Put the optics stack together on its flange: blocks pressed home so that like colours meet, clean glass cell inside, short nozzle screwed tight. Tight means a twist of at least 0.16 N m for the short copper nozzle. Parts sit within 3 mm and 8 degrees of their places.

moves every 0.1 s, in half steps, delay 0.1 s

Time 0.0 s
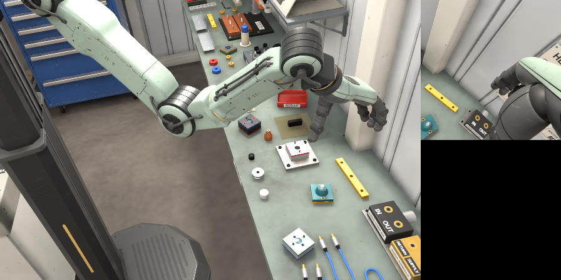C543 R557646410500600500594500534115t519487648i527625649m505626650r484626645e469639427

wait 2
Ri501500500m501500500r500488501
Ri502500500m502500500r500451492
Ri503500500m502500500r502431465
Rm502500500r503443438
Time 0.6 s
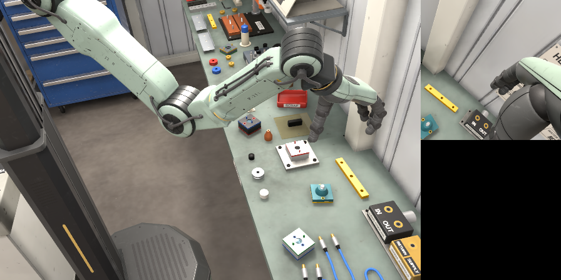C543 R557646410500600500594500534115t519487648i529625649m507626650r483573634e469639427

Rr504475447
hold
Rr500500492
Ri500499500
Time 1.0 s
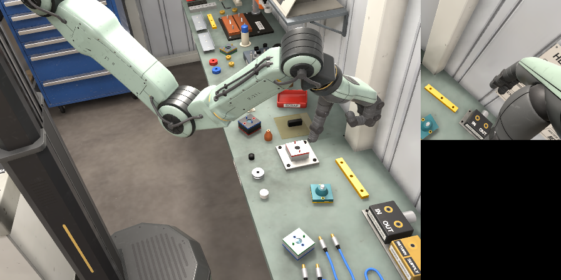C543 R557646410500600500594500534115t519487647i530625649m508626650r487548581e469640427

R492506514500506500500t500504501i500494501m500496500
R482518539500514500500t500507501i500491501m500493500
R473528563500522500500t500509501i500489500m500490500
R465534578500528500500t500510500i500490500m500490500
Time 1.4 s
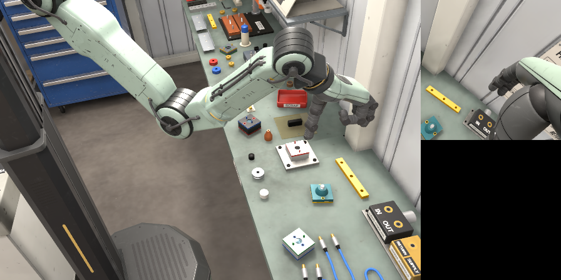C543 R552651420500600500598500521100t520496649i530612650m508617650r487548580e464646433

R461540587500530500500t500510500i500497500m500490500
R460542591499532502500t500504500i500497500m500495500
R460542591499534502500i501500500m501500500
R460542591500534500500t500510501i500494500m500496500r500500498
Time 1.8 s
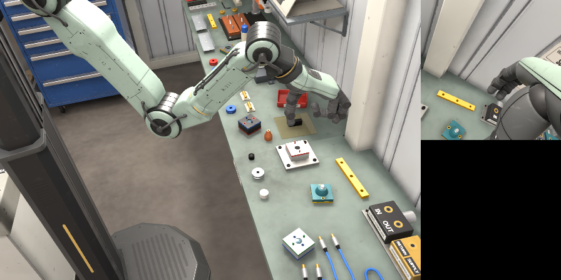C543 R544659437500600500600500499089t520502649i531609650m508610650r487548580e452658449

R457544592500532500500t500502500i500499500m500498500r499500500
R457544592499532502500t500506500i500497500m500496500r500501500
R460544591499532502500t500497499i500501500m500501500r500500501
R460542591500532500500m500501500
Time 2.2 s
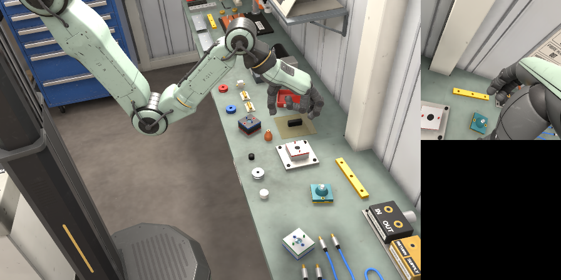C543 R535669458500600500596500473080t520508649i531606650m508607650r487549579e438666462

R460542591502534501500m500501500
R460542591502534501500
R460544591499532502500
R458544590499532502500
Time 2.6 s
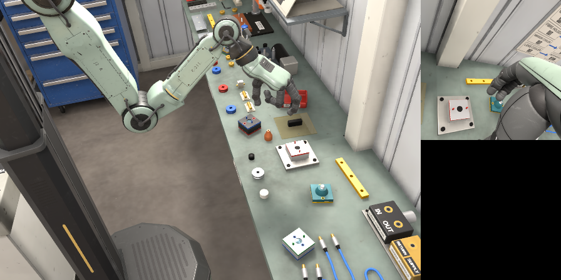C543 R524679480500600499584499446084t520505648i531607650m508608650r487548580e428668469

R460542591502532501500
R459544593502534501500
R460548589501534502500
R461552585501532502500
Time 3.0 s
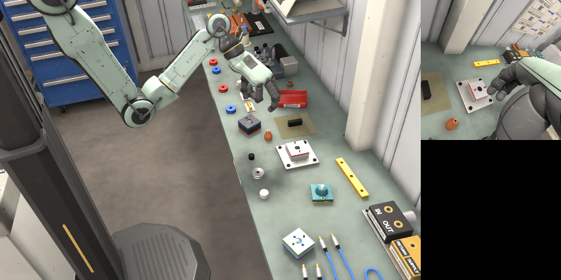C543 R516688498501600499570499428084t520505648i531607650m508608650r487548580e426668476

R470560569501528502500
R479568548501520502500
R487566526501510502500
R495556511502504501500
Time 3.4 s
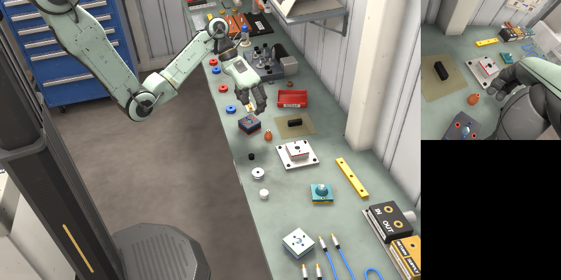C543 R511704510500600499557499418084t520505648i531607650m508608650r487548580e425667480

R499536502
R500514500
hold
hold
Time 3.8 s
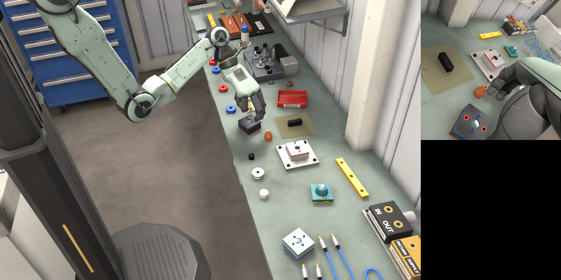C543 R511707510500600500557500418084t520505648i531607650m508608650r487548580e425668480

R500502500t500502500
R501518498t500505500i500497500m500496500
R501534498t500506500i500496500m500495500
R501542498t500505500i500496500m500495500
R499542498t500501500i500501500m500499500
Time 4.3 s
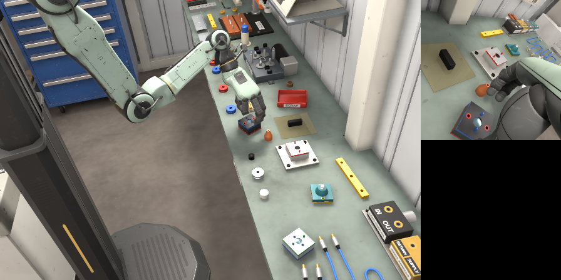C543 R511712510500600500557500418076t520510648i531604650m508604650r487548580e424668479

R501538498t500509500i500496500m500496500r500500499
R500532500t500501500i500499500m500499500r500501500
R500526500t500502500m500498500r500501500
R500520500t500497500i500499500r500500501
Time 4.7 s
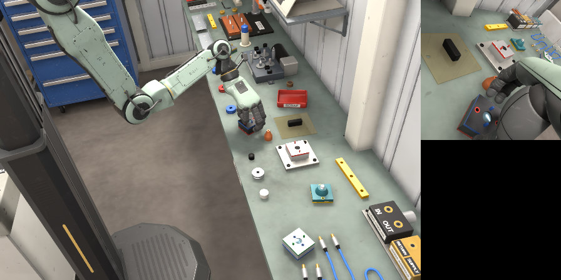C543 R511721509500600500557500418068t520514648i531602650m508601650r487549579e423668478

R500512500
hold
hold
Rt500499500
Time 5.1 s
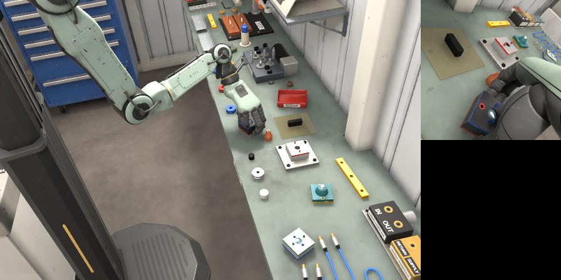C543 R511723510500600500557500418070t520512648i530601650m508601650r487549580e423668478

Rt500502500i500499500m500498500
Rt500505500i500495500m500495500
Rm500495500
Rt500505500i500495500m500495500
Rt500504500i500495500m500495500
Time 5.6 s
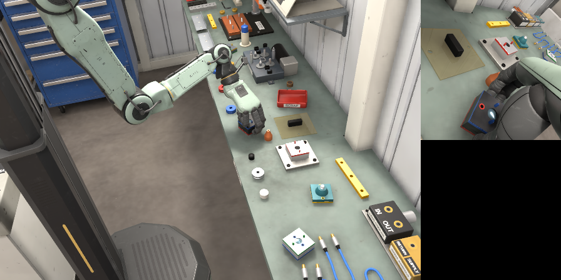C543 R511723510500600500557500418060t520516649i530596650m508595650r487549580e423668478

Rt500499500i500495500m500495500
Ri500495500m500495500
Ri500499500m500499500
Rt501517498i500493499m500493498r500500498
Rt502534493i499485497m499486495r500500496
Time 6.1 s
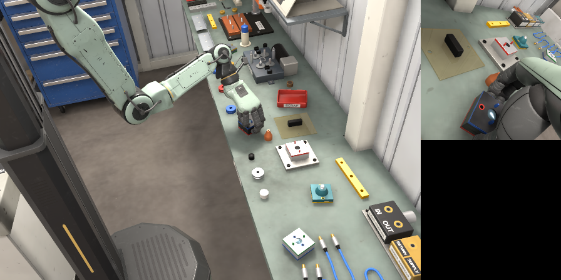C543 R511723509500600500557500418055t520517648i531591650m508590650r487549580e423668478

Rt503545488i498478495m499479493
Rr500500496
Rt504545487i498476494m499477493r500500497
Rr500500497
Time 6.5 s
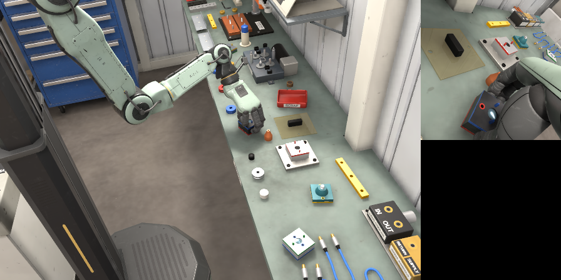C543 R511723510500600500557500418052t520519649i531590650m508590650r487549574e423668478

Rr500501497
R500494500
R500472500i498477494r500501497
R500446500
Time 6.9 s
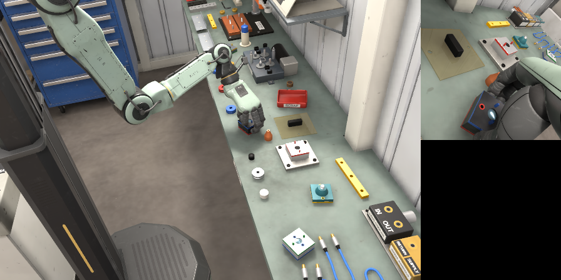C543 R511720510500600500557500418052t520519649i531589650m508589650r487550571e423668478

R503424497500496500500r500501497
R506418493500488500500
R515430483500478500500
R522446473500470500500r500501499
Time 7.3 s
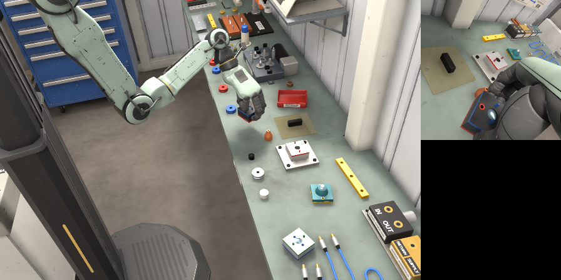C543 R513703507500600500567500426052t520519649i531589650m508589650r487551568e423668477

R530462464500464500500
R536474458500464500500
R541484455500464500500
R541494453498464499500
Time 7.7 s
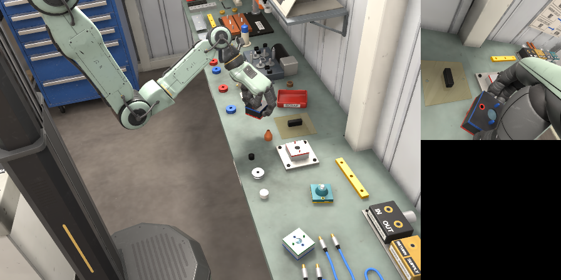C543 R521698499499600500583501445052t520519649i531589650m508589650r486552567e422669473

R541498453499464498500
R541498453501464498500
R541498453501464498500
R541498453501464498500
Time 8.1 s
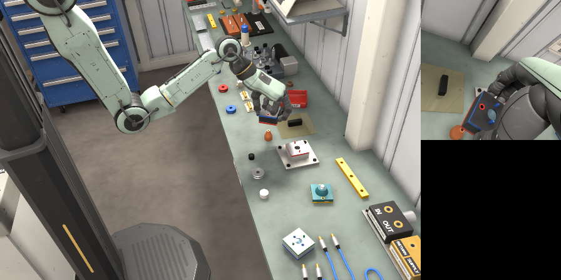C543 R531698487499600500596501474052t520519649i531589650m508589650r486552567e423669468

R541498453501464498500
R544500451501464498500
R542504451501466498500
R541506455501466498500
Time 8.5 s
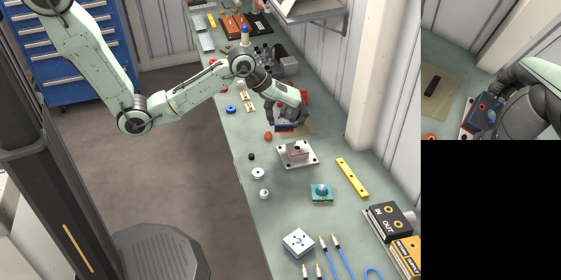C543 R540699476500600500600500501052t520519649i531589650m508589650r486552567e428668465

R538518458500466500500
R532530463500470500500
R519538476501482498500
R507538489
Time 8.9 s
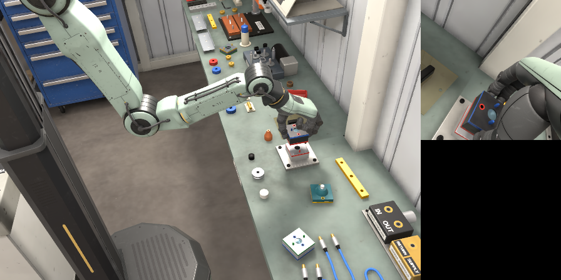C543 R546705470500600500598500519052t520519649i531589650m508589650r486552567e434667461

R498524499
R498506501
hold
hold
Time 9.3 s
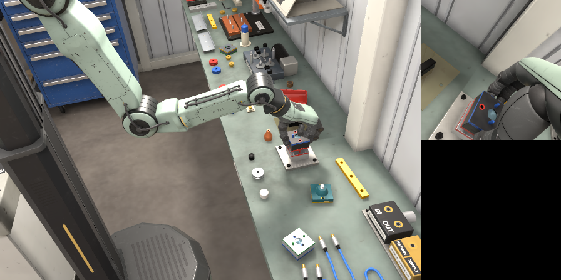C543 R546708470500600500598500519052t520519649i531589650m508589650r486552567e433667461

hold
R502502501
R501504502
R499502502
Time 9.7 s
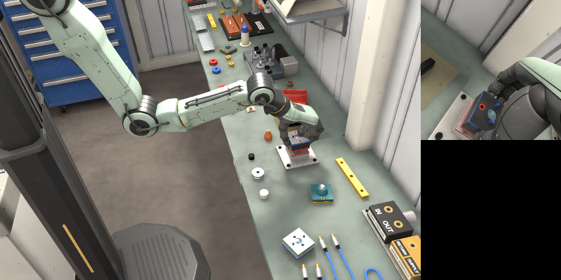C543 R547709470500600500598500519052t520519649i531589650m508589650r486552567e433667461

R500502500
R500504500
R500506500
R498508499
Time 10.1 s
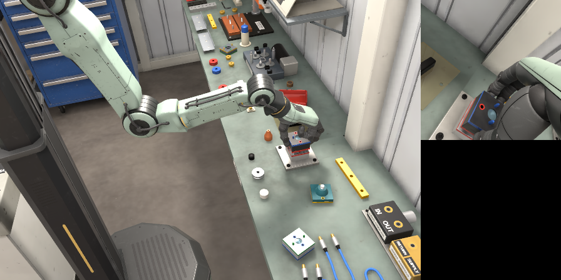C543 R547710470500600500598500519052t520519649i531589650m508589650r486552567e433667461

R498508499
R500504500
hold
hold
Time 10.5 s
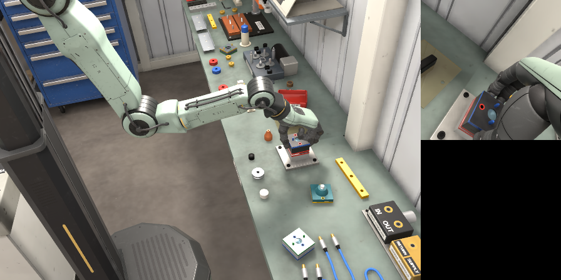C543 R547712470500600500598500519052t520519649i531589650m508589650r486552567e433667461

R500498500
R500504500
R500508500
R498512499
R498516499
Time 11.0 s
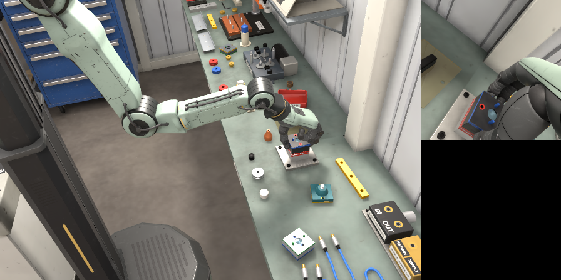C543 R547713470501600500598499519051t520519649i531589650m508589650r486552567e433667461

R498520499499500502500
R498522499
R498524499
hold
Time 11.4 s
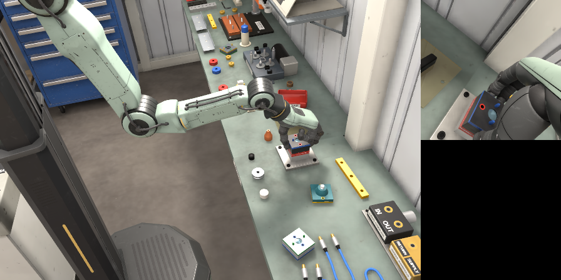C543 R547713470501600500598499519051t520518649i531589650m508589650r486552567e433667461

R498524499
hold
R498524499
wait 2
R502510501
R498514499
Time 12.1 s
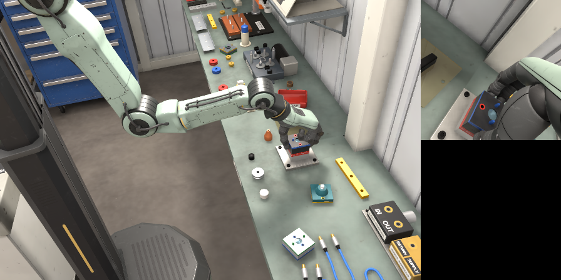C543 R547713470500600500598500519051t520518649i531589650m508589650r486552567e434667461

hold
R498510499
R498508499
R498504499
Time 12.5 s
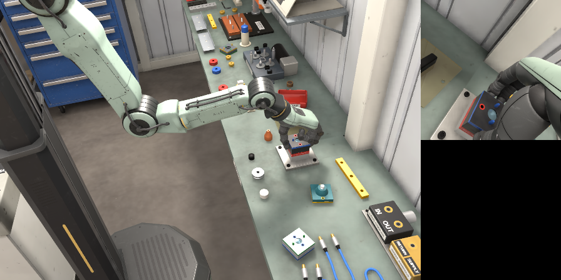C543 R547713470500600500598500519051t520518649i531589650m508589650r486552567e433667461

R498500499
R498498499
R498496499
R498494499
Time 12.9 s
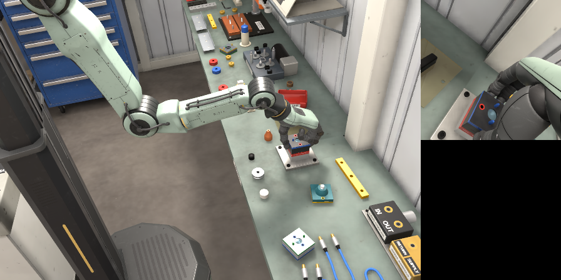C543 R547713470500600500598501519051t520519649i531589650m508589650r486552567e433667461

hold
hold
R500492500
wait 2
R498496499t502524496i499489498m500489497
R498498499t500501500i500500501m500499500
R498500499t500499500i500501500m500501500
hold
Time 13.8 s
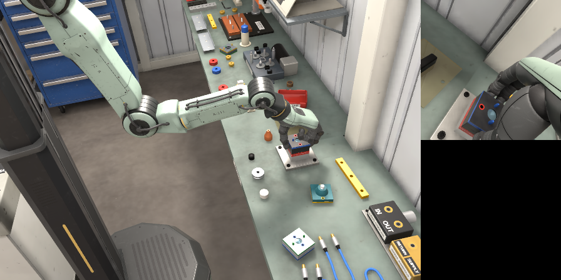C543 R547713470500600500598500519056t520516649i531591650m508591650r486552567e433667461

Rt500500499i500500499
R500494500i500501500m500501500
R498468499t500496500i500504500m500504500r500500501
R499442496500502500500t500494500i500509500m500508499r500498505
R497428479500508500500t500493500i500510500m500510499r500497508
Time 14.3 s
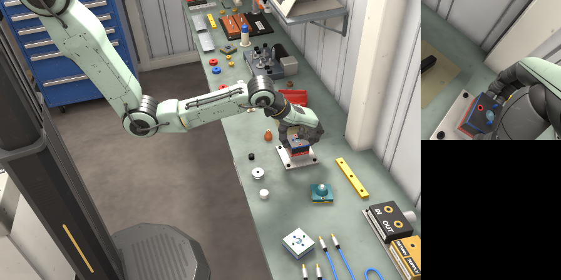C543 R547708470500600500598500519061t520514648i531594650m508594650r486551568e434667461

R494428459500516500500t500493500i500510500m500510500r500497508
R490450435499526502500t500494500i500509500m500509500r500499506
R487472416499534502500i500505500r500500504
R484490409500538500500
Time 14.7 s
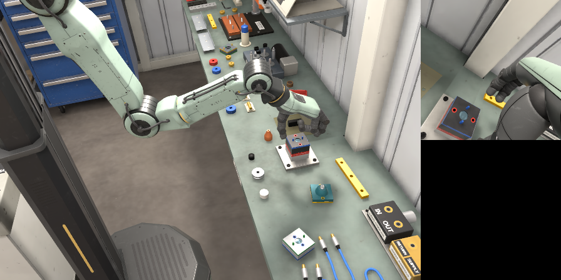C543 R545695459500600500600500503082t520506648i531607650m508606650r487548578e434667459

R485498407500538500500
R486502405499538502500
R486502405499538502500
R487502408498538501500
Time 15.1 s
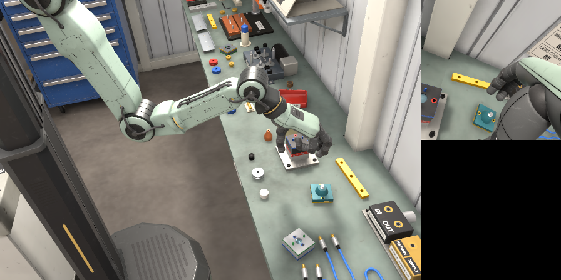C543 R542694438500600501597500474084t520505648i531608650m508608650r487548579e432667456

R487502406498538501500
R486502405498538499500
R485500407498538499500
R485500407499538502500
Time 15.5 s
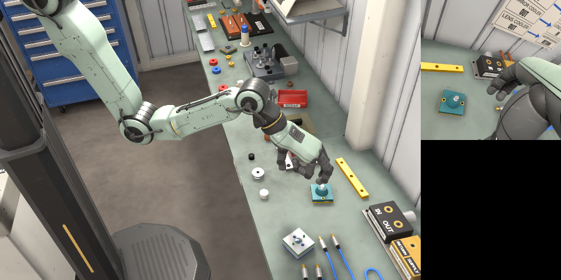C543 R539694417500600501585500448084t520505648i531608650m508608650r487548579e434666452

R487502408499538502500
R487508408498538499500
R486518412498536499500
R488536427498530501500
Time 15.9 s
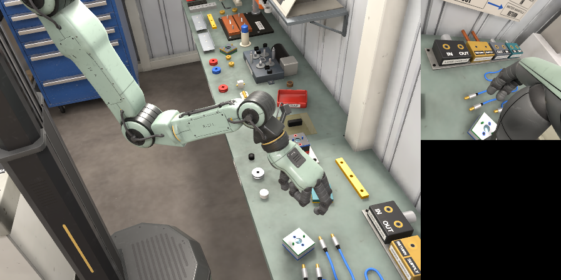C543 R536695397500600501567501426084t520505648i531608650m508608650r487548579e437664447

R491554446498522501500
R497558472498512499500
R500548492
R499528502
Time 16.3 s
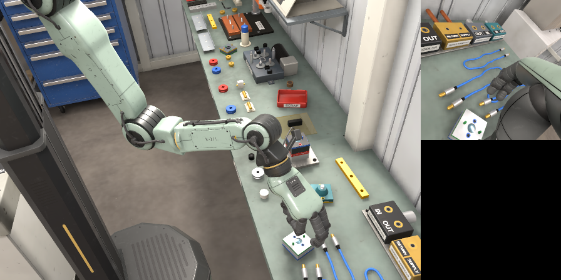C543 R535706387500600501556501417084t520505648i531608650m508608650r487548579e437664445

hold
R499502502
hold
R500504500t500504500i500498500m500498500
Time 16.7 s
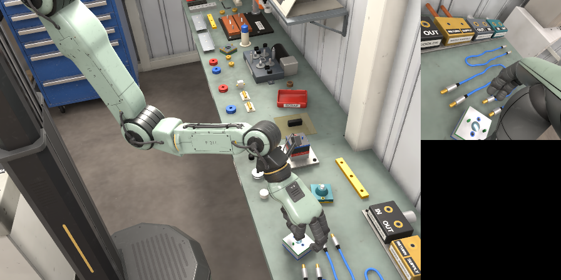C543 R534708387500600500556500417084t520505648i531608650m508608650r487548579e437664446

R498514499t500507500i500495500m500495500
R496526501i500495500
R496534501i500495500m500495500
R496534499t500509500i500496500m500496500r500500499
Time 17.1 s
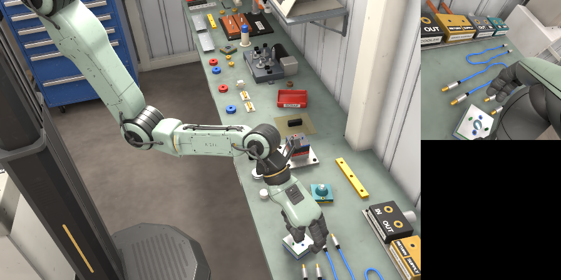C543 R534713387500600500556500417073t520511648i531602650m508603650r487548579e436665446

R496534499t500500501i500499500m500499500r500500501
R498530499t500498500m501500500r500500501
R500526500
R499524502
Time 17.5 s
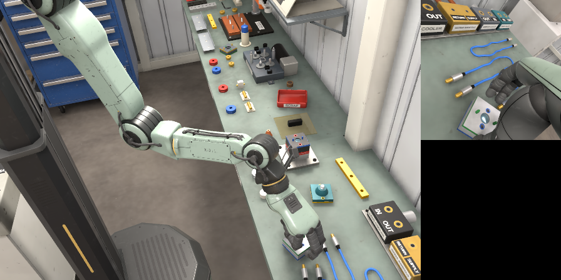C543 R533720387500600500556500417070t520512649i531601650m509601650r487548580e435665446

R499520502
R500516500
hold
Rm499500500
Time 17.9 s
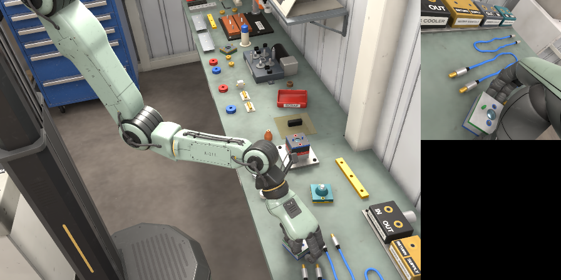C543 R533723387500600500556500417071t520511648i531601650m509601650r487548580e435665446

R500500500
hold
Rt500503500i500498500m500498500
Rt500506500i500495500m500495500
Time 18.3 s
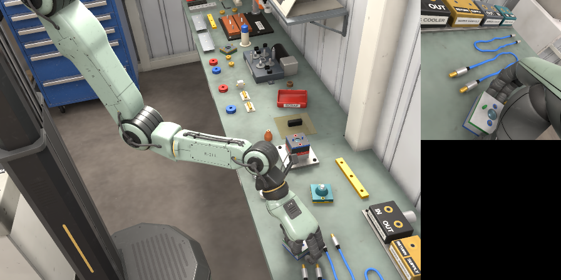C543 R533723387500600500556500417068t520513648i531600650m508600650r487548580e435665446

Ri500495500
Rt500505500i500495500m500495500
Rt500504500i500495500m500495500
Rt500504500i500495500m500495500
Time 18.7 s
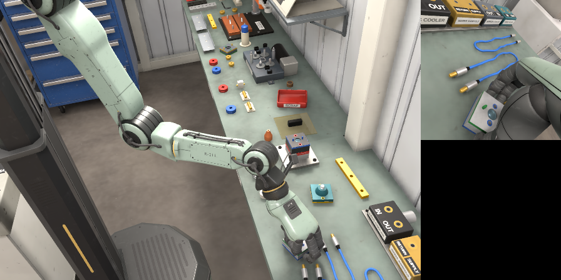C543 R533724387500600500556500417057t520518648i531594650m508594650r487548580e435665446

Rt500498500i500495500m500495500
Rt500506500m500497500r500500499
Rt501524496i499489498m500490497r500500497
Rt503541490i498483497m500484495r500500496
Rt504544487i498480495m500481494r500500496
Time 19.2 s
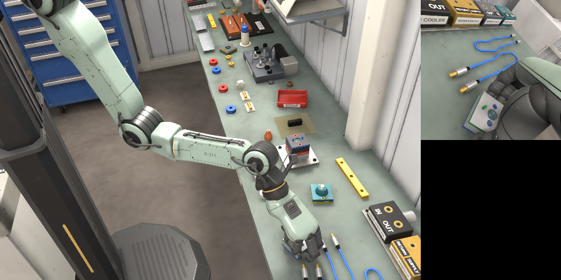C543 R533724387500600500556500417052t519520648i531591650m508591649r487548577e435665446

Rt504545486i498477495m499478493r500500497
Rr500500497
Rr500500497
Rr500501497
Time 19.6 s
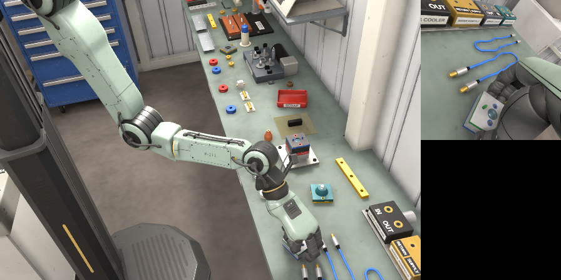C543 R533724387500600500556500417051t519521649i531591650m508591649r487548573e435665446

R500494500r500501497
R500470500
R500442500t505545486r500501497
R500416500
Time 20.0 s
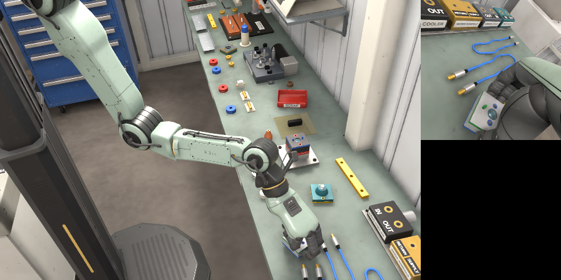C543 R533715387500600500556500417052t520521649i531591650m508591649r487550569e435665446

R501402504499496502500
R505402522499482502500r500502499
R507414543500468500500
R511440569500462500500
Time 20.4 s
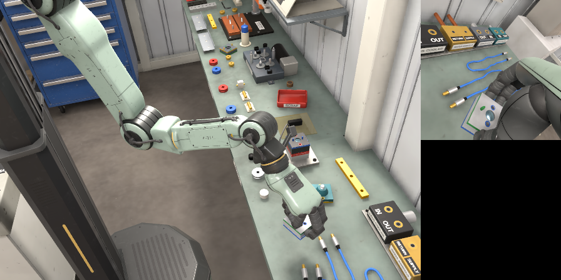C543 R534697392500600499566499425051t520521649i531591650m508591649r486552567e436665446

R514466590502462501500
R515486599502462501500
R517496602499460502500
R516498604500460500500
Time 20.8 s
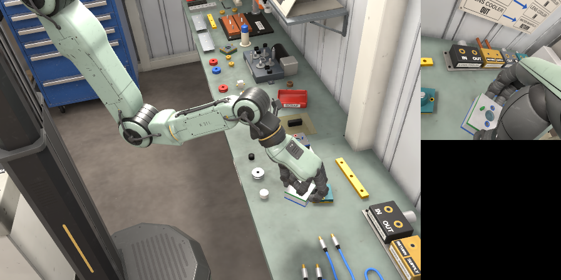C543 R537693413500600499585500447051t520521649i531591650m508591649r486552567e433666451

R516498604502462501500
R516500604502462501500
R516500604502462501500
R516500604502462501500
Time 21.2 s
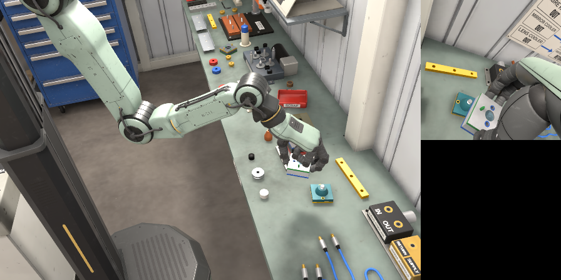C543 R541693435500600499597500474051t520521649i531591650m508591649r486552567e432667456

R517498602502462499500
R517498602502462499500
R515502601502462501500
R513510592502464501500
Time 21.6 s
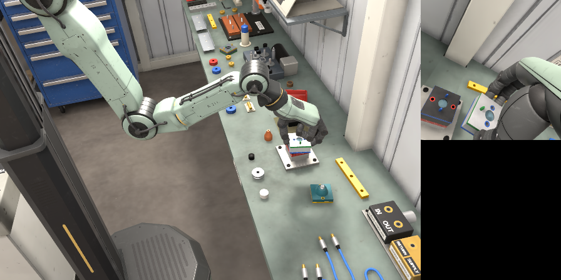C543 R544693458500600499600500503051t520521649i531591650m508591649r486552567e435667459

R512522580502470499500
R508532550502482499500
R502536523
R500524508
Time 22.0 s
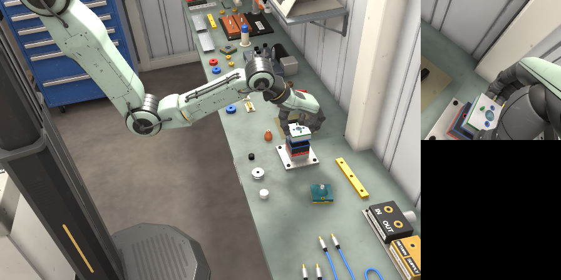C543 R546700470500600499598500518051t520521649i531591650m508591649r486552567e435667461

hold
hold
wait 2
R502494499500498500500
hold
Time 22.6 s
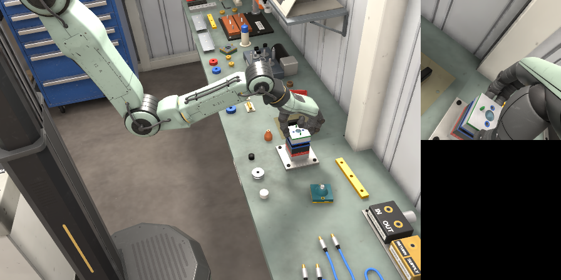C543 R546700470500600500598500518051t520521649i531591650m508591649r486552567e435667461

hold
R500502500
R499504502
R498508501
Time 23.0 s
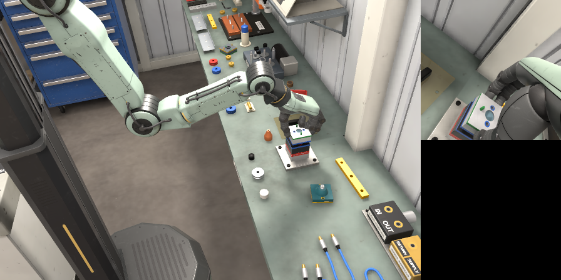C543 R547701470500600500598500519051t520520649i531591650m508591649r486552567e435667461

R500510500
R500508500
hold
hold
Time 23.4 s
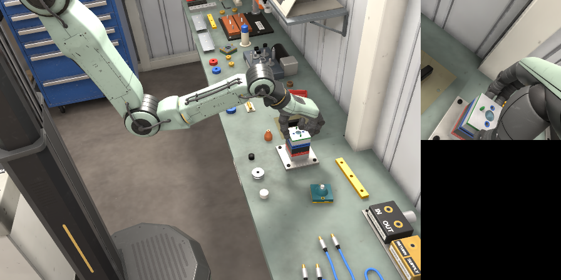C543 R546703470500600500598500519051t520520649i531591650m508591649r486552567e434667461

hold
R500502500
R500508500
R500512500
R500518500
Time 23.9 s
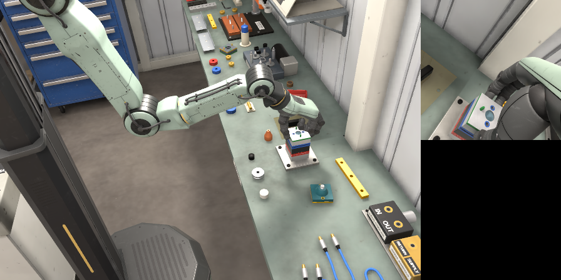C543 R546703470501600500598499519051t520520649i531590650m508590649r486552567e434667461

R500520500
R500524500
hold
R500526500499500502500
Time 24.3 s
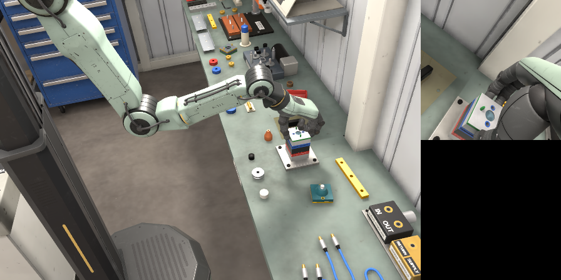C543 R546703470501600500598499519051t520520649i531590650m508590649r486552567e434667461

hold
R500526500
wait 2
R502510501499500502500
R500516500
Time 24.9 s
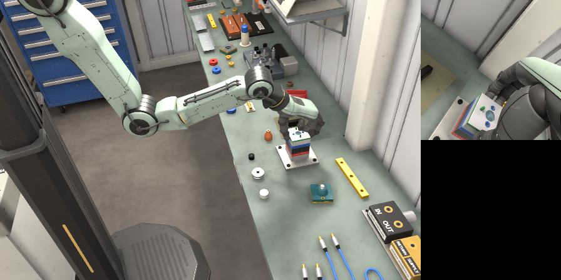C543 R546703470502600500598498519051t520520649i531590650m508590649r486552567e434667461

R500516500
R500512500
R500508500
R500504500
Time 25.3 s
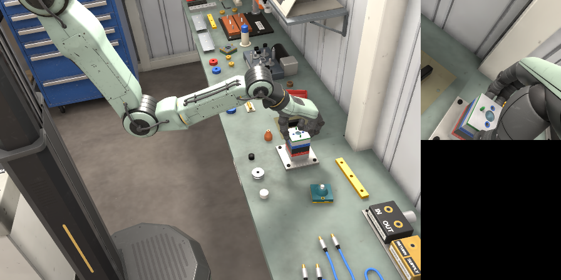C543 R547703470502600500598498519051t520519649i531590650m508590649r486552567e434667461

R500502500499500502500
R500498500
R500496500
R500496500
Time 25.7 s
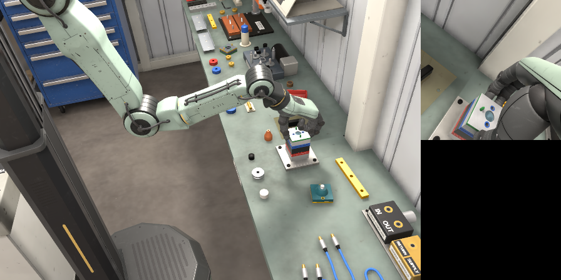C543 R546703470501600500598499519051t520519649i531590650m508590649r486552567e434667461

R500494500
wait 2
R500498500t501524495i499488498m500489497
R500500500t500501500i500500501m500499500
Rt500499500i500501500m500501500
hold
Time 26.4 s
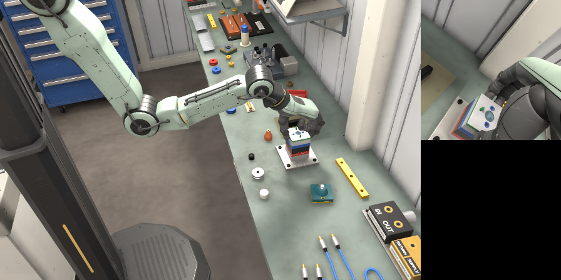C543 R547703470501600500598499519055t520517649i531591651m508591650r486552567e434667461

Rt500501500i500501500m500501500
R500496500t500500499i500501500m500501500
R498472499t500497500i500505500m500505500r500500501
R494446498t500493500i500507500m500508500r500498505
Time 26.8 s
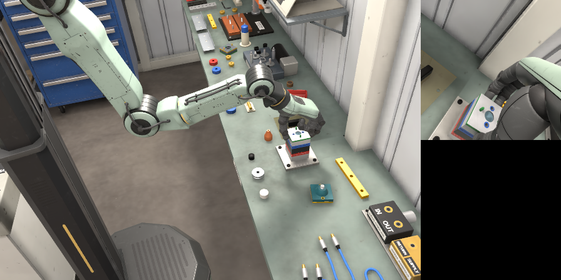C543 R546702470501600500598499519058t520516648i531593650m508593650r486552567e434667461

R470444496t500493500i500509500m500510500r500499506
R441456495t500493500i500510500m500511500r500499506
R423474494t500493500i500509499m500510500r500499506
R421490494t500495500m500505500r500498505
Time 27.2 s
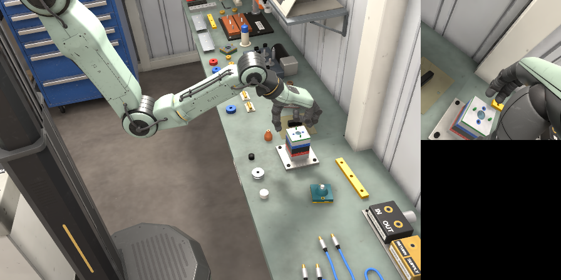C543 R538691469502600500598499518078t520508649i531605650m508606650r487550574e427669461

R431500494i500502500m500501500r500498504
R450502495m500499500r500499502
R474502497
R492502500
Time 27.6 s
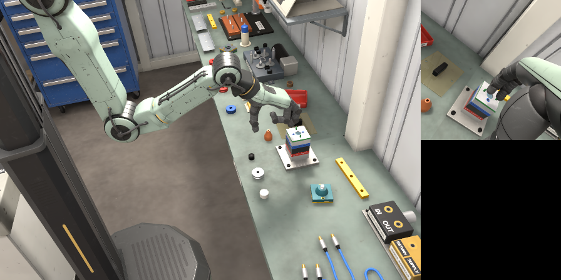C543 R524690468501600500598499518085t520504649i531608650m508608650r487548579e418671461

R498502499t500501500
hold
hold
hold
B500500501
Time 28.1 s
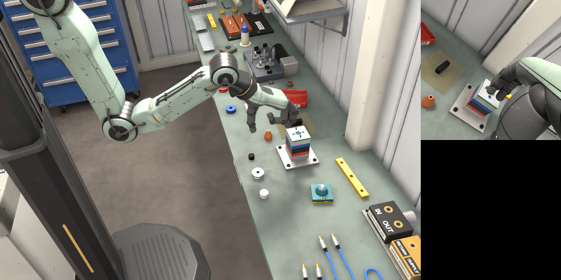C543 R524690468501600500598499519085t520505649i531608650m508608650r487548579e418671461

B500500506
B500500513
B500500520
B500500526
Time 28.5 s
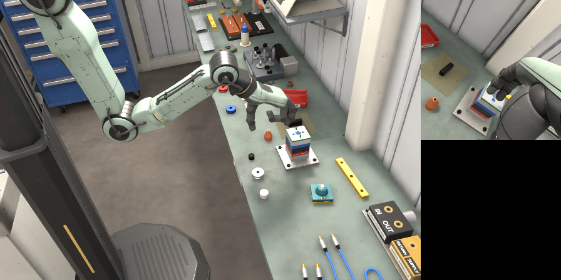C543 R524690473501600500598499522085t520505649i531608650m508608650r487548579e417671462

R499500502 B500500532
B500500537
R499500502 B500500542
B500500547
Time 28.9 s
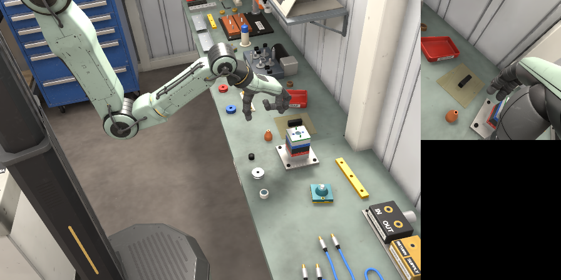C543 R520690491501600500594499535085t520505649i531608650m508608650r487548579e416671466

B500500552
B500500556
B500500560
B500500562
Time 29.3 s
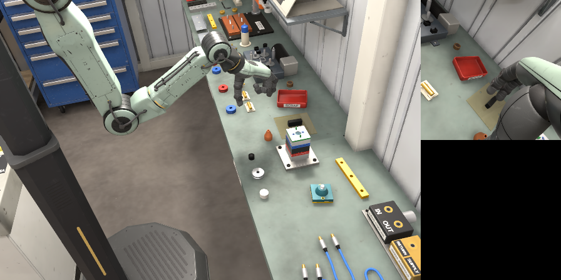C543 R513690512501600500587499549085t520505649i531608650m508608650r487548579e414671471

R499500502 B500500564
B500500566
B500500567
B500500567
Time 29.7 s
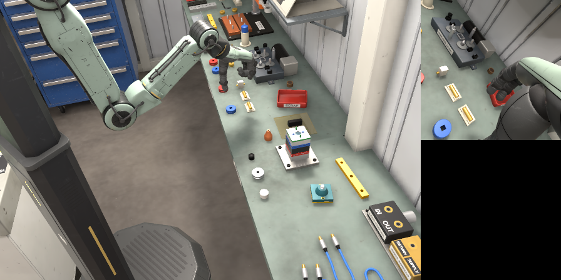C543 R498690537501600500576499565085t520505649i531608650m508608650r487548579e410671477

B500500567
B500500566
B500500565
B500500562
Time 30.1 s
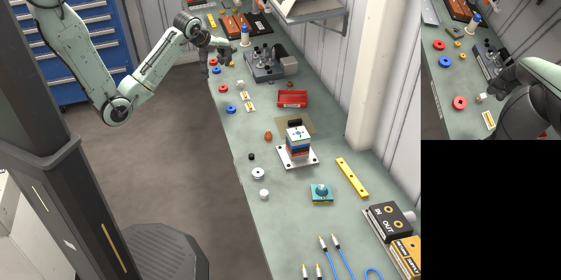C543 R479690559501600500561499579085t520505649i531608650m508608650r487548579e405671482

B500500559
B500500556
B500500552
B500500548
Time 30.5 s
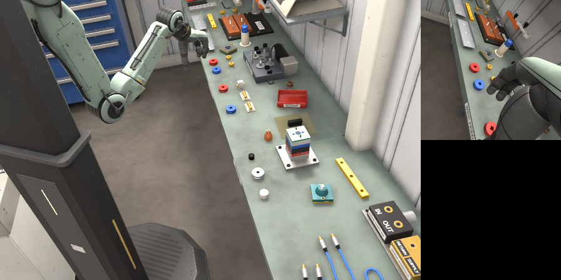C543 R457690575501600500544499590085t520505649i531608650m508608650r487548579e400671485

R502500499 B500500543
B500500537
B500500531
B500500526
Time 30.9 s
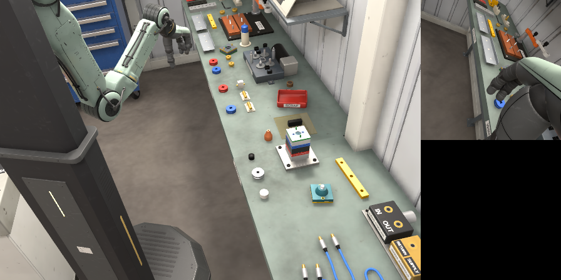C543 R445690582501600500535499594085t520505649i531608650m508608650r487548579e396671487

B500500520
B500500513
R502498499 B500500506
B503500501
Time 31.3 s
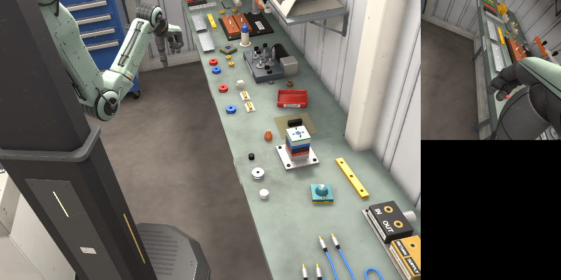C543 R440690584501600500531499595085t520505649i531608650m508608650r487548579e395671487

R502500500 B510500500
B520500500
B530500500
B539500500
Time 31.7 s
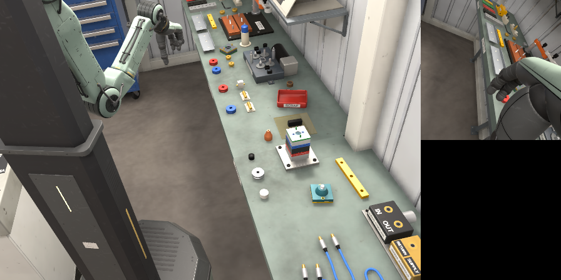C543 R441690592501600501531499595085t520505649i531608650m508608650r487548579e396671496

B546500500
B552500501
B555500501
B558500501
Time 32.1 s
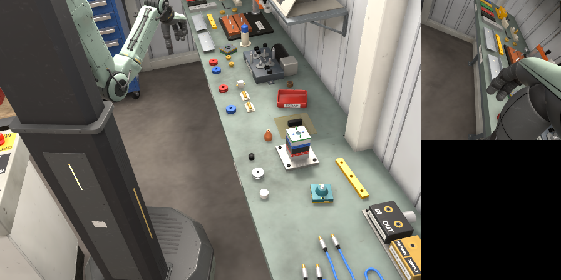C543 R444690614501600501531499595085t520505649i531608650m508608650r487548579e399671518

B558500501
B556500501
B552500501
B548500501
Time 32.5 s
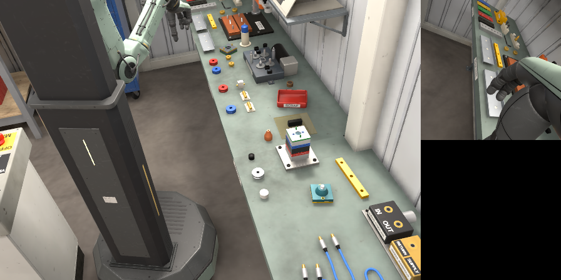C543 R447690640500600500530500595085t520505649i531608650m508608650r487548579e403671543

B541500500
B533500500
B523500500
B513500500
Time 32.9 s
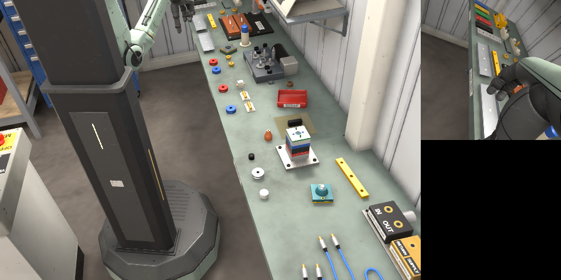C543 R450691655500600500530500595085t520505649i531608650m508608650r487548579e405671558

hold
B500500497
B499500491
B500500485
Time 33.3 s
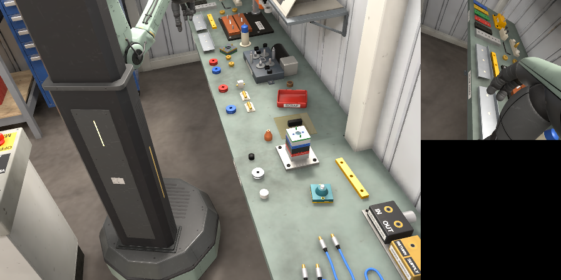C543 R451690654501600501531499595085t520505649i531608650m508608650r487548579e406671558

B500500481
B500500477
R501500498 B500500472
B500500467
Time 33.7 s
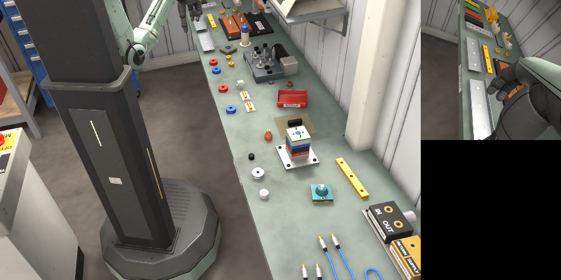C543 R460690651501600500538499592085t520505649i531608650m508608650r487548579e408671558

B500500463
B500500459
B500500455
B500500451
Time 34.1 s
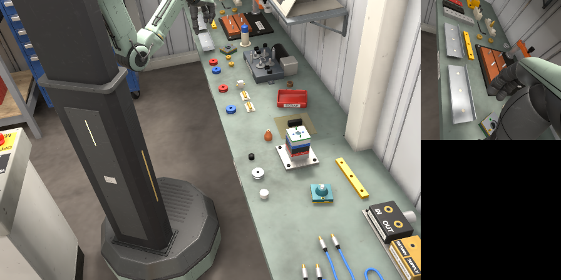C543 R475690641501600500549499587085t520505649i531608650m508608650r487548579e412671556

B500500448
B500500444
B500500442
R502500499 B500500439
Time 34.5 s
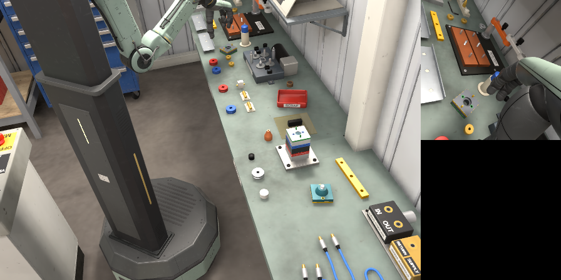C543 R496690623501600500565499576085t520505649i531608650m508608650r487548579e417671552

B500500437
B500500435
B500500434
B500500432
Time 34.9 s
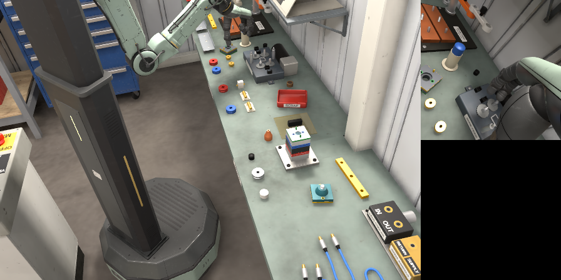C543 R514690600501600500579499561085t520505649i531608650m508608650r487548579e421671547

B500500431
B500500431
B500500431
B500500431
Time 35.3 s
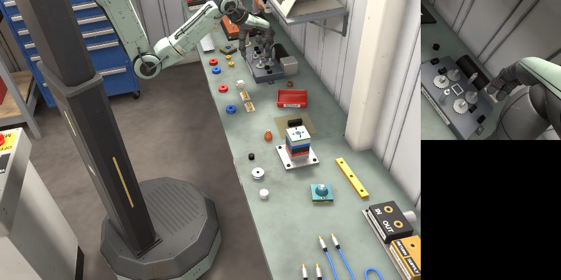C543 R527690573501600500591499542085t520505649i531608650m508608650r487548579e425671541

B500500432
B500500432
B500500433
B500500435
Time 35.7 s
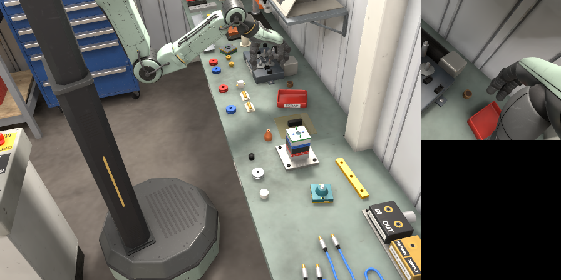C543 R534690544501600500597499523085t520505649i531608650m508608650r487548579e428671534

B500500437
B500500440
B500500443
B500500445
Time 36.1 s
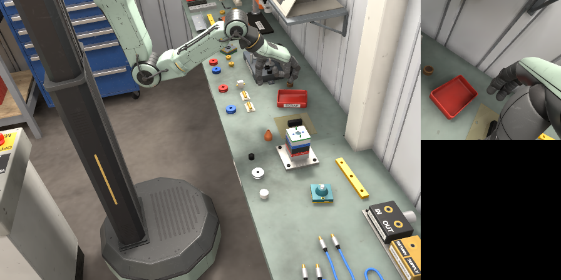C543 R535690518501600500600499504085t520505649i531608650m508608650r487548579e429671528

B500500448
B500500452
B500500456
R500498502 B500500460
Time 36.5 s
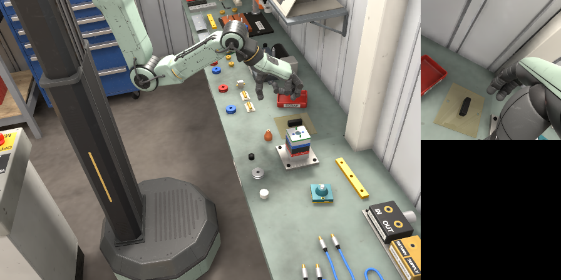C543 R533690498501600500599499490085t520505649i531608650m508608650r487548579e429671523

B500500464
B500500468
B500500473
B500500478
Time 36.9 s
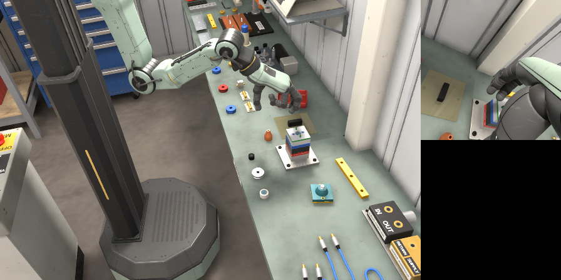C543 R530690486501600500598499481085t520505649i531608650m508608650r487548579e428671519

B500500482
R500500502 B500500487
B500500492
R500500502
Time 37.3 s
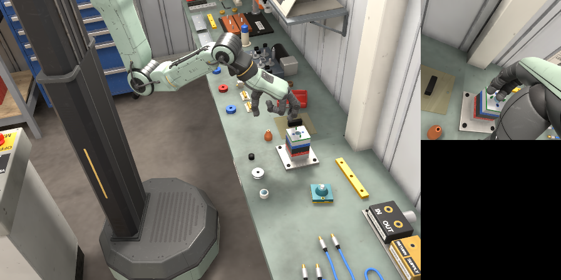C543 R528690481501600500597499477085t520505649i531608650m508608650r487548579e428671518

hold
hold
R499500529500504500500
R500500559500506500500
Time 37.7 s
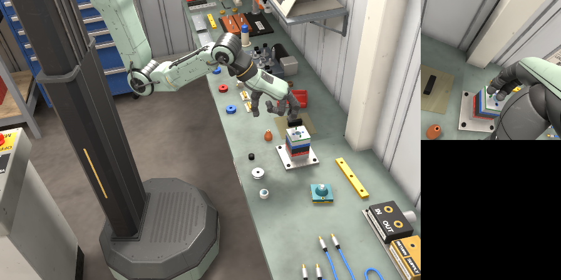C543 R528690485500600500597499475085t520505649i531608650m508608650r487548579e427671519

R500500583500508500500
R497502596500510500500
R498516602500512500500
R498532600502512500500
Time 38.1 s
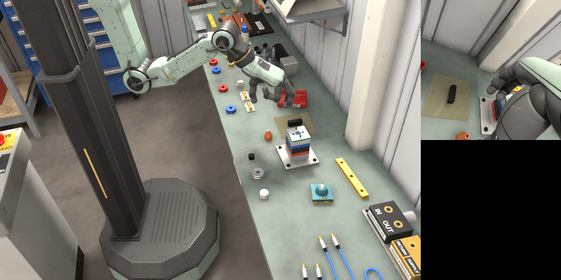C543 R528692503500600499595499468085t520505649i531608650m508608650r487548579e421671523

R497546592502512500500
R494554588502512500500
R489540595502510500500
R488520601502510500500
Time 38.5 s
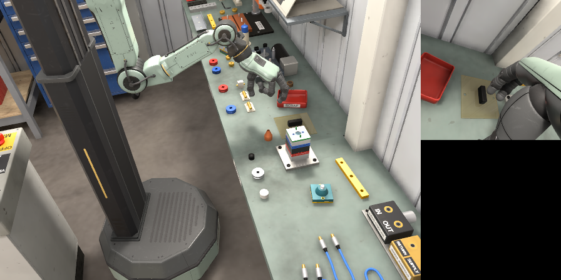C543 R526702527501600499591499458085t520505649i531608650m508608650r487548579e415672524

R487508606500512500500
R487502607500512502500
R489500607502512502500
R487500607502512502500
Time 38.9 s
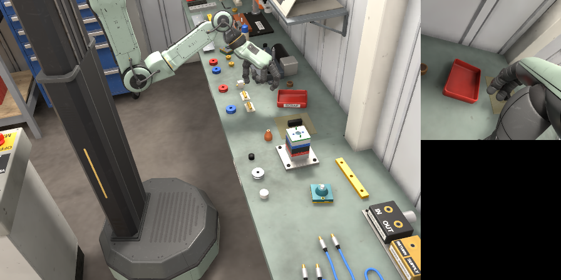C543 R523702548501600499587499451085t520505649i531608650m508608650r487548579e419672527

R485500608502510502500
R483500606502510502500
R481498606502512502500
R481498606502512502500
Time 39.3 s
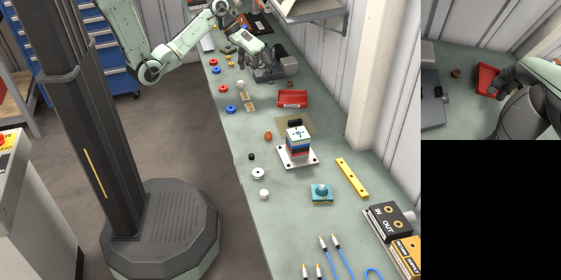C543 R519702572501600499582498443085t520505649i531608650m508608650r487548579e427670535

R479500607502512502500
R477500605502512502500
R475500605502510502500
R475500605502510502500
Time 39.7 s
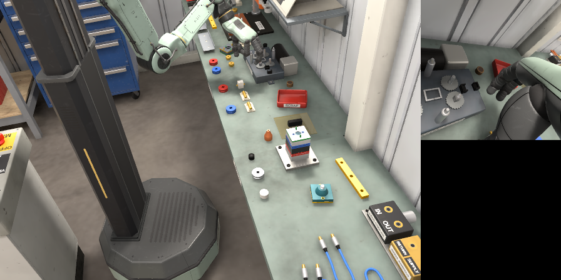C543 R514702596501600499576499435085t520505649i531608650m508608650r487548579e434667548

R472498604500512502500
R470498604500512502500
R468500603502512502500
R468500601502512502500
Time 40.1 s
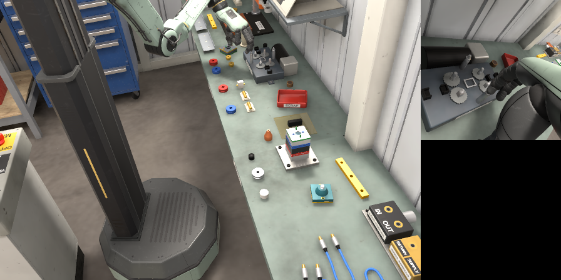C543 R507703619501600499569499428085t520505649i531608650m508608650r487548579e439660566

R466498601502510502500
R466498601502510502500
R469506592502510502500
R474514577502508502500
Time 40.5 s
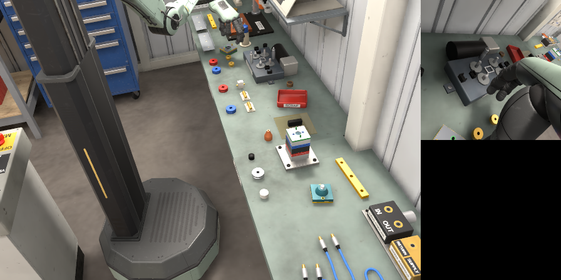C543 R499703641501600499563499422085t520505649i531608650m508608650r487548579e441648584

R482524550502506502500
R490530526
R496520511
hold
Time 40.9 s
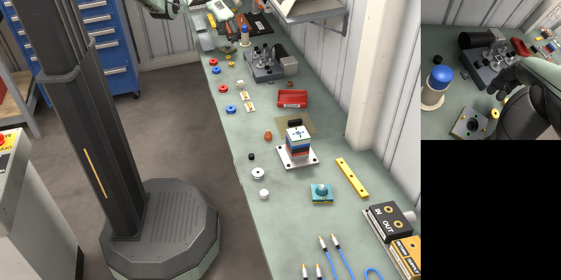C543 R497708649500600500561500421085t520505649i531608650m508608650r487548579e442641592

hold
hold
R502516500t500502500i499499500m500498500
R502530500t500506500i499496500m500495500
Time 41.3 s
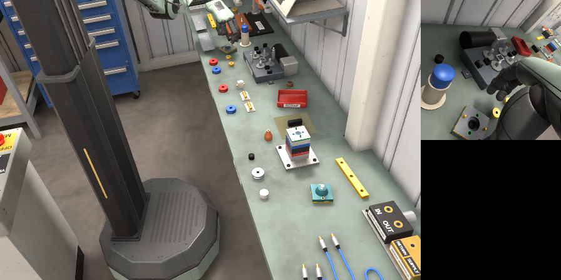C543 R497710649500600500561500421084t520505649i531608650m508608650r487548579e442641592

R500534498i500496500
R500534500t500504500i500496500m500495500
R500532500t499500500i500501500m501500500
R500530500t500510500i500496500m500496500r500500499
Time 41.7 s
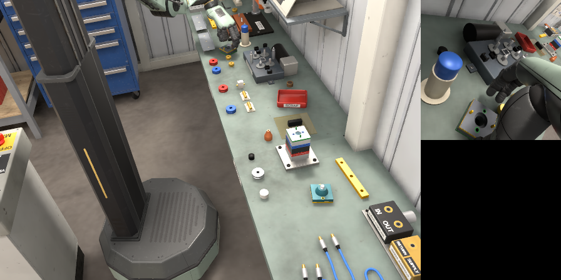C543 R497717649500600500561500421074t520510649i531604650m508602650r487548579e443640593

R500528500t500501500i500499500m500499500r500500501
R500522500t500502500m500498500
R500518500t500496500i500499500m500501500r500500501
R500516500
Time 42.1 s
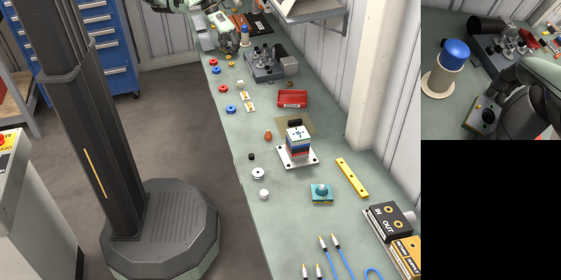C543 R497723649500600500561500421070t520513649i531602650m508601650r487548580e444637595

R500508498t500498500
hold
hold
hold
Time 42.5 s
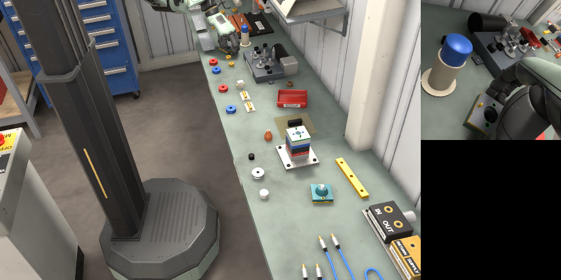C543 R497724649500600500561500421071t520512649i531601650m508601650r487548580e444637596

Rt500504500i500497500m500497500
Rt500505500i500495500m500495500
Rt500505500m500495500
R500500500t500504500i500495500m500495500
Rt500504500i500495500m500495500
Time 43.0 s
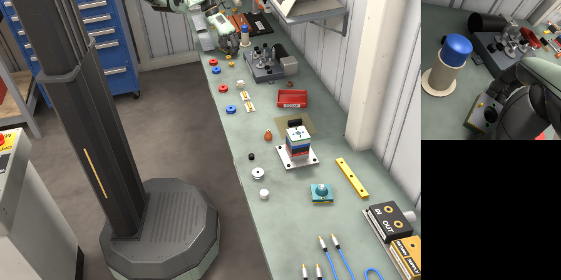C543 R497724649500600500561500421060t520517649i531596650m508596650r487548580e444637596

Rt500504500i500495500m500495500
Rt500499500i500495500m500499500
Rt501514498i500493499m500493498r500500498
Rt502532493i499486497m500486496r500500496
Rt504545487i498479495m499480494
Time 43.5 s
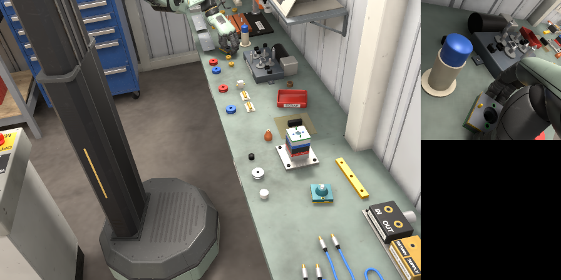C543 R497724649500600500561500421053t520520648i531591650m508592649r487548578e444637596

Rt504543487r500500496
Rt504544487i498477495m499478494r500500497
Rr500500497
Rt504544486r500501497
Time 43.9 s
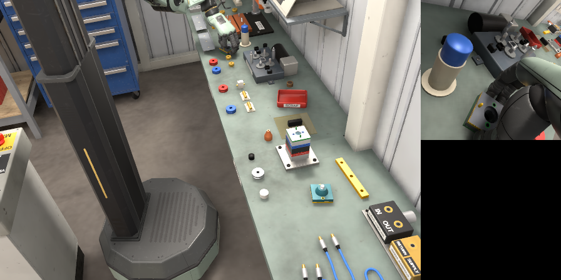C543 R497724649500600500561500421052t520521649i531591650m508591650r487548574e444637596

hold
R500484500r500501497
R500458500
R501438496r500501497
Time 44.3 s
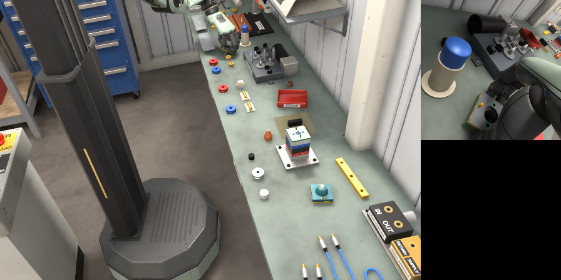C543 R497720649500600500561500421051t520521649i531591650m508591650r487550570e443639594

R506426487
R510428474
R517444455r500501499
R526458437
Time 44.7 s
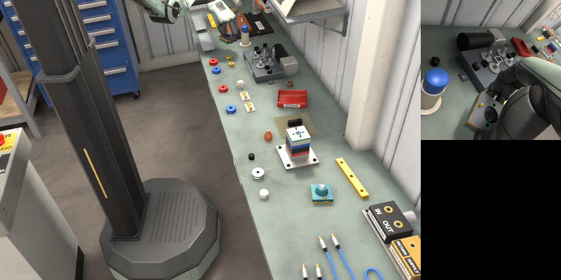C543 R500704641500600501561501421051t520521649i531591650m508591650r487551568e442647586

R533476420
R537490407
R539500402
R539500402
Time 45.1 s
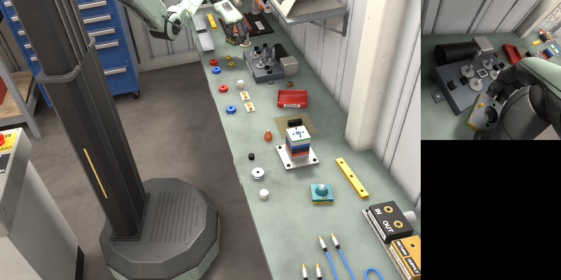C543 R507702624500600501561501421051t520521649i531591650m508591650r487551567e442656571

R534500401
R528500400
R518500398498502498500
R509500395498504498500
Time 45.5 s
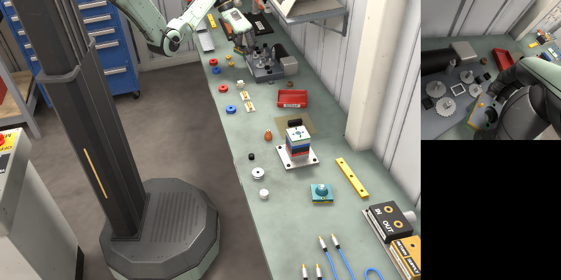C543 R513702601500600501561501421051t520521649i531591650m508591650r487551567e440663557

R499500395498508500500
R491500396498510500500
R487500397498510498500
R487500397498510498500
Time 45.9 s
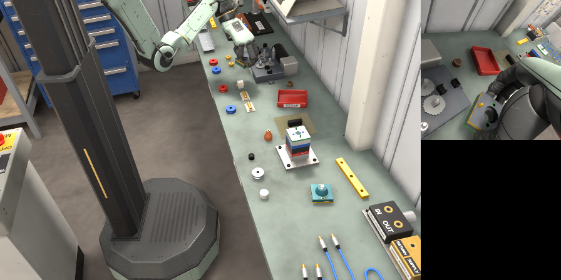C543 R512702578500600501556501417051t520521649i531591650m508591650r487551567e433668542

R487498397498510500500
R491500396498510500500
R495500395498510500500
R501500396498510500500
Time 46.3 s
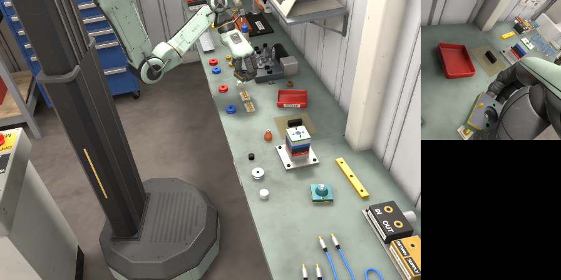C543 R510702554500600501549501413051t520521649i531591650m508591650r487551567e425671532

R505500396498512500500
R509500397498510498500
R513500396498510498500
R515498396498510498500
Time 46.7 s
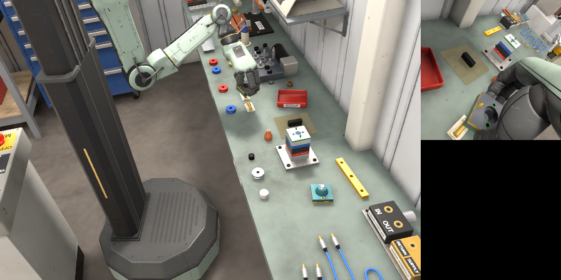C543 R512702531500600501542501409051t520521649i531591650m508591650r487551567e420672526

R515498396498510498500
R515500396498510498500
R515496396498512498500
R518490398498512500500
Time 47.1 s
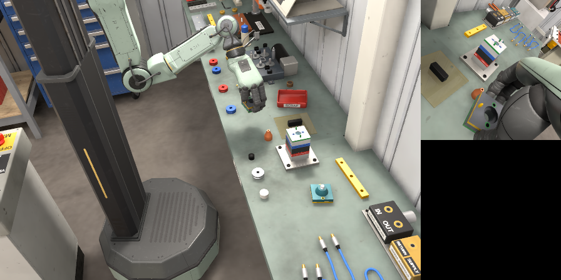C543 R516701505500600501534501406051t520521649i531591650m508591650r487551567e419672525

R523474407498510500500
R531454416496510499500
R545446428496510499500
R560448435498510500500
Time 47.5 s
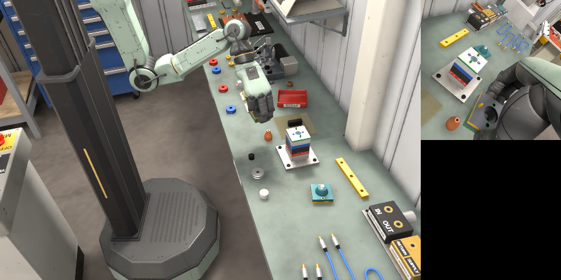C543 R523692487500600501527501404051t520521649i531591650m508591650r487551567e431670523

R575462437498510500500
R581480436498510498500
R575498441498510498500
R567508451498508498500
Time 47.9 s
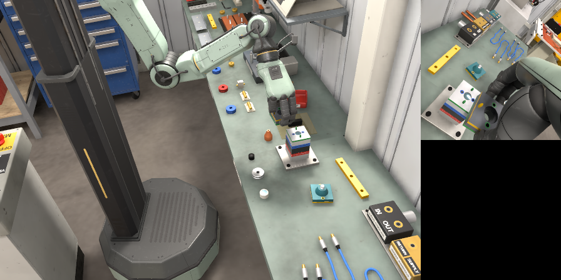C543 R538689475499600501520501402051t520521649i531591650m508591650r487551567e450665518

R549520466500506498500
R529530479
R513524492
R504508499498500498500
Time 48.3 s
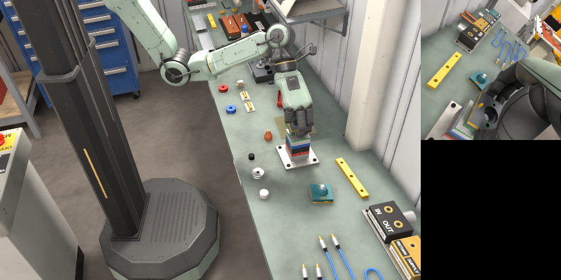C543 R546694469500600501517501402051t520521649i531591650m508591650r487551567e456662516

hold
hold
R500502502
R500504502
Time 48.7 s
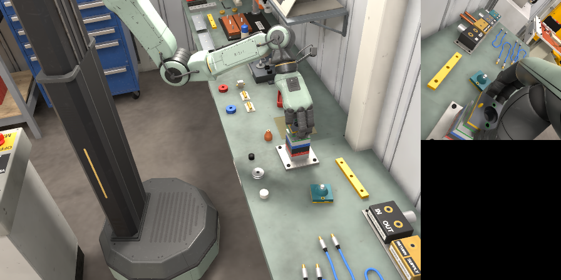C543 R546695470500600500517500402051t520521649i531591650m508591650r487551567e456663516

R500506502
R500504502t505544486m499478493
R500502500
R500504500
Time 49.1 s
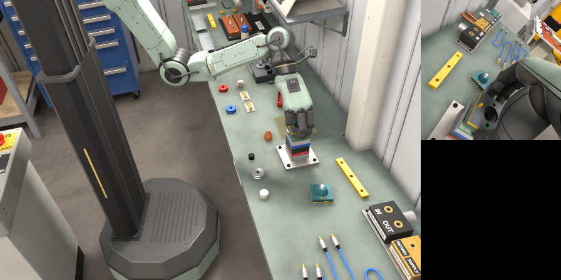C543 R546696470500600500517500402051t520521649i531591650m508591650r487551567e455663516

R500508500
R500510500
R500508500
hold
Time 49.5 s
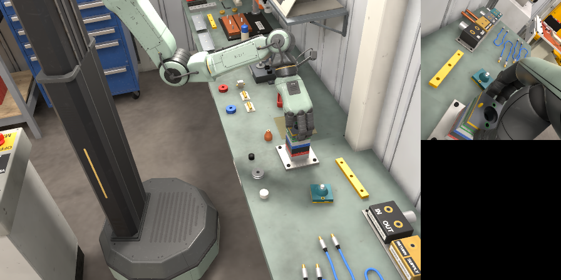C543 R546698470500600500517500402051t520521649i531591650m508591650r487551567e455663516

hold
hold
R500504500
R500510500
R498512500
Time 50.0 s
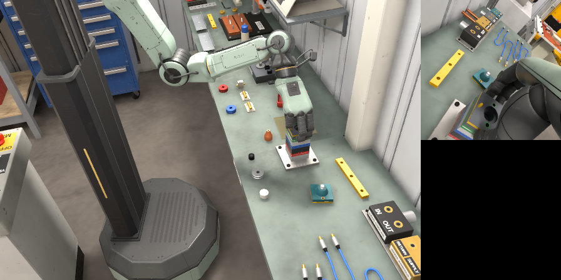C543 R546698470500600500518500402051t520521649i531591650m508591650r487551567e455663516

R498518500
R500520500
R500522500
R498524500
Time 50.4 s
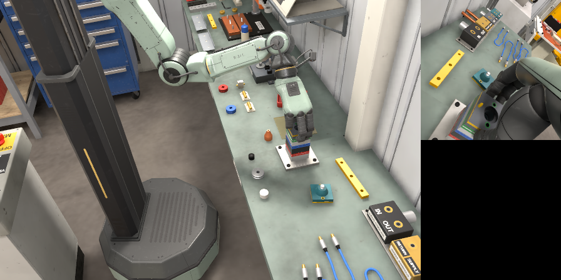C543 R546698470501600500518499402051t520521649i531591650m508591649r487551567e455663516

hold
R500524500
R500524500
hold
hold
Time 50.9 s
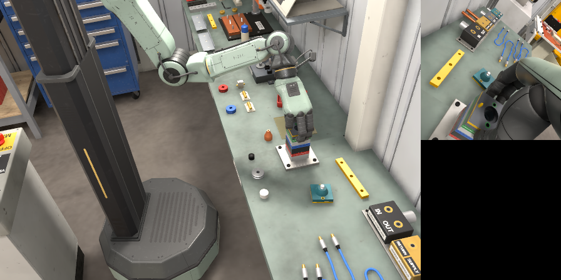C543 R546699470501600500517500402051t520521648i531591650m508591649r487551567e455663516

R502510500
R500516500
R500514500
R498510500
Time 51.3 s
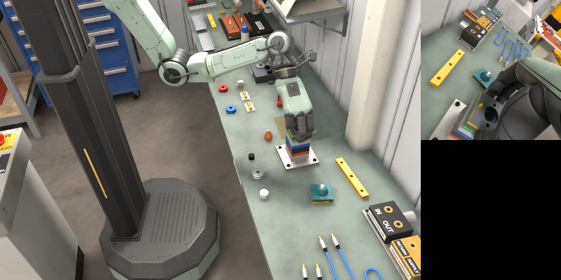C543 R546699470501600500517500402051t520521648i531591650m508591649r487551567e455663516

R500508500500500502500
R500504500
R500502500
R500498500
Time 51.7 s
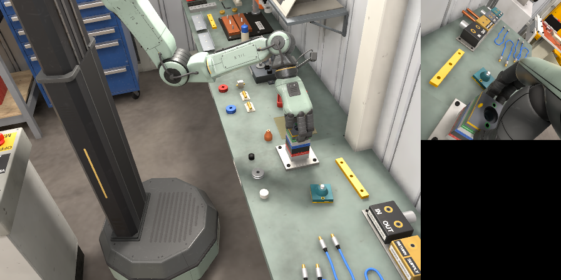C543 R546698470500600500517500402051t520521649i531591650m508591649r487551567e455663516

R500496500
R500494500
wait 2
R500498500t501523495i499488498m500489497
Rt500499500i500499500m500499500
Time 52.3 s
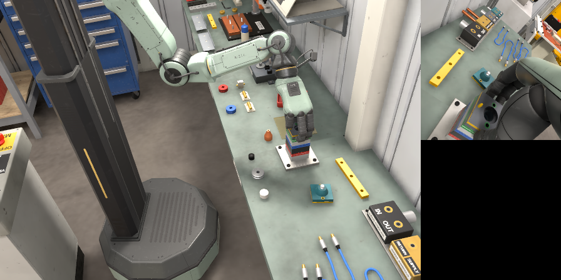C543 R546698470500600500517500402052t520520649i531591650m508591650r487551567e455663516

Ri500501500m500501500
R500500500
Rt500501500i500501500m500501500
R498496500t500501500i500501500m500501500
R495474497t500497500i500505500m500505500r500500501
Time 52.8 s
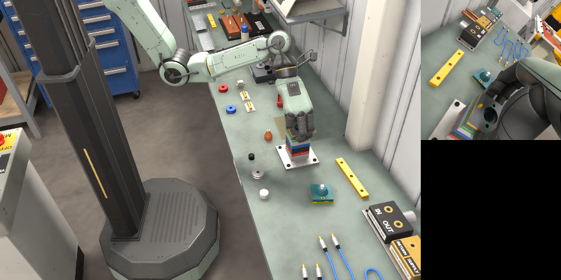C543 R546698470500600500517500402057t520517649i531593650m508593650r487551567e455663516

R492454491500496500500t500496500i500505500m500505500r500498506
R479452473500484500500i500503500m500503500r500499506
R462464454500472500500t500501500i500499500m501500500r500499507
R452482441500468500500m500498500r500499506
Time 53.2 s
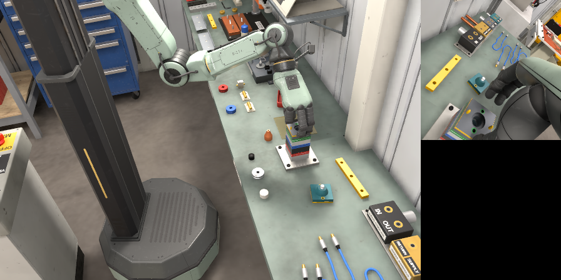C543 R543689465500600500526500403065t520514649i531597650m508598650r487550573e452664514

R449496437500466500500r500499505
R449508437500466500500m500499500r500499503
R451514439500468500500
R454520441500468500500
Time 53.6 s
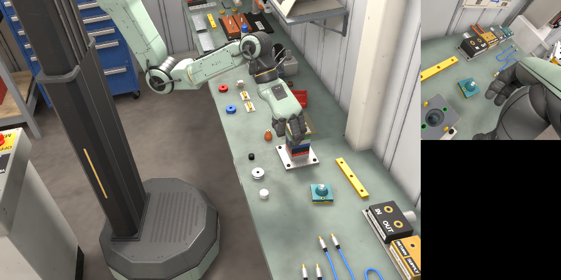C543 R530689450500600500553501415061t520516649i531596650m508596650r487548579e441667510

R454526443500466498500
R454534445500466498500
R455542447498468500500
R462546454498468500500
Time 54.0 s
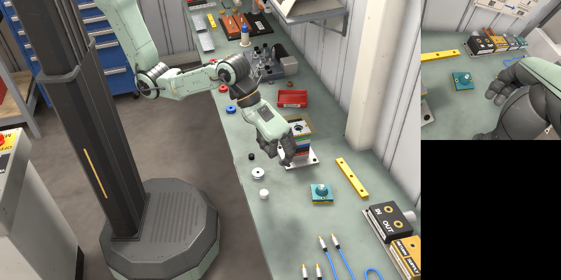C543 R521696439500600501571500430061t520516649i531596650m508596650r487548579e434668507

R470550464500472500500
R482548477500484500500
R492540489500494500500
R496522499
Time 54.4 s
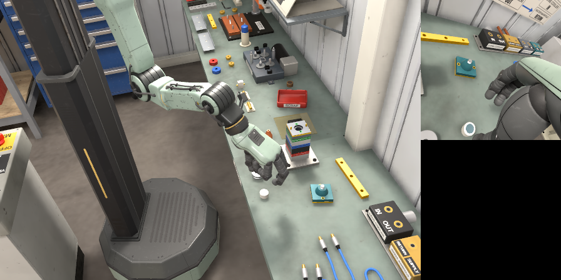C543 R516706432500600501582501443061t520516649i531596650m508596650r487548579e432669506

R498506500
hold
hold
R500518500t500503500i500496500m500496500
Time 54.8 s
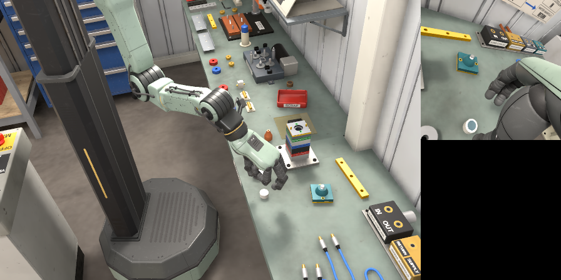C543 R516708432500600500582500443061t520516649i531596650m508596650r487548579e431669506

R500536500t500507500i500493500m500493500
R500544502t499510500i500490500m500490500
R502542500498500498500t499504500i500495500m500495500
R500538500t500503500i500496500m500496500
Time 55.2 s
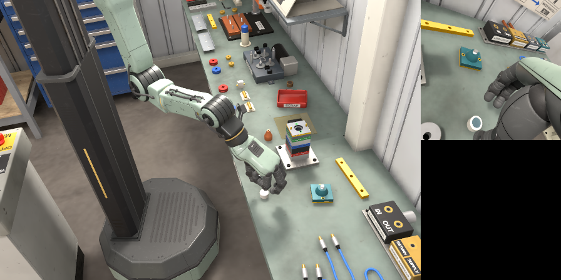C543 R516716432500600500582501443045t519524649i531587650m508587650r487548579e430669507

R500532500t500503500
R500528500500500500500t500501500
R500522500t500507499i500496499m500496499r500500498
Rt500501500i500499500m500499500r500500501
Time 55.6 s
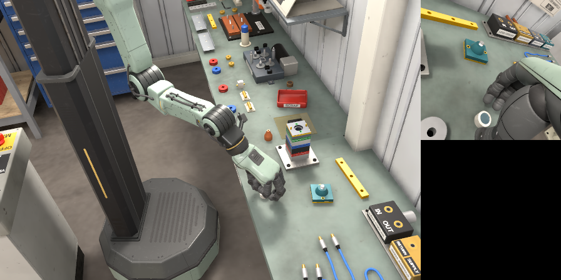C543 R516723431500600500582500443040t519526649i531585650m508585650r487548579e430669508

R498502502t500501500i500501500m500501500r500500501
hold
Ri500501500
Rt500501500i500498500m500498500
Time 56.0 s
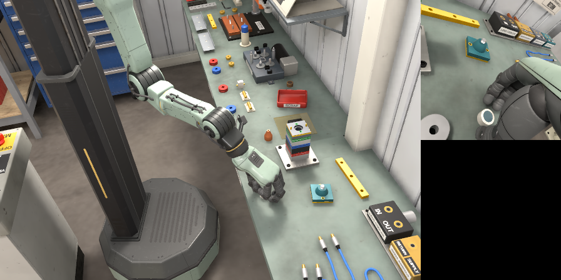C543 R516723432500600500582500443037t519528649i531584650m508584650r487548580e430669508

Rt500505500i500495500m500495500
hold
R500500500t500504500i500495500m500495500
Rt500504500i500495500m500495500
Rt500504500i500495500m500495500
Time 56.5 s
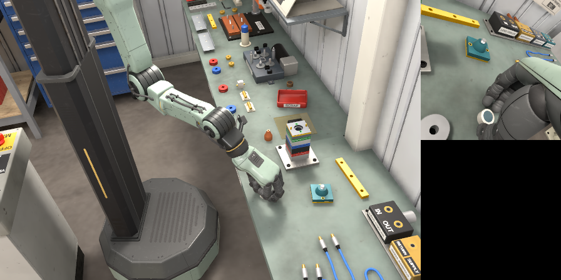C543 R516723432500600500582500443025t520534649i531578650m508578650r487548580e430669508

Rt500504500i500495500m500495500
Rt500504500i500495500m500495500
Rt500501500i500499500m500499500
Rt500506498i499498499m500498499r500500499
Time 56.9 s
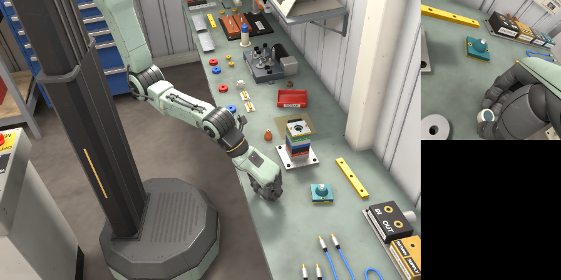C543 R516723432500600500582500443020t520535649i531574650m508574650r487548580e430669508

Rt501512496i499496498m500496497r500500496
Rt501516496i499493498m499493497
Ri499493498r500500496
Rt501514496r500500497
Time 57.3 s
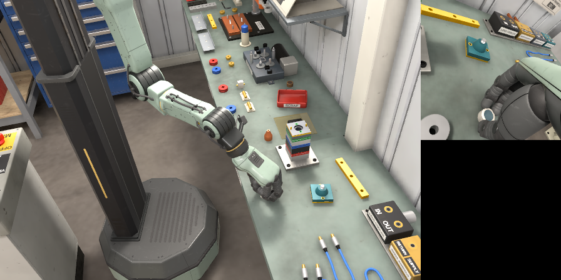C543 R516723432500600500582500443017t520538648i531574650m508574650r487548576e430669508

Rm500493497r500500497
Ri499492498r500501497
hold
R500496500r500501497
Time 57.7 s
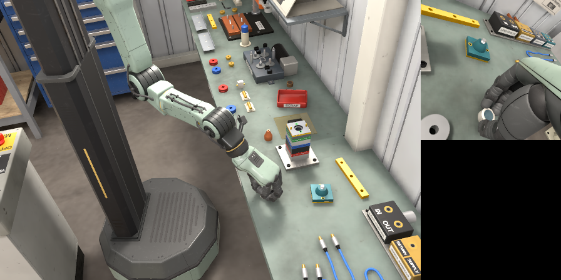C543 R516723432500600500582500443017t520538648i531573650m508574650r487549571e430669508

R500472500
R500444500r500501497
R503422504500504500500
R508410509500508500500
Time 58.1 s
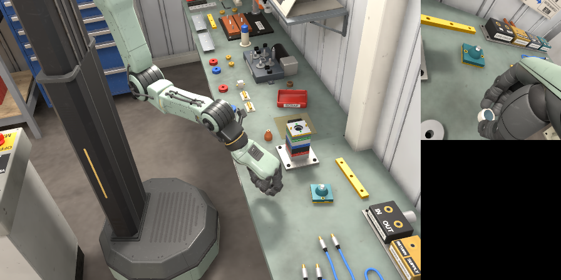C543 R516710432500600499581499441017t520538648i531573650m508574650r487550568e430669508

R517406519500512500500r500501499
R528408532502516502500
R540416548502520502500
R548430561500520502500
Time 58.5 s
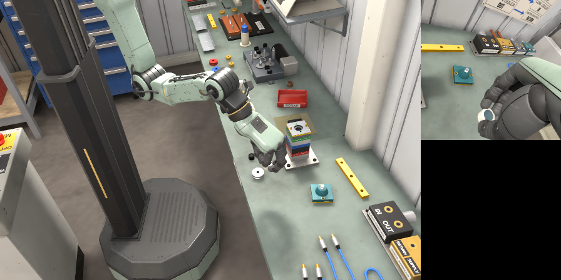C543 R523691441500600500572500431017t520538648i531573650m508574650r487551567e435668507

R556446570500520500500
R561458577502520500500
R564476581502518502500
R564490579500518500500
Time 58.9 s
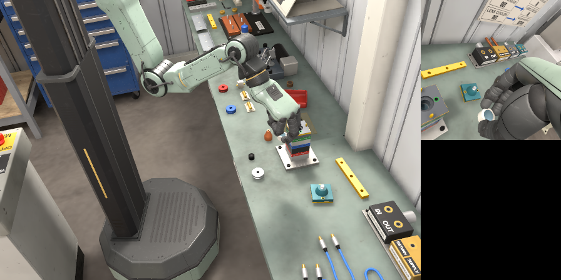C543 R536683458500600500561500421017t520538648i531573650m508574650r487551567e444666510

R557504574500518500500
R549512563502514500500
R533524541502508500500
R518530521
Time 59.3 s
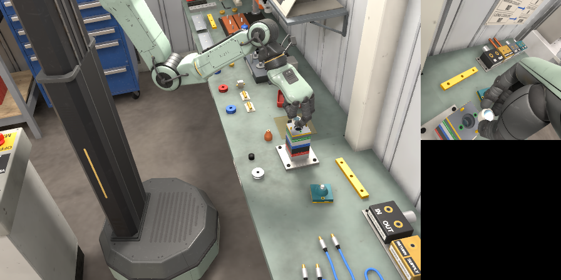C543 R545686469500600500554500416017t520538648i531573650m508574650r487551567e450665514

R508522509
R500508502500500500500
hold
hold
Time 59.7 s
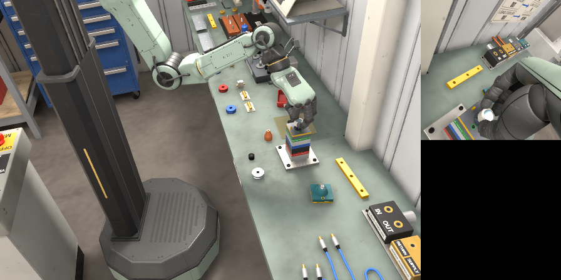C543 R546689470500600500554500416017t520538648i531573650m508574650r487551567e450665515

hold
R500504500
R502508500
R502510500
hold
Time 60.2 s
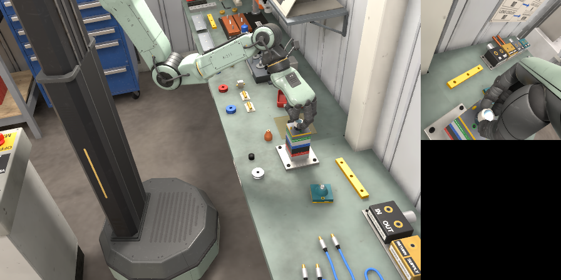C543 R546690470500600500554500416017t520538648i531573650m508574650r487551567e449665515

R500504500
R500506500
R498508500
R500508500
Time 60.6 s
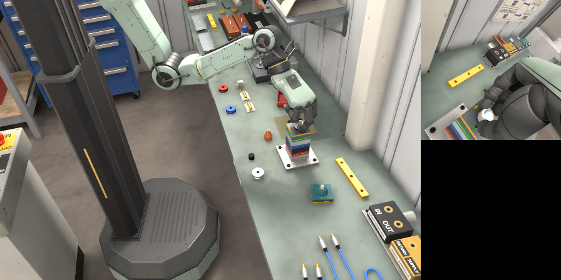C543 R546692470500600500554500416017t520538648i531573650m508574650r487551567e449665515

R500508500
R500506500
R500506500
hold
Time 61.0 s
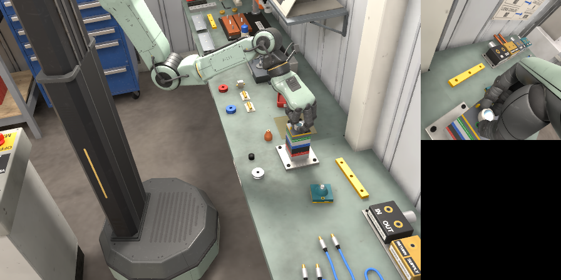C543 R546693470500600500554500416017t519537648i531573650m508574649r487551567e448665515

hold
Rt501507499i499496499m500497499
Rt500499500i500499500m500499500
Ri500501500m500501500
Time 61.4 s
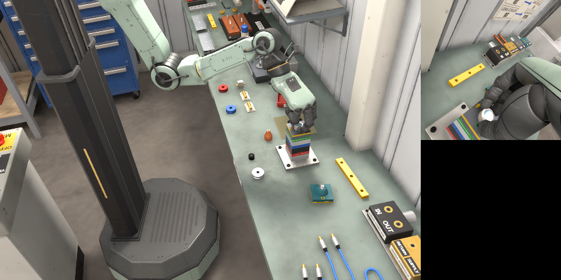C543 R546693470500600500554500416019t519536649i531573650m508574650r487551567e448665515

hold
R500502500t500499500i500502500m500501500
Ri500502500m500501500
Rt500495500i500506500m500505500r500500501
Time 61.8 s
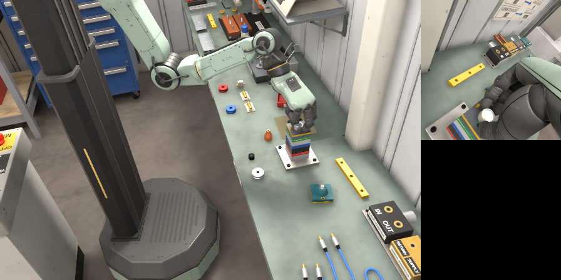C543 R546693470500600500554500416021t519535648i531575650m508576650r487551567e448665515

Rt500490500i500512500m500510500r500498506
Rt501485500i500517500m500511500r500499506
Rt501482500i499519499m500511500r500499507
Rt500489500i499519499m500510500r500499506
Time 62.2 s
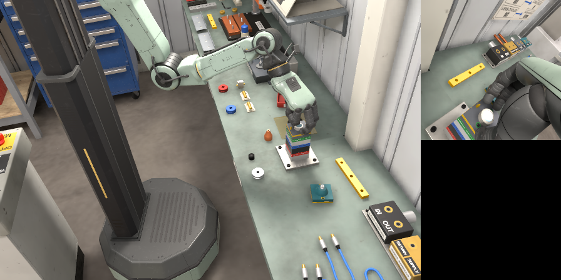C543 R546693470500600500554500416051t520520648i531592650m508588650r487550574e448665515

Rt500492500i499516498m500512500r500499505
Rt500493500i500506500m500511500r500499503
Rt500491500i501503501m500510500
Rt500491500i501502502m500508500
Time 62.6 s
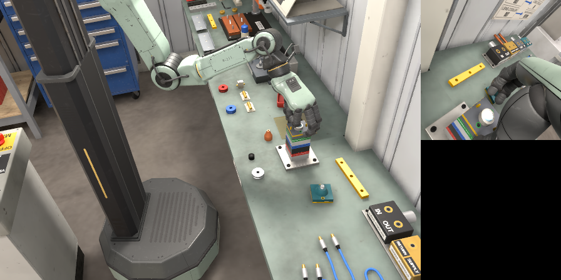C543 R546693470500600500554500416076t520510648i530606649m508602650r487548579e448665515

Rt500495500
Rm500503500
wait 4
R500498500
R501488494500498500500
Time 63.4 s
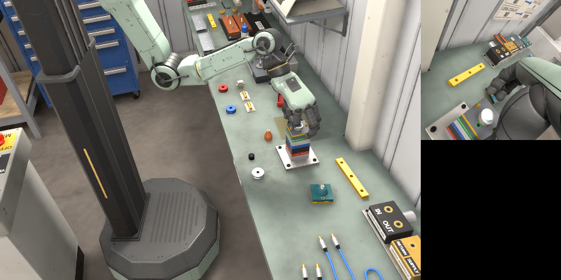C543 R546693470500600500554500416084t520504648i531608650m508608650r487548579e448665515

R503470481500492500500
R508466464500482500500
R516476447500472500500
R516490437500464500500
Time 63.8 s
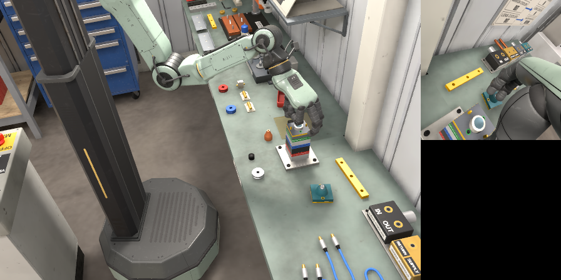C543 R548688465500600500562500421084t520504648i531608650m508608650r487548579e451664511

R518498434500462500500
R516504435500464498500
R516508435500464498500
R516518437500464498500
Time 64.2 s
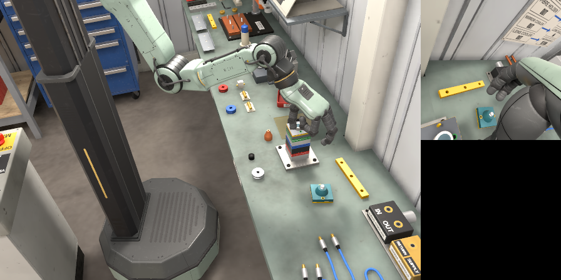C543 R551688450499600500582500442084t520504648i531608650m508608650r487548579e455661501

R516524439500464498500
R515532443500464498500
R514540449500464498500
R511548456500464498500
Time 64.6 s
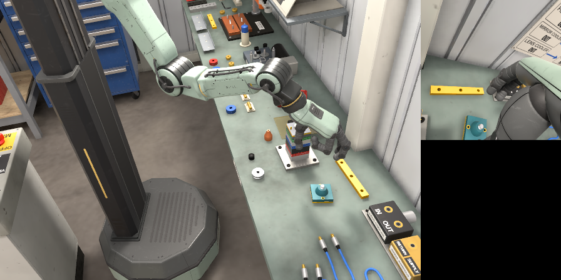C543 R555694437500600500595500467084t520504648i531608650m508608650r487548579e458655491

R510552460500464498500
R507552468500470500500
R505550481500482500500
R501538494
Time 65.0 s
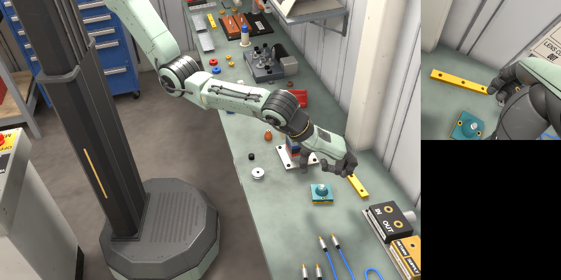C543 R557705429499600500600501491084t520504648i531608650m508608650r487548579e462649482

R500518500500498498500
hold
hold
hold
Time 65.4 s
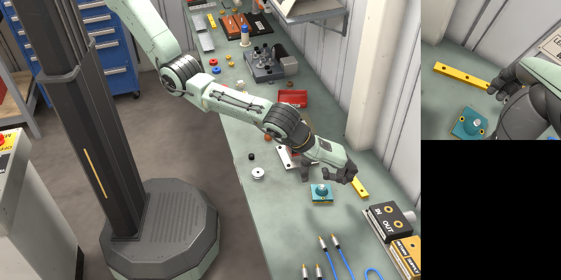C543 R557708428500600500600500493084t520504648i531608650m508608650r487548579e462649482

R500518500t500505500i500498500m500497500
R500536500t500506500i500496500m500495500
R498542500t500506500m500495500
R500540500i500496500m500496500
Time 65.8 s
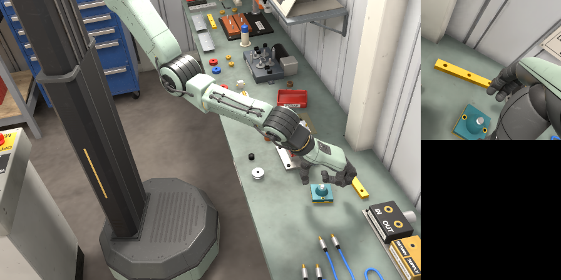C543 R557714428500600500600500493076t520509648i531605650m508604650r487548579e463649482

R500538500t500501500i500501500m500499500
R500532500t500508500i499497500m500496500r500500499
R498528500t500501500i500499500m500499500r500500501
R498522502t500502500m500498500
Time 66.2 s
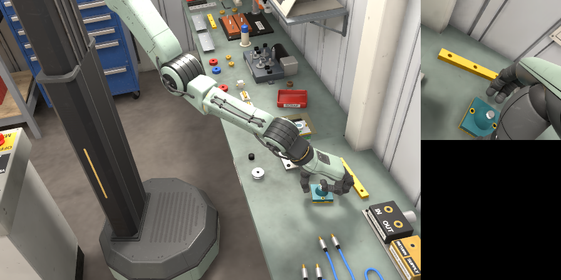C543 R557722428500600500600500493068t520515649i530602650m508600650r487548579e464648481

R500512502t500496500i500499500m500501500r500500501
hold
hold
hold
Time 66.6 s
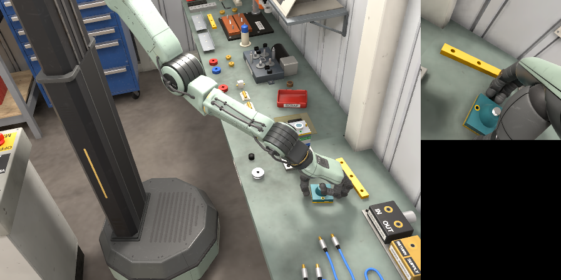C543 R557724428500600500600500493071t520511649i531601650m508601650r487548580e464648481

Rt500504500i500498500m500496500
Rt500506500i500496500m500495500
Ri500496500m500495500
Rt500504500i500496500m500495500
Rt500504500i500495500m500495500
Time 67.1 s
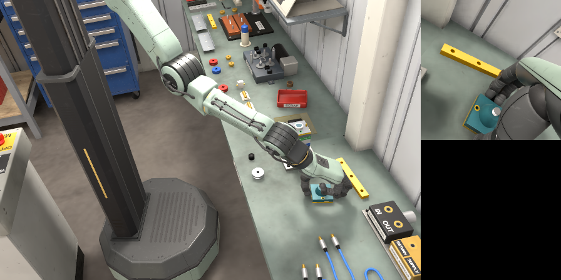C543 R557724428500600500600500493060t520517649i531597650m508595650r487548580e464648481

Ri500495500m500495500
Rt500499500i500495500m500499500
Ri500494500
Rt500509499i500496499m500495499r500500499
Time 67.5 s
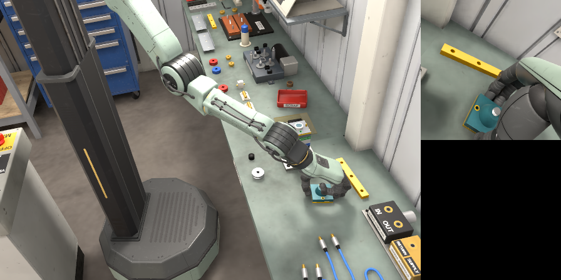C543 R557724428500600500600500493057t520516649i531591650m508592650r487548580e464648481

Rt502527496i499490498m500488497r500500497
Rt503542489i498482496m500481494r500500496
Rt504545487i498479495m499479493r500500496
Rt504545486i498477494m499477492r500500496
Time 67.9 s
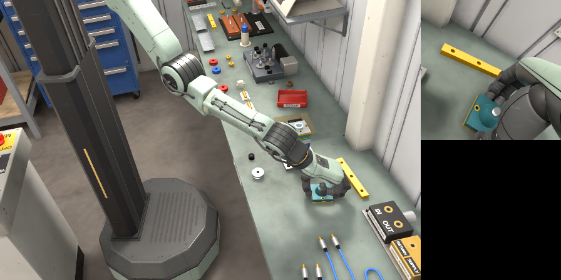C543 R557724428500600500600500493052t520520649i531591650m508591650r487548577e464648481

Rr500500497
Ri498477495r500500497
Rm499477493r500501497
hold
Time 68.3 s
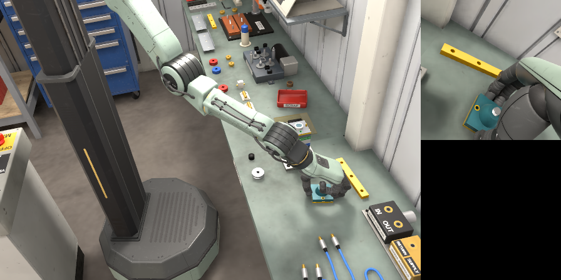C543 R557724428500600500600500493051t520520649i531591650m508591650r487549572e464648481

R500486500r500501497
R500460500
R500438500500504500500
R498428502500510500500r500502499
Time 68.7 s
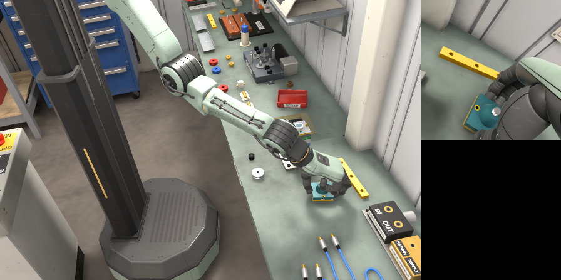C543 R557718428500600500600500493051t520520649i531591650m508591650r487550569e462649482

R497428507500518500500
R498438511500528500500
R498444512500534500500
R497448517500536502500
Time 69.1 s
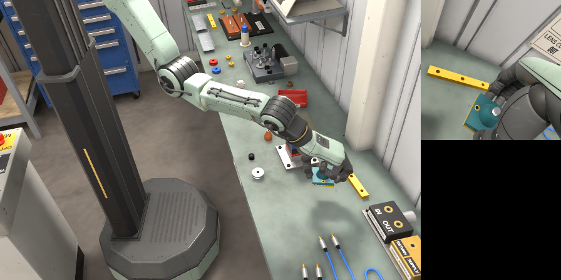C543 R557704430501600500597499476051t520520649i531591650m508591650r487552568e459654488

R495450521500536502500
R494452525500534500500
R493454530500534500500
R492458536500536502500
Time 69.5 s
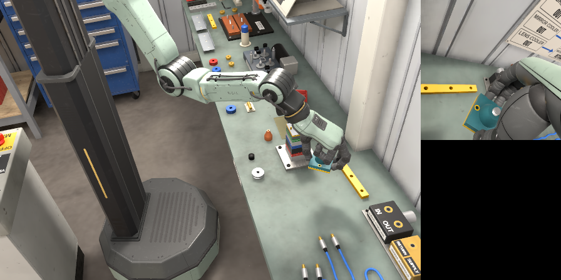C543 R555693435501600500587499451051t520520649i531591650m508591650r487552568e458657495

R492464540500536502500
R491470544500536502500
R490474548500534502500
R488480551500534502500
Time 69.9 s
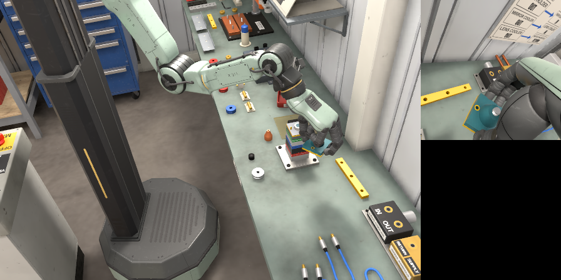C543 R553684445501600500568499426051t520520649i530591650m508591650r487552568e458659502

R486488553500536502500
R486494553500536502500
R486498553500536502500
R486500553500536502500
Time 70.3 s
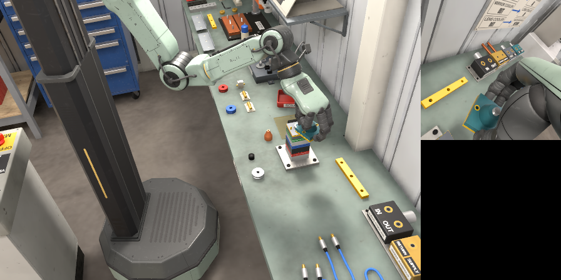C543 R550683455501600500548499412051t520520649i530591650m508591650r487552568e458661509

R488504553500534502500
R488510553500534502500
R489520546500530502500
R493530532500518502500
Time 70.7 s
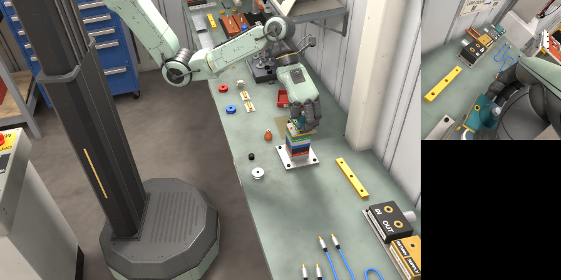C543 R547684466501600499523499403051t520520649i530591650m508591650r487552568e458661514

R497526517502508502500
R499512506
R500502500
hold
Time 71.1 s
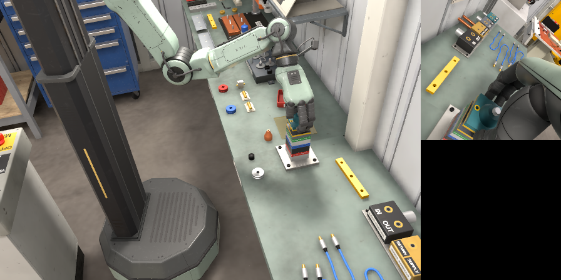C543 R546689470500600500517500401051t520520649i530591650m508591650r487552568e458662515

hold
R500500500
R498504500
R498506500
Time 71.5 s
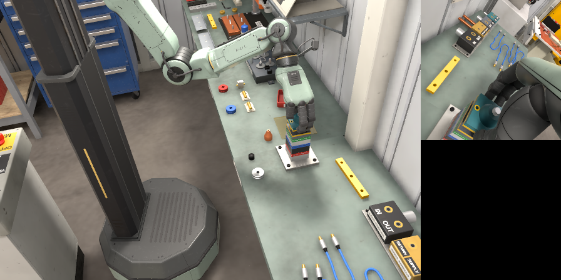C543 R546690470500600500517500401051t520520649i530591650m508591650r487552568e458662515

hold
R500502500
R500506500
R500508500
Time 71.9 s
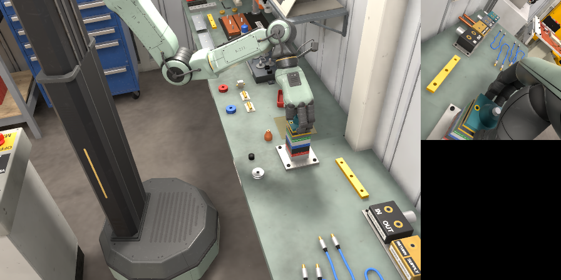C543 R546691470500600500517500401051t520520649i530591650m508591650r487552568e457662515

R500510500
R498508500
hold
hold
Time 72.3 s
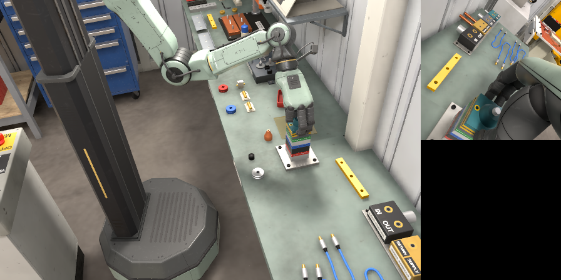C543 R546692470500600500517500401051t520520649i530591650m508591650r487552568e457662516

R500498500
hold
R500502500
R500508500
R500512500t502545486r500500499
R500516500
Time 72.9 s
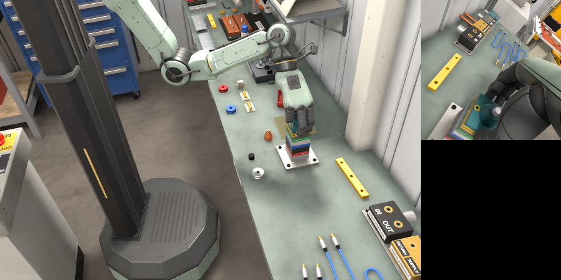C543 R546693470500600500517500401051t520520649i530591650m508591650r487552568e457662516

R500520500
R500522500
R500524500
R500526500t504545486
hold
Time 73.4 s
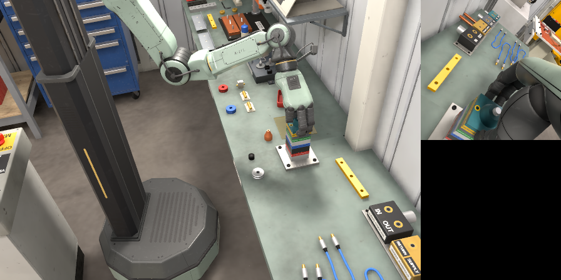C543 R546693470501600500517500401051t519520649i530590650m508591650r487552567e457662516

hold
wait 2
R502510500
R500516500
R498516498
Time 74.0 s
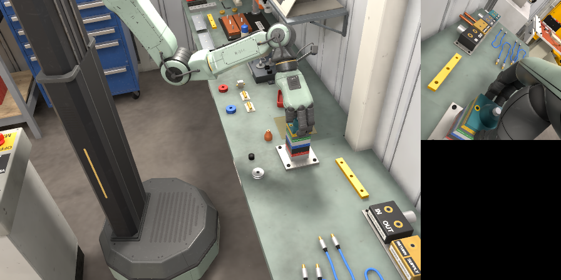C543 R546693470500600500517500401051t519520649i530590650m508590650r487552567e457662516

R498510500
R500508500
R500504500
R498500500
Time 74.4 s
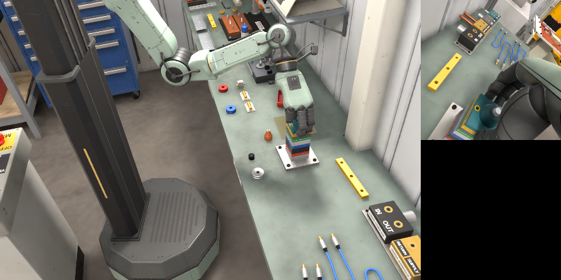C543 R546693470500600500517500401051t519520649i530590650m508590650r487552567e457662516

R498498500
R500496500
R500494500
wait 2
R498496500t502524496i499488498m500488497
R498498500t501500500i500499500m500499500
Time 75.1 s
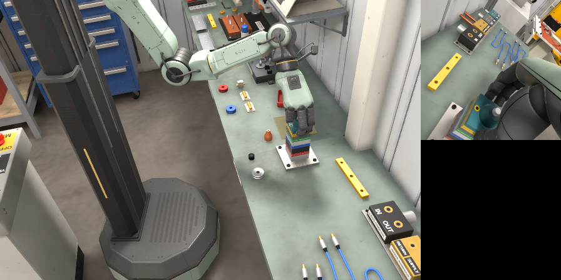C543 R546693470500600500517500401052t519520649i530591650m508591650r487552567e457662516

Rt500499500i500501500m500501500
R500500500
R500500500t500501500i500501500m500501500
R500496500t499500500i500501500
R500480500t500496500i500505500m500505500r500500501
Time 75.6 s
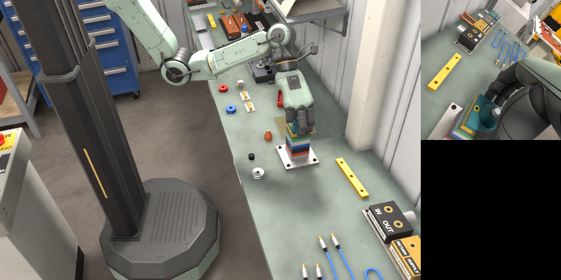C543 R546692470500600500517500401057t519517649i531593650m508593650r487552567e457662516

R500464500t500493500i500508500m500508500r500498506
R498456500t500492500i500510500m500510500r500497508
R498456500t500494500i500508500m500508500r500497508
R500460500i500503500m500503500r500499506
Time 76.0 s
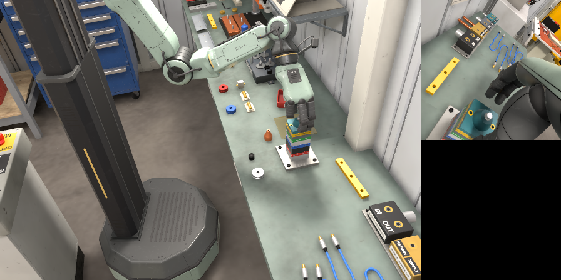C543 R546683470500600500517500401076t519509649i531604650m508604650r487548575e459661515

R502470500t500499500r500500504
R500484500
hold
Rt500501500r500500501
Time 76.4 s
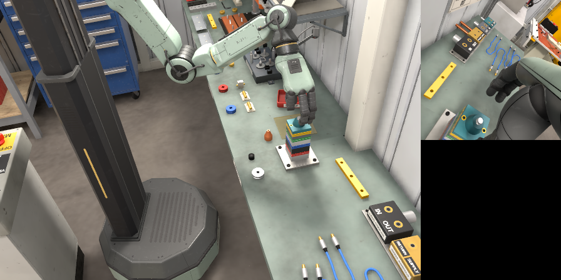C543 R546679470500600500517500401077t519508649i531604650m508604650r487548579e461660515

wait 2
Rt500498500i499503500m500494498
Rt500491501i495510501m498477488
Rt500484500i493517500m499455465
Rt500483498i492516498m500459448
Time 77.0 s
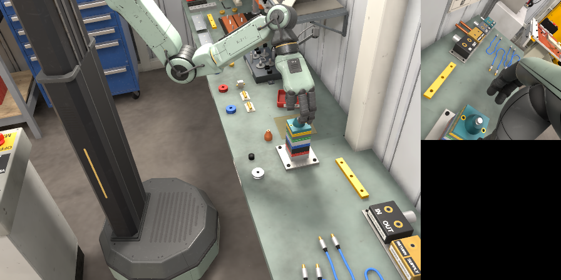C543 R546679470500600500517500401078t519499650i526616651m506575634r487548580e461660515

Rt501488498i494509498m502478457
hold
Rm500499493
hold
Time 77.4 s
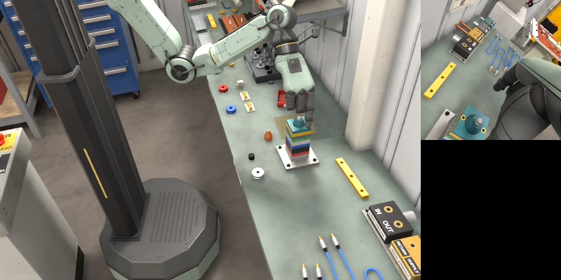C543 R546679470500600500517500401083t520487647i520624648m508553592r487548580e461660515

hold
hold
R485500519500486500500t499507501i499493501
R468500540500472500500t499510501i499489501
R459502549500466500500t500512501i500488501
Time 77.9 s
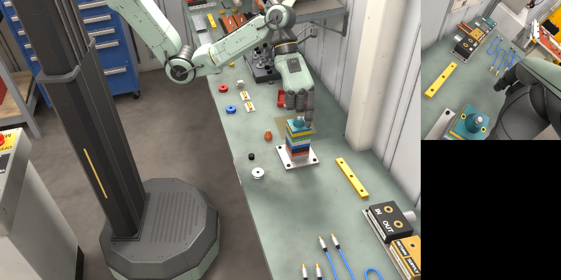C543 R543679474500600500527500404073t519493648i519617649m507553590r487548580e456663516

R458502552500464500500t500510500i500490500
R457502550500466500500t500510500i500490500
R459504547500466500500t500510500i500490500
R461510547502464500500t500511500
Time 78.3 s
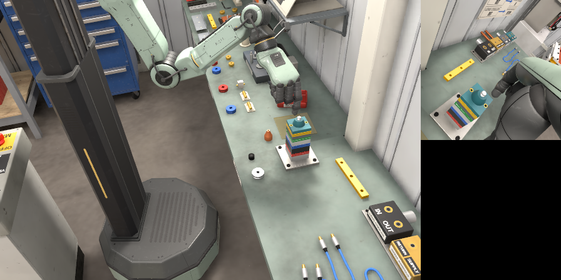C543 R533680485500600499552499415053t520507649i519603650m507552590r487548580e441668520

R463518547502464500500t500505500i500494500
R468534538500466502500t500503500i500496500
R478550526500466502500t500499500i500499500
R488560514502468500500t500510500i501490500m501500498r500500498
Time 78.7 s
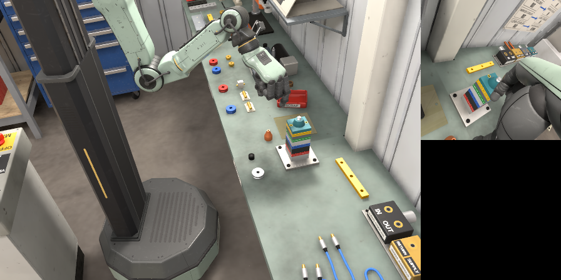C543 R527685493500600499571500430044t520512649i520598650m507552590r487548580e427671522

R497566505502472500500t500501500i500499500m500500499r500501500
R500572500502482500500t500503500i500498500r500500501
R500572498t500498500i499504500m500500501r500500501
R498562500
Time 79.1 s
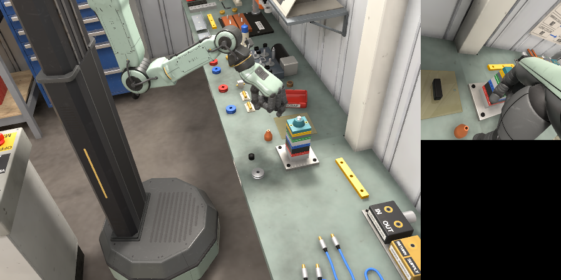C543 R526700494499600500582501443038t520516649i520594650m508552589r487549580e419672524

R500546500i500502500
R500526500
hold
hold
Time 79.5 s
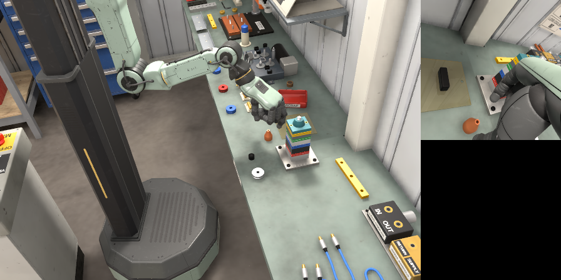C543 R526709494499600500582501443040t520515649i520597650m508553590r487549580e417672524

hold
R500518500t500504500i500497500
R500536500t500507500i500493500
R500542500t500510500i500490500
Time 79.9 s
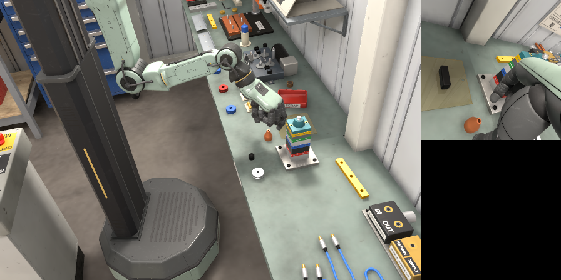C543 R526714494499600500582501443033t520520649i520592650m508553590r487549580e416672524

R502542500500500498500t500502500i500498500
R500538500t500508499i501492499m500500497r500500497
R498532500t500501500i500498500m500500499r500500499
R500528500t500499500i500501500m500500501r500500501
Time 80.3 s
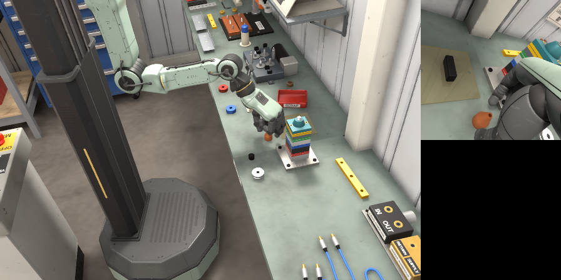C543 R526721494500600500582500443024t520526648i520585649m508552588r487549578e414672524

R500522500t500506499i500495499m500500501r500500501
R500512500t500501500i499500500m500500501r500500501
Rt500503500i500498500
Rt501509499i501492499m500500497r500500497
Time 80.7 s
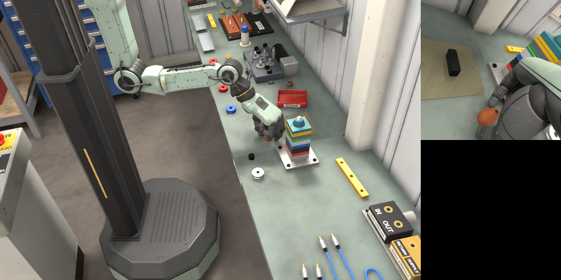C543 R526724494500600500582500443022t520528648i520586649m508552589r487548580e414672525

Rt500500501i500501500m500500501r499500500
Rt499498501i499502501m500500501r500500501
Rt499497500i499501501
Ri500497501
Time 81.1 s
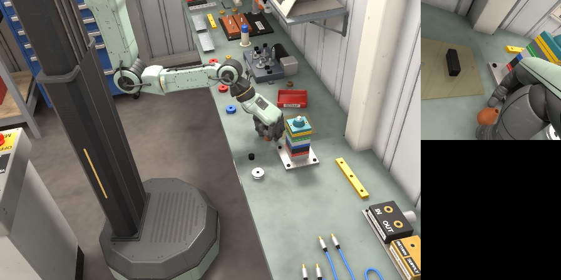C543 R526724494500600500582500443020t519529649i520584650m508552589r487548580e414672525

Ri501495500
Ri501494500
Rt500499501i501494500
Ri500494500
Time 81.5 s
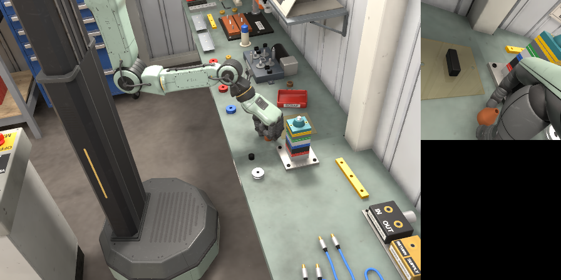C543 R526724494500600500582500443017t519529648i521578650m508552589r487549580e414672525

Rt500499500i500494500
Rt500504499i500497499
Rt501512498i502491497m500500498r500500498
Rt501518496i502485495m500500496r500500496
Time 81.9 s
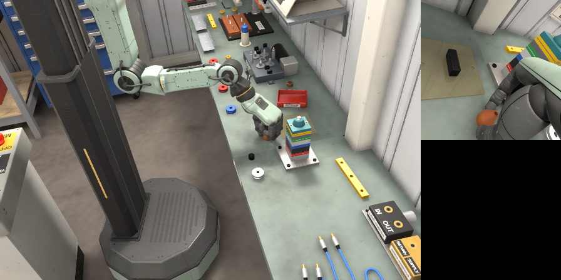C543 R526724494500600500582500443013t519531648i521573650m508552589r487549579e414672525

Rt502520495i503482494
Ri503482494m500500496r500500496
Rm500500496r500500497
Rm500500496r500500497
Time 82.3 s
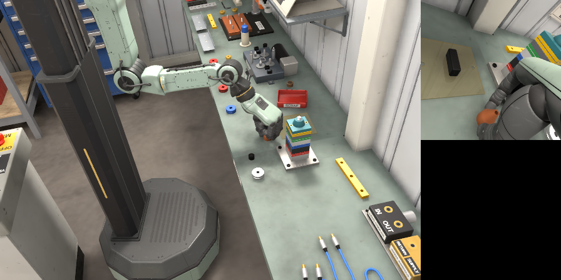C543 R526724494500600500582500443011t519532648i521573650m508552584r487549574e414672525

Rm500500496r500501497
hold
R500494500m500500496r500501497
R500472500
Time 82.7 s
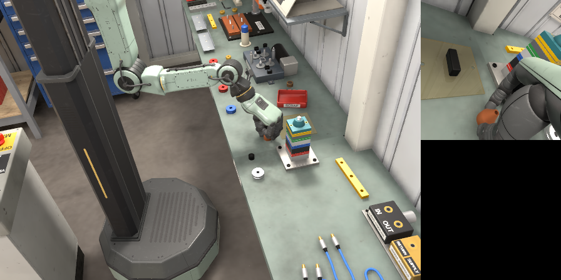C543 R526723494500600500582500443011t519532648i521573650m508553578r487550570e414672525

R500444500m500501497r500501497
R500420500
R500408500
R500400500500498502500
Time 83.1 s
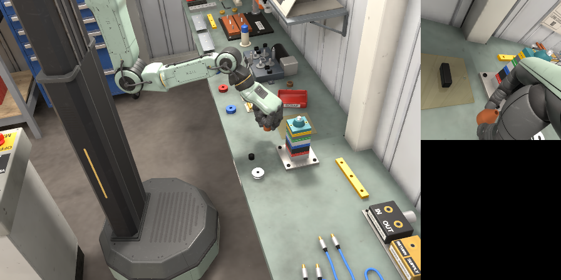C543 R526708494501600500582499443012t519532648i521573650m508554576r487551568e416672524

R502396500500494502500
R505394495500486502500
R511396490500480502500
R525412469500476502500
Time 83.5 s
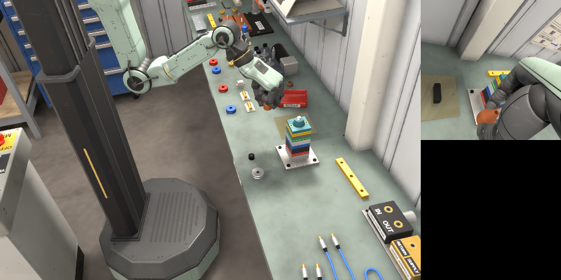C543 R527685493500600500587499451012t519533648i521573650m508554576r487551568e426671522

R542430448500474502500
R558458432500476500500
R565484425500478500500
R559502429500478500500
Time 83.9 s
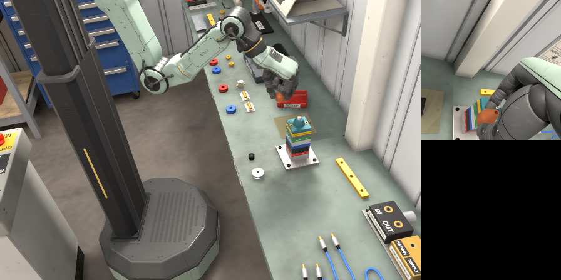C543 R538675479500600500595500468012t519532648i521573650m508554576r487551568e443667512

R551512439500482500500
R534524460500488498500
R519530479500494498500
R507520491t504519495r500501499
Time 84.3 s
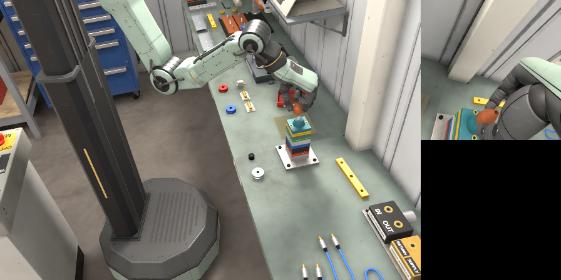C543 R546680470499600500598501478012t519533648i521573650m508554576r487551568e450664506

hold
hold
hold
hold
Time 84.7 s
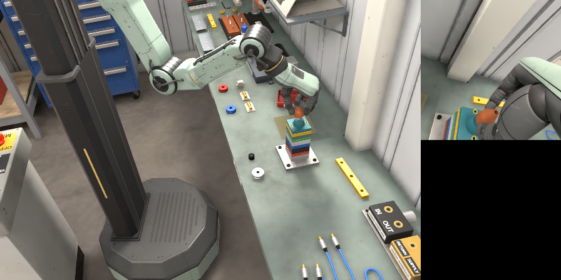C543 R547681470500600500598500478012t520532648i521573650m508554576r487552567e449664506

R502504500
R502506500
hold
R500502502
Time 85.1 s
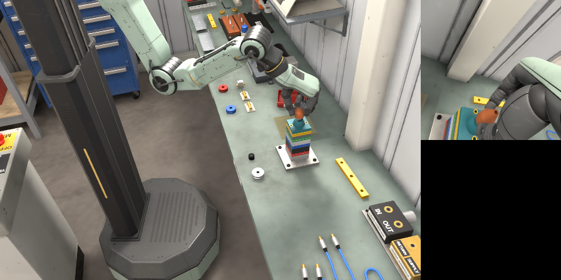C543 R547681470500600500598500478012t520532648i521573650m508554576r487552567e449664507

R500504502
R500506500
R500506500
R498506500
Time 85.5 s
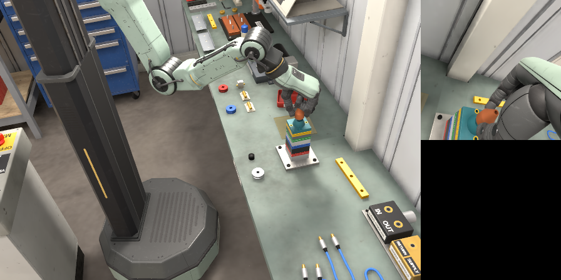C543 R547683470500600500598500478012t520532648i521573650m508554576r487552567e448664507

R498506500
R500506500
R500508500
R500510500
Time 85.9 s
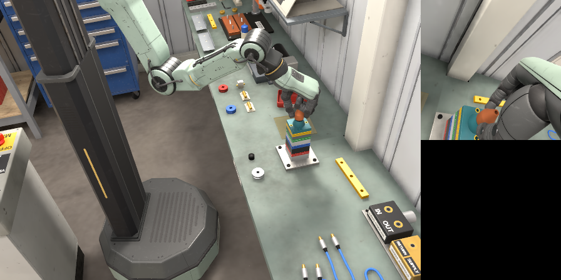C543 R547683470500600500598500478012t520532648i521573650m508554576r487552567e448664507

R502500500
R500500500
hold
hold
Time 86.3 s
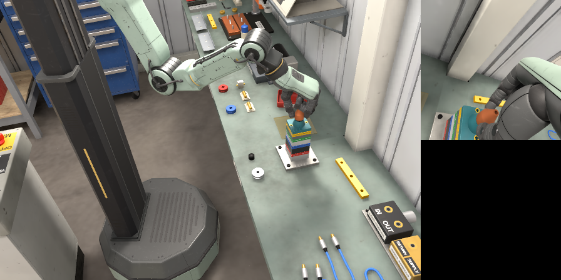C543 R547683470500600500598500478012t520532648i521573650m508554576r487552567e448664507

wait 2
Rt501507499i501493499
Rt500501499i500499499m500500502r500500501
Rt500496500i500504500m500500503r500499502
Rt498496500i503504500m500500503r500499503
Rt491499500i508501500m500500503r500499503
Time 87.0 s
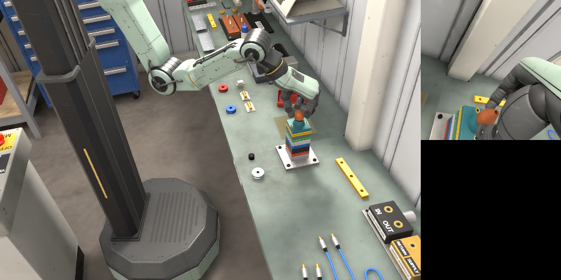C543 R547683470500600500598500478017t520529648i522576650m508554579r487551569e448664507

Rt486504500i514496500r500500503
Rt485508500i514492500m500500502r500500502
Rt491509500i509492500m500500502
Rt498508500i501492499r500500501
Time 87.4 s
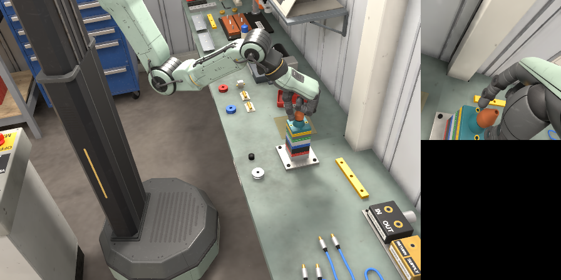C543 R547683470500600500598500478007t503535649i539570650m508553582r487551572e448664507

Rt504508499i496492498
Rt506508499i494492498m500500501r500500501
Rt507505500i496495499
Rt507503500i495496498m500500501
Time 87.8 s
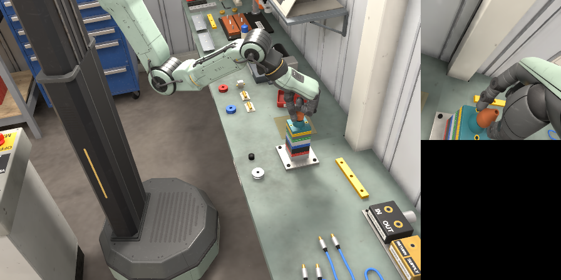C543 R547683470500600500598500478001t504539648i536566650m508553583r487551573e448664507

Rt509503500i495497498r500499501
Rt510503499i494497498m500500501
Rt511503499i493497498
Rt512504499i493497498
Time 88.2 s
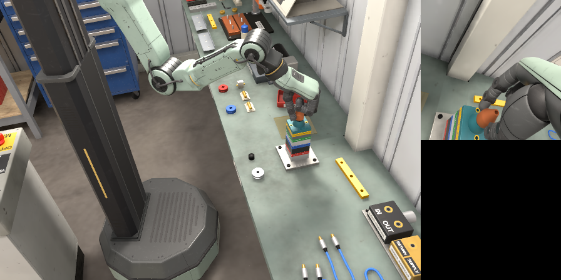C543 R547684470500600500598500478009t511534649i529571650m508553584r487550574e448664507

Rt512505499i493495498
Rt511506498i494494498
hold
Rt505500499i498501499
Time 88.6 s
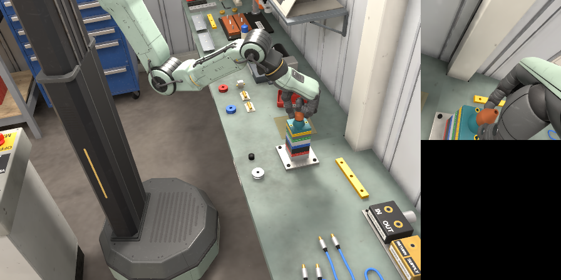C543 R547684469500600500598500478013t520531649i521573650m508553584r487550574e448664507

Rt502497500i499504500
hold
Rt495498500i505502500
Rt487502500i512498500
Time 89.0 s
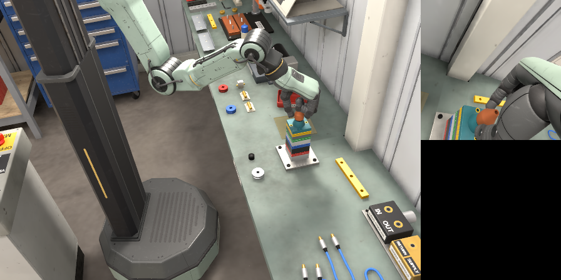C543 R547683470500600500598500478018t518529649i524577650m508553584r487550574e448664507

Rt482507500i516494500
Rt485509500i512492500
Rt494509500i505492499
Rt503508499i498492498
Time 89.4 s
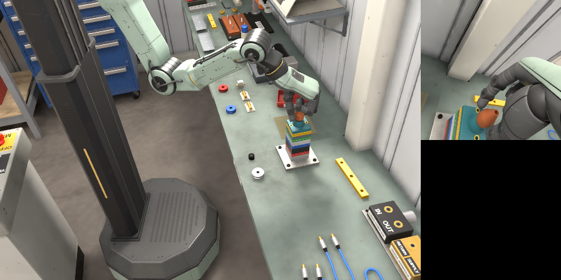C543 R547683470500600500598500478005t502537649i539569650m508553584r487550574e448664507

Rt507508499i495492498
Rt507505500
Rt507504500i496496499
Rt508503500i495496498
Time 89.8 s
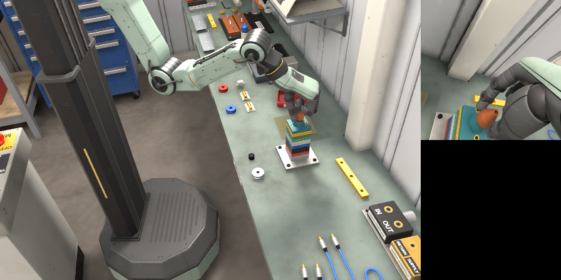C543 R547683470500600500598500478003t505539649i536566650m508553584r487550574e448664507

Rt509503499i494497498
Rt510503499i493497498
Rt512503499i493497498
Rt512504499i492496498
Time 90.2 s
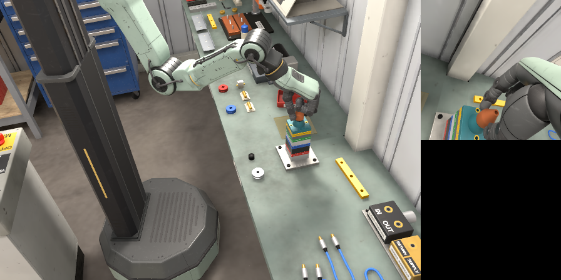C543 R547683469500600500598500478010t512533649i528572650m508553584r487550574e448664507

Rt511506499i493495498
Rt510507498
Rt506501500i498500500
Rt504498499i499503499
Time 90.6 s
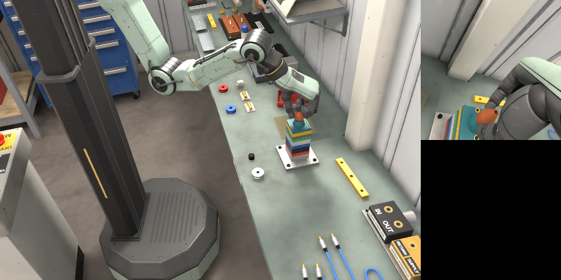C543 R547683469500600500598500478013t520531649i521574650m508553584r487550574e448664507

Rt502496499i499504499
Rt497497500i502503500
Rt489500500i509500500
Rt483505500i515495500
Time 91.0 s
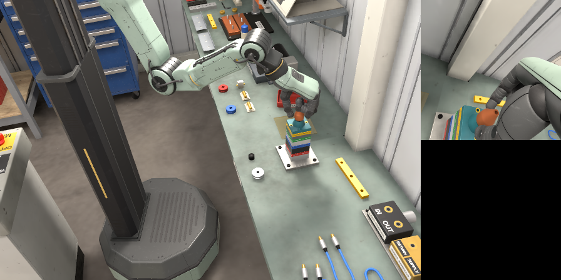C543 R547683470500600500598500478018t517528649i525577650m508553584r487550574e448664507

Rt484509500i515492500
Rt491509500i508492500
Rt500509500i501492499
Rt506509499i496492498
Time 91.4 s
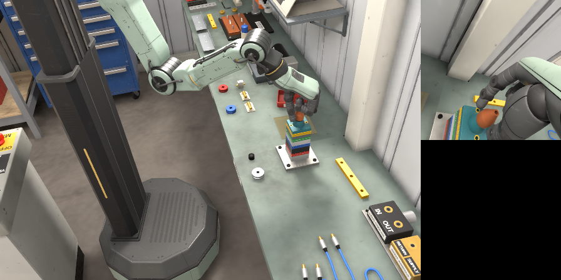C543 R547683470500600500598500478002t503539649i538566649m508553584r487550574e448664507

Rt507508499i495492498
Rt507504500i496495499
Rt507503500i495496499
Rt509502500i494497498
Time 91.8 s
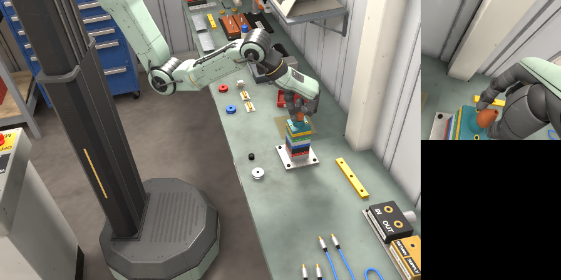C543 R547683470500600500598500478004t505538649i535567650m508553584r487550574e448664507

Rt510503499i493498498
Rt511503499i493497498
Rt512504499i493496498
Rt512505499i493495498
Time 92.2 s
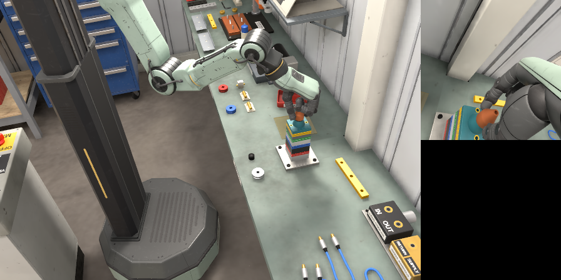C543 R547683469500600500598500478011t512533649i527572650m508553584r487550574e448664507

Rt511507498i495494498
hold
Rt504499499i498502499
Rt502496499i499504499
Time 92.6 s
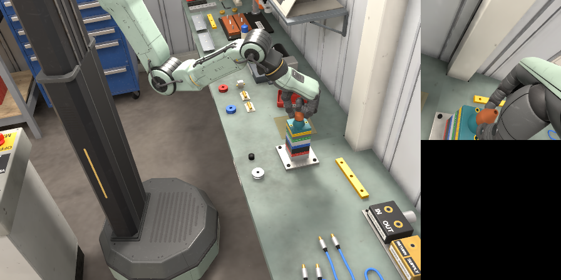C543 R547683469500600500598500478014t521531649i521574650m508553584r487550574e448664507

Rt500497500
Rt493499500i506502500
Rt485503500i513497500
Rt483508500i516493500
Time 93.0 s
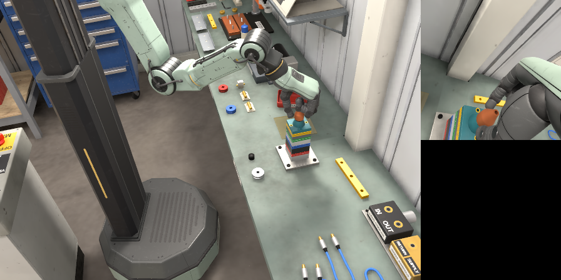C543 R547683470500600500598500478015t510530648i531575650m508553584r487550574e448664507

Rt488509500i511491500
Rt497509500i504492500
Rt503508500i497492499
Rt506508499i494492498
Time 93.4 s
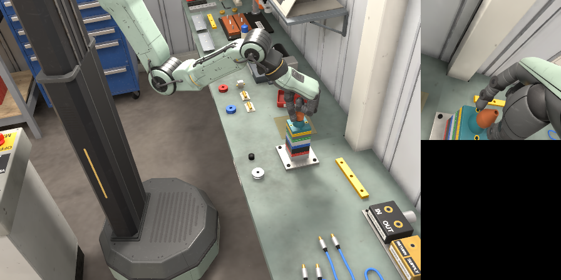C543 R547683470500600500598500478002t503539649i537565650m508553584r487550574e448664507

Rt507505500i496495499
Rt507504500i496496499
Rt508503500i495497498
Rt510503499i494497497
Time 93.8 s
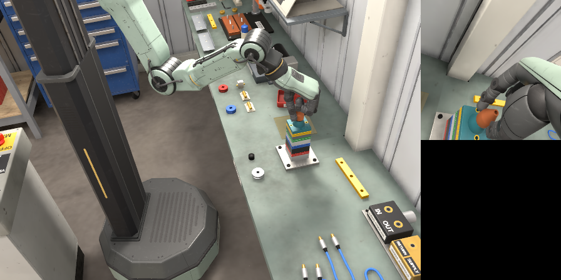C543 R547683470500600500598500478004t505538649i535567650m508553584r487550574e448664507

Rt511503499i493497498
Rt512504499i493497498
Rt512505499i493496498
Rt511506498i494494498
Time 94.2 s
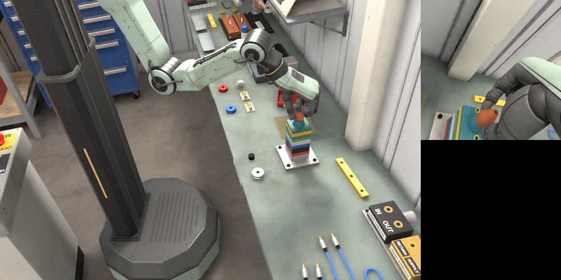C543 R547684469500600500598500478012t514533649i526572650m508553584r487550574e448664507

Rt509507498
Rt505500499i498500499
Rt503497500i499503500
Rt501497500i499504500
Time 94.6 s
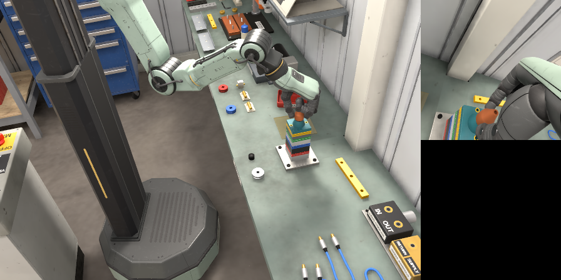C543 R547683469500600500598500478015t521530649i521575650m508553584r487550574e448664507

Rt496498500i503503500
Rt488501500i510499500
Rt483506500i516494500
Rt484509500i514491500
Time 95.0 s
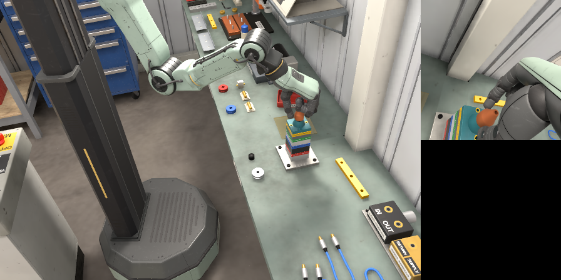C543 R547683470500600500598500478015t510530649i532575650m508553584r487550574e448664507

Rt493509500i507492499
Rt501508499i499492498
Rt506508499i495492498
Rt507505500i495494499
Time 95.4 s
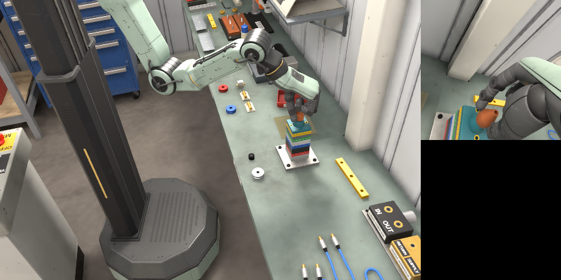C543 R547683470500600500598500478001t503539648i537565649m508553584r487550574e448664507

Rt507504500i496496499
Rt508503500i496497499
Rt509503499i495497498
Rt510503499i493497498
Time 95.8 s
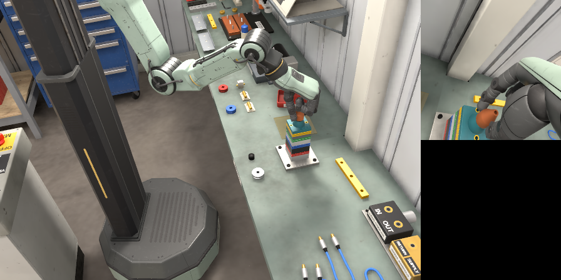C543 R547683469500600500598500478006t507536649i533568650m508553584r487550574e448664507

Rt511503499i492497498
Rt512504499i492496498
Rt511506498i493495497
Rt510507498i495494498
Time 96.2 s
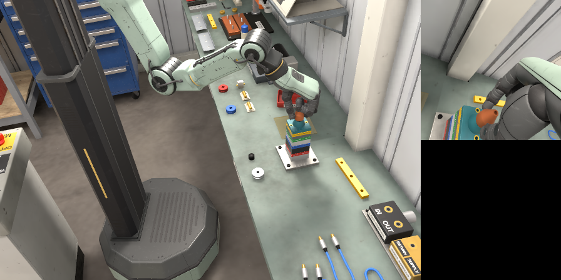C543 R547684469500600500598500478013t517532649i523573650m508553584r487550574e448664507

Rt506501500i497500500
Rt504499500i499502500
Rt502496500i499504500
Rt498497499i501503499
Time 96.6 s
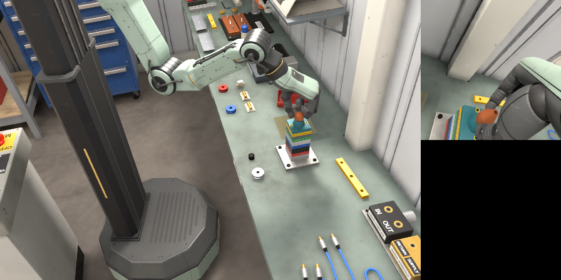C543 R547683470500600500598500478016t522530649i521576650m508553584r487550574e448664507

Rt491499499i508501499
Rt485504500i515496500
Rt484509500i516492500
Rt489509500i509491500
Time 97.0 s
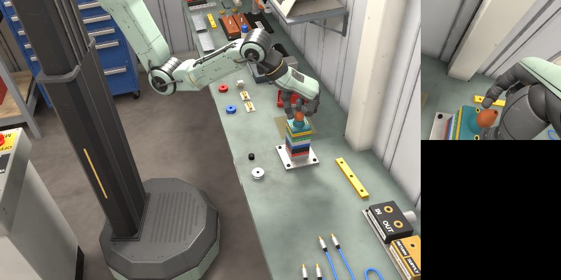C543 R547683470500600500598500478012t506532649i536573650m508553584r487550574e448664507

Rt497509500i501492499
Rt504508500i496492499
Rt507508499i495493498
Rt507505500i496495499
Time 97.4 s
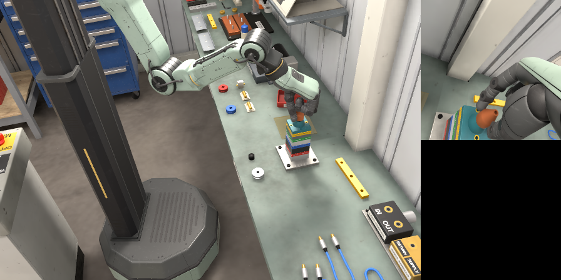C543 R547683470500600500598500478001t504540648i537566650m508553584r487550574e448664507

Rt508503500i496496498
Rt509503500i495497498
Rt510502499i494497498
Rt511503499i493497498
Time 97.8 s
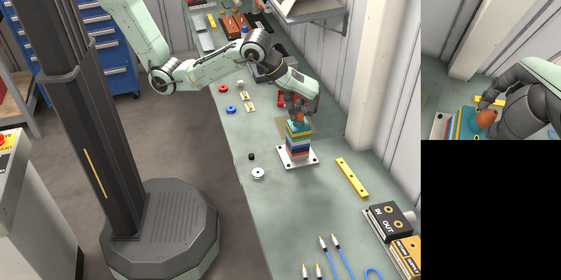C543 R547683469500600500598500478006t507536649i533569650m508553584r487550574e448664507

Rt512504499i492496498
Rt512505499i493496498
Rt511506498i494494498
Rt509508498
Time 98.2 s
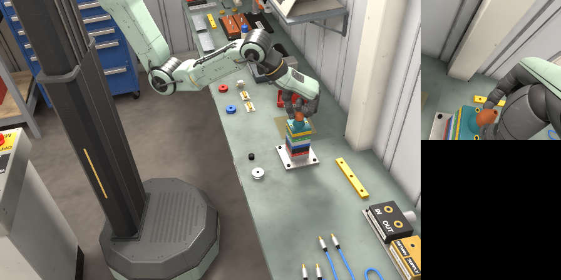C543 R547683469500600500598500478013t517532649i523573650m508553584r487550574e448664507

Rt505500499i498501499
Rt502497500i499504500
Rt500496500
Rt495498500i505502500
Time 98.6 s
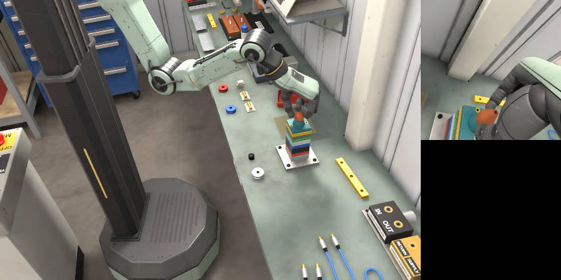C543 R547683470500600500598500478018t521528649i521577650m508553584r487550574e448664507

Rt487502500i512498500
Rt483507500i516494500
Rt486509500i513492500
Rt494509500i505492499
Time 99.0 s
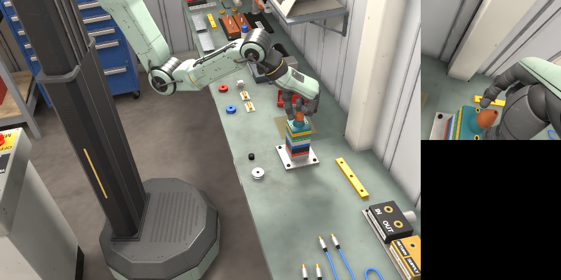C543 R547683470500600500598500478010t504534649i538571650m508553584r487550574e448664507

Rt502508499i498492498
Rt506508499i494492498
Rt507505500
Rt507504500i496496499
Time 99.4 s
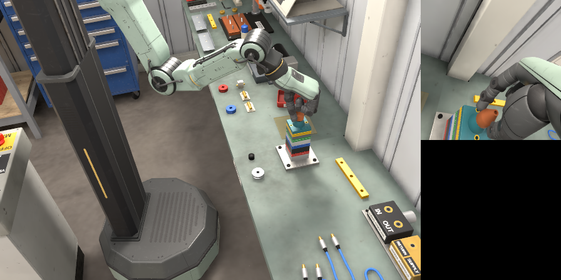C543 R547683470500600500598500478002t504539648i536566650m508553584r487550574e448664507

Rt508503500i496496499
Rt509503499i494497498
Rt510503499i493497498
Rt512503499i493497498
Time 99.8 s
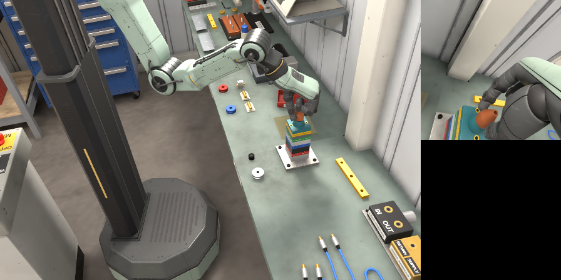C543 R547683470500600500598500478008t508535649i531570650m508553584r487550574e448664507

Rt512505499i493496498
Rt511506498i493495497
Rt510507498i496494498
Rt506500500i498500500
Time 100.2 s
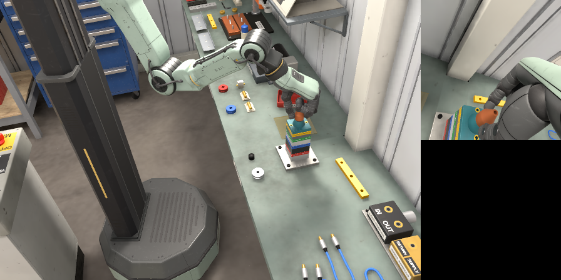C543 R547684469500600500598500478013t519532649i522573650m508553584r487550574e448664507

Rt503498500i499503500
Rt502496500i499504500
Rt497497499i502503499
Rt490500500i509500500
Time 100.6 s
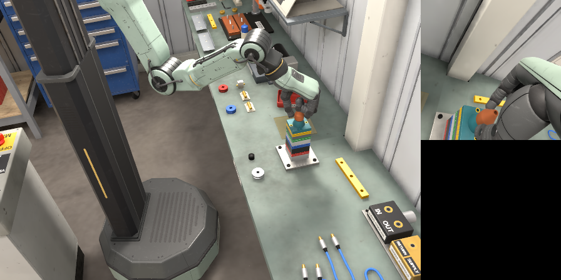C543 R547683470500600500598500478018t521528649i522577650m508553584r487550574e448664507

Rt484505500i515495500
Rt484509500i515491500
Rt491509499i508491499
Rt499509500i500492499
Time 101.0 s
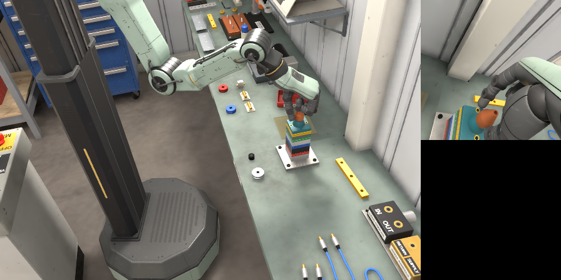C543 R547683470500600500598500478007t503536648i539569650m508553584r487550574e448664507

Rt505508500i495492499
Rt507508500i495493499
Rt507504500i496495499
Rt508504500i496496498
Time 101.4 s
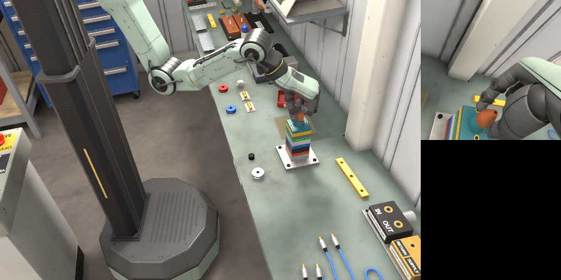C543 R547683470500600500598500478002t504539649i536566650m508553584r487550574e448664507

Rt509503499i495497497
Rt510503499i493498497
Rt511503499i492497498
Rt512504499i492496498
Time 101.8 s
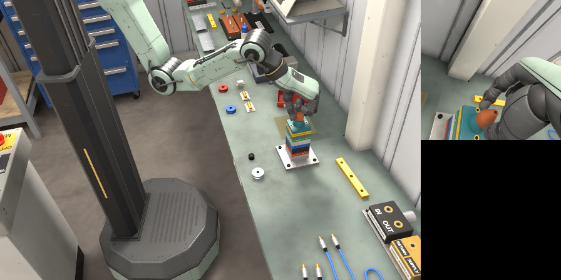C543 R547684470500600500598500478009t510534649i530571650m508553584r487550574e448664507

Rt511505498i493495498
Rt510507498i495494498
Rt509508498
Rt505499500i499502500
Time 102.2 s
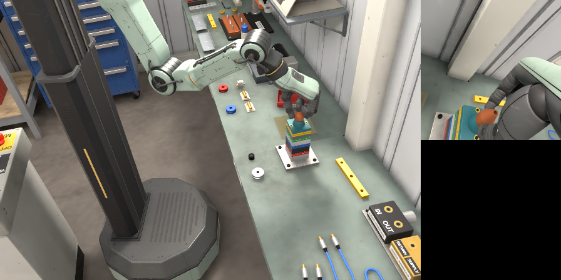C543 R547684469500600500598500478013t519532649i521573650m508553584r487550574e448664507

Rt502496500i499504500
Rt499496500i500504500
Rt492499500i506501500
Rt485503500i513497500
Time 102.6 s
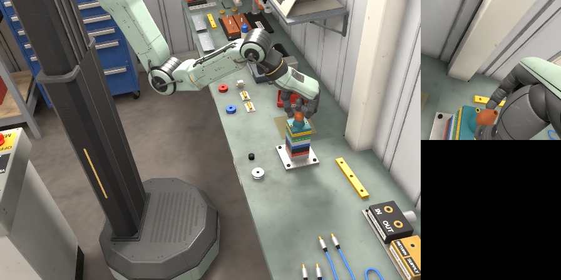C543 R547683470500600500598500478018t516528649i525577650m508553584r487550574e448664507

Rt483508500i516493500
Rt488509499i511491499
Rt497509500i504492499
Rt503508500i497492499
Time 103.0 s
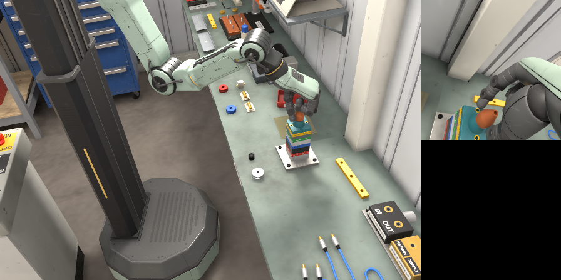C543 R547683470500600500598500478004t502537649i539568650m508553584r487550574e448664507

Rt507508499i495492498
Rt507505500i495495499
Rt507504500
Rt508503500i495497498
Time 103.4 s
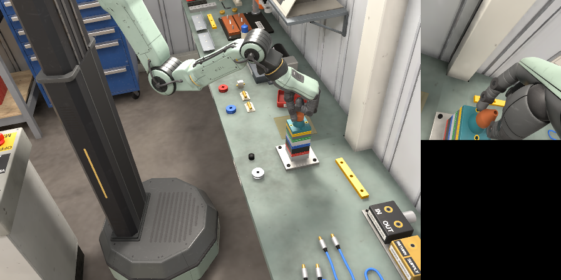C543 R547683470500600500598500478003t505539649i536566650m508553584r487550574e448664507

Rt509503499i494497497
Rt511503499i493497498
Rt512503499i493497498
Rt512505499i493496498
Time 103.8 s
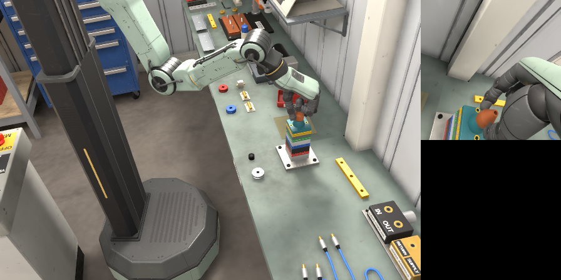C543 R547684469500600500598500478011t513533649i527572650m508553584r487550574e448664507

Rt511506498i493495498
Rt509507498
Rt505500500i498500500
Rt503497500i500503500
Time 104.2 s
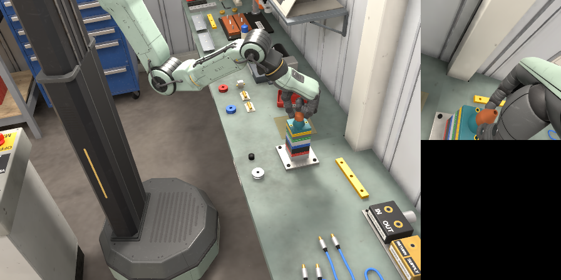C543 R547683469500600500598500478014t520531649i521574650m508553584r487550574e448664507

Rt502496499i500504499
Rt496498499i503503499
Rt488501500i510499500
Rt483506500i516494500
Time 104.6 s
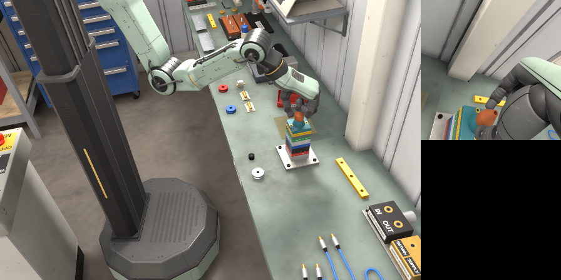C543 R547683470500600500598500478018t516528648i526577650m508553584r487550574e448664507

Rt484509500i514491500
Rt493509500i507492500
Rt501509500i499492499
Rt506508499i495492498
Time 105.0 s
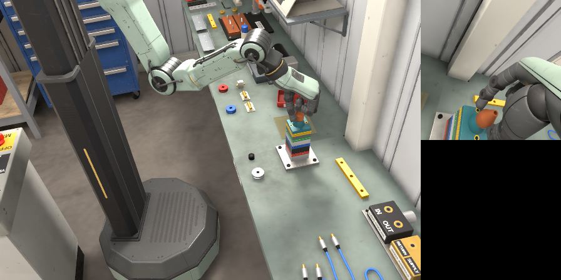C543 R547683470500600500598500478003t503538649i539566650m508553584r487550574e448664507

Rt508505500i495494499
Ri496496499
Rt507503500i495496498
Rt508503500i494497498
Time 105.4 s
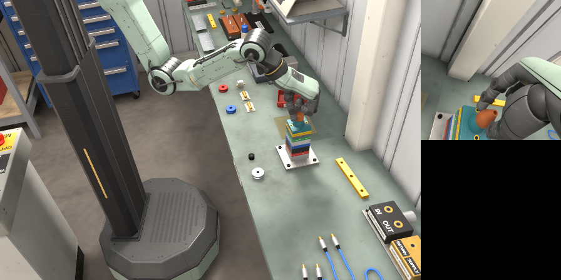C543 R547683470500600500598500478004t506537649i535567650m508553584r487550574e448664507

Rt510503499i493497498
Rt512503499i493497498
Rt512504498i493496497
Rt511506498i493495497
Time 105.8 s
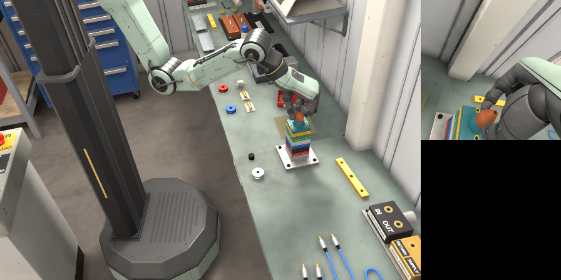C543 R547684469500600500598500478011t513533649i527572650m508553584r487550574e448664507

Rt510507498i495494498
Rt506501500i497500500
Rt504499500i499502500
Rt502496500i499504500
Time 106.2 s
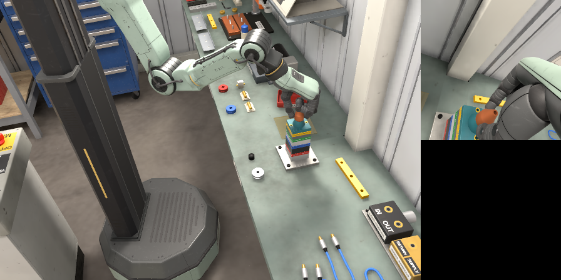C543 R547683470500600500598500478014t521531649i521575650m508553584r487550574e448664507

Rt499497500i501503500
Rt492499500i508501500
Rt484504500i514496500
Rt483509500i516492500
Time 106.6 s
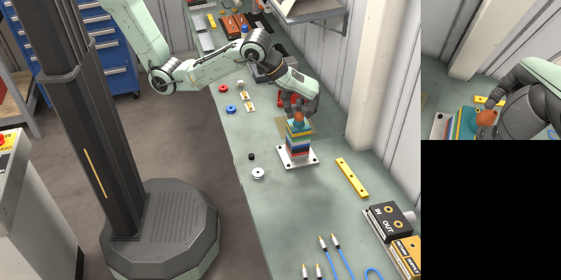C543 R547683470500600500598500478017t513529649i530576650m508553584r487550574e448664507

Rt489509499i510491499
Rt498509499i502492499
Rt505508499i496492498
Rt506508500i494492499
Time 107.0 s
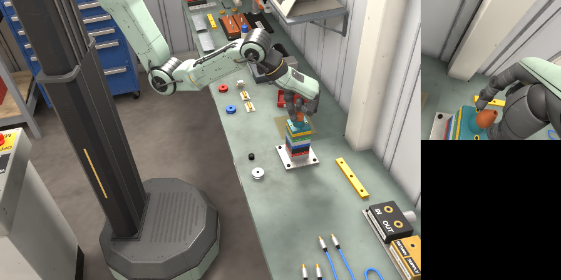C543 R547683470500600500598500478002t503539648i538566649m508553584r487550574e448664507

Rt507505500i496495499
Rt507504500i496496498
Rt508503500i495497498
Rt509503500i494497498
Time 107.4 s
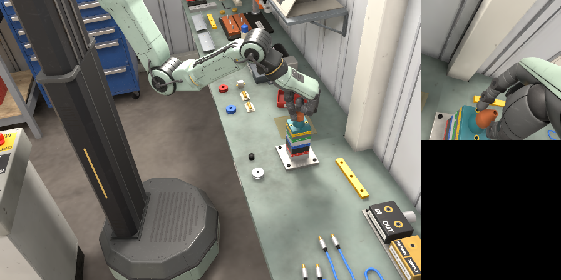C543 R547683470500600500598500478004t505538649i535567650m508553584r487550574e448664507

Rt510503499i493497498
Rt511503499i493497498
Rt511504499i494496498
Rt510506499i495495498
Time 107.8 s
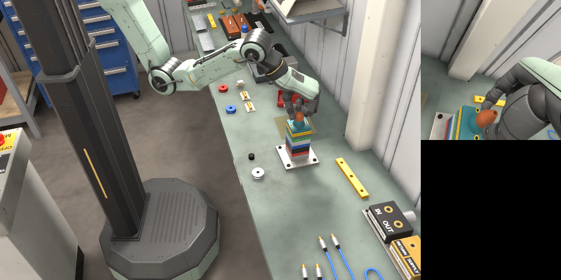C543 R547683469500600500598500478012t514532649i526572650m508553584r487550574e448664507

Rt508507498i496494498
Rt504499499i498501499
Rt502496499i500504499
hold
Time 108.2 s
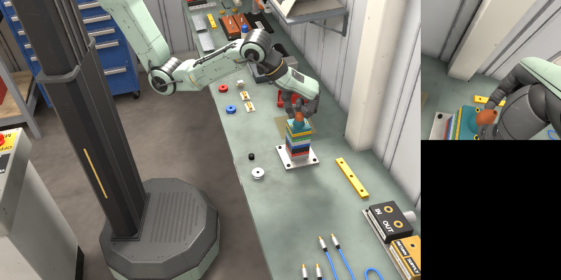C543 R547684470500600500598500478015t518530648i523575650m508553584r487550574e448664507

Rt495499500i505502500
Rt489503500i511498500
Rt485507500i514493500
Rt488508500i511492500
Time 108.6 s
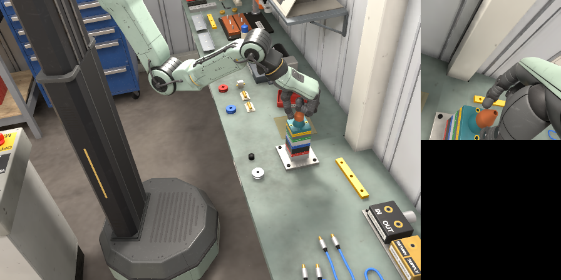C543 R547683470500600500598500478013t507531648i534574650m508553584r487550574e448664507

Rt496508500i504492500
Rt503508500i498492499
Rt506508500i494492499
Rt507505500
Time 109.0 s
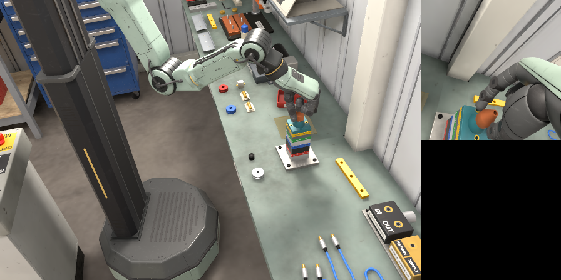C543 R547683470500600500598500478002t503539649i537565650m508553584r487550574e448664507

hold
Ri497495498
Rt507505500
Rt507505500i497496498
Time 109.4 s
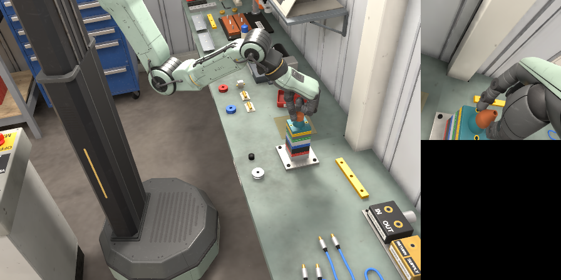C543 R547683470500600500598500478003t505538649i536566650m508553584r487550574e448664507

Ri496496498
Rt507504499
Ri496495498
Ri497495498
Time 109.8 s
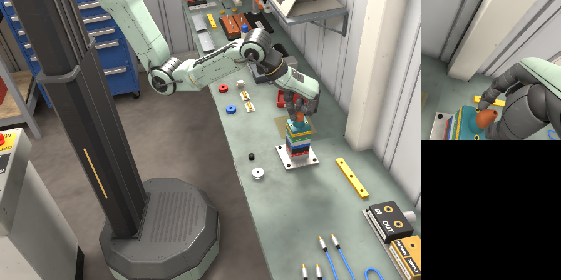C543 R547683470500600500598500478006t507536649i534568650m508553584r487550574e448664507

Rt505507499
Rt502504500i500498499
Rt498499500i502502499
Rt498498500i503503500
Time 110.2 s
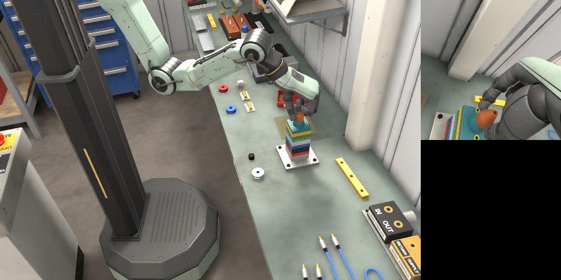C543 R547683470500600500598500478007t506536649i534569650m508553584r487550574e448664507

Rt501496500i500504500
Rt507494500i494506500
Rt512494500i489505500
Rt512496500i489504500
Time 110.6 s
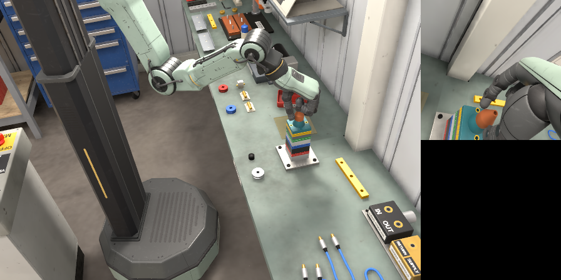C543 R547683470500600500598500478017t515529649i527576650m508553584r487550574e448664507

Rt498501500i501500500
Rt501503500i496504500m500499504r500499504
Rt503503500i496504500m500499505r500499506
Rt505501500
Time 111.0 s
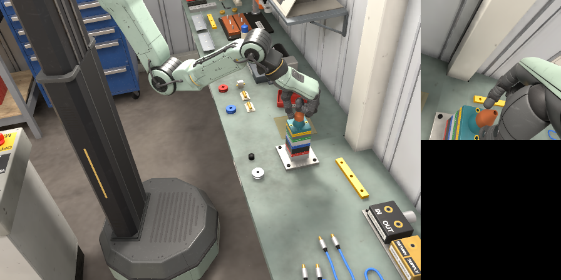C543 R547683470500600500598500478017t517530649i523580650m508552588r487549577e448664507

R498502502t503501500i497501500
R496506503
R496506503i499500500
R498506500
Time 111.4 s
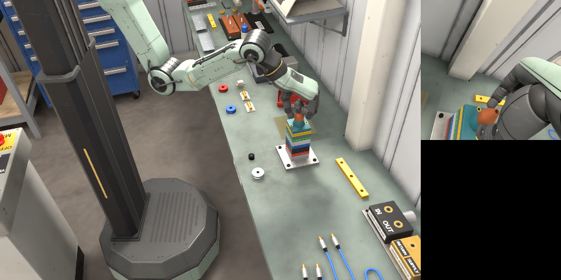C543 R546684470500600500598500478017t520531649i520581650m508552589r487549580e447665507

hold
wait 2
Rt500503500i500497500
Rt500506500i501495500
Ri501495500
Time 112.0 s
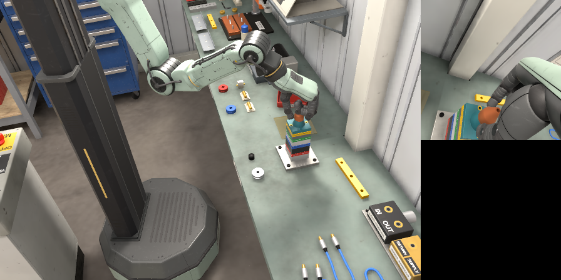C543 R546685470500600500598500478015t520533649i520580650m508552589r487549580e447665507

Rt500500499i501495500
Rt500504499i500497499
Rt500507498i500495498m500500497r500500497
Rm500500496r500500496
Rt501508499i501495499
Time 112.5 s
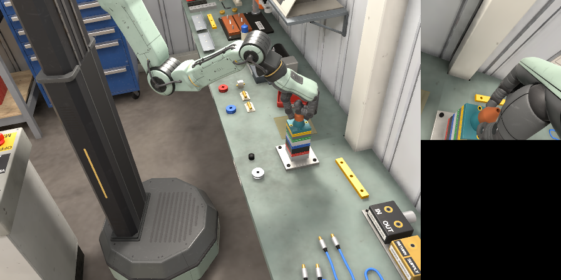C543 R546685470500600500598500478012t520534649i521577650m508553586r487549577e447665507

Rm500500496r500500497
Rm500500496r500500497
Rm500500496r500500497
Rm500500497r500501497
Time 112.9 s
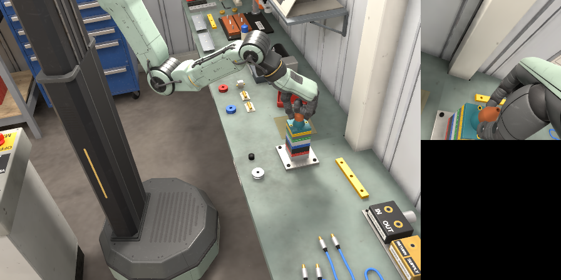C543 R546685470500600500598500478012t520535649i521577650m509553582r487549574e447665507

hold
hold
Rm500501499r500501499
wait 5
Rt500504499i500496499m500500501r500500501
Rt500497500i500504500m500500503r500500502
Rt499495500i502505500r500499503
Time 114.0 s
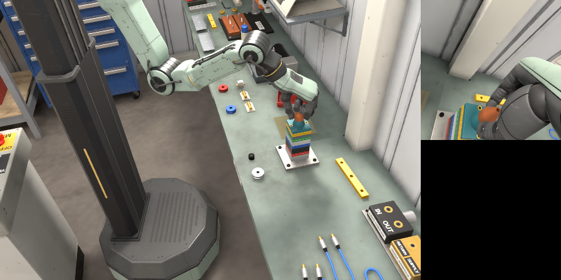C543 R546685470500600500598500478014t520533649i521578650m509554580r487550571e447665507

Rt493497500i507503500m500500503r500499503
Rt487502500i513498500m500500503r500500503
Rt483508500i515493500m500500503
Rt488510500i511491500r500500502
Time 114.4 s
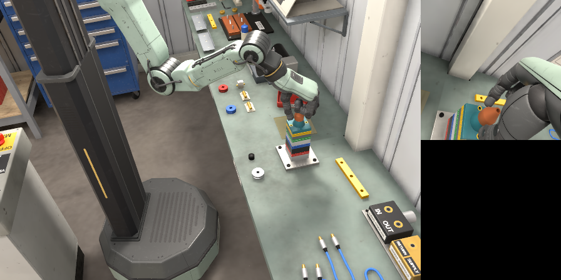C543 R546685470500600500598500478016t509532649i532580650m509553584r487550575e447665507

Rt496509500i504492500m500500502
Rt503509500i497492499
Rt507508499i495492498r500500501
Rt507505500i496495499
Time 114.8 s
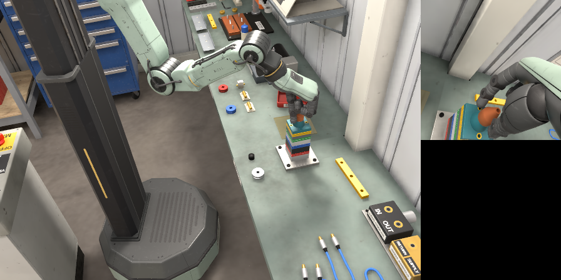C543 R546685470500600500598500478001t502542649i537569650m509554586r487550576e447665507

R500500502t507504500i497497499m500500501r500500501
Rt508502500i496498499
Rt509502499i494499498r500500501
Rt511502499i493499498
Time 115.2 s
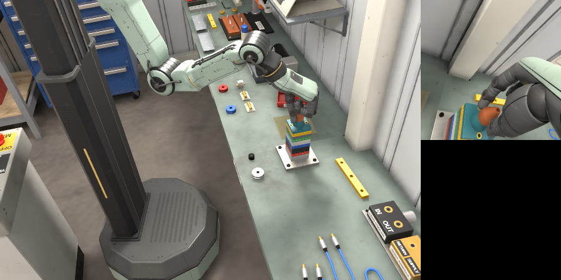C543 R546685470500600500598500478003t505540649i534571650m509554587r487550577e447665508

Rt512502499i493498499
Rt512504499i492497499
Rt512505499i493496499
Rt510507498
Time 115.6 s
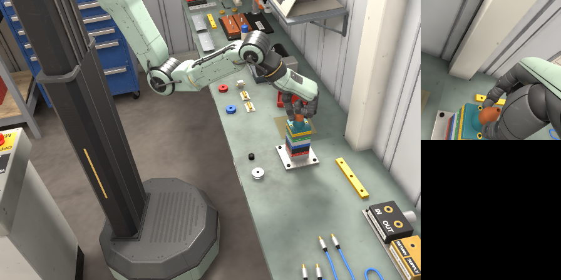C543 R546685470500600500598500478011t515535650i524576650m509554587r487550578e447665508

Rt505499500i498501500
Rt503497500i499504500
Rt501495500i499505500
Rt496497500i502504500m500500501
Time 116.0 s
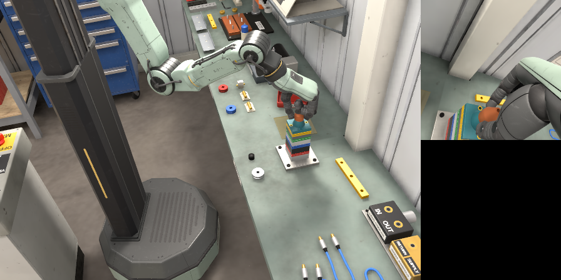C543 R546685470500600500598500478015t522533650i521579650m509554587r487550578e447665508

Rt488500500i510500500
Rt482506500i516494500
Rt484509499i516491499
Rt491509499i508491499
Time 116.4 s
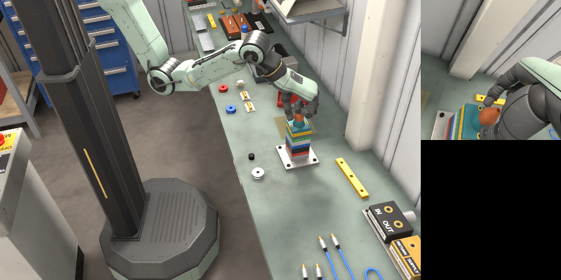C543 R546685470500600500598500478014t506533650i534578651m509554588r487550578e447665508

Rt500509499i500492499
Rt505509500i495492499
Rt507507500i495493499
Rt507504500i497497499
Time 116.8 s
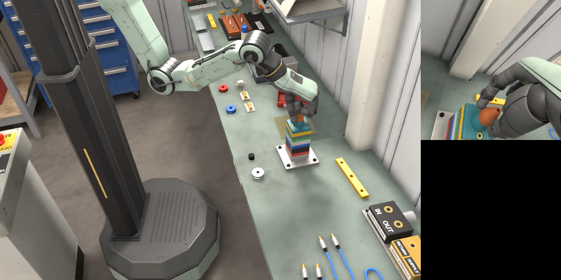C543 R546685470500600500598500478000t502542649i536568650m509554588r487550578e447665508

Rt507503500i496498499
Rt509502500i495499499
Rt510502499i494499498
Rt512502499i493499498
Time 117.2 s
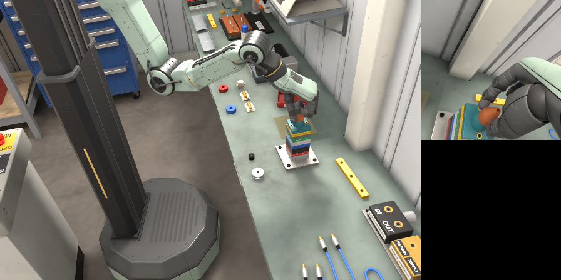C543 R546685470500600500598500478004t506540649i533572650m509554588r487550578e447665508

Rt512503499i492498499
Rt512504499i493497499
Rt511506499i495495499
Rt508507498
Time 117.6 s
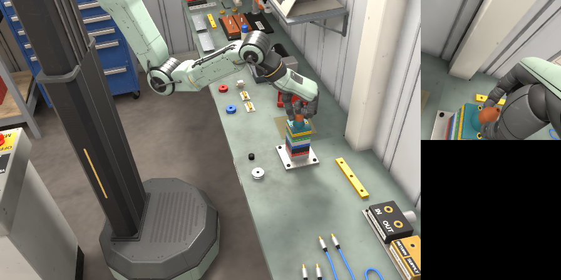C543 R546685470500600500598500478011t518535650i522577650m509554588r487550578e447665508

Rt504498500i498503500
Rt502495500i499505500
Rt499496500i500505500
Rt491498500i507502500
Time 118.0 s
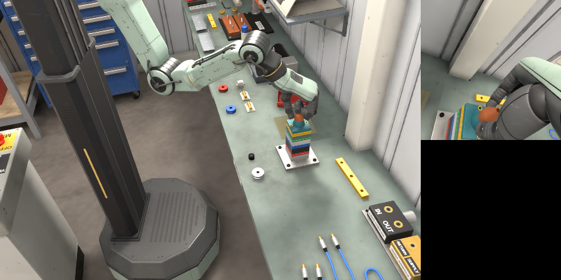C543 R546685470500600500598500478016t522532650i520580650m509554588r487550578e447665508

Rt484503500i514497500
Rt482508500i517492500
Rt488510499i511491499
Rt497510499i503492499
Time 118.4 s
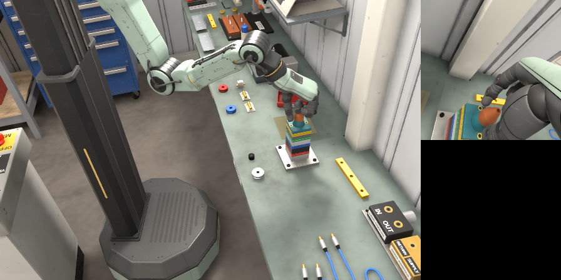C543 R546685470500600500598500478011t503535650i538576651m509554588r487550578e447665508

Rt504509500i497492499
Rt507508500i495492499
Rt507505500i496496499
Rt507504500
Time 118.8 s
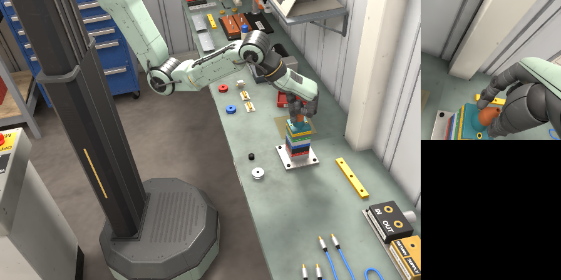C543 R546685470500600500598500478000t503542650i536569650m509554588r487550578e447665508

Rt508502500i496498499
Rt509502499i494499498
Rt511502499i493499499
Rt512503498i492499498
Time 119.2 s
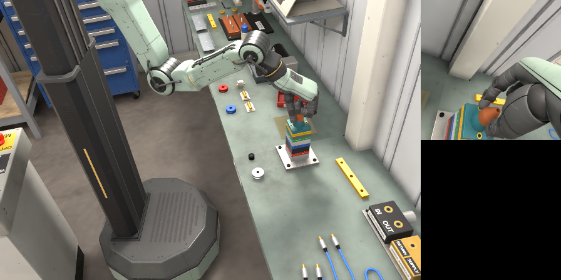C543 R546685470500600500598500478007t508538649i531573650m509554588r487550578e447665508

Rt512504499i492497499
Rt511506498i493496498
Rt509507499i496495499
Rt505499500i498502500
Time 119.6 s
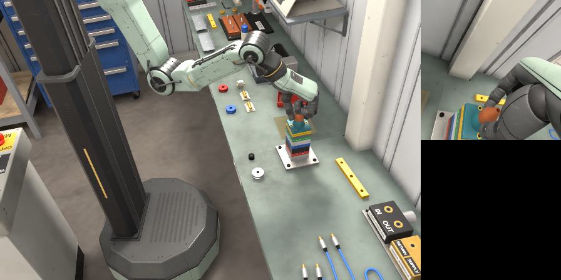C543 R546685470500600500598500478012t518535649i521577650m509554588r487550578e447665508

Rt503496500i500505500
Rt501495500i499505500
Rt494497500i504503500
Rt487501500i512499500
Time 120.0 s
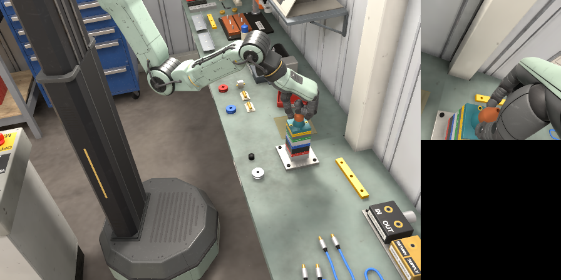C543 R546685470500600500598500478019t520530650i521582650m509554588r487550578e447665508

Rt482507500i517493500
Rt484510499i514491500
Rt493510499i506491499
Rt502509500i499492499
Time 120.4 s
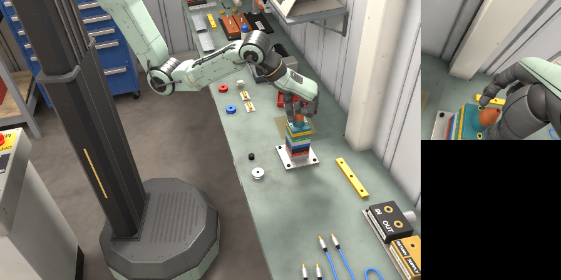C543 R546685470500600500598500478007t501538649i539574650m509554588r487550578e447665508

Rt506508500i495492499
Rt507505500
Rt507504500i497497499
Rt508503500i496498499
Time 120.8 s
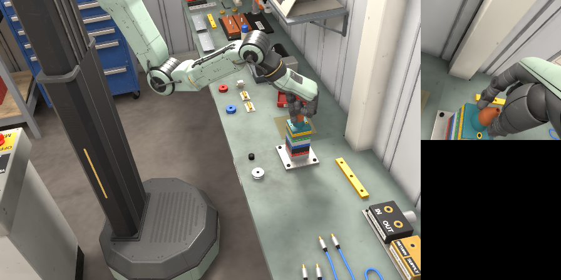C543 R546685470500600500598500478000t503542649i536569650m509554588r487550578e447665508

Rt509502499i495499498
Rt510502499i493499498
Rt511502499i492499499
Rt512503499i492498499
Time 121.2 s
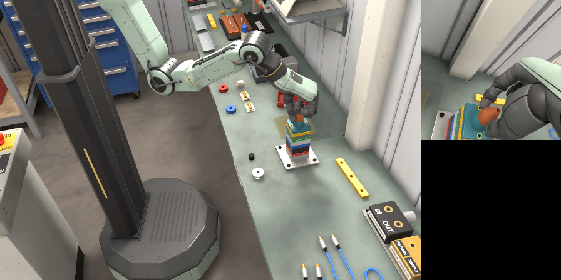C543 R546685470500600500598500478008t510537649i529574650m509554588r487550578e447665508

Rt512505499i493496499
Rt510506498
Rt506500500i497501500
Rt503497500i498504500
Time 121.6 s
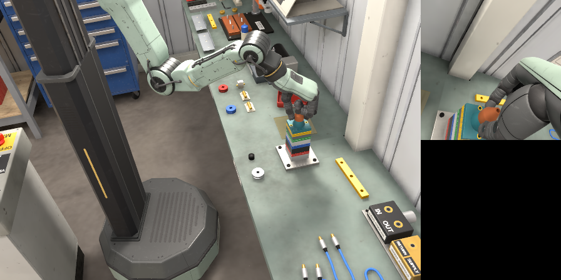C543 R546685470500600500598500478012t519535649i521577651m509554588r487550578e447665508

Rt502495500i499505500
Rt498496500i502504500
Rt490499500i509501500
Rt483505500i515496500
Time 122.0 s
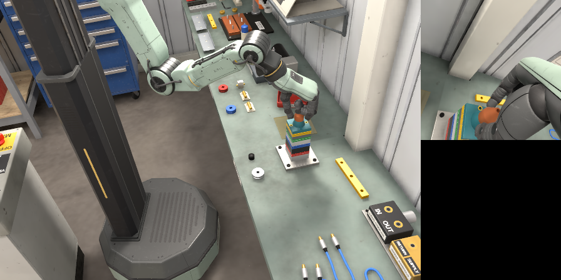C543 R546685470500600500598500478019t520530650i522582651m509554588r487550578e447665508

Rt482509499i516491499
Rt490510499i510491499
Rt499509500i502492499
Rt505509500i496492499
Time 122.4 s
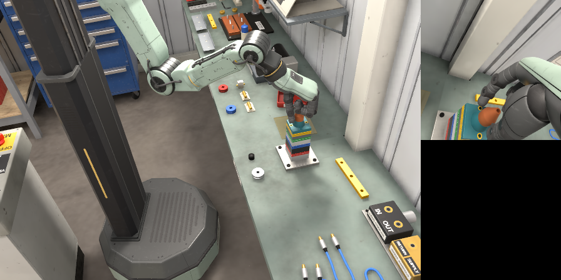C543 R546685470500600500598500478005t501539649i540572650m509554588r487550578e447665508

Rt507508500i495493499
Rt507505500i496496499
Rt507503500i496498499
Rt508502500i495499499
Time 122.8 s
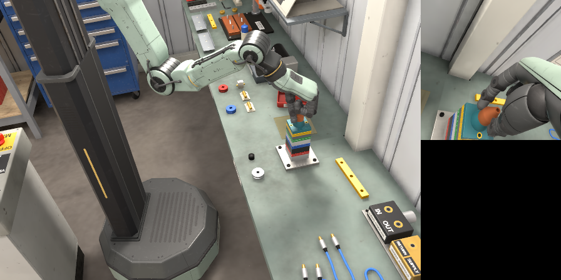C543 R546685470500600500598500478000t504542649i536569650m509554588r487550578e447665508

Rt510502499i494499499
Rt511502499i493499499
Rt512503498i493498498
Rt512505498i493497498
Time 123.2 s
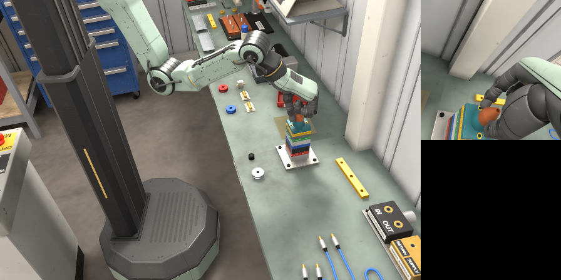C543 R546685470500600500598500478009t511537650i529574650m509554588r487550578e447665508

Rt510506498i494496498
Rt508507499
Rt504499500i498503500
Rt503496500i499505501
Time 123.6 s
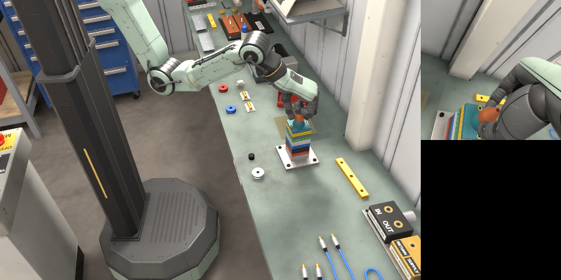C543 R546685470500600500598500478012t520534649i521577650m509554588r487550578e447665508

Rt500495500
Rt493497500i505502500
Rt485502500i513498500
Rt482508500i517493500
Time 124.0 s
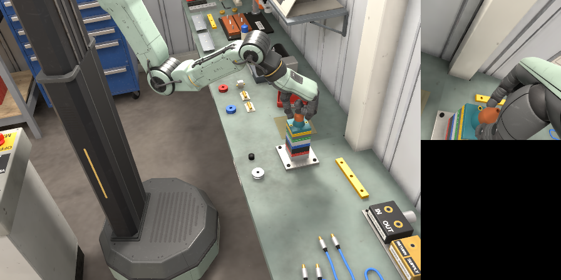C543 R546685470500600500598500478018t517530649i524581650m509554588r487550578e447665508

Rt487510500i513491500
Rt495509499i505492499
Rt503509499i498492498
Rt506508499i495492498
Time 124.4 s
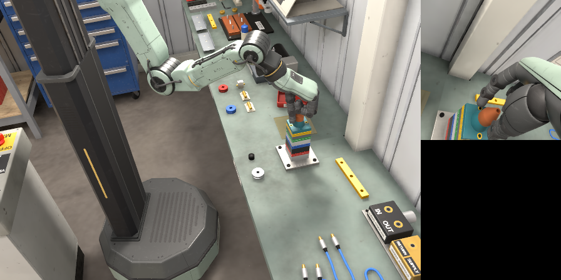C543 R546685470500600500598500478003t501540649i539571650m509554588r487550578e447665508

Rt507505500i496495499
Rt507503500i497498499
Rt508502500i496498499
Rt509502500i494499499
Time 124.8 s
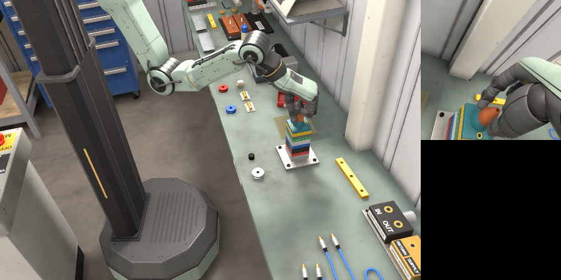C543 R546685470500600500598500478002t505541649i535570650m509554588r487550578e447665508

Rt510502499i493499499
Rt511503499i492499499
Rt512504498i492497498
Rt512505498i493496498
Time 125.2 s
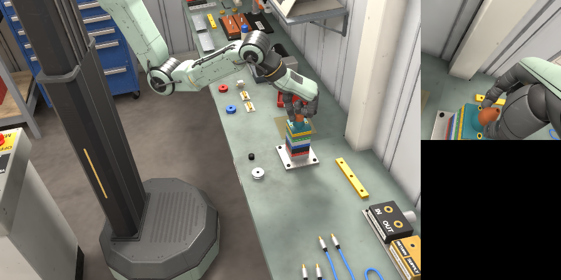C543 R546685470500600500598500478009t512536649i527575650m509554588r487550578e447665508

Rt510507499
Rt505500500i498502500
Rt503497500i499504500
Rt501495499i499505500
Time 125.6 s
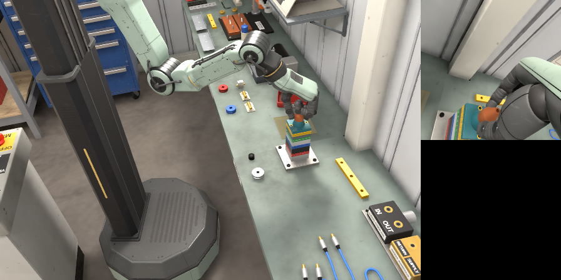C543 R546685470500600500598500478014t521533649i520579650m509554588r487550578e447665508

Rt496497500i503503500
Rt488500500i510500500
Rt483506500i516495500
Rt484509500i516492500
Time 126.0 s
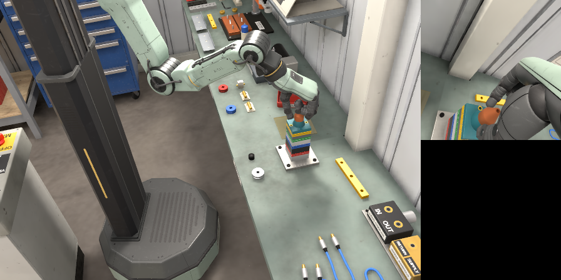C543 R546685470500600500598500478017t513531649i528581650m509554588r487550578e447665508

Rt491509500i508491500
Rt500509499i500492499
Rt506509500i495492499
Rt507507500i495493499
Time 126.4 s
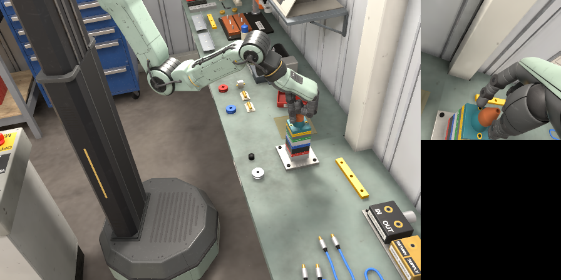C543 R546685470500600500598500478001t502542649i538570650m509554588r487550578e447665508

Rt507504500i497497499
Rt507503500i496498499
Rt509502499i495499498
Rt510502499i494499498
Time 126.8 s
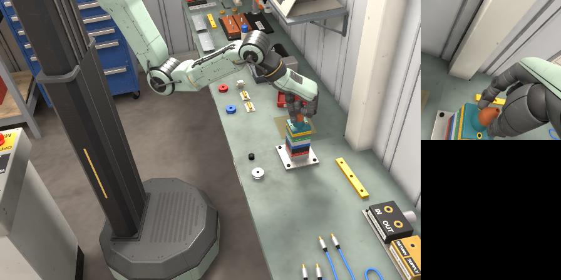C543 R546685470500600500598500478002t504541649i534570650m509554588r487550578e447665508

Rt511502499i493499499
Rt512503499i492498499
Rt512505499i493497499
Rt511506499i495495499
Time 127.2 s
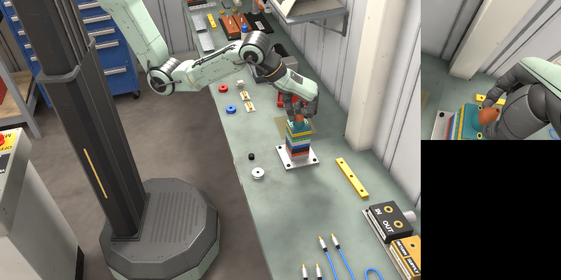C543 R546685470500600500598500478010t513536649i525575650m509554588r487550578e447665508

Ri497495499
Rt506498500i498503500
Rt502495500i498506500
Rt499495499i500505499
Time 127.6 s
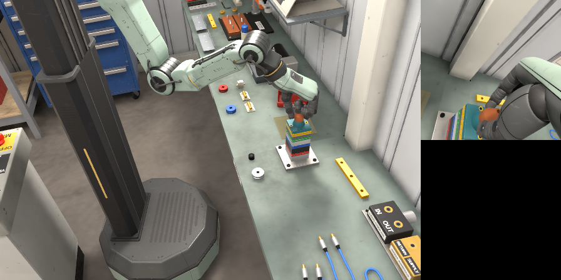C543 R546685470500600500598500478014t521534650i521578650m509554588r487550578e447665508

Rt491498500i507502500
Rt484504500i514497500
Rt482509500i517492500
Rt488510499i511491499
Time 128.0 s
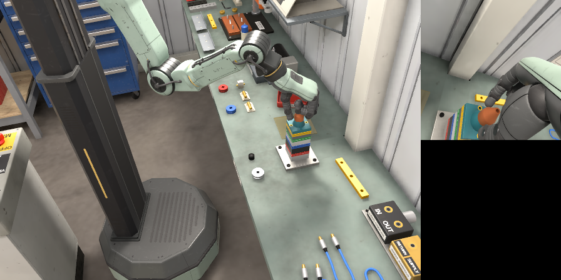C543 R546685470500600500598500478016t508532650i532580650m509554588r487550578e447665508

Rt497509499i503492499
Rt504508499i497492499
Rt507508500i495492499
Rt507504500i496496499
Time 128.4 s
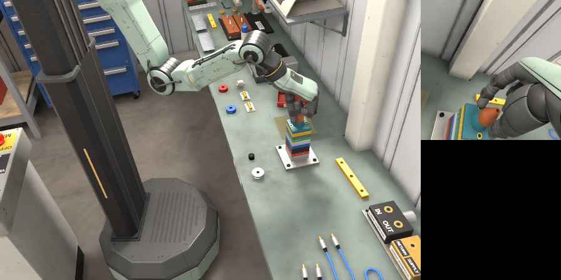C543 R546685470500600500598500478000t503543649i536569650m509554588r487550578e447665508

Rt507503500
Rt508502500i496498499
Rt510501500i495499499
Rt512501500i493500499
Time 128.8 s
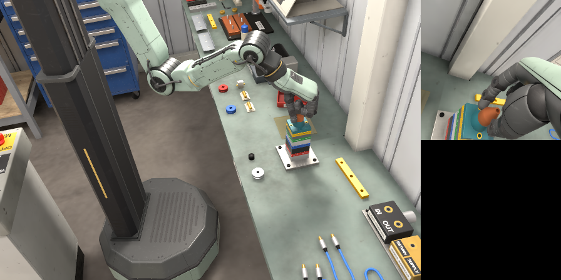C543 R546685470500600500598500478003t505541649i533571650m509554588r487550578e447665508

Rt514501499i492499498
Rt515503499i492498498
Rt513505499i493496499
Rt509506499
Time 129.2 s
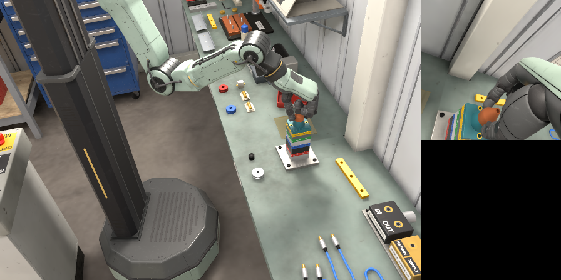C543 R546685470500600500598500478011t515535649i524576650m509554588r487550578e447665508

Rt506499500i498502500
Rt505496500i499505500
Rt501496500i499505500
Rt495497500i504503500
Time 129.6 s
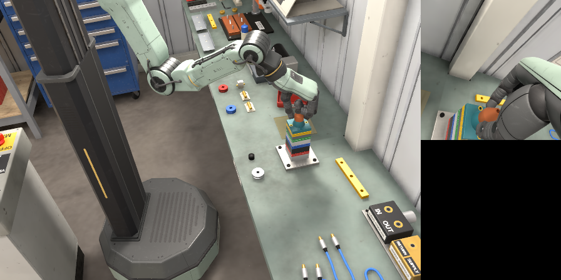C543 R546685470500600500598500478016t522532649i521580650m509554588r487550578e447665508

Rt487501500i512499500
Rt482506500i517494500
Rt484509500i514491500
Rt493509499i506491499
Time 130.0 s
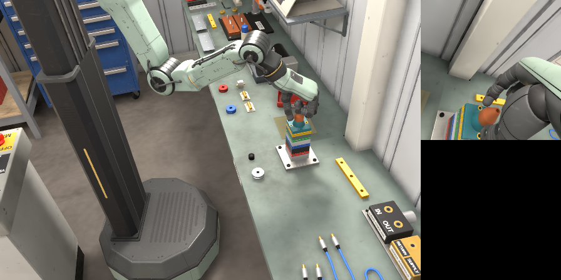C543 R546685470500600500598500478013t505534650i536578651m509554588r487550578e447665508

Rt501509500i498492499
Rt506509500i495492499
Rt507506500
Rt507504500i497497499
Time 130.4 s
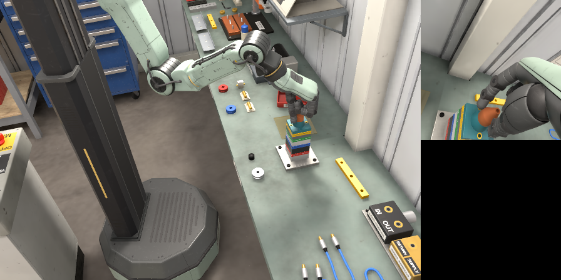C543 R546685470500600500598500478000t503542650i536569650m509554588r487550578e447665508

Rt507503500i496498499
Rt508502499i495498498
Rt510502499i495499498
Rt511502499i494499498
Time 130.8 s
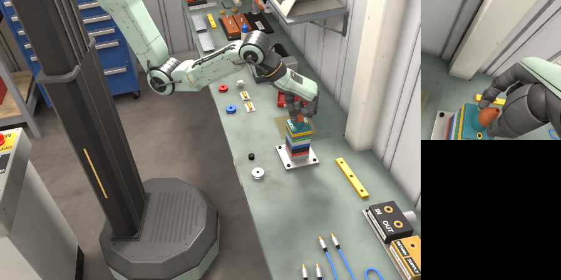C543 R546685470500600500598500478004t505540649i532571650m509554588r487550578e447665508

Rt512502500i494498499
Rt512503500i494497499
Rt511505499i495496499
Rt506506498
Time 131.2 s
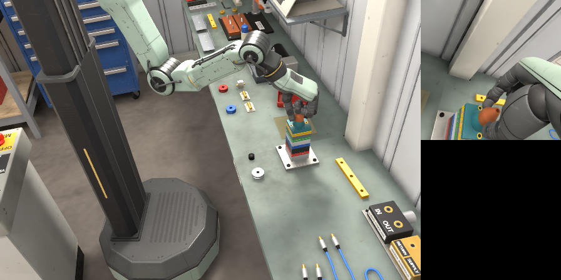C543 R546685470500600500598500478010t513536649i526575650m509554588r487550578e447665508

Rt504502499i499499499
Rt502497500i500504500
Rt502495500i501506500
Ri500505500
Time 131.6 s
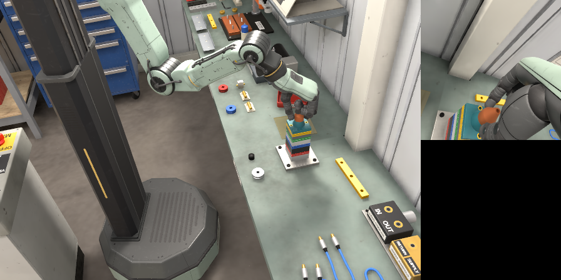C543 R546685470500600500598500478017t516531649i525581650m509554588r487550578e447665508

Rt502498500i498503500
Rt503499500i497501500
hold
Rt499500500i501500500
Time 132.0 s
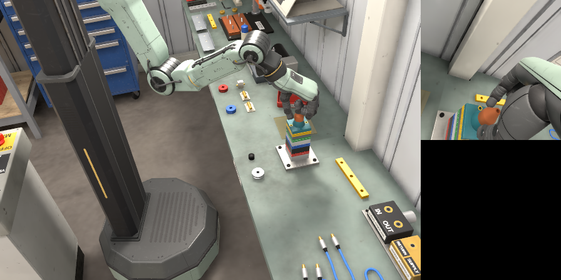C543 R546685470500600500598500478019t518530649i522582650m509554588r487550578e447665508

Rt501500500i498500500m499499501r500499501
Rm499499502r500499502
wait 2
R500500498
hold
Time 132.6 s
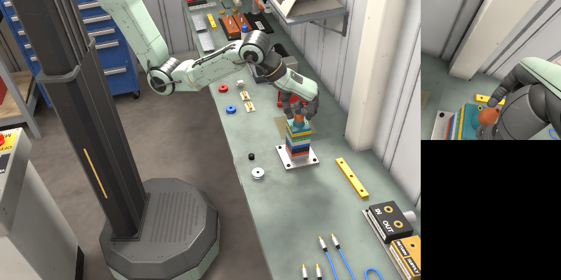C543 R546685470500600500598500478019t520530649i520583650m508553590r487549580e447665507

hold
Rt500502500
Rt500505500i500496500
Rt500506500i501495500
Rt500505500i501495500
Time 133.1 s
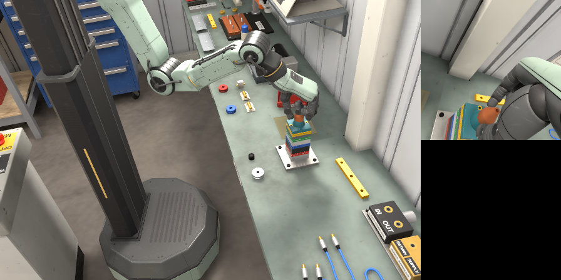C543 R546685470500600500598500478014t520533649i520580650m508553590r487549580e447665507

Rt500500499i501495500
Rt500503499i500499500
Rt500508498i500495498m500500498r500500498
Rt501513497i501490497m500499496r500500496
Rt501515497i501488497
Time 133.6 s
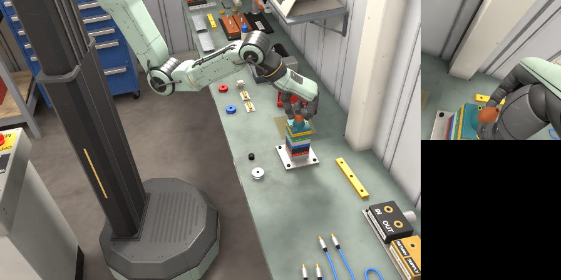C543 R546685470500600500598500478011t519535649i521577650m508553588r487549578e447665507

Rm500500496r500500496
Rm500500496r500500497
Rt501514496m500500496r500500497
Rm500500496r500501497
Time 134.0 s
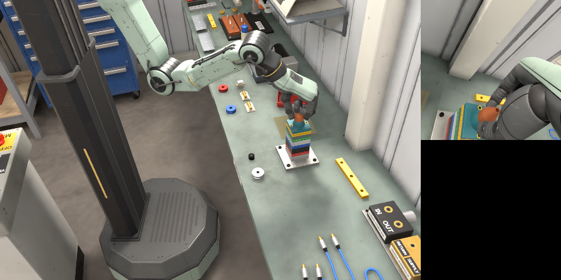C543 R546685470500600500598500478011t519535649i521577650m508552583r487549573e447665507

hold
Rm500500496r500501497
hold
Rm500501497r500501497
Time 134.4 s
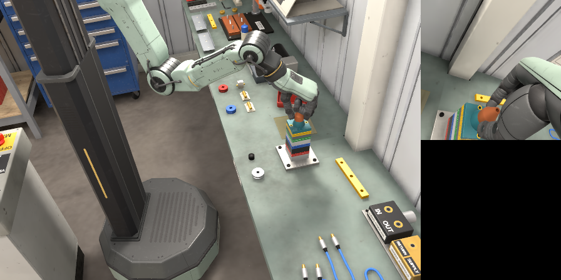C543 R546685470500600500598500478011t519535649i521577650m508552578r487550570e447665507

hold
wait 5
Rt501510497i502490497m500500501r500500501
Rt500498500i500502500m500500502r500499502
Rt499495500i501505500m500500503r500499503
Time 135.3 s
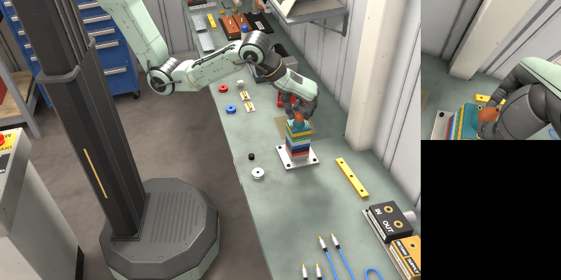C543 R546685470500600500598500478012t519534649i521577650m508553578r487551569e447665507

Rt494497500i505504500m500500503r500499503
Rt487502500i512499500m500500503
Rt484507500i515493500m500500503r500500502
Rt487509500i513492500r500500502
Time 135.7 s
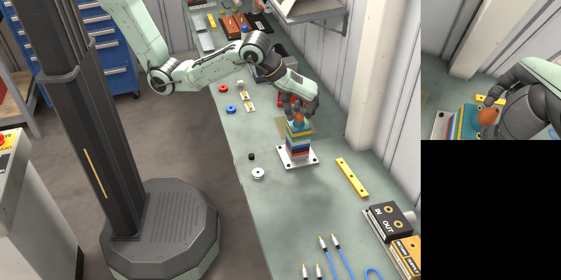C543 R546685470500600500598500478013t507534649i533578650m508553582r487550572e447665507

Rt496510500i504491500m500500502
Rt505512499i496489498r500500501
Rt511513498i492486496r500500501
Rt512508500i494491497m500500501
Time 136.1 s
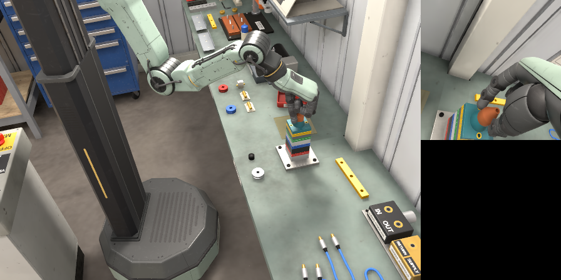C543 R546685470500600500598500478000t503544649i536569650m508553583r487550574e447665507

Rt512507500i495492497r500500501
hold
Rt513508499i495492497
Rt514508498i494492496
Rt515508498i494492496
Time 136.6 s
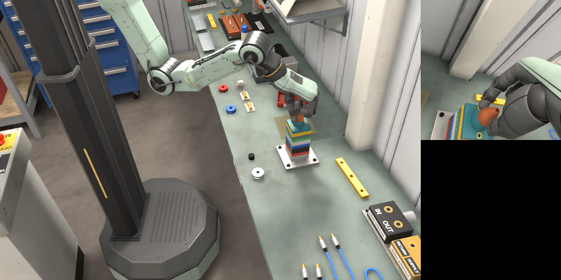C543 R546685470500600500598500478001t504542648i532571650m508553584r487550575e447665507

Rt515508498i494492496m500500501
Rt515509498
Rt515510498i495491497r500500501
Rt508497501i498503500
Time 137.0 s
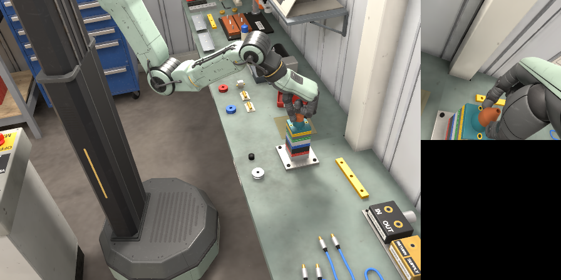C543 R546685470500600500598500479006t507539648i527574650m508553585r487550575e447665507

Rt506495501i500505500
Rt503494500i501506500
Rt499497500i503503500
Rt494501500i507499500
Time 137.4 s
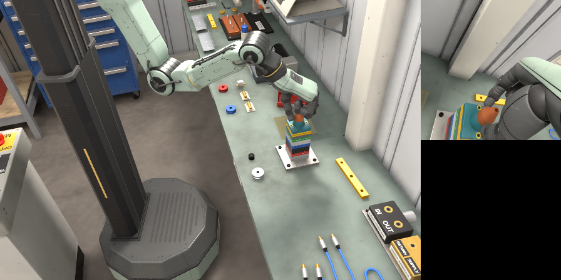C543 R546685470500600500598500478015t511532649i528580650m508553585r487550576e447665507

Rt490505500i510495500
Rt490508500i510493500
Rt495508500i505493500
Rt503510500i498491499
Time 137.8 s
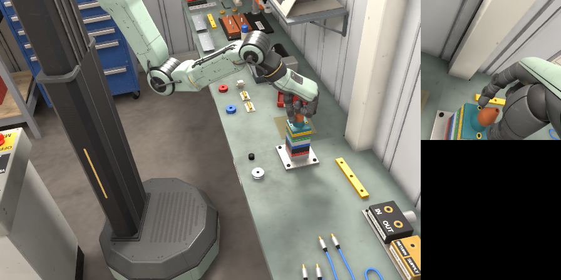C543 R546685470500600500598500478003t501541649i539572650m508553585r487550576e447665507

Rt509512499i493487497
Rt511512498i493487496
Rt512508500i495491497
Rt512507500i495492497
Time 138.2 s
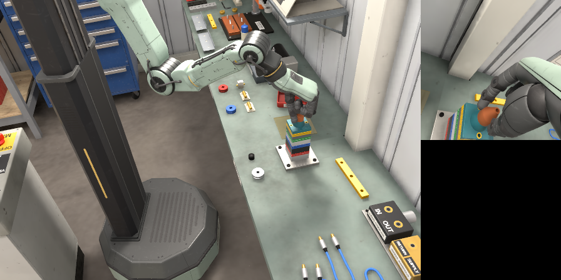C543 R546685470500600500598500478000t504542649i535570650m508553585r487550576e447665507

hold
Rt511508499i495492497
Rt512508499
Ri495492496
Rt513509498
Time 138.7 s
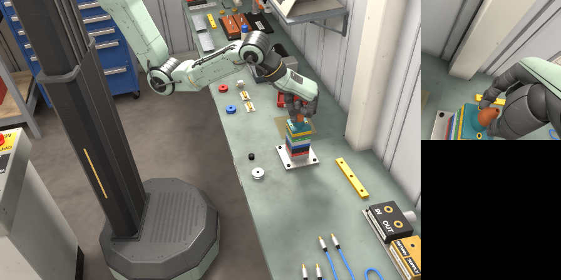C543 R546685470500600500598500478002t505541649i533571650m508553585r487550576e447665507

hold
hold
Rt501497500i501503500
Rt499495500i502506500
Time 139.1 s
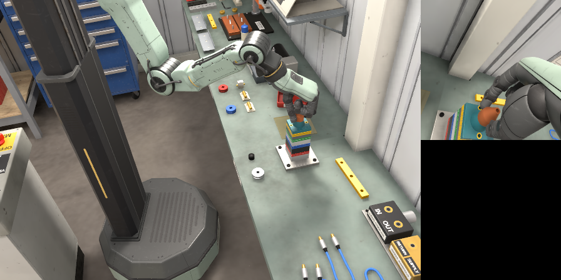C543 R546685470500600500598500478004t506540648i532572650m508553585r487550576e447665507

Ri503505500
Rt497499500i504501500
Rt496502500i505498500
Rt495504500i504496500
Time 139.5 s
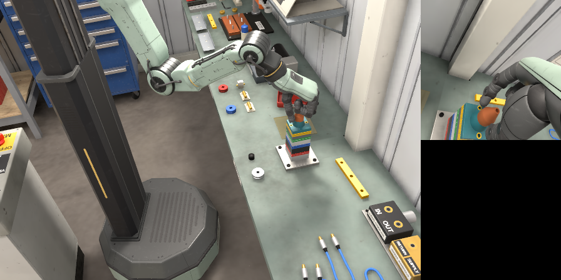C543 R546685470500600500598500478009t503537648i537576650m508553585r487550576e447665507

Rt497505500i502496500
Rt502507500i498494499
Rt508510500i494490498
Rt512512499i493487497
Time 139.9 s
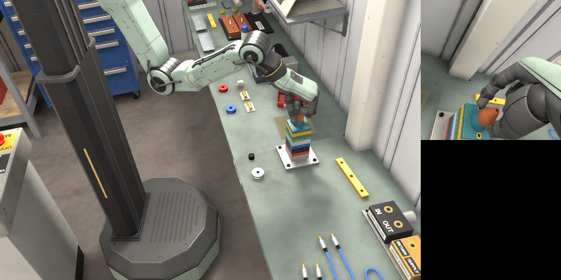C543 R546685470500600500598500478000t502543649i537569649m508553585r487550576e447665507

Rt513508500i495491498
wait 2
Rt511508500
Ri496491497
hold
Rt511508499
Ri496491497
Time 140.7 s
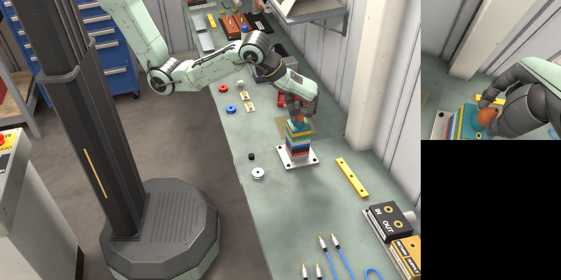C543 R546685470500600500598500478001t505542649i535570650m508553585r487550576e447665507

hold
Rt508511498i496490496
Rt502505499i499497498
Rt497498500i503503500
Rt497496500i503505500
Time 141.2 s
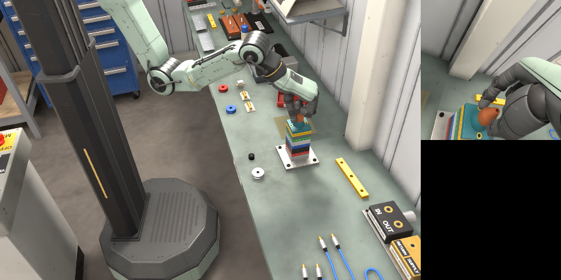C543 R546685470500600500598500478003t503541649i536572650m508553585r487550576e447665507

Rt502494500i499507500
Rt509492500i492508500
Rt514493500i487507500
Rt513495500i487504500
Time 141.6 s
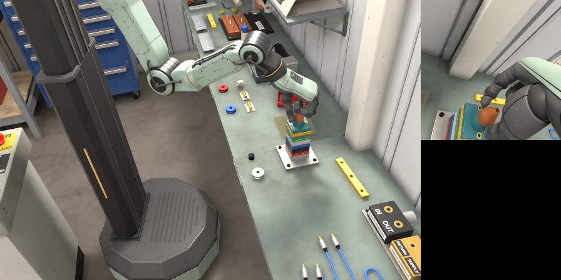C543 R546685470500600500598500478015t511533649i528580650m508553585r487550576e447665507

Rt499501500i500499500m500500501
Rt503499500i497500500m500499504r500499503
Ri496501500m500499504r500499504
Rt505498500i496501500
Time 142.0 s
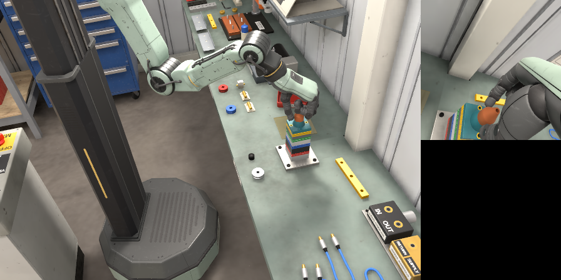C543 R546685470500600500598500478016t517532649i522581650m508552588r487549578e447665507

R500498500t502495500i498504500m500500501
Rt501493500i499507500
Rt501490500i499509500
Rt500489500i499510500
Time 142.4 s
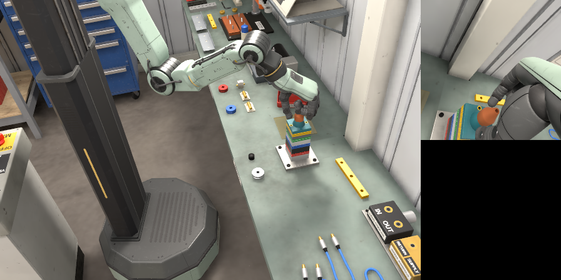C543 R546685470500600500598500478030t520522649i520590650m508552589r487549579e447665507

Rt500490500i500509500
Rt500494500
hold
hold
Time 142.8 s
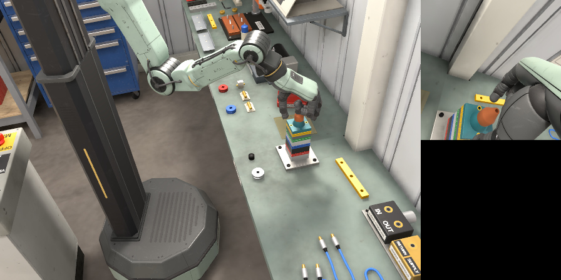C543 R546685470500600500598500478041t519515649i520597650m508552589r487549579e447665507

hold
R500494500
R500472500
R496448503
R475438510
R450438518
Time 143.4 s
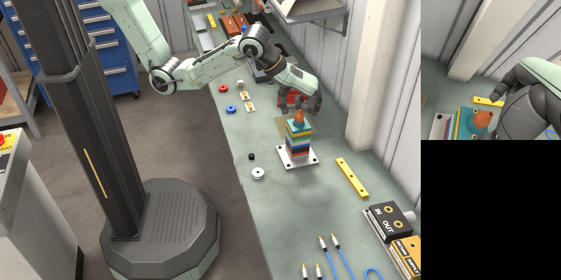C543 R544675471500600500598500478041t519515649i520598650m508552589r487549580e449664506

R425456526
R410476533
R412486533
R422488529
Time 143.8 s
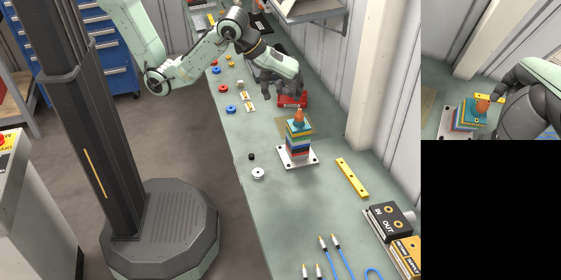C543 R528668476501600499598499478041t519515649i520598650m508552589r487549580e439668511

R437492523
R452496518
R473498510
hold
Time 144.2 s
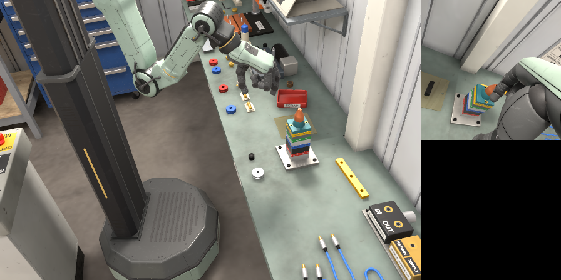C543 R516666481501600500598499478041t519515649i520598650m508552589r487549580e432670514

hold
hold
hold
hold
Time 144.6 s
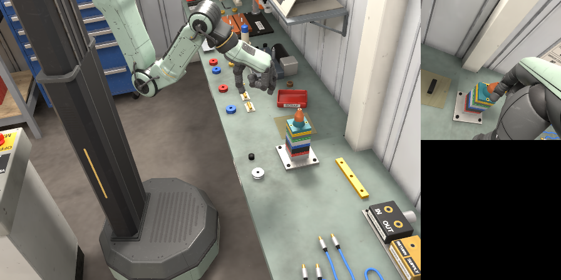C543 R516666481500600500598500478041t519515649i520598650m508552589r487549580e433670514

hold
hold
hold
hold
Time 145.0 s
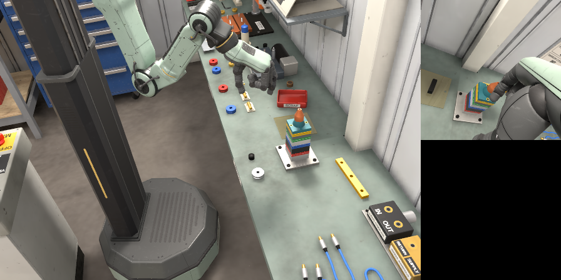C543 R516666481500600500598500478041t519515649i520598650m508552589r487549580e433670514

hold
hold
hold
hold
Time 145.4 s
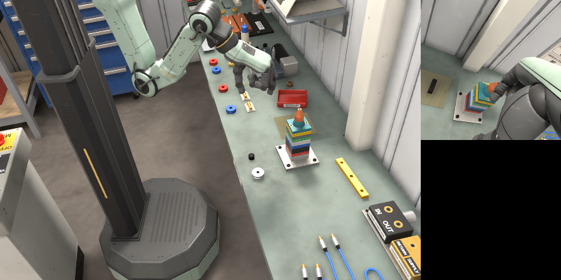C543 R516666481500600500598500478041t519515649i520598650m508552589r487549580e433669514

done
